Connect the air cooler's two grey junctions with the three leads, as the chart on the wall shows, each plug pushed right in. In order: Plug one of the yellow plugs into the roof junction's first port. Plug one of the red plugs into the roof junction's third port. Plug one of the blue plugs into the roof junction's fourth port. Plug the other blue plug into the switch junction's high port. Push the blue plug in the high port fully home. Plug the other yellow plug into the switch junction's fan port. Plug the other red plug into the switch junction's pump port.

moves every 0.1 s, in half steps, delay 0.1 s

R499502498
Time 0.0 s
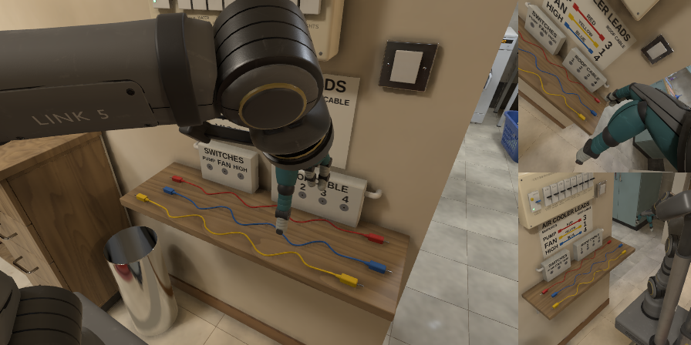C534 R510561321500600499552501586081t513490603i518589604m503589605e420525283

hold
Ri501500500
Rm501500500
Ri502500500m502500500
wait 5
B505499501
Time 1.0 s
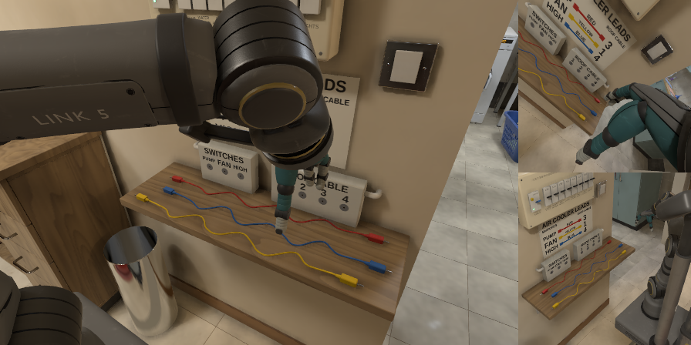C534 R510561322500600499552501586081t513490603i520589604m505589605e420525283

B516497503
B532494505
B546491507
B556489509
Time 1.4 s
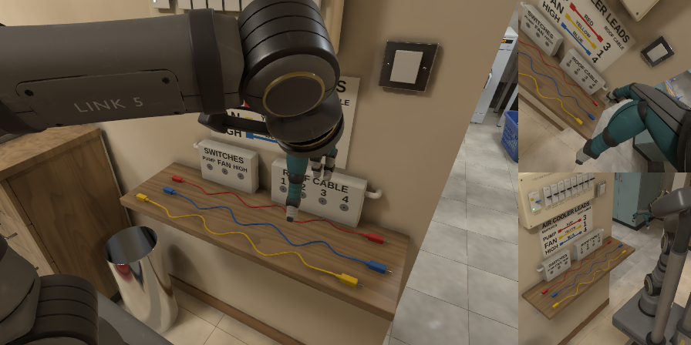C534 R515560329500600499551501586081t513490603i520589604m505589605e424525288

B559489510
B555490509
B546492507
B532494505
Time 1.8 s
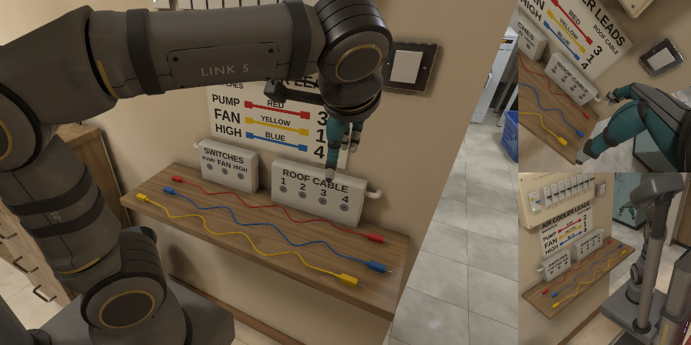C534 R528561347500600499549501587081t513490603i520589604m505589605e439525305

B514497503
hold
hold
hold
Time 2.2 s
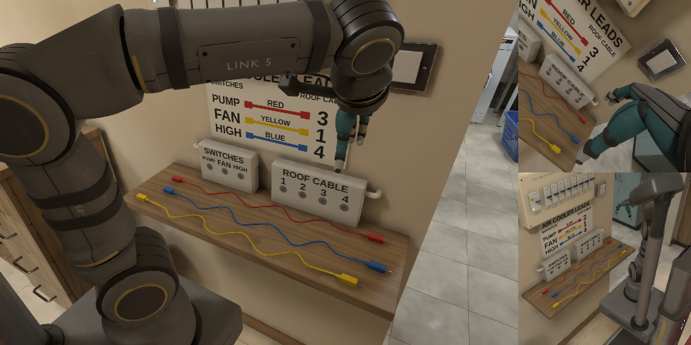C534 R533561353500600499548501588081t513490603i520589604m505589605e446524313

hold
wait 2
R500502500
R500514500e500514500
R500532500e500532500
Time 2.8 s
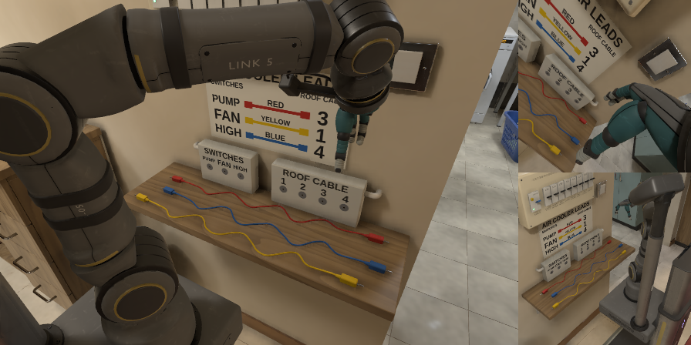C534 R533561353500600499548501588081t513490603i520589604m505589605e447524313

R500552500e500548500
R500566500e498556499
R500566500e498558499
R498564499e498558499
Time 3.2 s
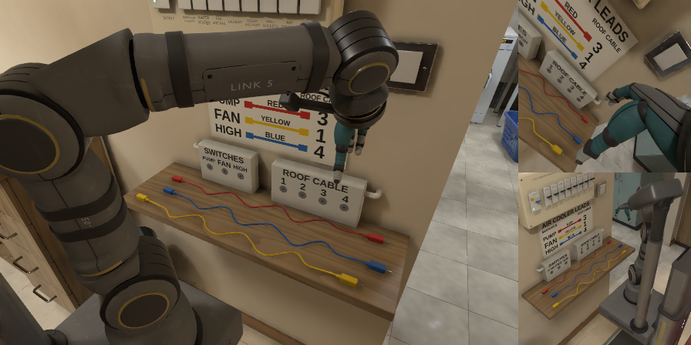C534 R533567353500600499548501588081t513490603i520589604m505589605e447530313

R498560499e500558500
R498558499e500558500
R500552500e500558500
R500538500e502554501
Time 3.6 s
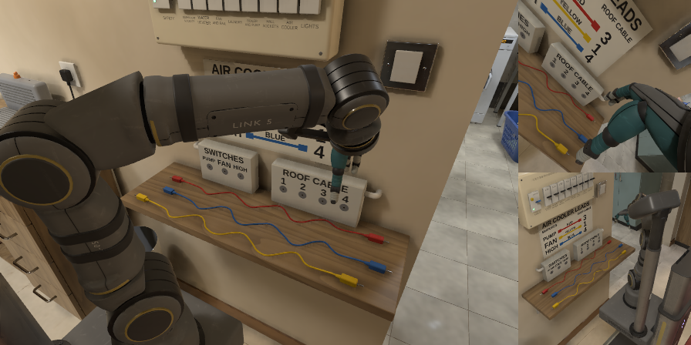C534 R533577353500600499548501588081t513490603i520589604m505589605e447538313

hold
hold
hold
hold
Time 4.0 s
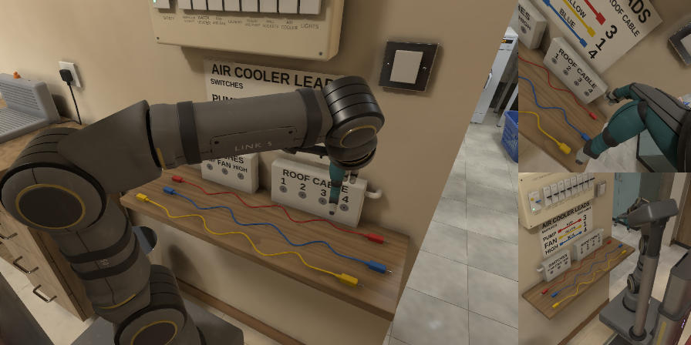C534 R533582353500600499548501588081t513490603i520589604m505589605e447545313

hold
R505524495497500495500t500504501i500492501m500495500
R511552490494500490500t500510501i500487501m500489500
R518590486491500485500t500511501i500486501m500488500
R521620483490500483500t500513500i500489500m500488500
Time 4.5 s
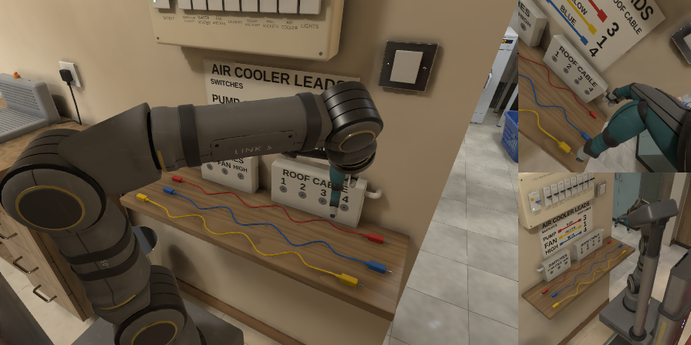C534 R534584353501600498548501588077t513494604i520581606m505585605e447545313

R523640483490500483500t500511500i500489500m500488500
R523648485490500483500t500511500i500489500m500488500
R522650487492500483500t500512500i500489500m500488500
R521648489491500485500t500511500i500495500m500493500
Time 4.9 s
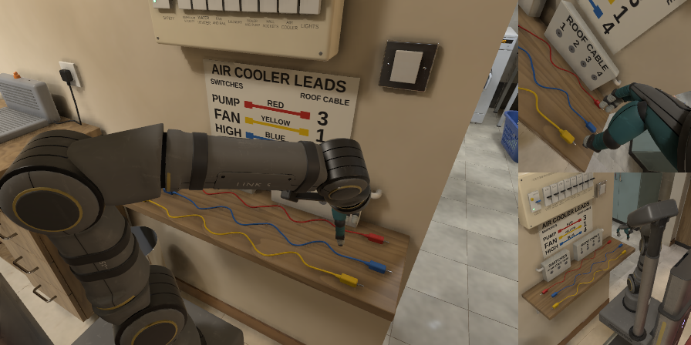C534 R537603350510599493548502588048t513508605i520567606m505569605e447545312

R519630491t500503500i500496500m500495500
R515604491t500503500m500497500
R508566494i500497500
Rt500509499i500495499m500496499
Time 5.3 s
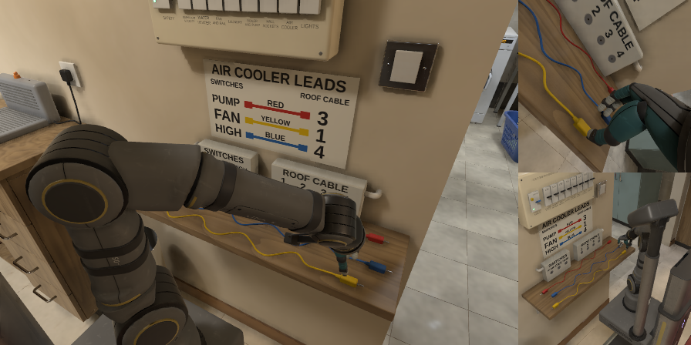C534 R541622349515598490548502588033t513516605i520561606m505562605e453545315

R501514498499500498500t500501500i500499500m500499500
Rt500501500i500501500
R500500500t500498500
hold
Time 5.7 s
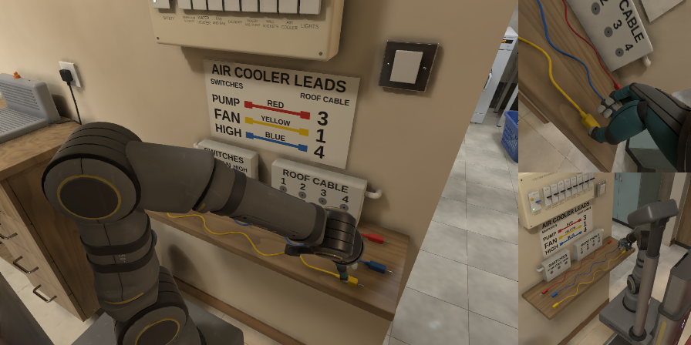C534 R541628349516598489548502588026t513520604i520558605m505559605e455545316

R500500500i500501500
R502512501502500501500
R504524499
R504530499
R501526498t500503500i500497500m500497500
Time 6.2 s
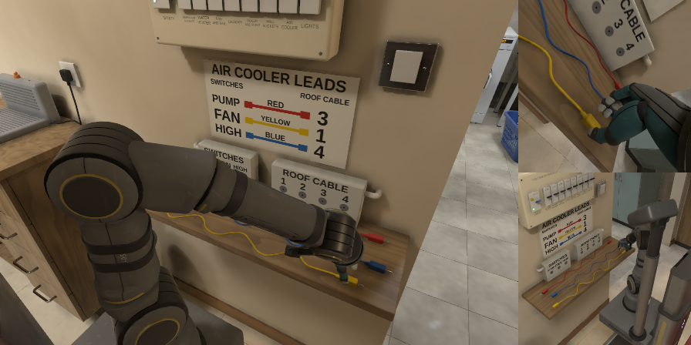C534 R542630349516598489548502588028t513519604i520560606m505559605e456545316

R498518499t500505500i500494500m500495500
R498510499m500495500
Rt500504500i500494500m500495500
Rt500504500i500494500m500495500
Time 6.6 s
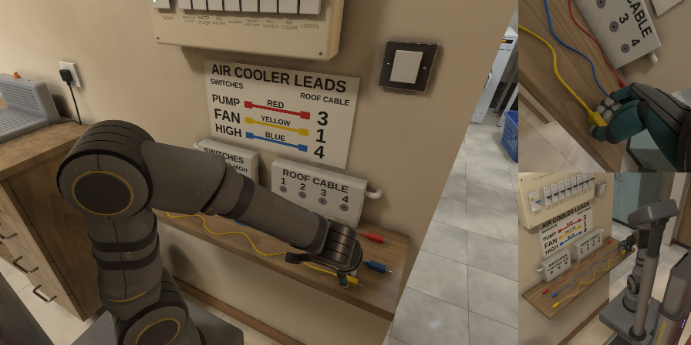C534 R542633349516598490548501588020t513523604i520555606m505555605e458545318

Ri500494500m500495500
Rt500504500i500494500m500495500
Rt499500500i500498499m500499500
Rt500506498i499496498m500498498
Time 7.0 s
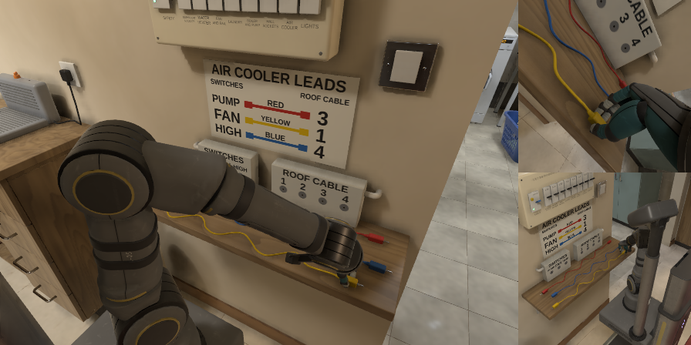C534 R542633349516598490548501588013t513525605i520550606m505550606e458545318

Rt501512496i499494497m500496497
Rt502516495i499493498m500494497
R500496500
R498490501i498493498m499493498
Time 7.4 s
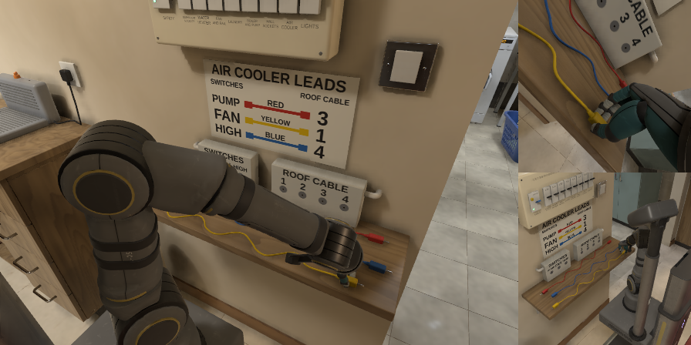C534 R542633349516598490548501588010t512526604i520549605m506550605e458545318

R489478510500492500500i498492497m499493497
R480464520500480500500
R465456540502458501500
R449454559502436501500
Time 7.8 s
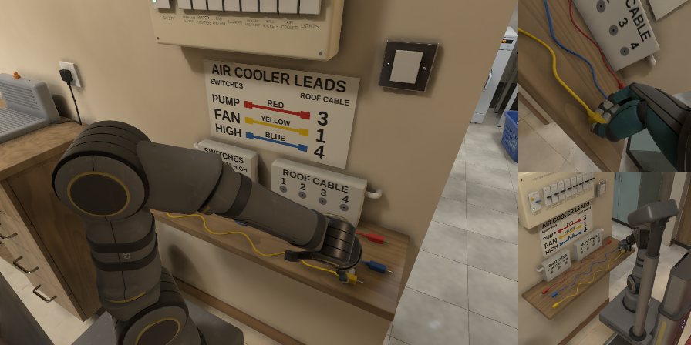C534 R541631350517598490545501589010t513527604i520549606m505550605e457545317

R434458578501418502500
R425464588499410502500
R420472593499406502500
R419478594499406502500
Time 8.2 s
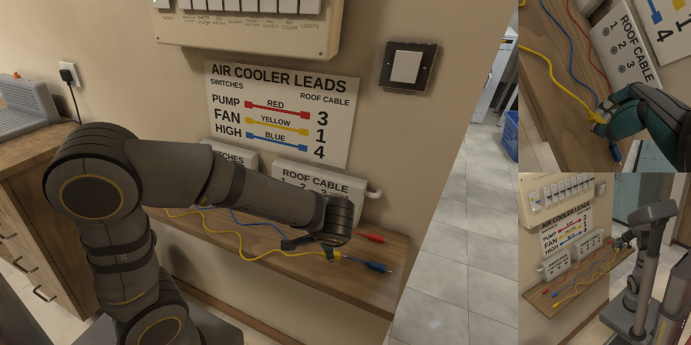C534 R533624360519598497511501599010t513527604i520549605m505550605e455545316

R421484595501406502500
R425486594501406502500
R428488599501406502500
R431490604499408502500
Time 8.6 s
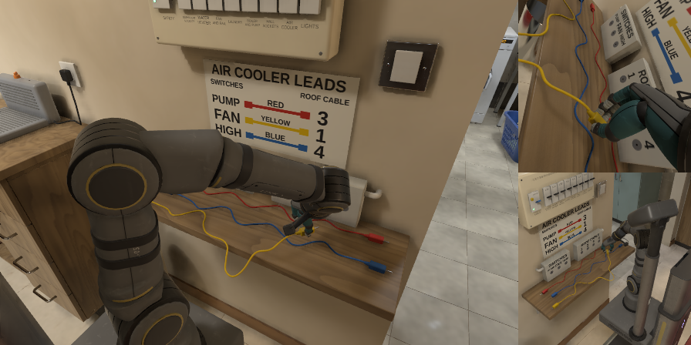C534 R521621375517598505463502593010t513527604i520549605m505550605e459545320

R433492613499408502500
R441498615499412502500
R457502607499430502500
R474504590499454502500
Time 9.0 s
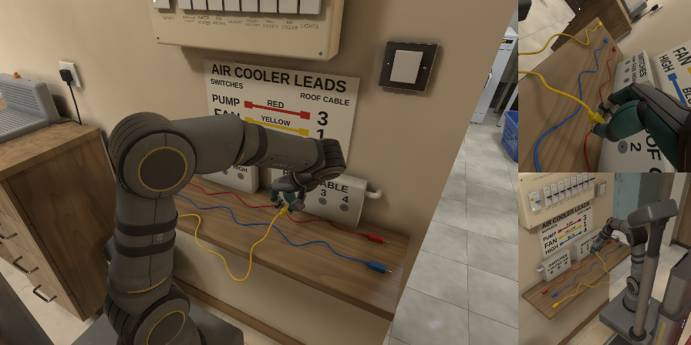C534 R511620391512599512424502565010t513527604i520549605m505550605e466547330

R486504560
R493502533
R496500514
hold
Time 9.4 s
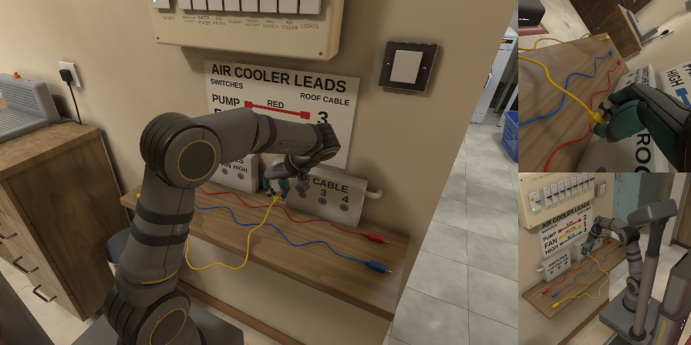C534 R508621403509599513413501549010t513527604i520549605m505550605e471550338

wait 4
R501498498
hold
hold
R500500500
R498502501
R499502502
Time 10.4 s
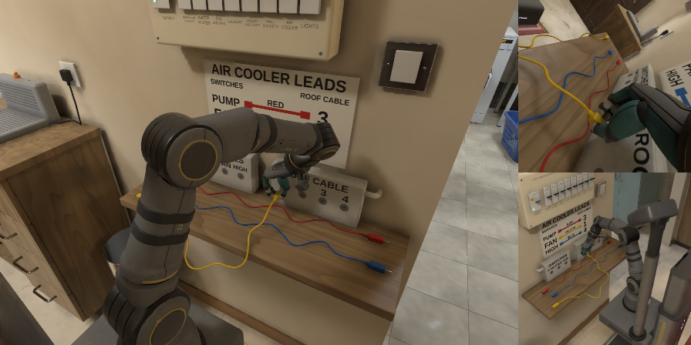C534 R508621404509599514413501549010t513527604i520549605m505550605e471551339

R501502504
R502500507
R504498507t503515495m500495498
hold
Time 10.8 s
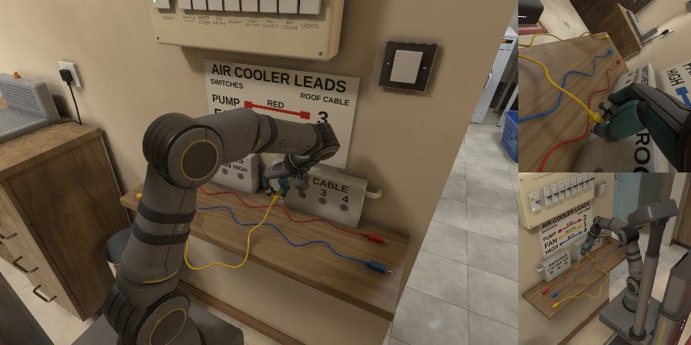C534 R508621404509599514413501549010t513527604i520549605m505550605e472551339

hold
hold
R500498500
hold
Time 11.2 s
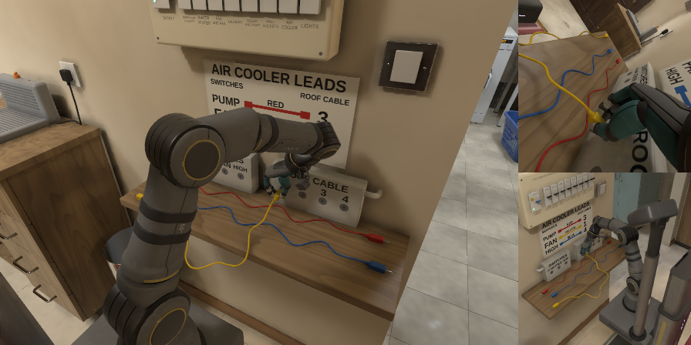C534 R508621405509599514413501549010t513527604i520549606m505550605e472551340

hold
R500500500t503522491i498489495m499491495
Rt503527488i497486494m499488494
R501500502t503527487i497485494
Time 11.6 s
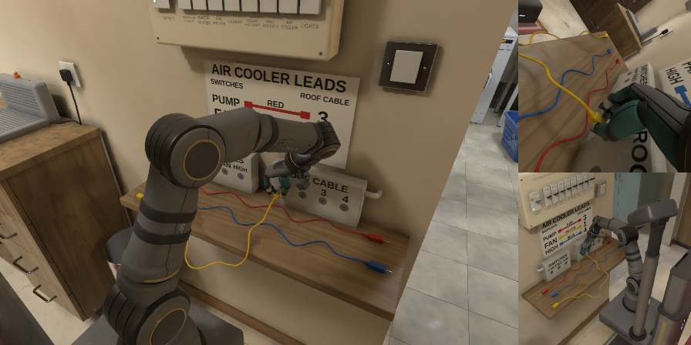C534 R508621405509599514413501549009t513527604i520549605m505549605e472551340

R503500505t503528487m499487494
R506500510i498484494
R509500515
R511500520
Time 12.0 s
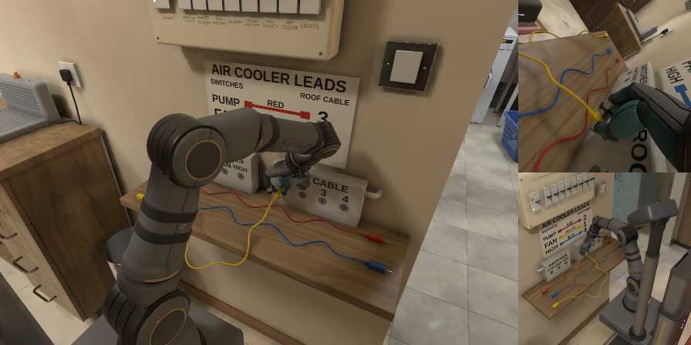C534 R509621406509599514413501548009t513528604i520550606m504550605e472552340

R513500522
R511500521
R511500520
R509500515
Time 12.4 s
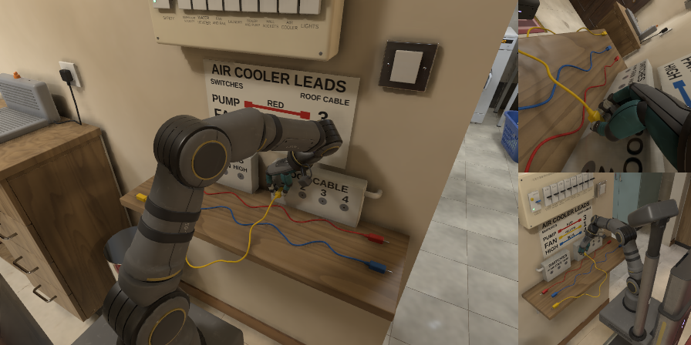C534 R510621408509599513412501548009t514528604i520550606m504550605e474553342

hold
R501500502
R498502493
hold
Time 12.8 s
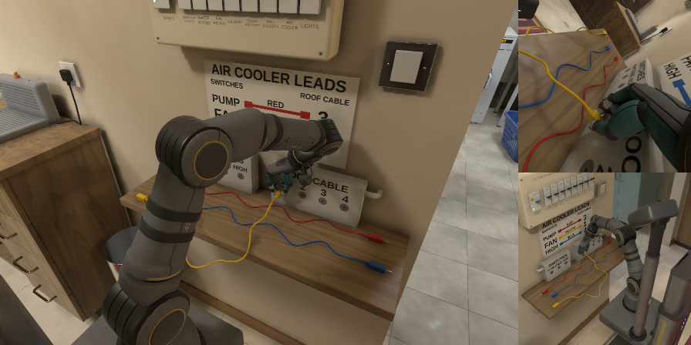C534 R510621408509599513412501548009t516528604i521550606m504550605e475553343

hold
R499500496
hold
R499500498
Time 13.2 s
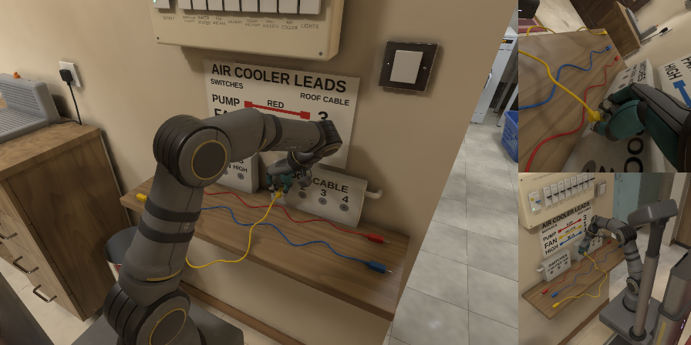C534 R510621408509599514413501549009t514528604i520550606m504550605e474553342

Rt503527488i497484493m500486493
hold
Rt503521492i497488495m501489495
Rt501508498i499496499m501496499
Rt500500499i500501500m501501500
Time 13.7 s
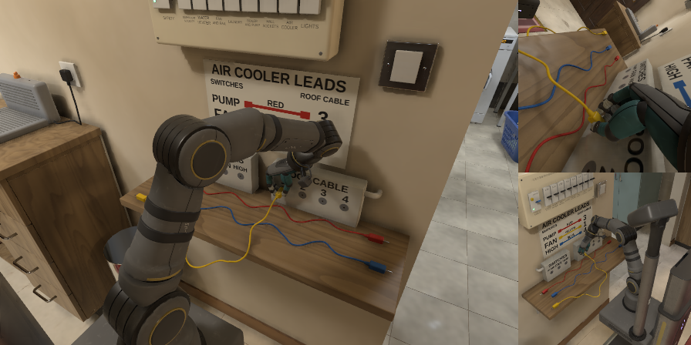C534 R510621408509599514413501549009t514527604i521549606m503549605e474553342

Rt500499500i500502500m500502500
Ri500502500m500502500
Rt500499500i500503500m500502500
Rt500495500i500507500m500505500
Rt500491500i500509500m500507500
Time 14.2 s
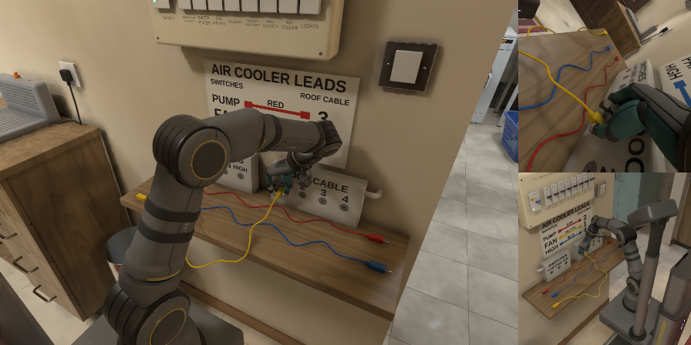C534 R510622408509599514413501549014t513525604i520552606m504552606e474553342

Rt500494500i500506499m501506500
Rt499498500
hold
hold
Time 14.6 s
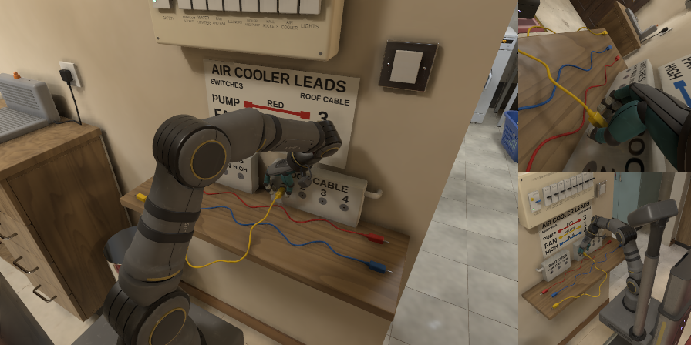C534 R510622408509599514413501549028t513519604i520560605m505559606e474553342

R499496496
R498478483
R503460466500504500500
R519448443500524500500
R541446424500544500500t500497500i500502500m500503499
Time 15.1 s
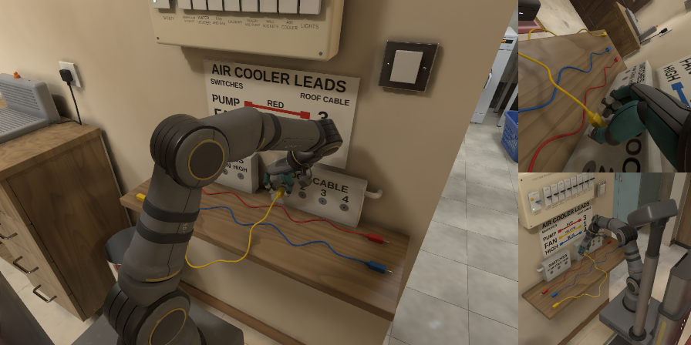C534 R510619406509599514413501549028t513519604i520560605m505559606e473552340

R560458413501564498500t500492500i500508500m500509499
R576474408501576498500t500488500i500511500m500512500
R582488410501582498500
R587498413502584499500
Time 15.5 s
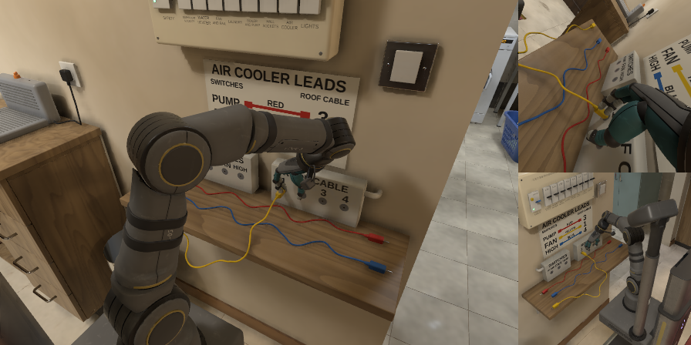C534 R517613394513599511429502570041t512513604i520566605m505567605e468548332

R589504420502584499500
R592512427501586498500
R594518434501586498500
R596524441501586498500
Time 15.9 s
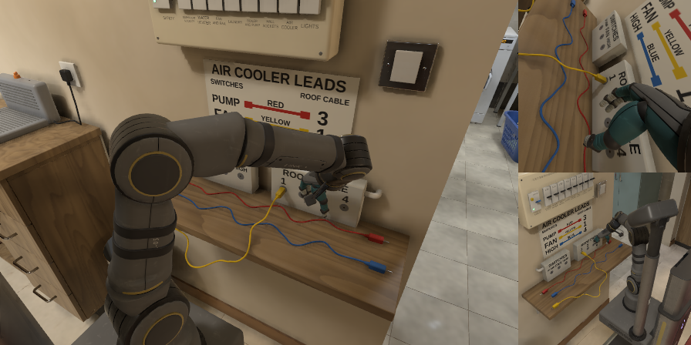C534 R531613382517598505466501594051t512507604i520571605m505572605e465546326

R601530446501586498500
R603538455499584498500
R608546469499584498500
R607552487499578496500
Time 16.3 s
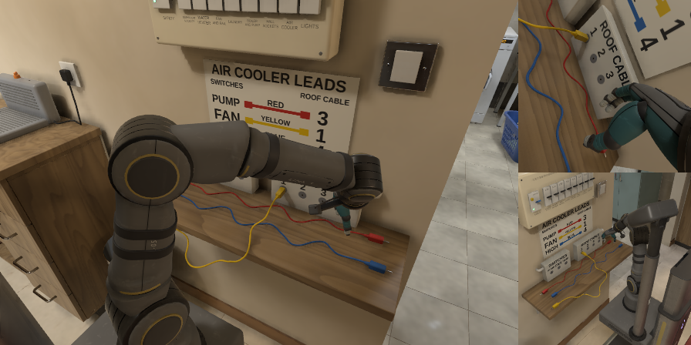C534 R546617373518598497510501600052t512507604i520571605m505572605e466546325

R593552508499560496500
R573546521
R546532522501518498500
R523518516
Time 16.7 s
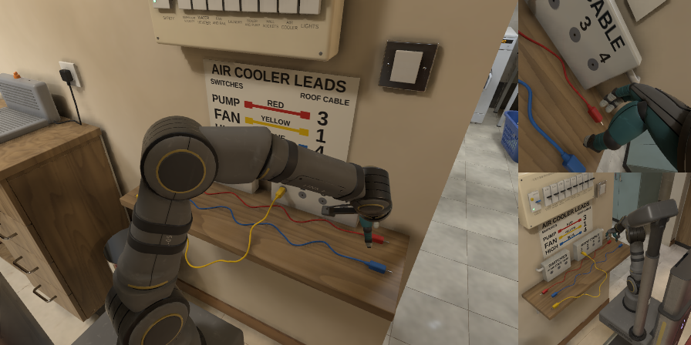C534 R560625371517598490543502590052t512507604i520571605m505572605e473549331

hold
hold
hold
hold
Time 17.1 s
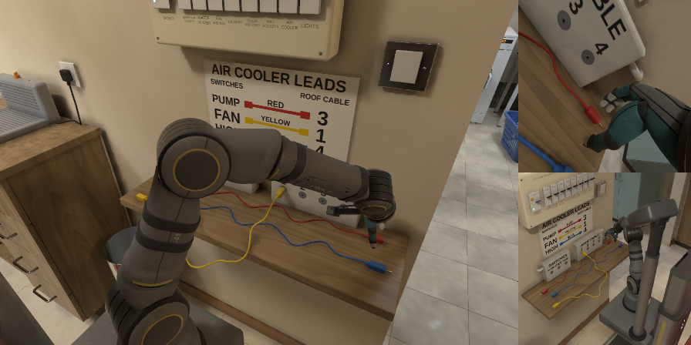C534 R563627374517598490546501589052t512507604i520571605m505572605e476551334

R499504502498496499500
R499510504498494499500
R498522506
R499530504
R499532502
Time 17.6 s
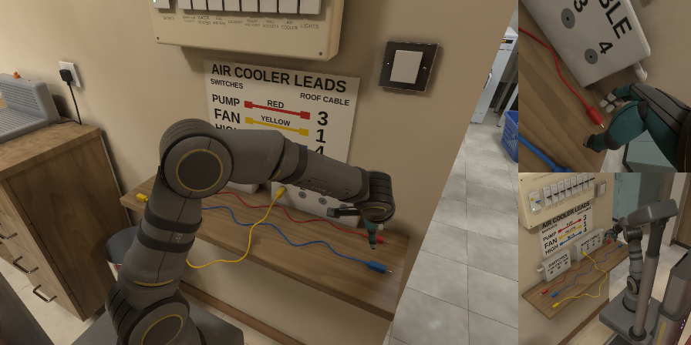C534 R563629374517598490544502590052t512507604i520571605m505572605e476551334

R500526500t500504500i500497500m500497500
R498516499500504500500i499498500m500498500
R496508499501510498500t501511499i499494500m500495499
R496504499501514498500t500504500i500495500m500496500
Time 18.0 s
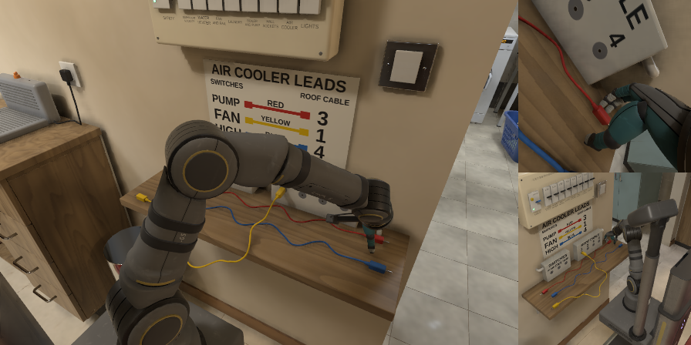C534 R563633374517598490544502590047t513510604i520569605m505570605e478552335

R496500499500516500500t500504500i500495500m500495500
R499500498500516500500t500503500i500495500m500496500
R499498498500516500500i500495500m500495500
Rt500503500i500496500m500495500
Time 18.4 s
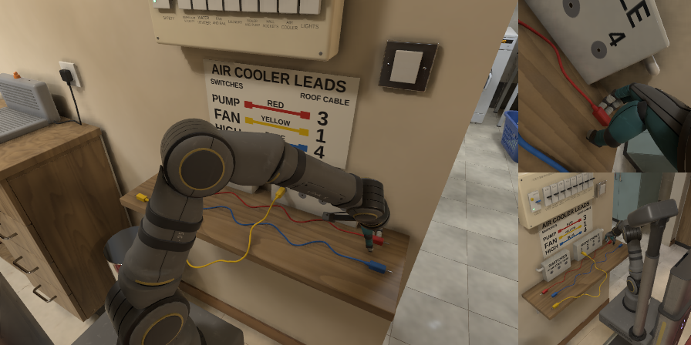C534 R563633374516598488551502586037t513515604i520564605m505565605e477551335

Ri500499500m500499500
R498500499t500511498i500495499m500495498
Rt501520495i499491498m500491497
Rt500499501i500499501m500499501
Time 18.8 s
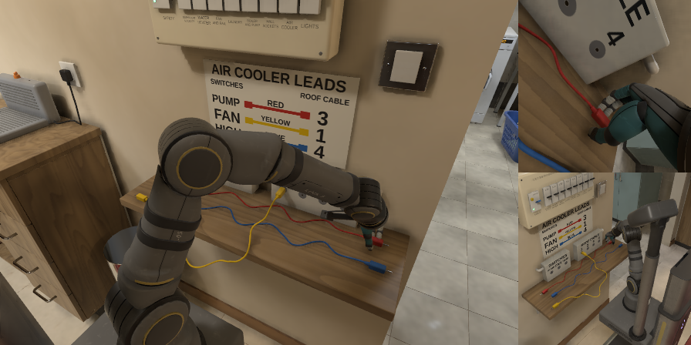C534 R563633374516598488555501584024t513522603i520559605m505559604e476551335

Ri500503501
Rt499488503
Rt500495500i501503500
Rt500499500i501503500
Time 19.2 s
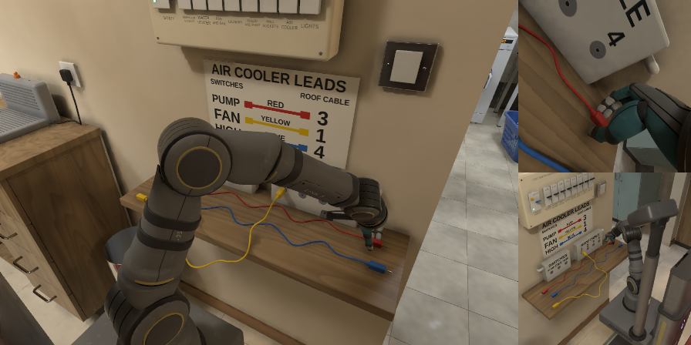C534 R563633374516598488555501584027t513519605i520558605m505559606e476551335

hold
R498500499
hold
Ri500501501
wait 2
Rt500506500i500495500m500494500
R500502500i500494500
Ri500493500m500494500
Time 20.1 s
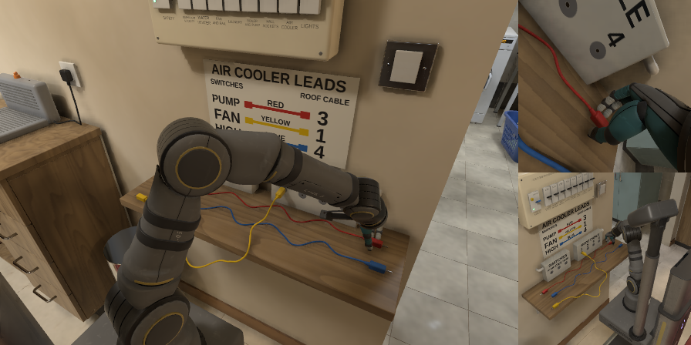C534 R563633374516598488555501584026t513520605i520560606m505559606e476551335

Rt500505500i500493500m500494500
Rt500505500i500493500m500494500
Rt500505500i500492499m500494499
Rt500500499i500491499m500499499
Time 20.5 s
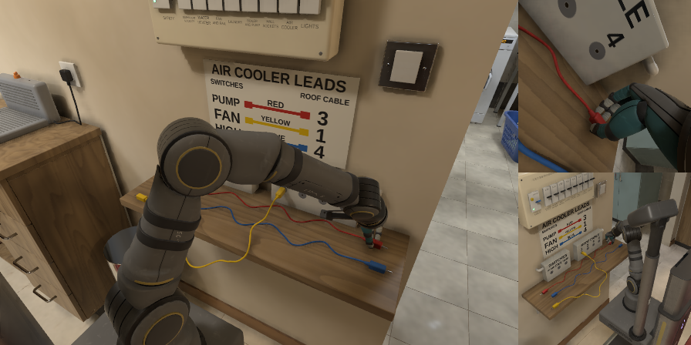C534 R563633374516598488555501584013t513526605i520553606m505551606e476551335

Rt500504499i499496499m500497499
Rt501511497i499495498m500495498
Rt502518495i498494497m500492497
R499500498t502518494i498492497m500492496
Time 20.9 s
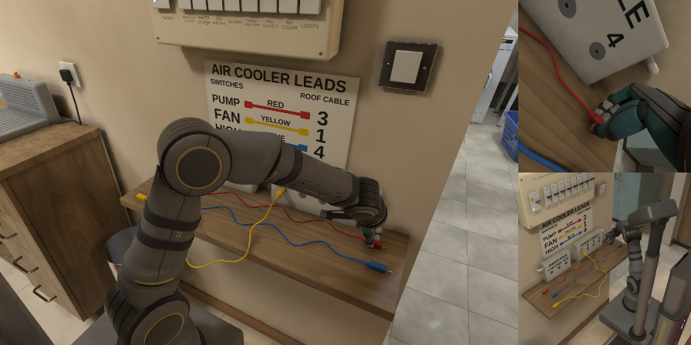C534 R563633374516598488555501584011t513526605i520550606m505550606e476551335

R499496498
R493486494500496500500
R481472487500490500500
R467460485500472500500
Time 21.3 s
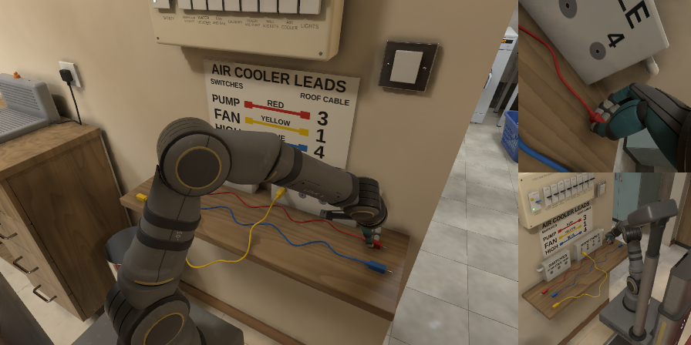C534 R562633374516598488554501584010t513527605i520550606m506550606e475551335

R450456487499448502500
R439460496499424502500
R431464502501410502500
R429468510501404502500
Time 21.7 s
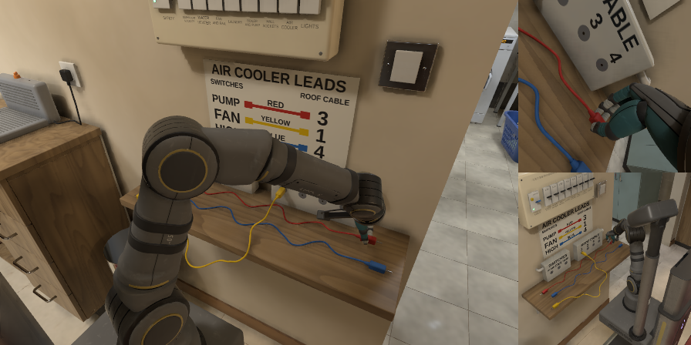C534 R556627373518598491536502593010t513527605i520550606m506550606e472549330

R430474515501402502500
R431480517501402502500
R433486519501402504500
R436488522499402504500
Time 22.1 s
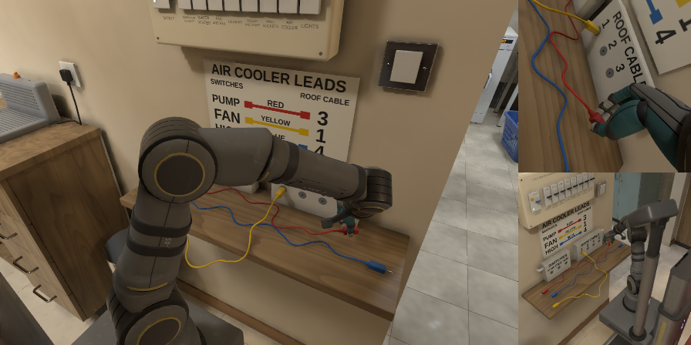C534 R546623375519598501487502599010t513527605i520550606m506550606e473549329

R438490529499402504500
R443492537499402504500
R445496543499402504500
R456500550499414502500
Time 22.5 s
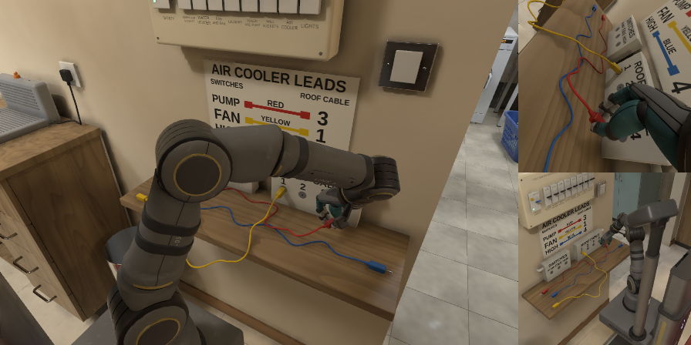C534 R536621380515598509441502580010t513527605i520550606m506550606e477551332

R471504554499436502500
R485504548499460502500
hold
R498500516
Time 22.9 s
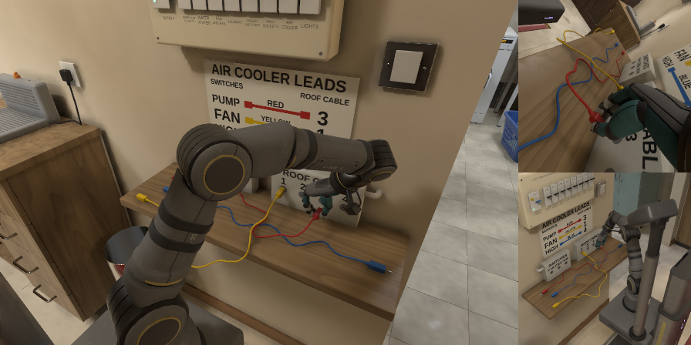C534 R531622387510599513415502552010t513527605i520550606m506550606e482555337

hold
hold
hold
hold
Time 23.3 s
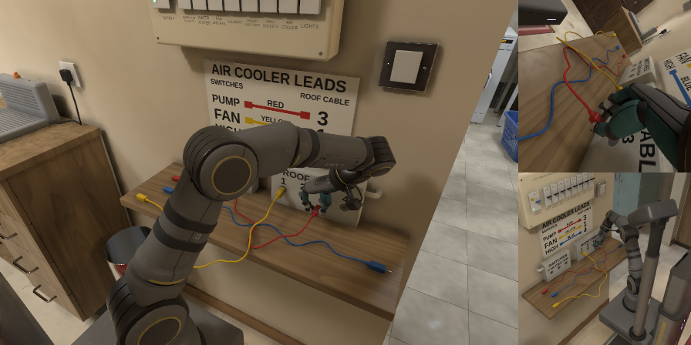C534 R531622389509599514413501549010t513527605i520550606m506550606e484556339

hold
hold
hold
R501498498
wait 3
R501496502505496497500
R503494505507492496500
R507494506507492496500
R506496508
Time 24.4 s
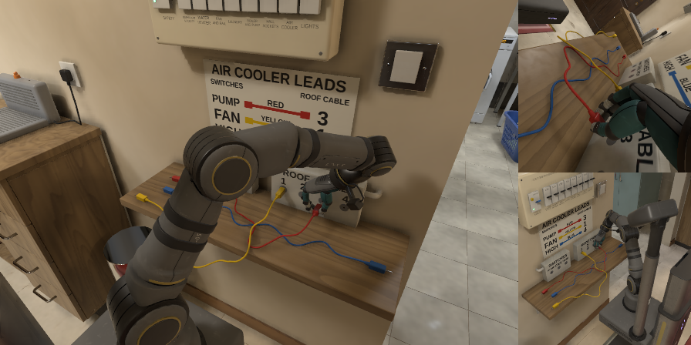C534 R531621390510598516412501547010t513527605i520550606m506550606e484556339

R508496508
R506496510
R504498507
R503498505
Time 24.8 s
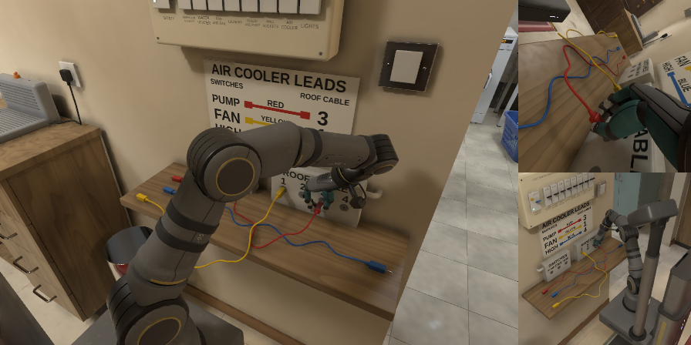C534 R532621391510598517411501546010t513528605i520550606m506550606e485557339

hold
hold
hold
Rt503523490i498489496m498487494
R502498501t504529486i498486494m498485492
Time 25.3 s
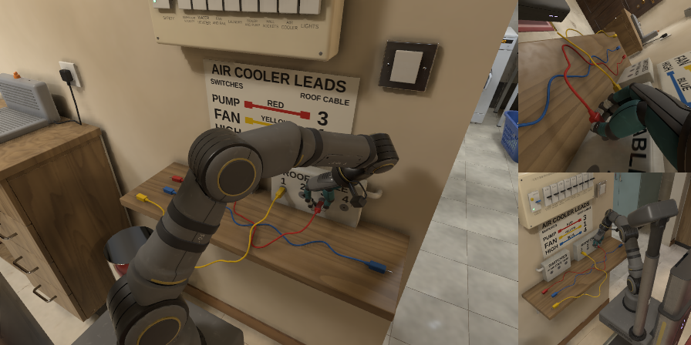C534 R533621392510598517411501546010t513528605i520550606m506550606e485557340

R503498503i498485494
R505498505i497485494
R506498510
R507498514
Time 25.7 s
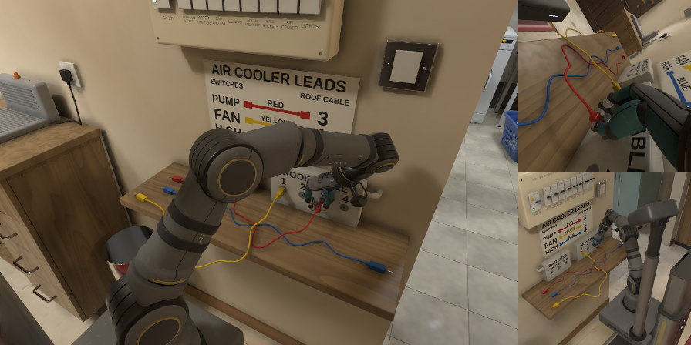C534 R533621392510598517411501545009t514529604i521550606m504550606e485558340

R508498517
R511498520
R511498521
R511498521
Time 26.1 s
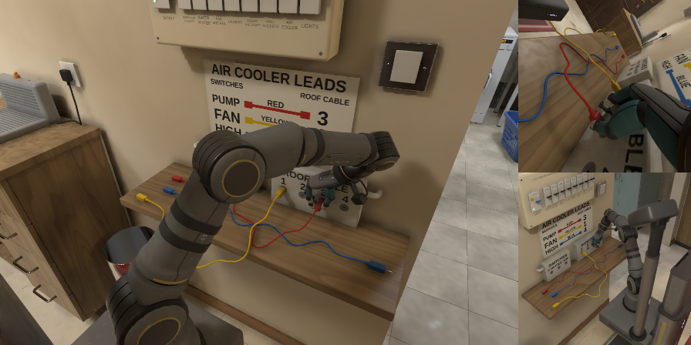C534 R534621394510598517411501545009t516529604i521551606m504550606e486559341

Rt500527487i496483493
R507498512
R503498503
R501498496
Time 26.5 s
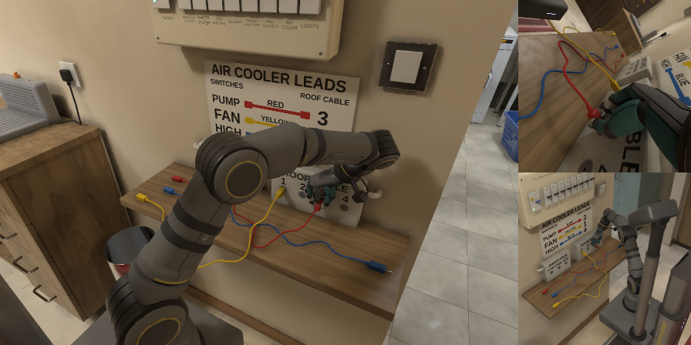C534 R534621395510598517411501545008t519530604i518551606m504550606e487560342

R501498496
R501498496
hold
hold
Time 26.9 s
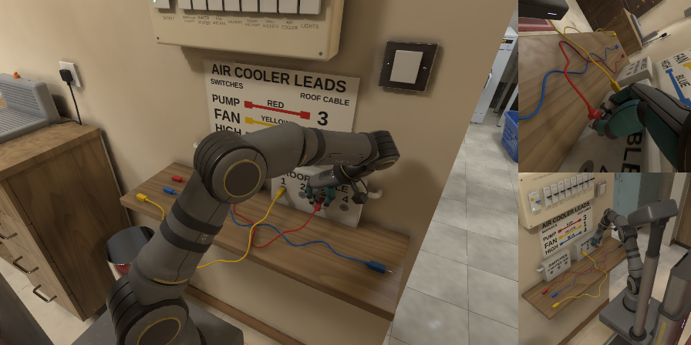C534 R534621394510598517411501545008t517530604i518551606m503550606e487559341

hold
R502498501
R501498502
hold
R503498505
R506498508t500527487
R508498510
R510500515
R512500518
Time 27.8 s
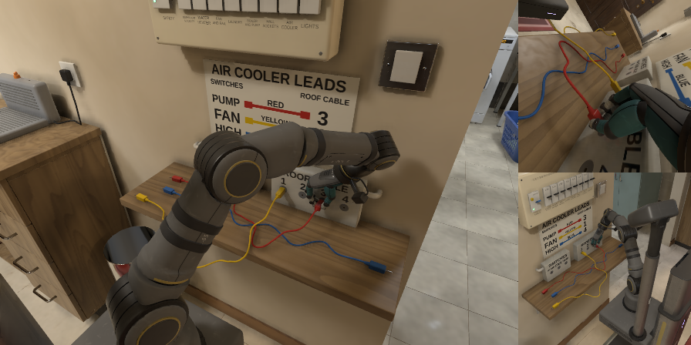C534 R534621394510598517411501545008t518530604i518551606m504550606e487559341

R513500520
R512500518
R510500515
R509500513
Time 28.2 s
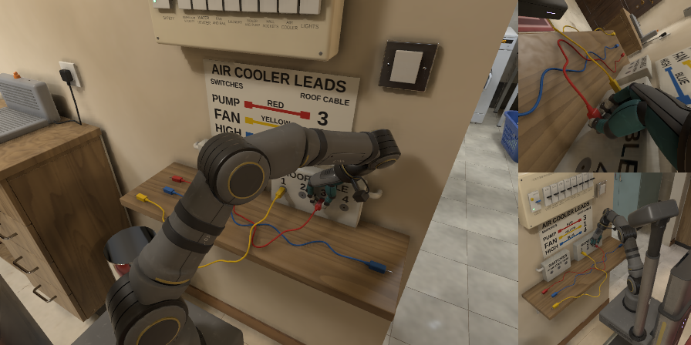C534 R535621395509598517411501545008t520530604i518551606m504550606e488560342

R503500503
R499500496
R497500495
R499500496
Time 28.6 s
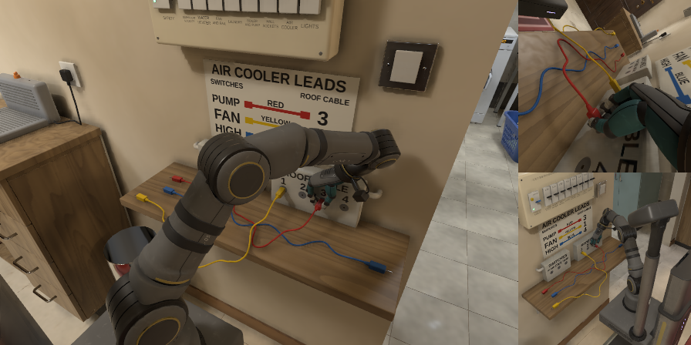C534 R535621395510598517411501545008t520530604i518551606m504550606e488560342

hold
hold
hold
Rt499514495i500491497m501492497
Rt501500500i500499500m500499500
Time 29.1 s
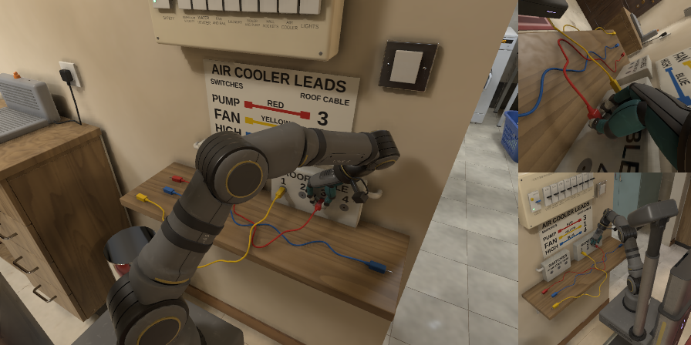C534 R534621395510598518411501545008t519530604i517551606m503550606e487559341

Rt500499500i500501500m500501500
Rt500499500i499502500m499501500
Rt500499499i499502499m500502499
Rt500498500i499503500m500502500
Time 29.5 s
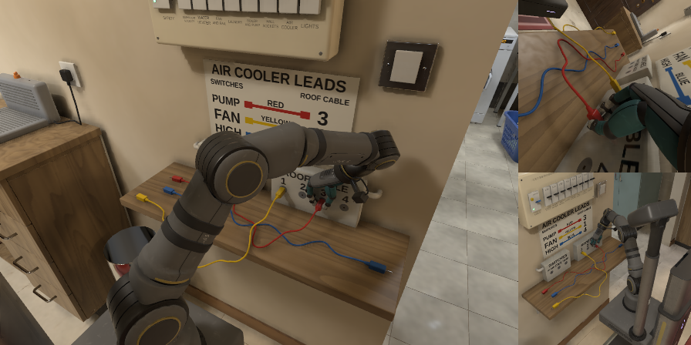C534 R535621395510598517411501546013t519527604i517553606m503552606e487559341

Rt497491500i501507500m500508500
Rt495492501i502506500m501508500
Rt495494500i503504499m502505499
Rt496498500
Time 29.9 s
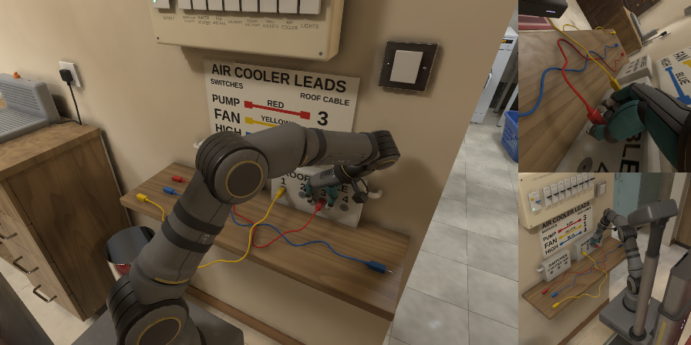C534 R535621395510598517411501546027t516520605i518559606m504560606e487559341

Ri501500500
hold
R502488494500502500500
R507470483500508500500
R516458465500526500500
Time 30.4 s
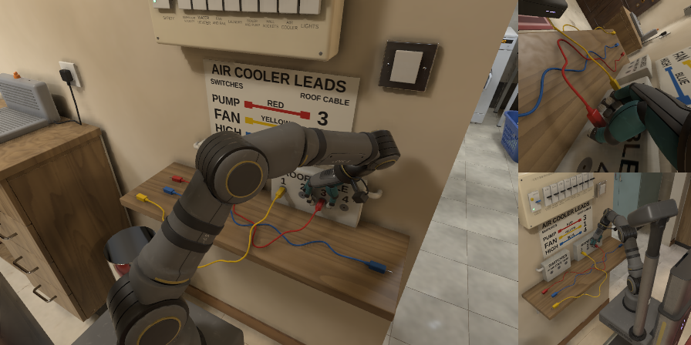C534 R535620395510598517411501546028t513519605i520560606m505560605e487559341

R526458447500550500500
R534468433500572500500
R540480426500586500500
R545490423500594500500
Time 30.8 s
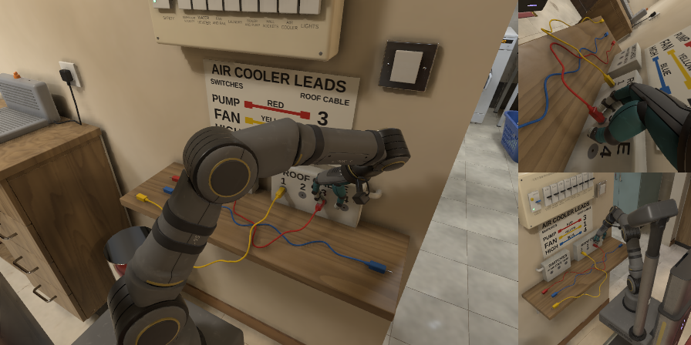C534 R538615389514598515422501562028t513519605i520560606m505560605e484555337

R549498426500596500500
R552506427500596500500
R552510427500596500500
R550516428500596500500
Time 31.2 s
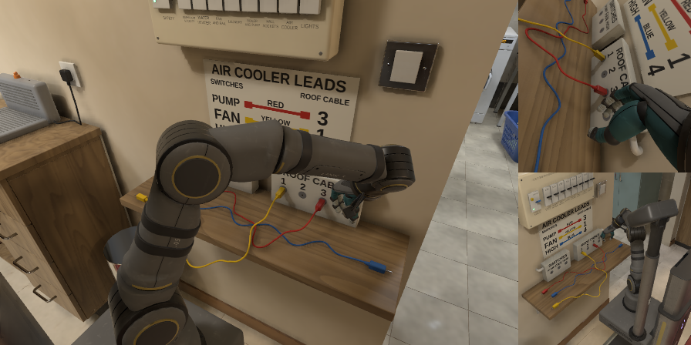C534 R545614377519598507460501592028t513519605i520560606m505560605e476550330

R549522430500596500500
R549532432500596500500
R550540435500596500500
R544546443501584498500
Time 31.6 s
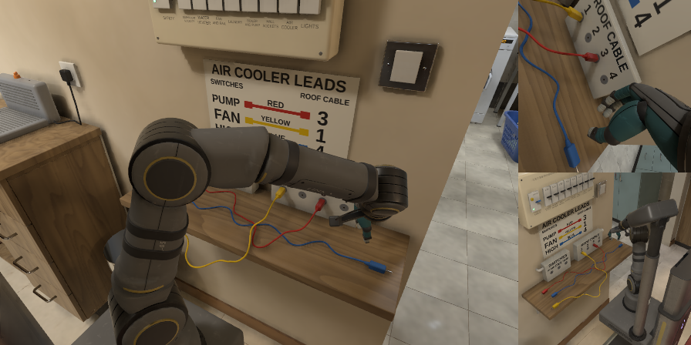C534 R554618365519598496516501599028t513519605i520560606m505560605e471548326

R533550455501564498500
R520544470499540498500
hold
hold
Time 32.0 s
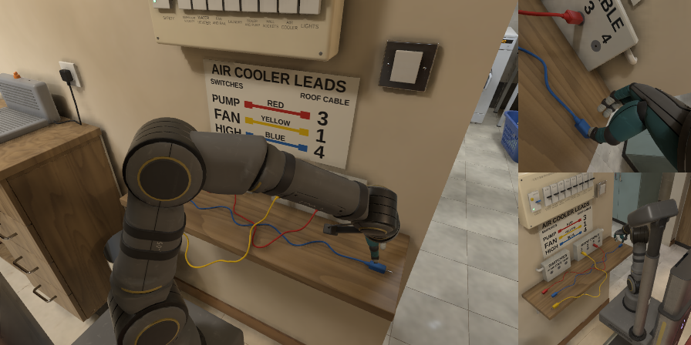C534 R559625358517598490546501589028t513519605i520560606m505560605e470547326

R501506496500504500500
R501502498
hold
hold
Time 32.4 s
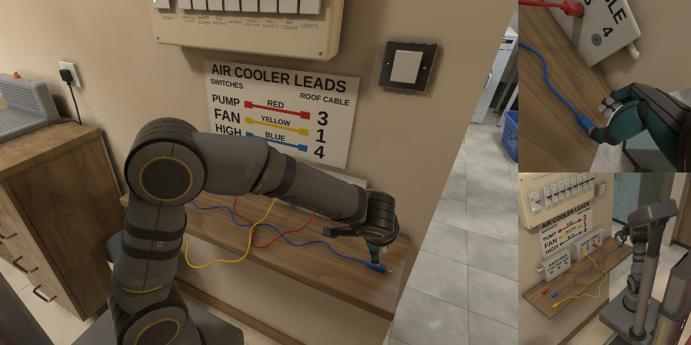C534 R559627357517598489550501587028t513519605i520560606m505560605e470547326

R499518498500498500500
R497534495
R495542495499496502500
R495536495t500503500i500496500m500498500
R495522497t500505500i500494500m500496500
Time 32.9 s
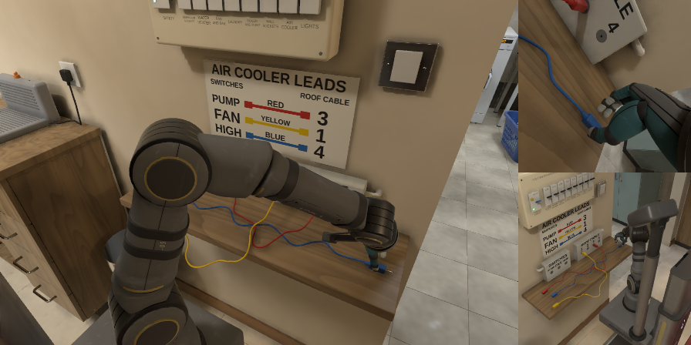C534 R559631357516598489549501587028t513519605i520560606m505560605e472548326

R497510497500500500500i500494500m500496500
R498504499t499505500i500494500m500496500
Rt499504500i500494500m500496500
Rt500504500i500493499m500496500
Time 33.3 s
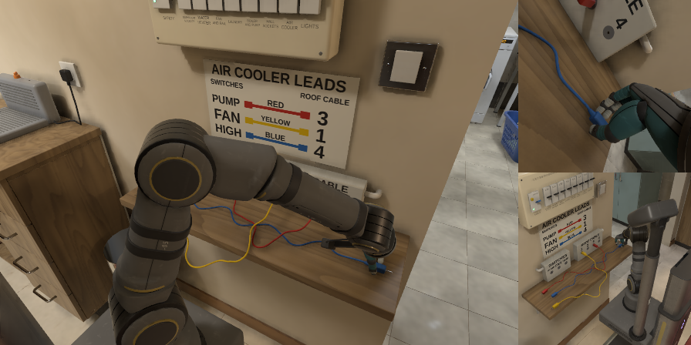C534 R559633357516598489548502588018t513524605i520554606m505556605e473548327

Rt500505500i500493499m500496500
Rt500500499i500497499m500495500
R499502498t500500499m500495500
R499498498t501506499i500496499m500499500
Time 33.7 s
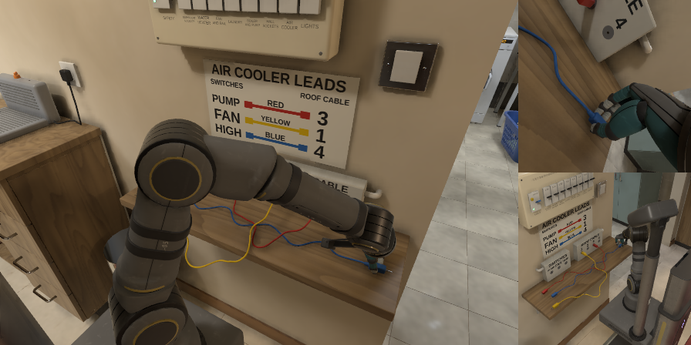C534 R559633357516598489548501587012t512526605i520550606m505552605e473548327

R499492498500498500500t501513497i499494498m500499498
R496478501500492500500t502518495i499492497m500496497
R490462506500482500500t502517494i498491497m500494497
R480454513500458500500t502516495
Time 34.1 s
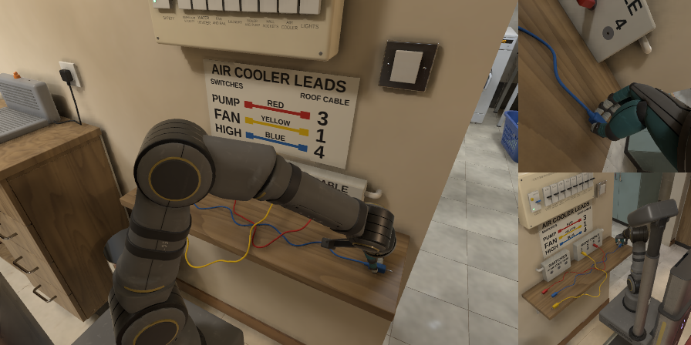C534 R559633357516598489548502588011t512527605i520550606m505551605e472548326

R472454520501436502500
R466460526501420502500t502515495m499493497
R463466531501412502500
R462472535501408502500
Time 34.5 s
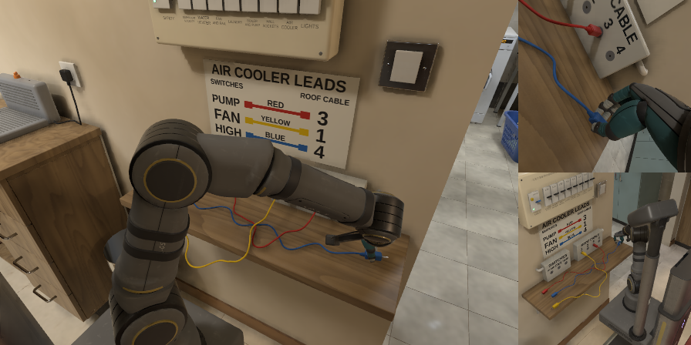C534 R555626359518598494523502597010t512528604i520550606m506551605e472548326

R462478535499408502500
R461482537499408502500e542522528
R463486540499408502500
R463490544499408504500
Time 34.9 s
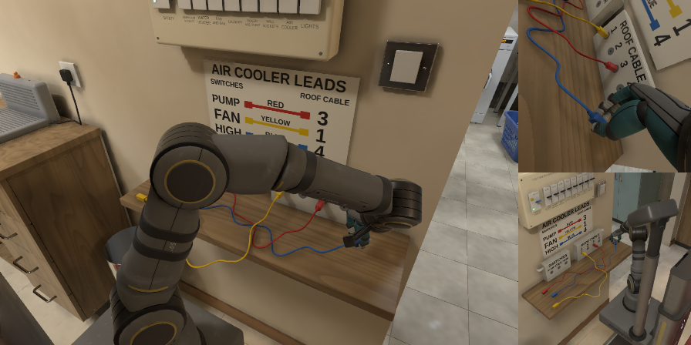C534 R550622365518598502476502597010t512528604i520550606m505551605e477550328

R465494547499406504500
R470498550499406504500
R475500555499410502500
R485502558499430502500
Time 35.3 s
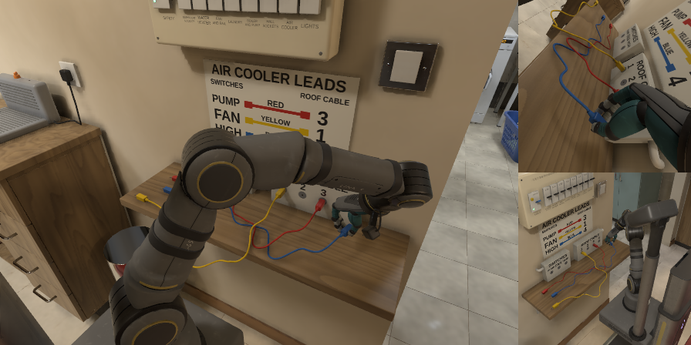C534 R544621372514599510433502574010t512528604i520550606m505551605e484555333

R493504558499452502500
R499504541
hold
hold
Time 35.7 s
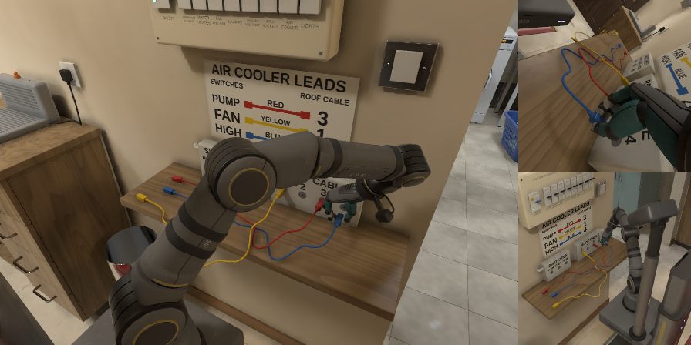C534 R543621381509599513413501550010t512528604i520550606m505551605e491561338

R499498504
hold
hold
R505498505502506499500
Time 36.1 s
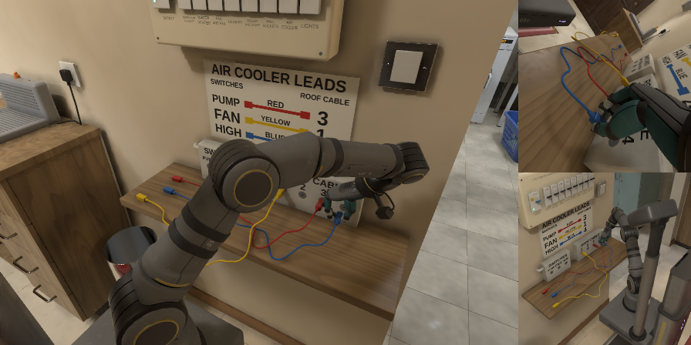C534 R543622382509599513413501549010t512528604i520550606m505551605e491562339

R508498508502510499500
R510496511502512499500
R510496511
R507498512
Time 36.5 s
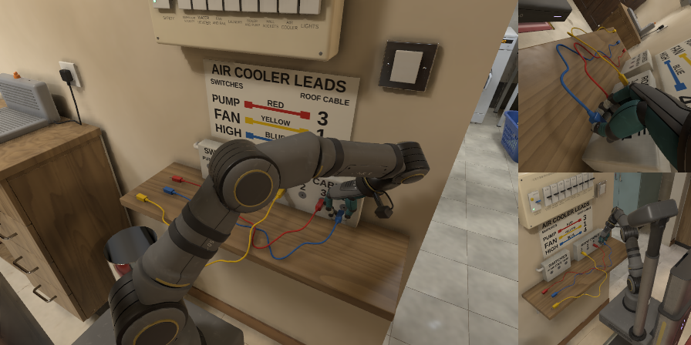C534 R544621384510599513415501552010t512528604i520550606m505551605e492562339

R505500512
R504500509
hold
hold
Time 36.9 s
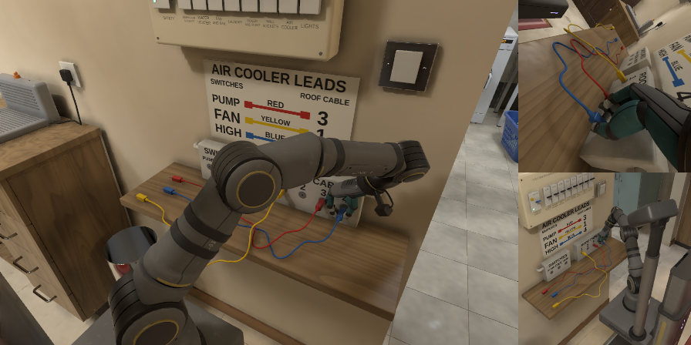C534 R545621385510599513415501553010t513528604i520550606m505551605e492563340

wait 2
Rt503522491i497486494m499490495
R501500502t504528487i497483493m499487494
R503500505
R504500507t504528487m499487494
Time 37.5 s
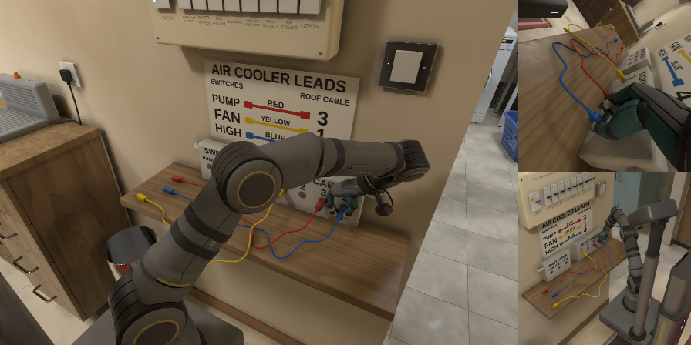C534 R545621385510599513415501553009t513528604i520549606m505551605e493563340

R503498511
R505498514
R508498517
R509500519
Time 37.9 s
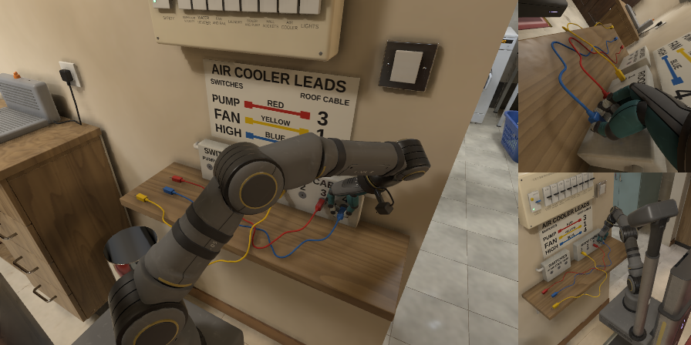C534 R545621386510599513415501553009t513528604i522549606m504551605e493564340

R511500520
R511500520
hold
Rt501528487i494482492
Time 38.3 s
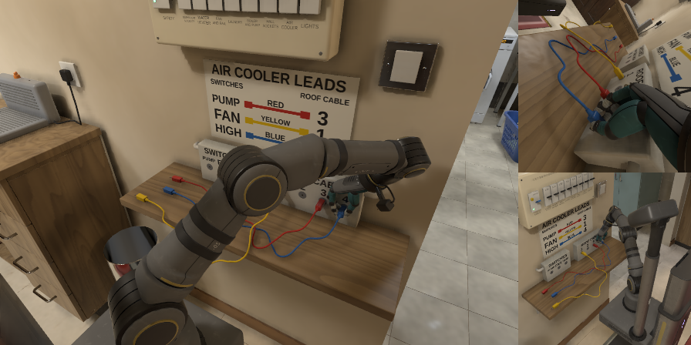C534 R546621388509599513415501553009t515528604i523549606m504551605e495565341

R501500502t501529486i494484493
R497500495
R496502493
hold
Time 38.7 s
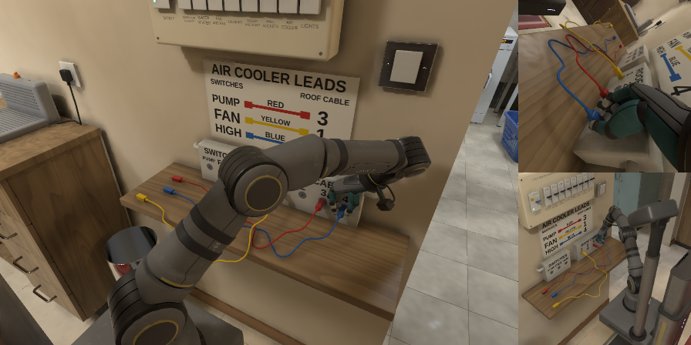C534 R546621388510599513415501553009t516528604i522550606m504551605e495565341

hold
R498500499
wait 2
Rt501515495i498492497m501493497
Rt500501500i500500501m500499500
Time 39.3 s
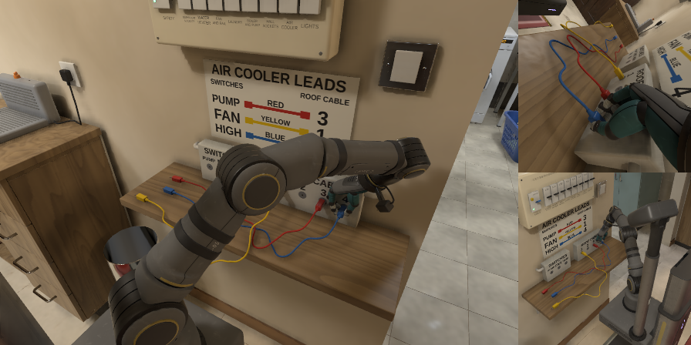C534 R546621388510599514415501553010t514528605i521550606m504551605e494564341

Rt500499500i500501500m500501500
Rt500499500i500502500m499502500
Rt500499499i500502499m500502499
Rt500498500i500503500m500503500
Rt500492499i500509499m500508500
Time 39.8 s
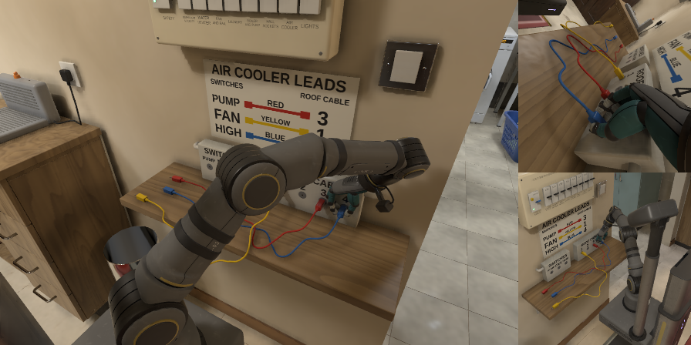C534 R546621388510599514415501553015t514526605i521552606m503553605e494564341

Rt499492500i499508500m501507501
Rt499495500i499505499m501504500
Rm502501500
R489488495
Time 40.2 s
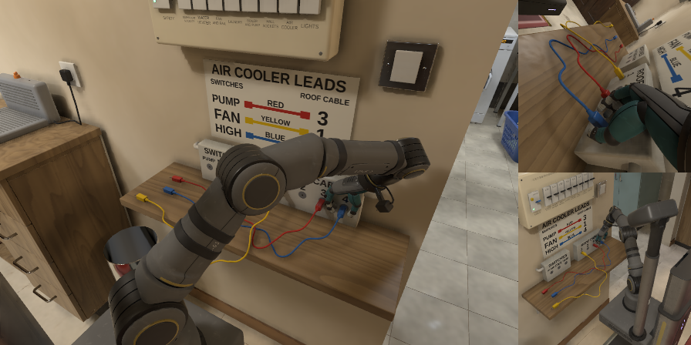C534 R546621388510599514415501553029t513518604i520560605m504560605e494564341

R472470490
R438454494498508501500
R395448505495522505500
R361452519490538508500
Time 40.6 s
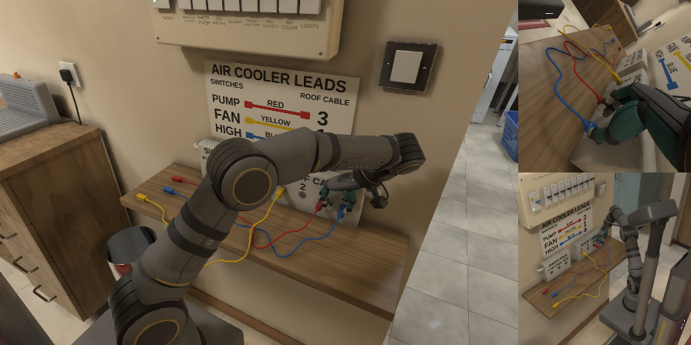C534 R543618387510599513416501554029t513518605i520560605m506560605e491561340

R340460532489550511500
R333472543486556513500
R331486551488560515500
R334498555488562515500
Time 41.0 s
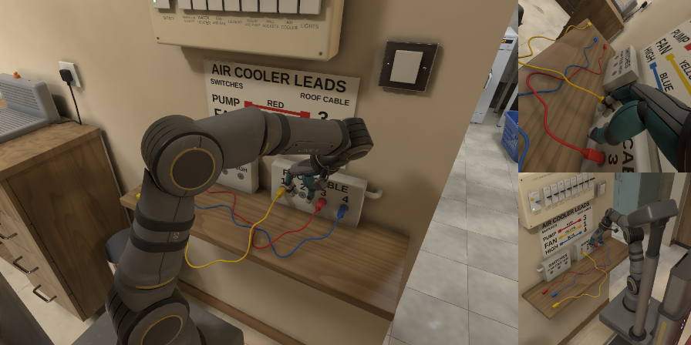C534 R518612392508600505432501574029t513518605i520560605m506560605e472549333

R338506556490562516500
R342508559492562516500
R339508561493562519500
R338510565495564519500
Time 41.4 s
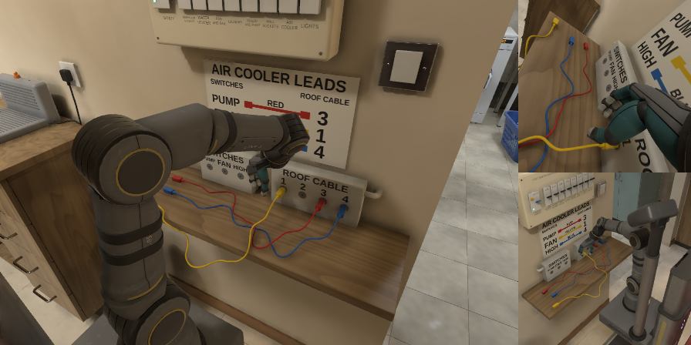C534 R494612401500600498459502591029t513518605i520560605m506560605e458545324

R340514563497564520500
R342518564499564520500
R342522564501564521500
R344526564501564519500
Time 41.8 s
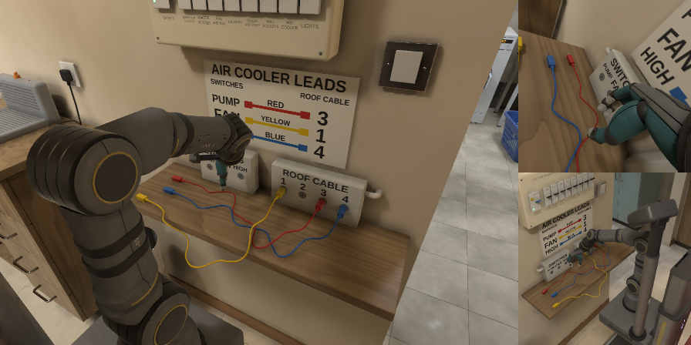C534 R473614410491600497487502599029t513518605i520560605m506560605e451545318

R348530565503562519500
R357532563506558518500
R369532556506552516500
R382532547506548516500
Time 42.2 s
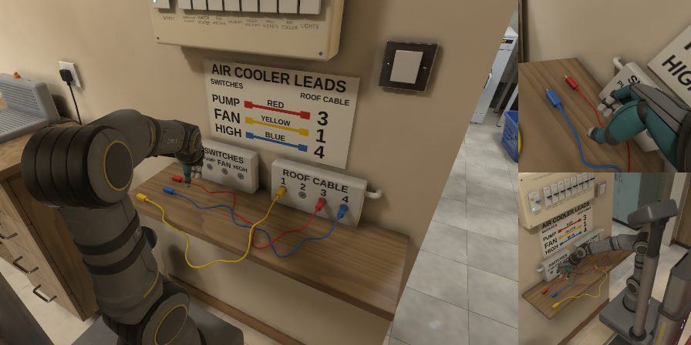C534 R448620421481598502523502597029t513518605i520560605m506560605e448545319

R394530542509544515500
R412534537509536513500
R430534531508526510500
R455528521507516506500
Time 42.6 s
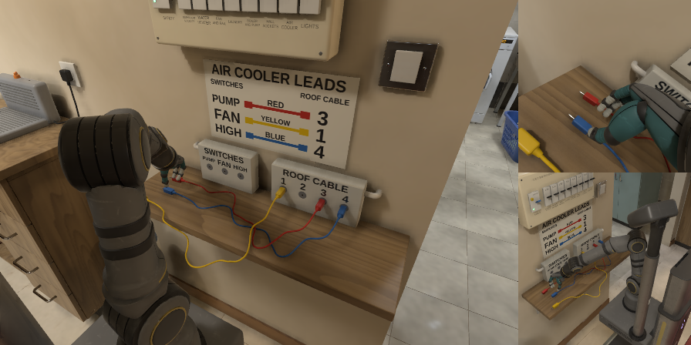C534 R432625428476597509543502590029t513518605i520560605m506560605e452545328

R476516512
hold
hold
hold
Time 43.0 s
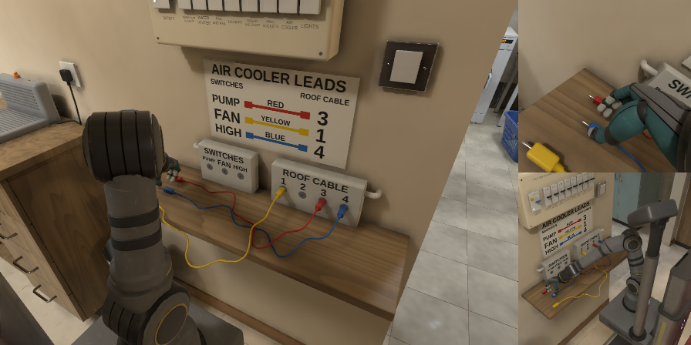C534 R427628430474596512548501588029t513518605i520560605m506560605e455547334

hold
R509508488500502500500
R518516478500504500500
R518524478
R512528485
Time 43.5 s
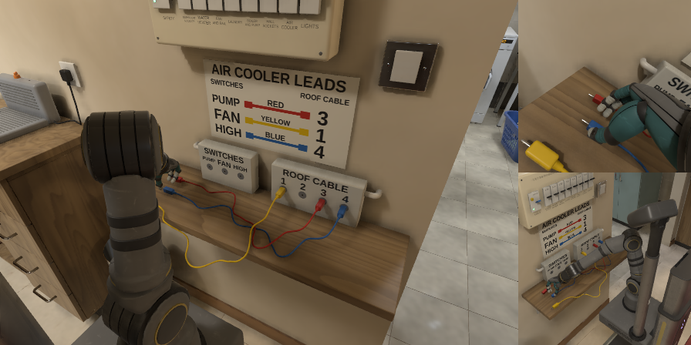C534 R428629429474596513548501588029t513518605i520560605m506560605e454546333

R504526491
R502520492t500503500i500498500m500497500
R502512494t500506500i500496500m500495500
hold
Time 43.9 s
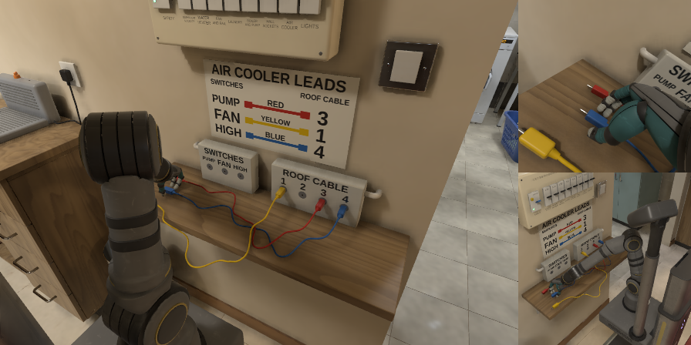C534 R430633427475596513549501587028t513519605i520559605m506559605e454546333

Rt499505500i500496500m500495500
Rt499504500i500496500m500495500
Rt500504500i500496500
Rt500504500i500496500m500495500
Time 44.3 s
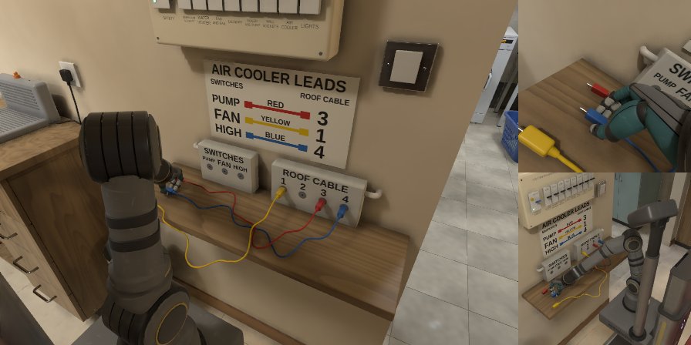C534 R430633427475596513549501587017t513525605i520555605m506555605e454546333

Rt500505500i500496500m499496500
Rt500501500i500501500m499500500
R499498498t501506498i499498499m499498499
R499494498t501512496i499495498m500496498
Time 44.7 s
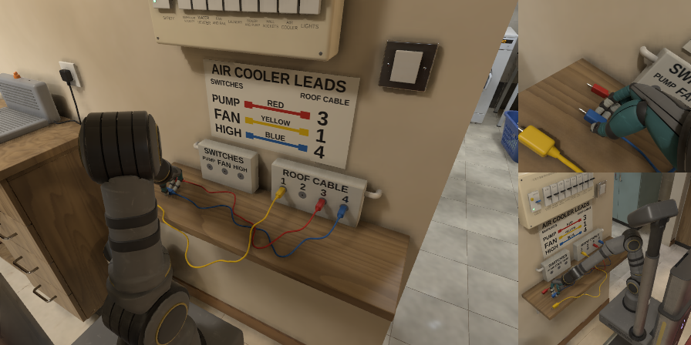C534 R430633427475596513549501587013t512527605i520553605m505553605e454546333

R508478494500508500500t502515495i499493498m500493498
R519462491500518500500t501511496i499494498m500494498
R540452484500542500500t501509497m499495498
R558454476500562500500
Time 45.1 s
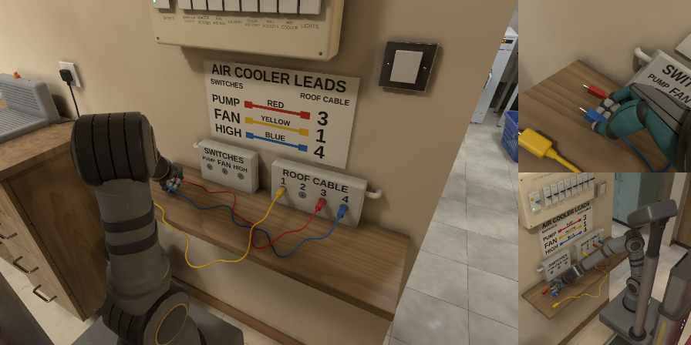C534 R431630426475596515553501585010t513529604i520552605m506552605e453546331

R572462469498580499500
R581472466498588499500t501511496m500495498
R587476467498592499500t501513496i499494498m500494498
R589478468499592498500t501514495i499493498
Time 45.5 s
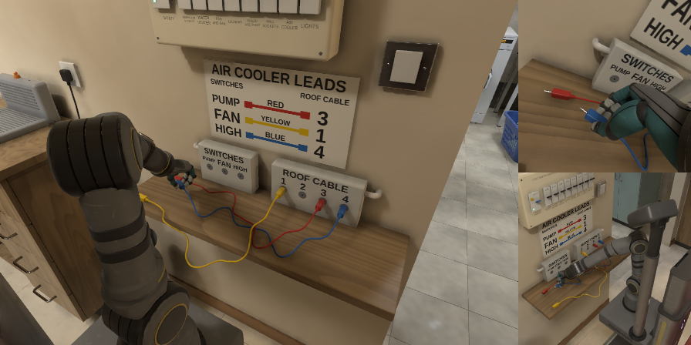C534 R442625422482596522582502558010t513529604i520552605m505552605e450545326

R588480472499594498500
R588482474497594497500
R587486476496594499500
R591490478496592499500e544514559
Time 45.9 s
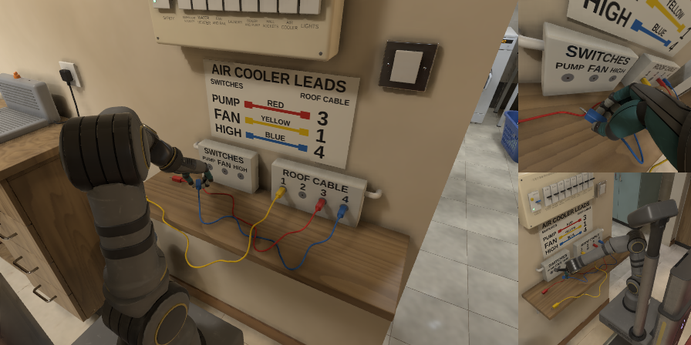C534 R456622418494596527599502513010t513529604i519552605m505552605e452545329

R595494486496592499500e552520570
R596496496498588499500e557528575
R586500510498570499500
R572502519499548498500
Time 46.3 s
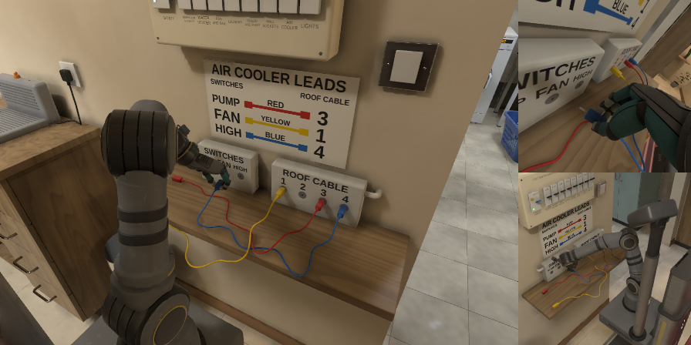C534 R470621416506597525594502467010t513529604i519552605m505552605e458548338

R547502517499526498500
R526502511
hold
Rt500509498i500495499m500495498
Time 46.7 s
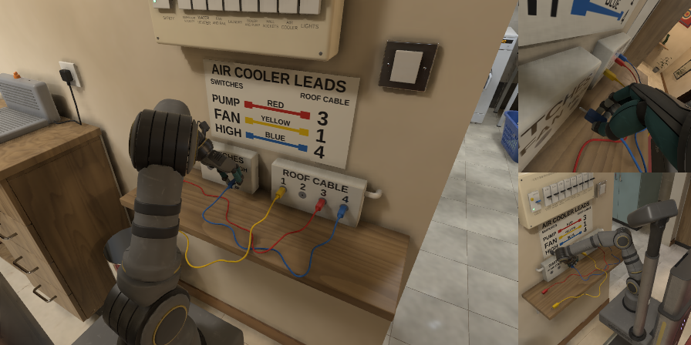C534 R478621418511597523588501452010t513529604i519552605m505552605e464551345

hold
Rt500509497
R500500500
R499500504502500499500
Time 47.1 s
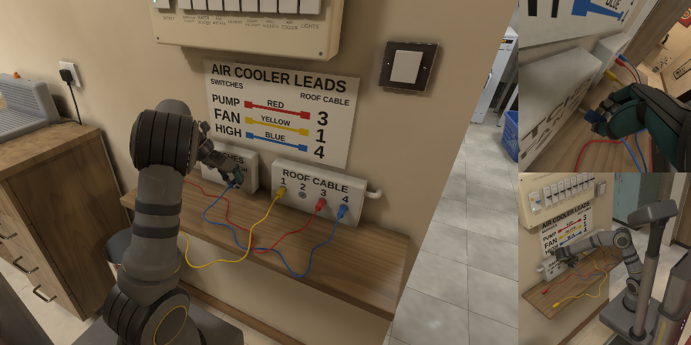C534 R478621418511597523588501452011t512528605i520552605m506552605e464552345

R500502508505500497500
R499502510
R501502511504500499500
R503500511
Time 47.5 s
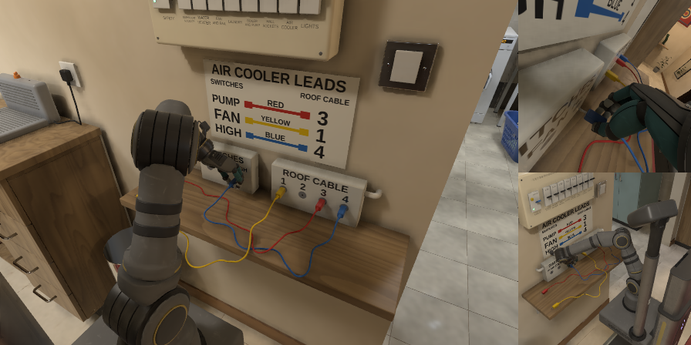C534 R478622420512596524588501452011t512528604i520551605m506552605e464552346

R505500512
hold
Rt502510497
Rt504512497i499495498m499494498
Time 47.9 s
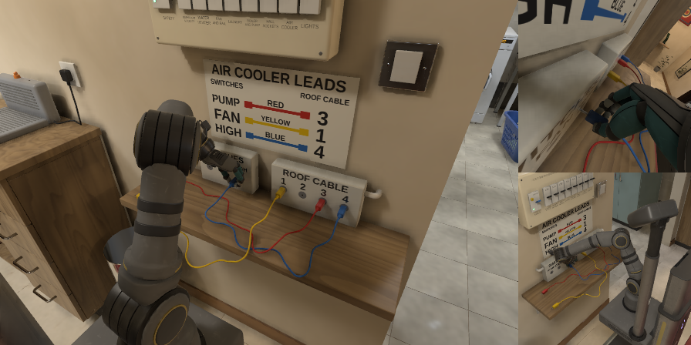C534 R478622421512596525588501452009t510529604i520551605m506551605e464552347

Rt505512496i499494498
Rt505512496m500494497
Rm500494497
hold
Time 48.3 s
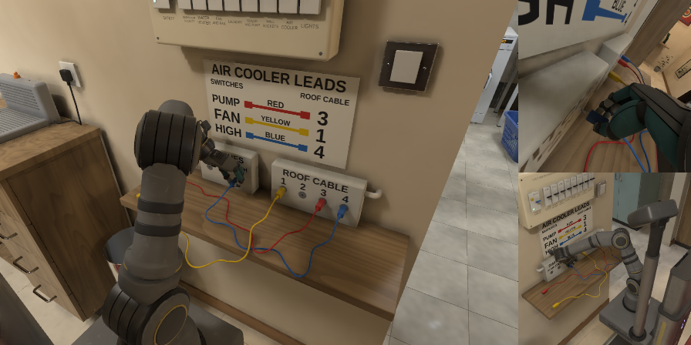C534 R478622421512596525588501452009t510530604i520551605m505551605e464553347

R499500496
R496500491
R495500486
R493498486t505512497i499494498m500495498
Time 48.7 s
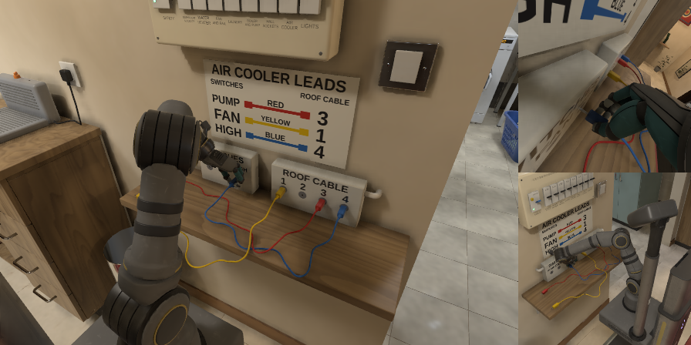C534 R478622421512596525588502452010t512529604i520551605m505551605e464552347

Rt503509497i499495498m500496498
hold
Rt502510497
Rm499497499
hold
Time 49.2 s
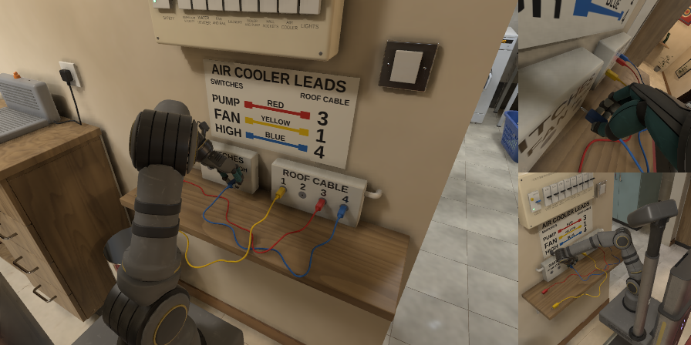C534 R478622419512596525588502452011t513528604i520552605m506551604e463552345

hold
R504498499500492500500
R506498502501484498500
R510496503501484498500
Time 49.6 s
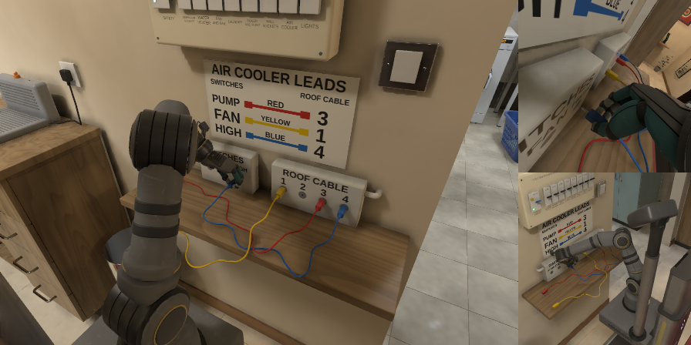C534 R478622419512596525588502453011t513528604i520552605m505551605e463552345

R507496506
R508496508500494500500
R508498510
hold
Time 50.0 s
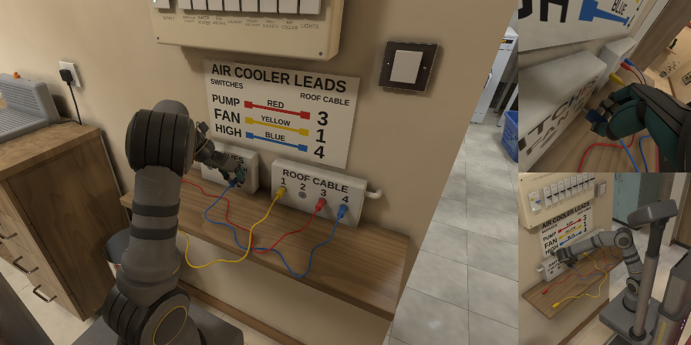C534 R479621420511596526591501459011t513528604i520552605m505551605e463551344

hold
hold
hold
Rt503515495i498492497m500494497
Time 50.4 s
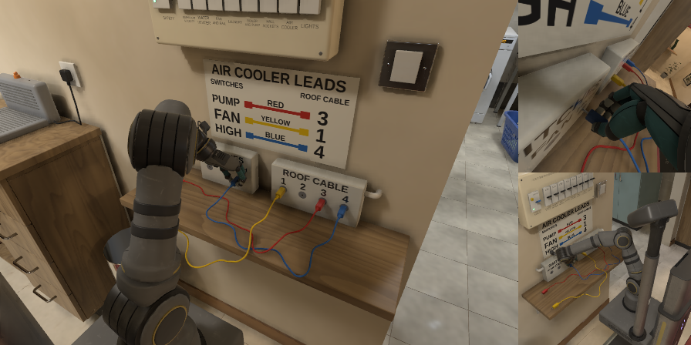C534 R479621421510596526591501460011t512528604i520552605m505551605e464551344

R502500501t503519492i498489496m500492496
R503500503t504520492
R505500505
R508498510t504520492i498489496m499491496
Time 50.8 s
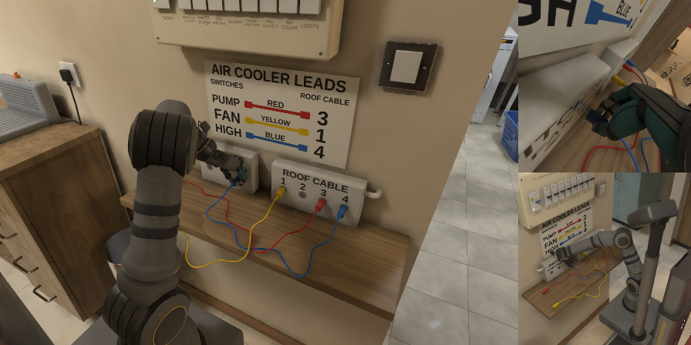C534 R480621421510596526591501459010t512529604i520551605m506551604e464551345

R509498515t505523490i498488495m499490495
R511498520t505526488i498486495m499488495
R513500520t506527487
R513500522
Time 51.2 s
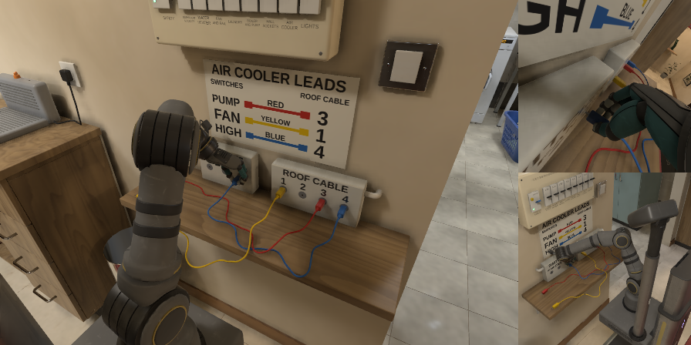C534 R480621423510596526591501459009t510529604i519551605m505551604e464552346

R512500524
Rt507528487i498488495
R509500515
R503502505
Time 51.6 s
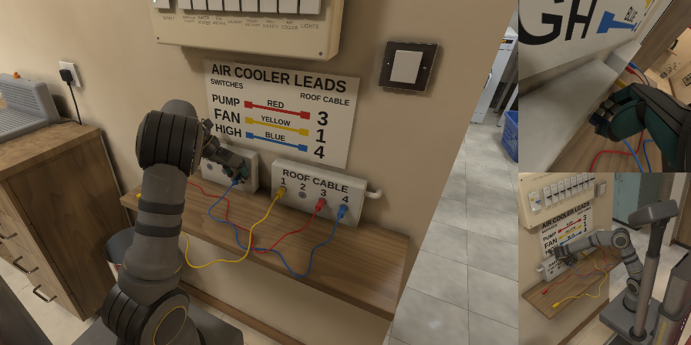C534 R481621424510596525591501459009t506529604i519550605m505550604e465553348

R499502496
R498502493
hold
hold
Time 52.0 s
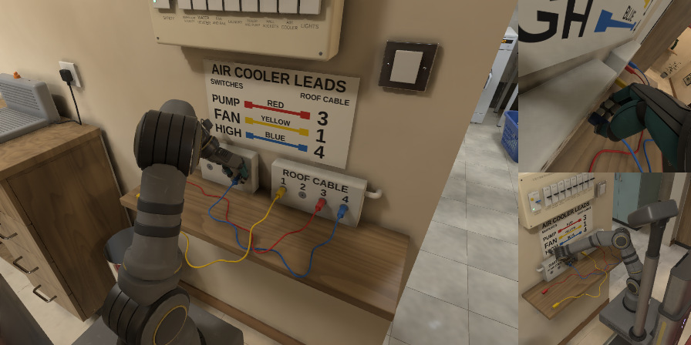C534 R481621424511596526591501459009t508528604i519550605m505550604e465552347

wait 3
Rt504522491i499491497m500491496
Rt501508498i500497499m500497499
Rt500499500i500501500m500501500
Rt500499500i500501500m499501500
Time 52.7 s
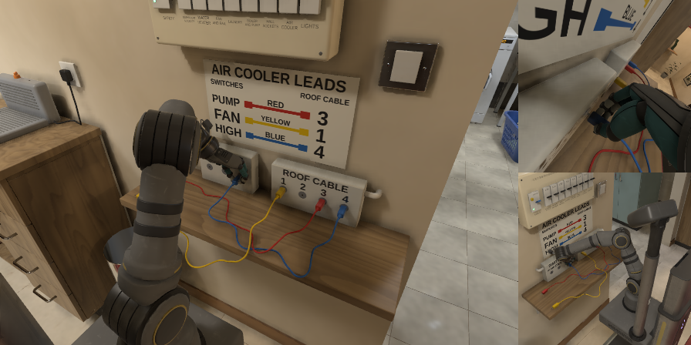C534 R481621423511596526591501459011t508527604i519551605m506551605e464552346

Rt500499500i500502500m500502500
Rt500499500i500503500m500503500
Rt501494499i500506500m500506500
Rt503492499i500507500m500506500
Rt504493500i501504501
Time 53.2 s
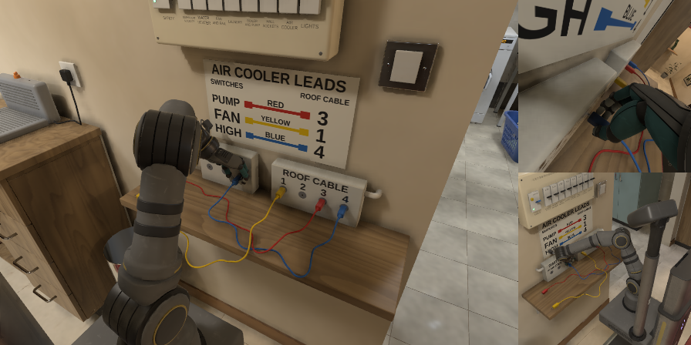C534 R481621424511596526591501459018t508524604i519555605m505554605e465552346

Rt503497500i501502500m500503500
hold
R497498497502504499500t501501501
R495498495502508499500i500501500
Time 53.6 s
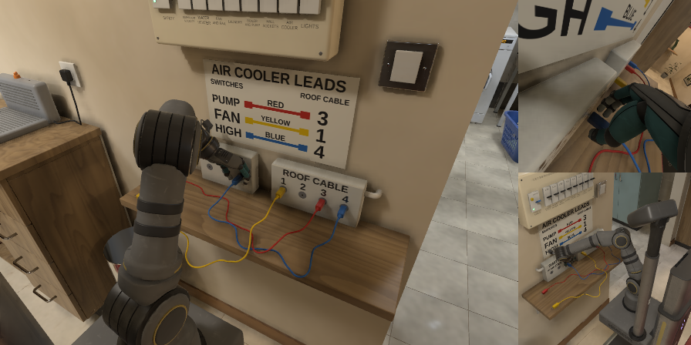C534 R481621424511596526591501459028t512518604i520559605m505559605e465552346

R493498494504512499500
R493498494504514499500
R495498495502512499500
R497498497
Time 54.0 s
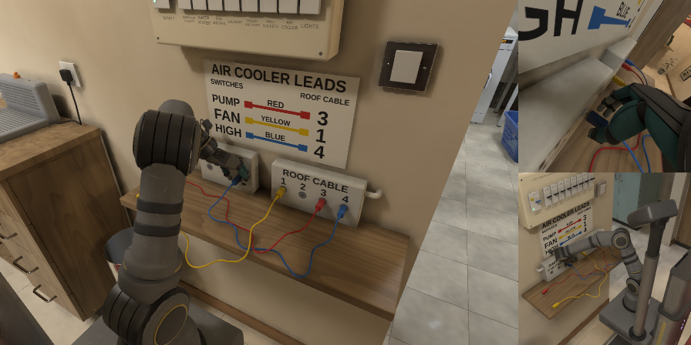C534 R480621423513595527589501454028t512519605i520560605m505560605e464552347

hold
Rt501504499i500498500m500498500
Rt501507499i500496500m500496500
hold
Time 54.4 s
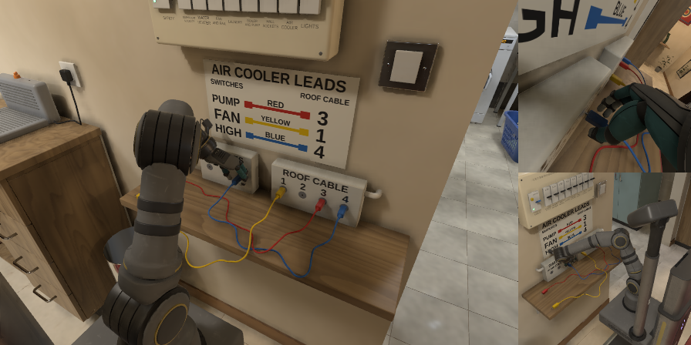C534 R480621423514595527588501452025t512521605i520559605m505559605e464553347

Rt500504500i500496500m500496500
Rt500503500i500496500m500496500
Ri500496500m500496500
Rt500503500i500496500m500496500
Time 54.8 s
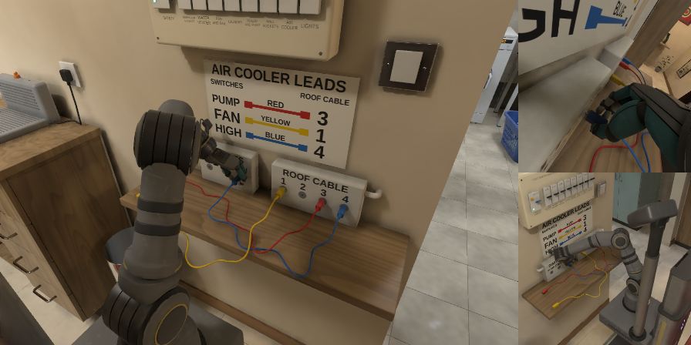C534 R480621423514595527588501452015t513526604i520554605m505554605e464553347

Rt500503500i500496500m500496500
Rt500499500i500499500m500501500
Rt501510497i499496499m500496498
Rt502521492i498491497m499491496
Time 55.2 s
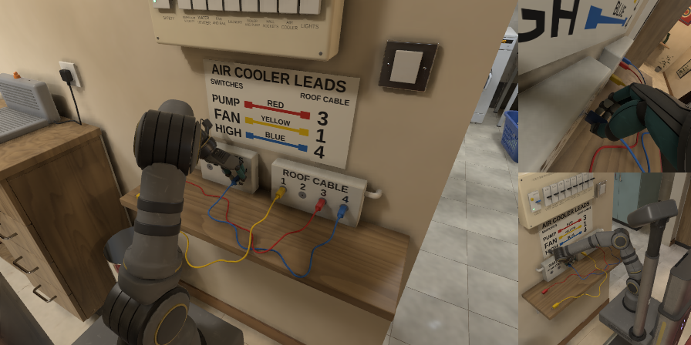C534 R480621423514595527588501452013t513526605i520552605m505552605e464553347

Rt503528487i498487495m499487494
hold
Rt503526488i498486494m500487494
hold
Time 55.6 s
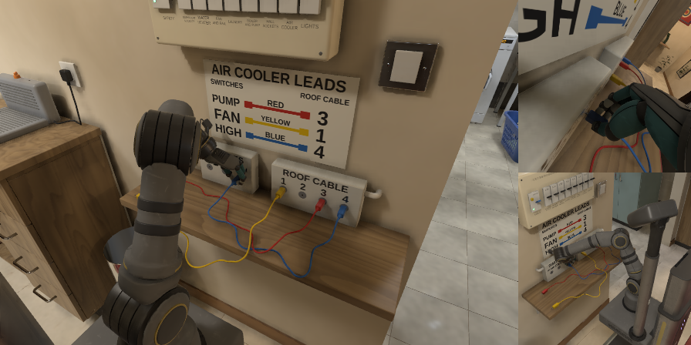C534 R480621423514595527588501452009t513529604i520551605m505551605e464553347

hold
Rm498487494
hold
R501500502
hold
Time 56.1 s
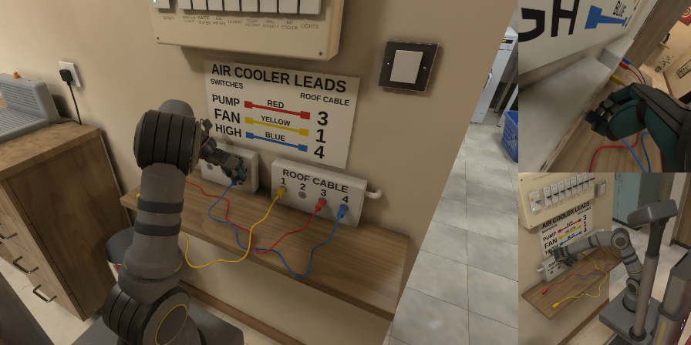C534 R480621423514595527588501452009t513529604i520551605m505551605e464553347

R505502505
R506502510
R507502512
R510502517
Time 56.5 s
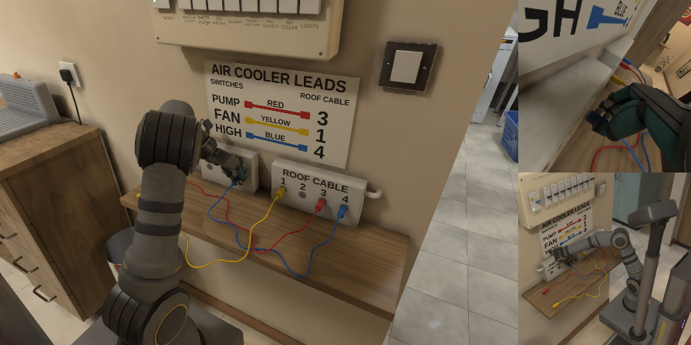C534 R480621423514595527588501452009t512529604i520550605m504551605e464553348

R509502519
R509502521
hold
R507502512
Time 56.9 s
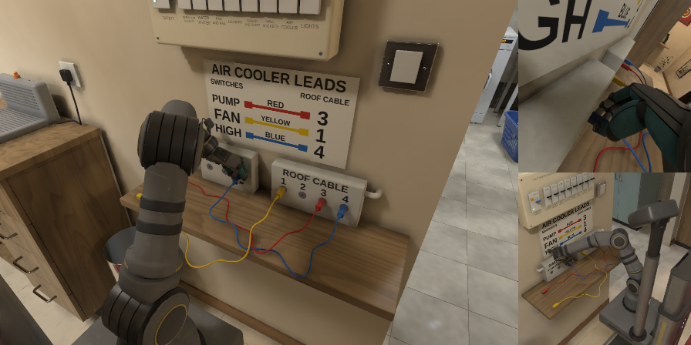C534 R481621424514595527588501452009t511529604i520550605m504551605e465554349

R501500504
R499500496
R498500493
hold
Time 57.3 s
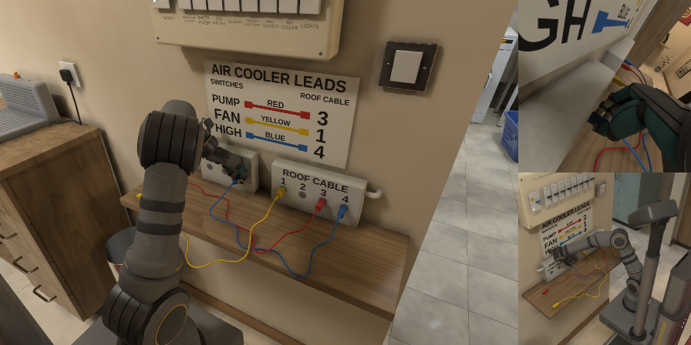C534 R481621424514595527588501452009t511529604i520550605m504551605e465554349

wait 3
Rt501514495i499493498m500493497
Rt499500500i499500500m500499500
Rt500499500i500501500m500501500
Rt500499500i500502500m500502500
Rt500499500i500502500m500502500
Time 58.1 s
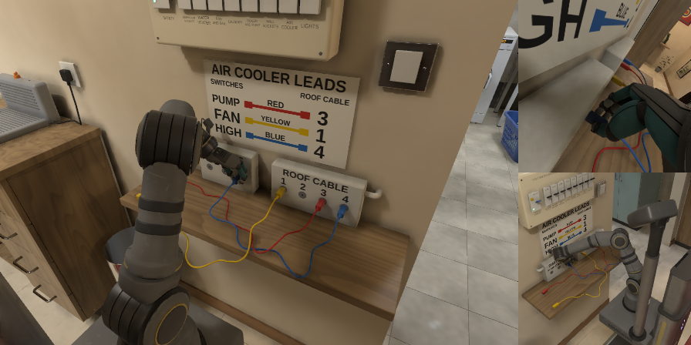C534 R481621424514595527588501452012t512527604i520552605m505552605e464553348

Rt500498500i500503500m500503500
Rt500492500i500507500m500507500
Ri500506500m500506500
Rt500495500
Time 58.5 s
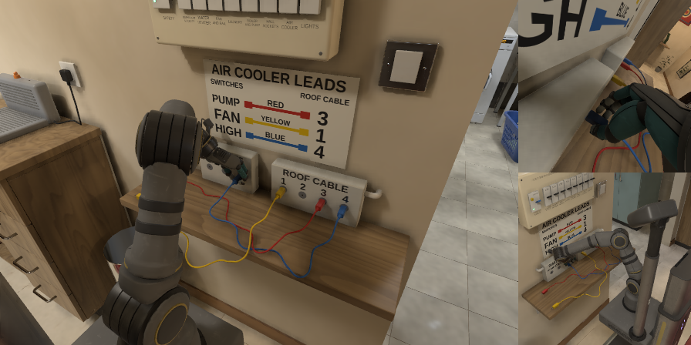C534 R481621424514595527588501452022t512522604i520557605m505557605e464553348

Rm501501500
R489490493
R472474482
R445460473500486500500
R417456470500466500500
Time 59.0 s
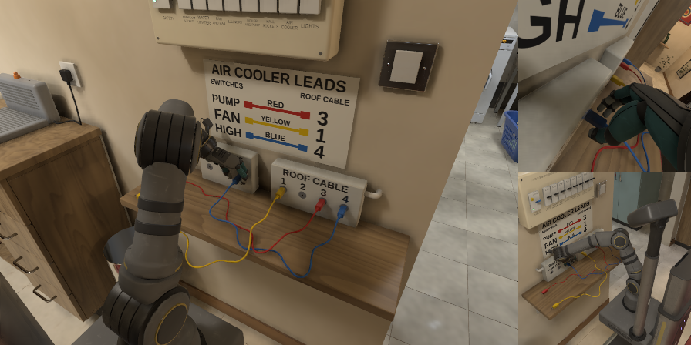C534 R479620423514595527588501452028t512519604i520560605m506559605e464553347

R396462470500444500500
R386476478500430500500
R382488483498422501500
R383496490498418501500
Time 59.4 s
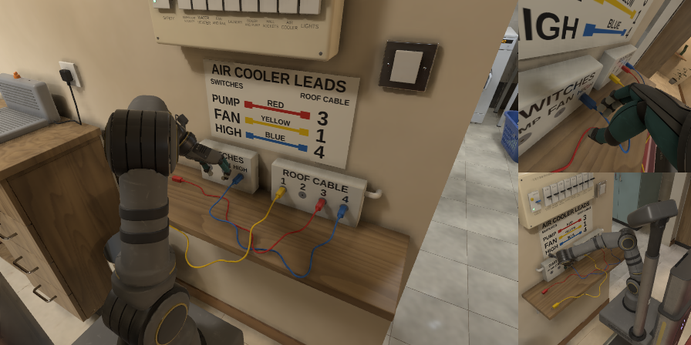C534 R466614419507595530596501473028t512519604i520560605m506559605e457548338

R384502492498416501500
R388506495500416500500
R389512496500416500500
R391516498500416500500
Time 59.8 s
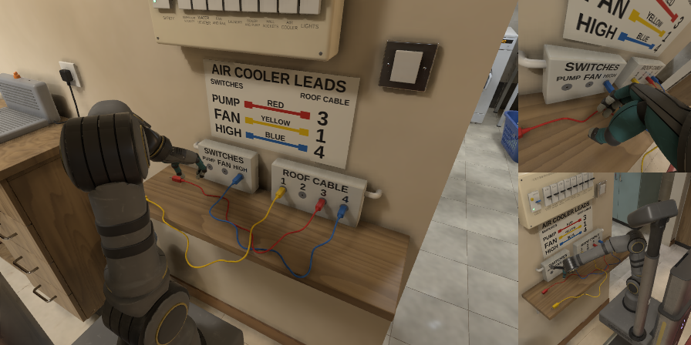C534 R448614418494595529599501515028t512519604i520560605m506559605e450545328

R390522500500416500500
R390526502500416500500
R389532504500416500500
R391540504500416500500
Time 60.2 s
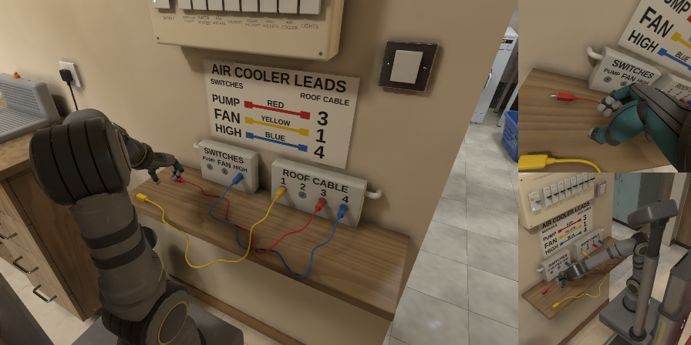C534 R431618418483596524583501556028t512519604i520560605m506559605e447545322

R403546507500426500500
R426548507499444502500
R448540507499466502500
R472528505
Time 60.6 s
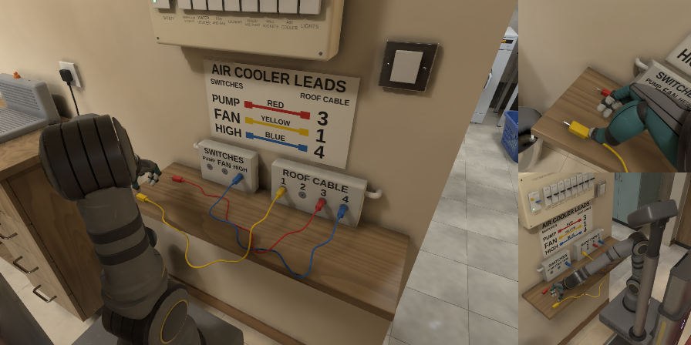C534 R415624419476596515555501584028t512519604i520560605m506559605e448545326

R487514503
hold
hold
hold
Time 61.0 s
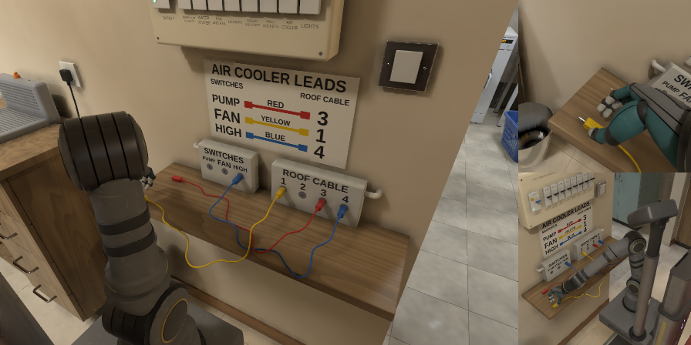C534 R412627420474596513549501587028t512519604i520560605m506559605e450546330

hold
hold
hold
R502500501
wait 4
R503512495
R507526489500502500500
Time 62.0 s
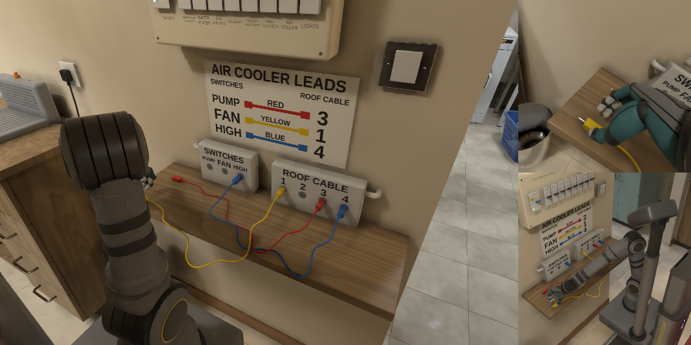C534 R412627420474596513549501587028t512519604i520560605m506559605e450546330

R509532490
R508530494t501503500i500497500m500498500
R504520499t501505500i500495500m500495500
hold
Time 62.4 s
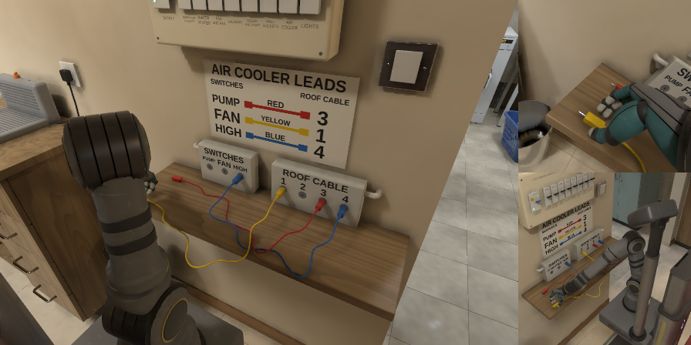C534 R413631419474596513549501587027t512519604i520559605m506559605e451546331

Rt500504500i500495500m500495500
Rt500504500i500495500m500495500
Ri500495500m500495500
Rt500504500i500495500m500495500
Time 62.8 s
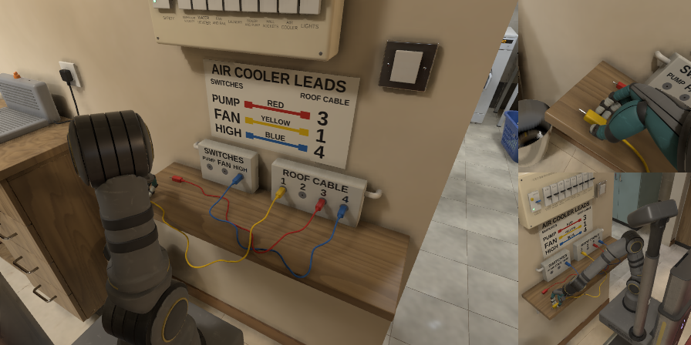C534 R413633419474596513550501587016t513525604i520553605m506553605e451546333

Rt500499500i500498500m500497500
Rt500505499i499498499m499498499
Rt501511497i499496498m499496498
R501498498t501516495i499494498m499495497
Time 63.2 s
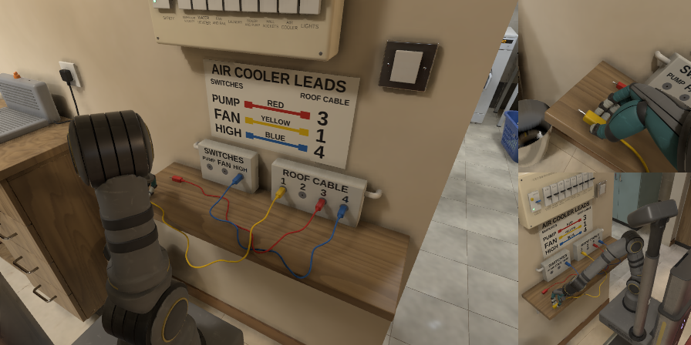C534 R413633419474596513550501587013t513525605i520550606m506550606e451546333

R501496498i499494498
R503490497501502498500t501515495i499492498m500493497
R511478497501508498500
R524464496498520499500i498492497
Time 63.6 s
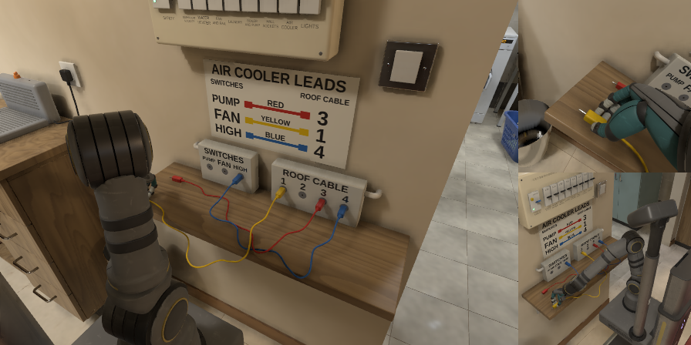C534 R413632419475596513550501587010t513527604i520550605m505550605e451546332

R547454496498542499500
R568452493498564499500
R585458493499580498500
R593468494499588498500
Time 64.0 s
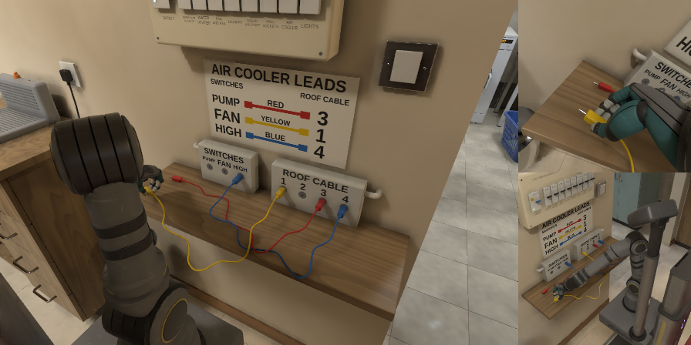C534 R420626419478596518567502574010t513527604i520550605m505550605e449545328

R597476495499592498500
R598482497499592498500e526508548
R599484499499592498500
R600486504499594498500
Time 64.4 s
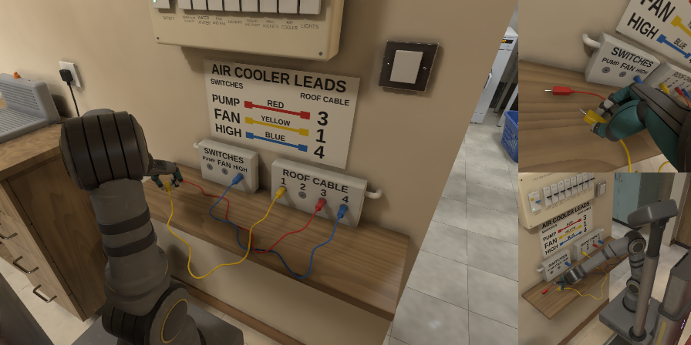C534 R435622418489596525593502536010t513527604i520550605m505550605e450546330

R599488508499594498500
R601494510499592498500
R606498516498592499500
R606500520498586499500
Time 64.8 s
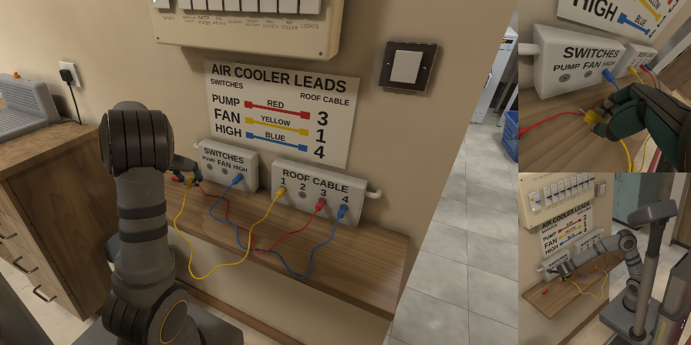C534 R451621419502596526599502488010t513527604i520550605m505550605e456549340

R596502529498568499500
R578502533499546498500
R553502526
hold
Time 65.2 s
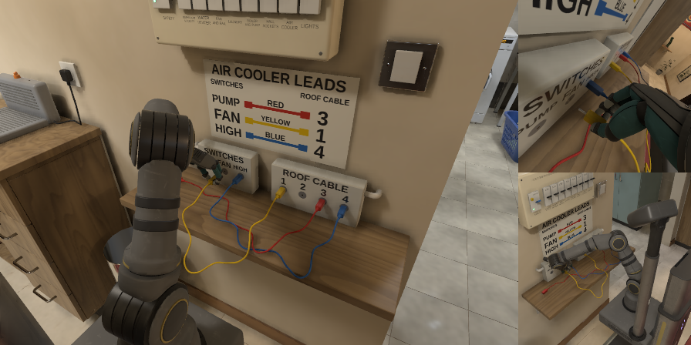C534 R465621423510597523589501455010t513527604i520550605m505550605e461554351

hold
hold
hold
hold
hold
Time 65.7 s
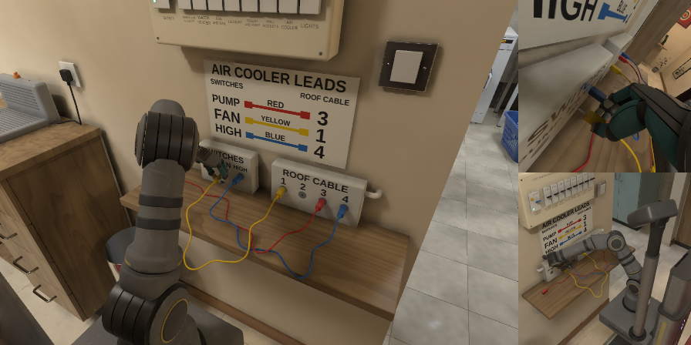C534 R467621425512597523588501452010t513527604i520550605m505550605e462555353

hold
R498498499
R496498499
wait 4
R497498503504500501500
R496498509
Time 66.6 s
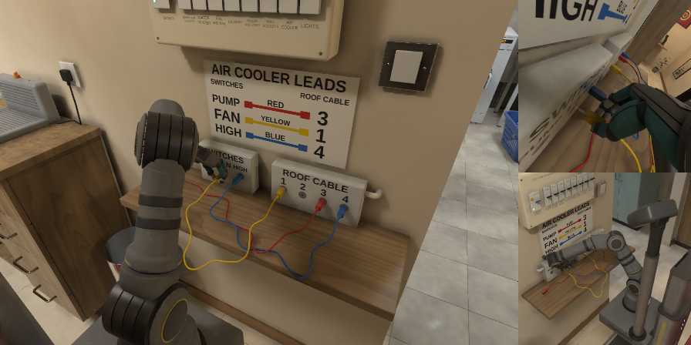C534 R467621425512597523588501452010t513527604i520550605m505550605e461555353

R497498512506500500500
R501498513
R503498513
R505498512
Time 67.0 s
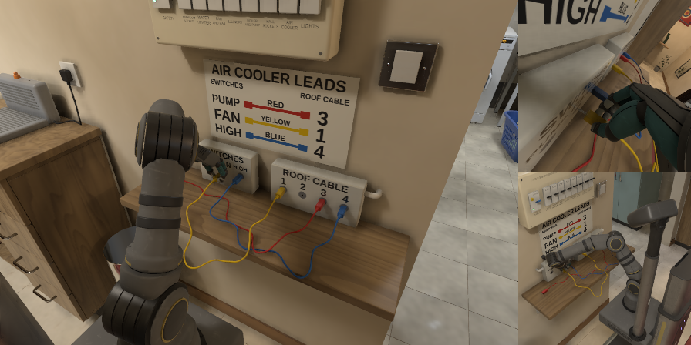C534 R467621426512596525588502453010t513527604i520550605m505550605e461556354

R504498509500500500500
R503498505
hold
hold
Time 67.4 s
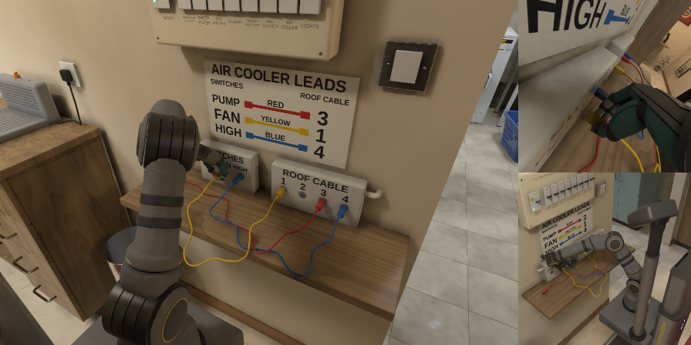C534 R467621428512596525588502452010t512527604i519550605m505550605e461556355

Rt501517494i499492497m499491496
R501500502t503526488i498487495m499487493
Rt503527488i498486495
R503500505t504527487m499486493
R506500510
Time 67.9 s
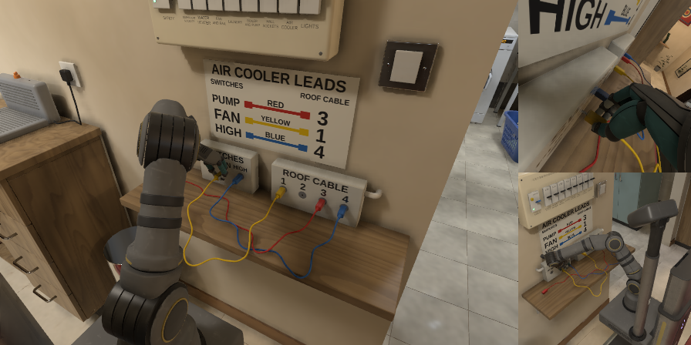C534 R467621428512596525588502452009t512528604i519550605m505549605e462557355

R508500517
R511500520
R511500521
R513500522
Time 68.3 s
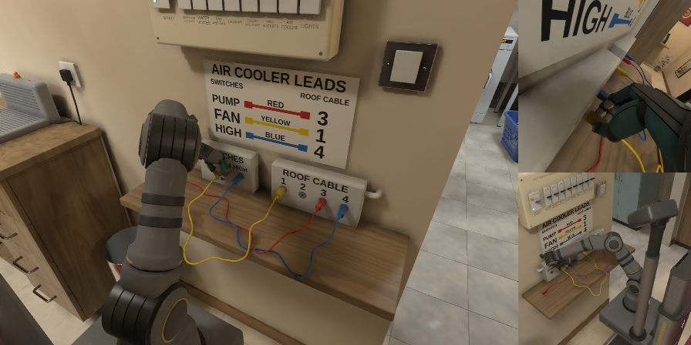C534 R468621430512596525588502452009t511528604i519550605m502549605e462557356

R511500520
hold
hold
R501500502
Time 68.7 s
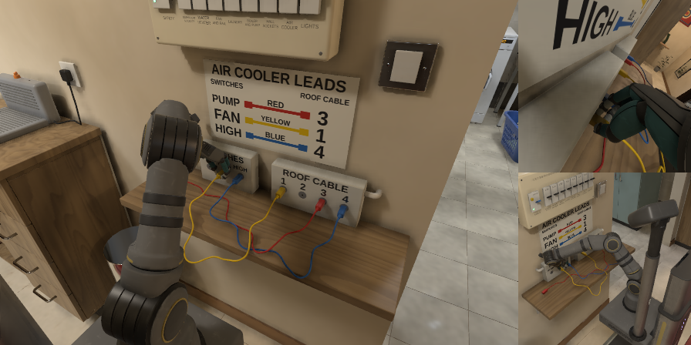C534 R469621431512596524588502452009t509528603i519550605m502550605e462558357

R496500493
R494500492
hold
hold
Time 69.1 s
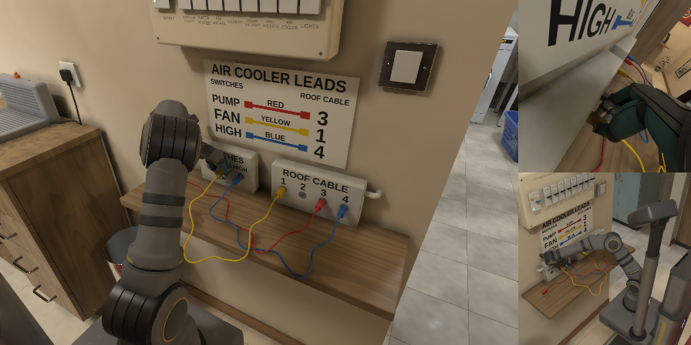C534 R469621430512596525588502452009t511528604i520550606m502550605e462558357

Rt504527488i497485493m502487493
hold
hold
Rt501514495i500492497m501493497
Rt500499500i501500500m499500500
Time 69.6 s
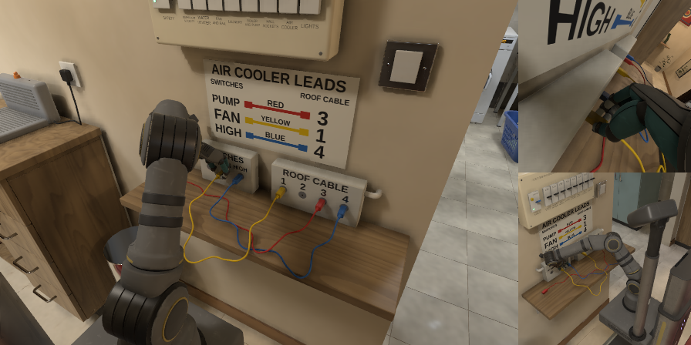C534 R468621430512596525588502453009t511528604i518550605m504550605e462558356

Ri501501500m499501500
Rt500498500i500501500m499501500
R499500498t500498500i499502500m499502500
Rt500498500i499502500m499502500
Rt501493500i500508499m500508499
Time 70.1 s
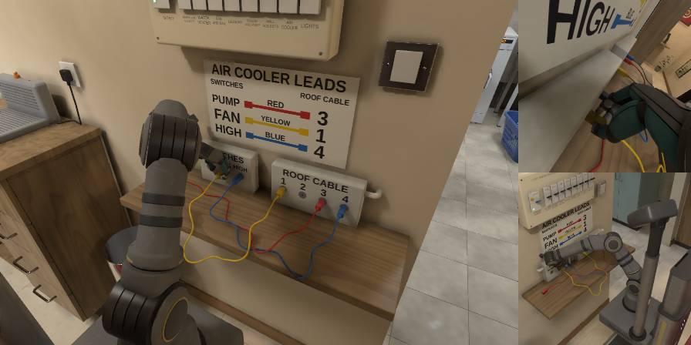C534 R468621430512596525588502453014t511526604i520553606m503552606e462558356

Ri501506500m502507500
R501498498
Rm502502500
R494488498500498500500t501499501
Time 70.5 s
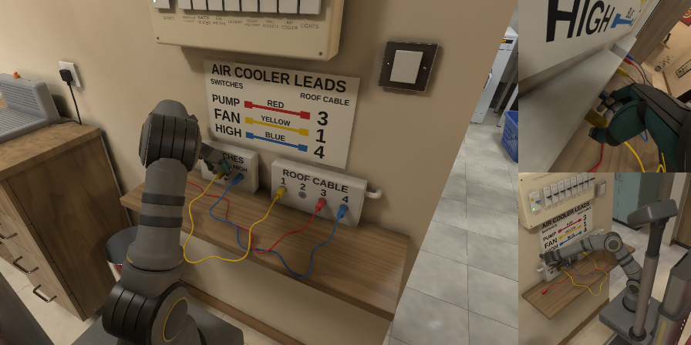C534 R468621430512596525588502453027t512520604i520559606m504559605e462557356

R480468497500492500500m501500500
R463456499500474500500e494482476
R446456500500448500500e492472459
R435468503500426500500
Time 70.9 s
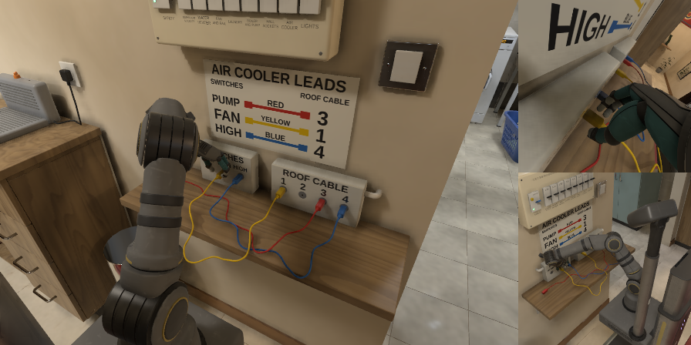C534 R466618430511596526590502456029t513518605i520560606m505560605e461556355

R428480506500412500500
R426492507500406500500
R425502509502404501500
R427510512502402501500
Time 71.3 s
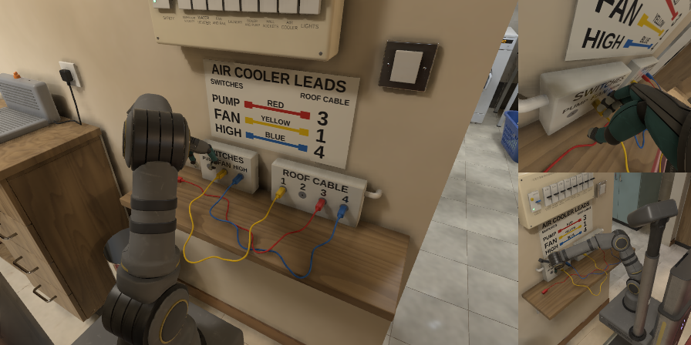C534 R456614431500596528600502495028t513519605i520560606m505560605e459551347

R430516515502402501500
R433520519502404501500
R436524524502404501500
R438530531502404501500
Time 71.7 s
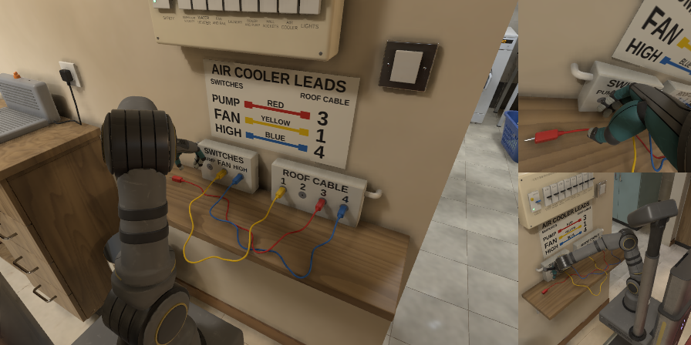C534 R444616433486596524590502544028t513519605i520560606m505560605e457548338

R443538535502402501500e535510517
R455544538501414502500
R471548540501436502500
R484540535501460502500
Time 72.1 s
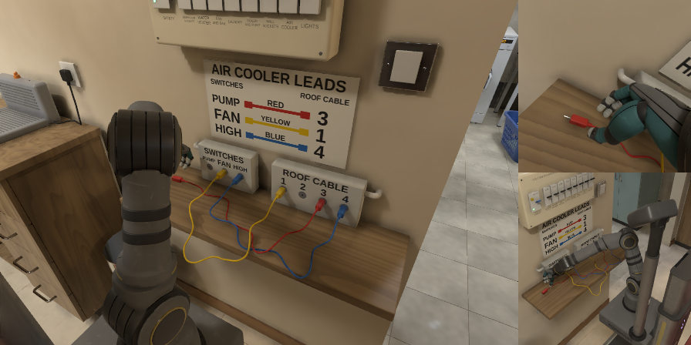C534 R435622438476596515558502582028t513519605i520560606m505560605e460549339

R493528525
hold
hold
hold
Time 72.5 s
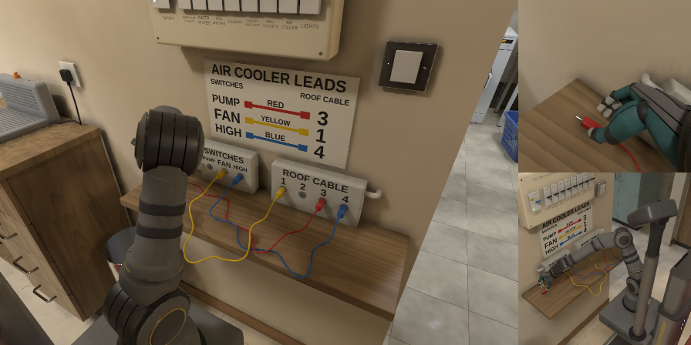C534 R433627442474596511543502590028t513519605i520560606m505560605e465552345

hold
R500514500502498501500
R500530500502496501500
R500536500
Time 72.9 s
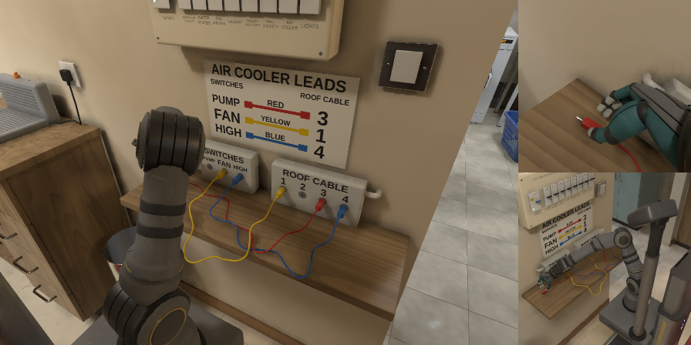C534 R433628443473596511542501591028t513519605i520560606m505560605e465552346

R498532499t500504500i500496500m500497500
R498520499500498500500t500506500i500494500m500495500
Rt500506500i500493500m500495500
Rt500506500i500493500m500495500
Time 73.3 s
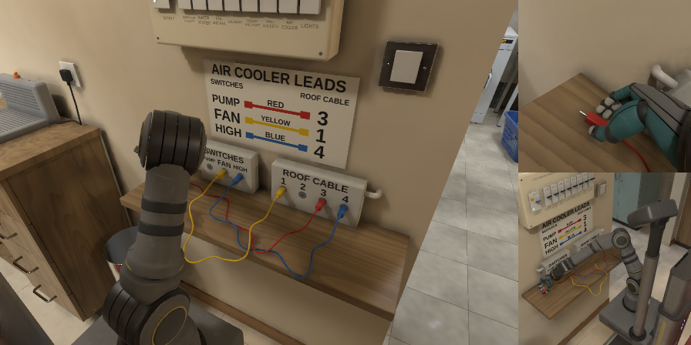C534 R433633443473596511541501591021t513522605i520556606m505556605e465553347

Rt500505500i500493500m500495500
Rt500505500i500493500m500495500
Rt500501499i500498499m500494499
R501496498t500503499i499496499m500499500
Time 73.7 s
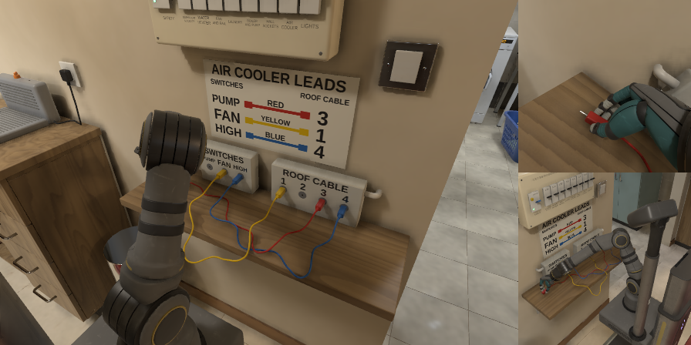C534 R433633443473596511541501591012t513526605i521550607m505551606e465553348

R501490496500502500500t500509497i499494498m500498498
R504476493500508500500t501516496i498492498m500496498
R507462489500520500500t502519494i498491497m500493497
R515454483500544500500
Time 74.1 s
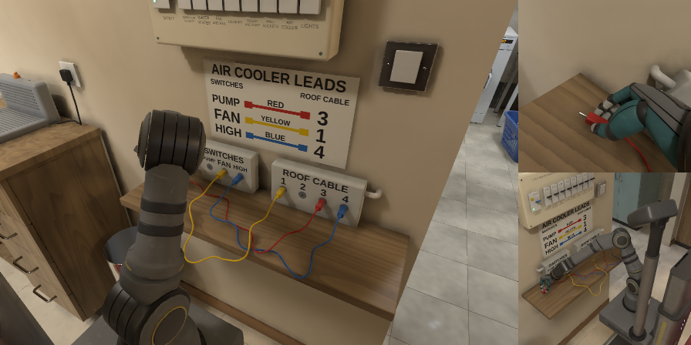C534 R433631443473596511542501591010t512527605i520549606m505551605e465553347

R521454475501566498500t502516494i498490496
R525460467499584498500
R526466463499592498500
R527474462499596498500
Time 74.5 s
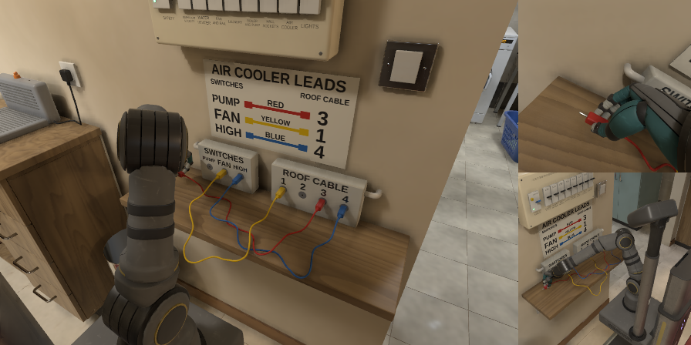C534 R436625439478596518569502573010t512527604i520549606m506551605e460550343

R529480460499598498500
R533484463499598498500e492516539
R536486466498598499500t504516495
R539490471496598499500
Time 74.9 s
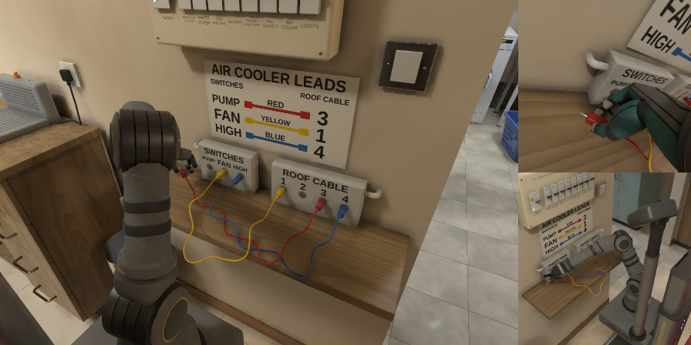C534 R441622434490596526595502530010t512527604i520549606m506551605e457550345

R540492475496598499500
R540496482496598499500
R542500490496594499500
R541504503498576499500
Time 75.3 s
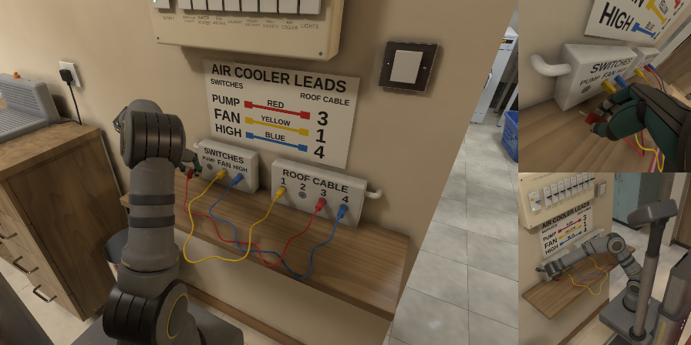C534 R447621431503596526598502480010t513527605i520549606m506550605e456555353

R538506512498554499500
R527504513
hold
R507500504
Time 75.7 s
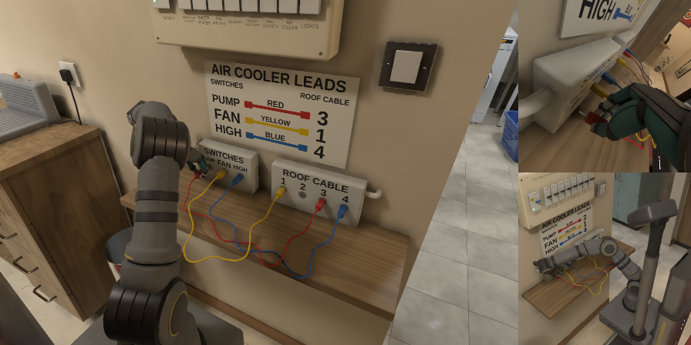C534 R453621432510597523588502453010t513527605i520549606m506550605e456560361

R504500501501502498500
hold
R501498498
hold
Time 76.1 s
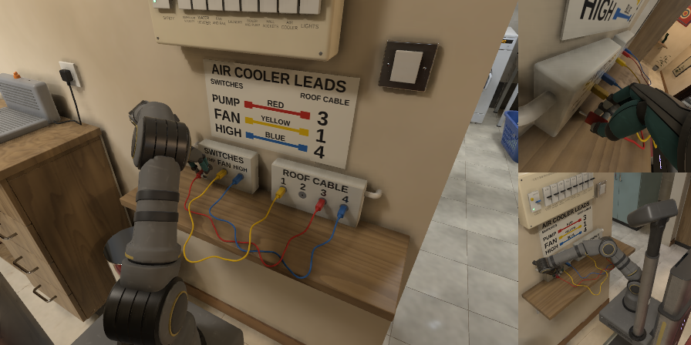C534 R454622432511597523588501452010t513527605i520549606m506550605e456561362

R504496501505506497500
R507496504507512496500
R508496508507514496500
R508496508
R508498510
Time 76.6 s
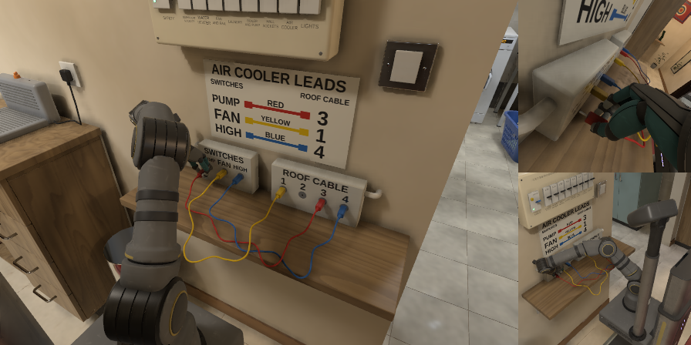C534 R454621433513596525586501449010t513527605i520549606m506550605e455562363

R508498510
hold
hold
hold
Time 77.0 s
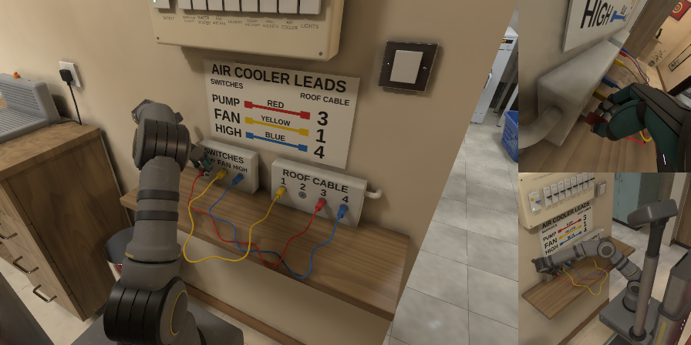C534 R456621435515596525584501446010t513527605i520549606m506550605e455563364

hold
Rt505524490i497488495m499489494
R501498502t505530487i497485494m498487493
R503498505t506530486
R504498507i497484493
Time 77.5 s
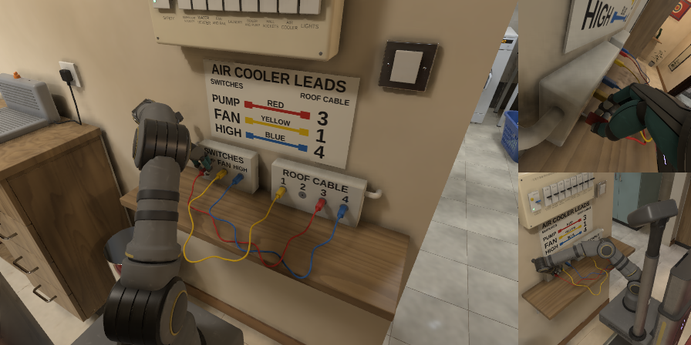C534 R456621435515596526584501446009t512527605i520548606m505550605e455563364

R505498512
R508500517
R509500519
R511500521
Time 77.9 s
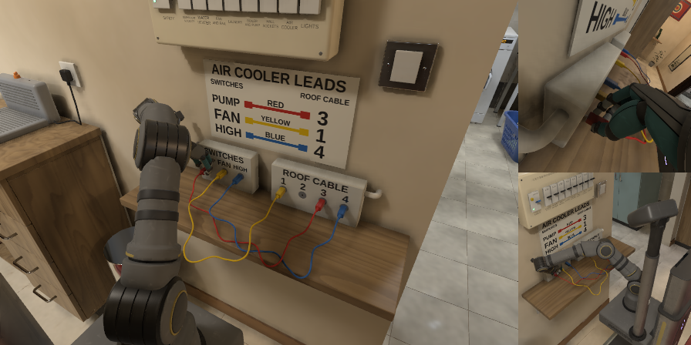C534 R456621436515596525584501446009t512527605i522548606m503550605e455564365

R512498524
R513498522
hold
R509498515t506530486
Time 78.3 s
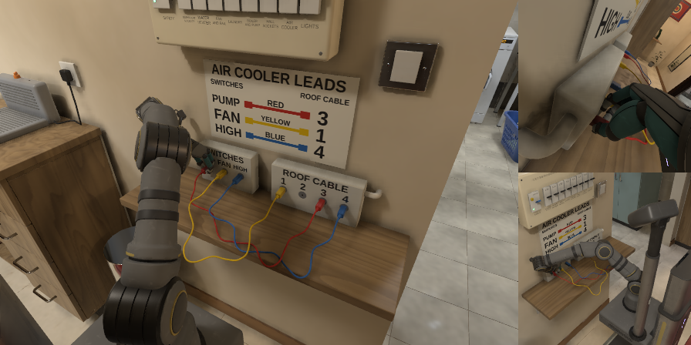C534 R457621438515596525584501446009t510528604i522548606m503550605e455566367

R503498505504498499500
R497500495e508494494
Re508494492
R497500495
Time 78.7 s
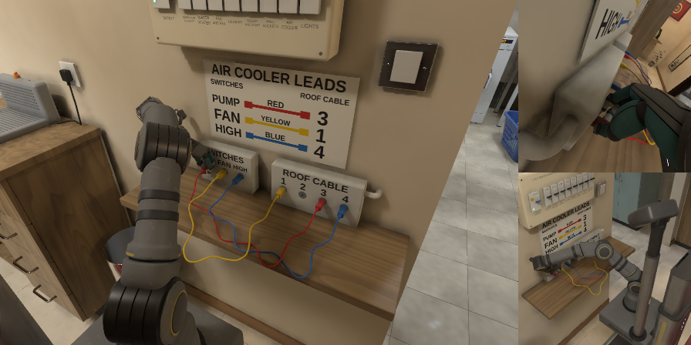C534 R457621438515596525584501446009t509528604i522548606m503550605e455565366

hold
R499498498500500500500
hold
hold
Rt504523491i495489496m501490496
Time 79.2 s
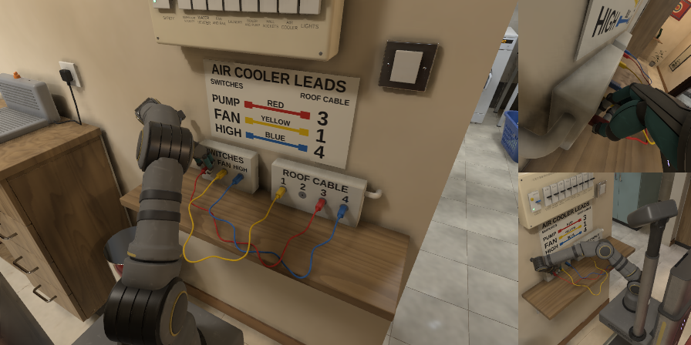C534 R457621437515595526584501446009t510528604i523548606m503550605e456565366

Rt501508498i498496499m501497499
Rt500499500i501500500m500501500
Rt500499500i501501500
Rt500498499i501501499m499502499
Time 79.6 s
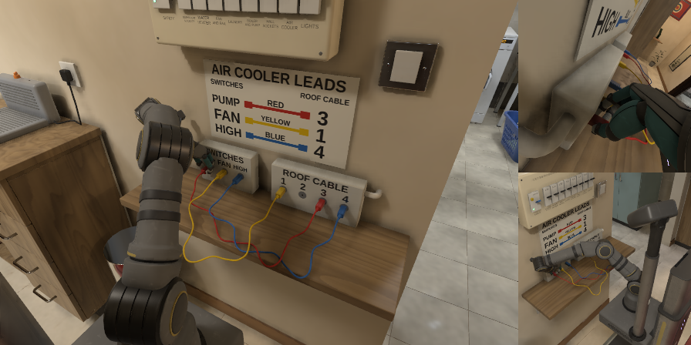C534 R457621437515595526584501446012t510526605i523550606m503552605e456565366

Rt500498499i500502499
Rt500495500i500507500m500506500
Rt501493500i499511499m501509500
Rt502495501i499508500m502507501
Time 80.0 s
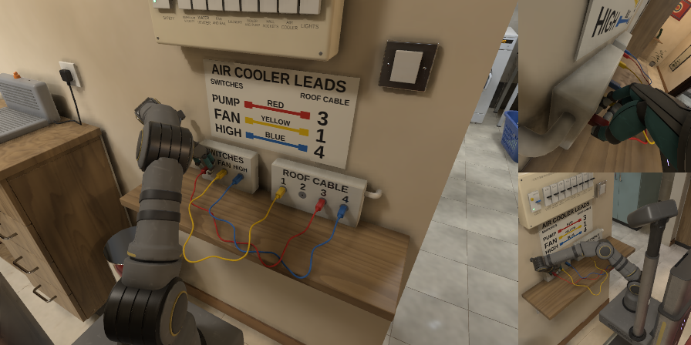C534 R457621437515595526584501446020t510523604i523554606m503555605e456565366

Rt502497500i498504499m502503500
R501496498i498500500m502500500
R498482493t501500500m501499500
R494462484t501498500i499502500m500502500
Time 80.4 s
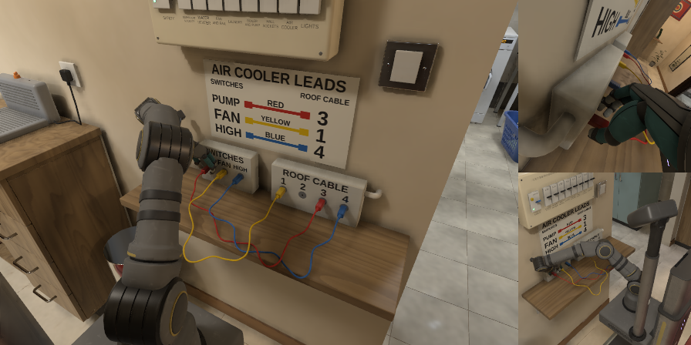C534 R457621437515595526584501446029t512519604i521560605m505560605e456565366

R486440467t500492500i499508500m500508500
R476424450t500487500i500514500m500513500e486454453
R466424433t500483500i500517500m500517500e483448440
R457432418t500483500i500518500m500518500
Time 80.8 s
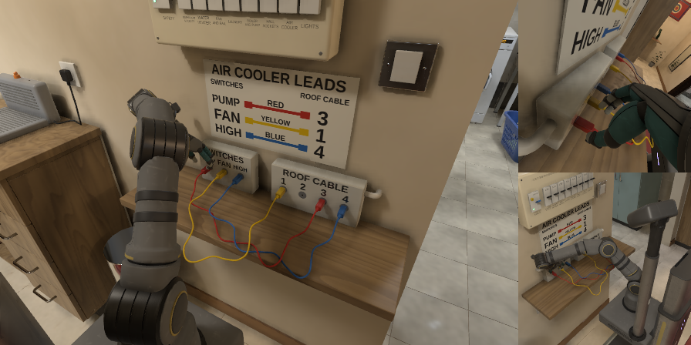C534 R455612433515595526584501446047t512510605i520570605m505569605e455562362

R454446409t501484499i500514500m500517500
R455460405t500488499
R458472415i500505499m500506500
R467484431t500497499
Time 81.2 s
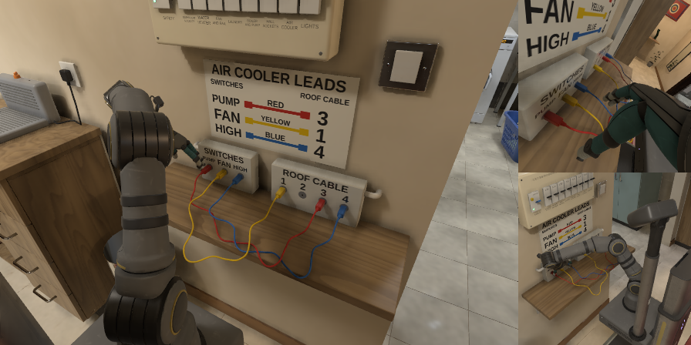C534 R449605422515595527585502447081t513493604i520587605m505587605e452554351

R478492457
R488496476
hold
hold
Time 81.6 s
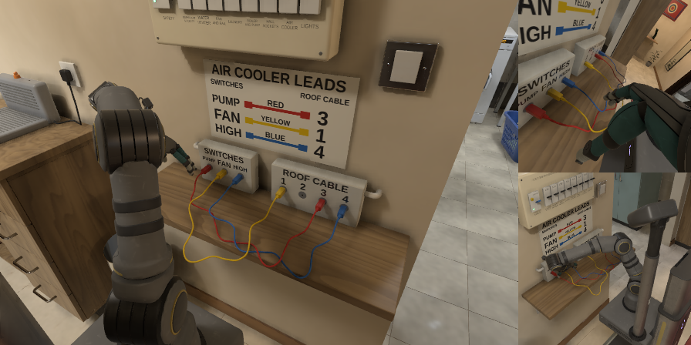C534 R444603413515595526584501446081t513490603i520589604m505589605e451550345

hold
hold
hold
hold
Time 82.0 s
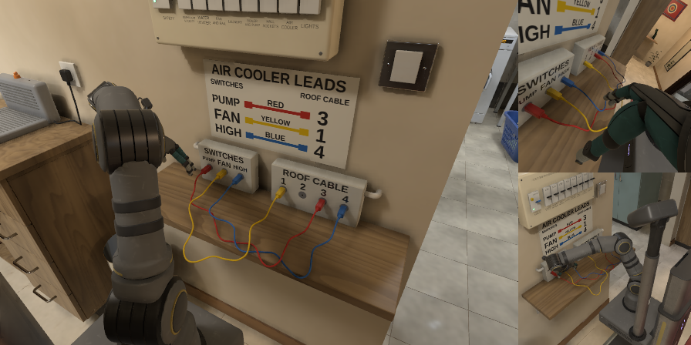C534 R444603413515595526584501446081t513490603i520589604m505589605e451550345

hold
hold
hold
hold
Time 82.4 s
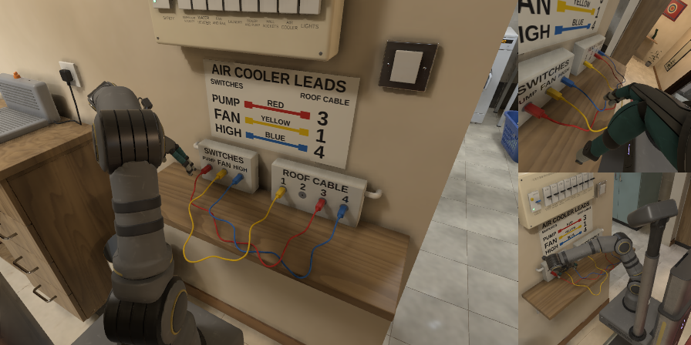C534 R444603413515595526584501446081t513490603i520589604m505589605e451550345

done
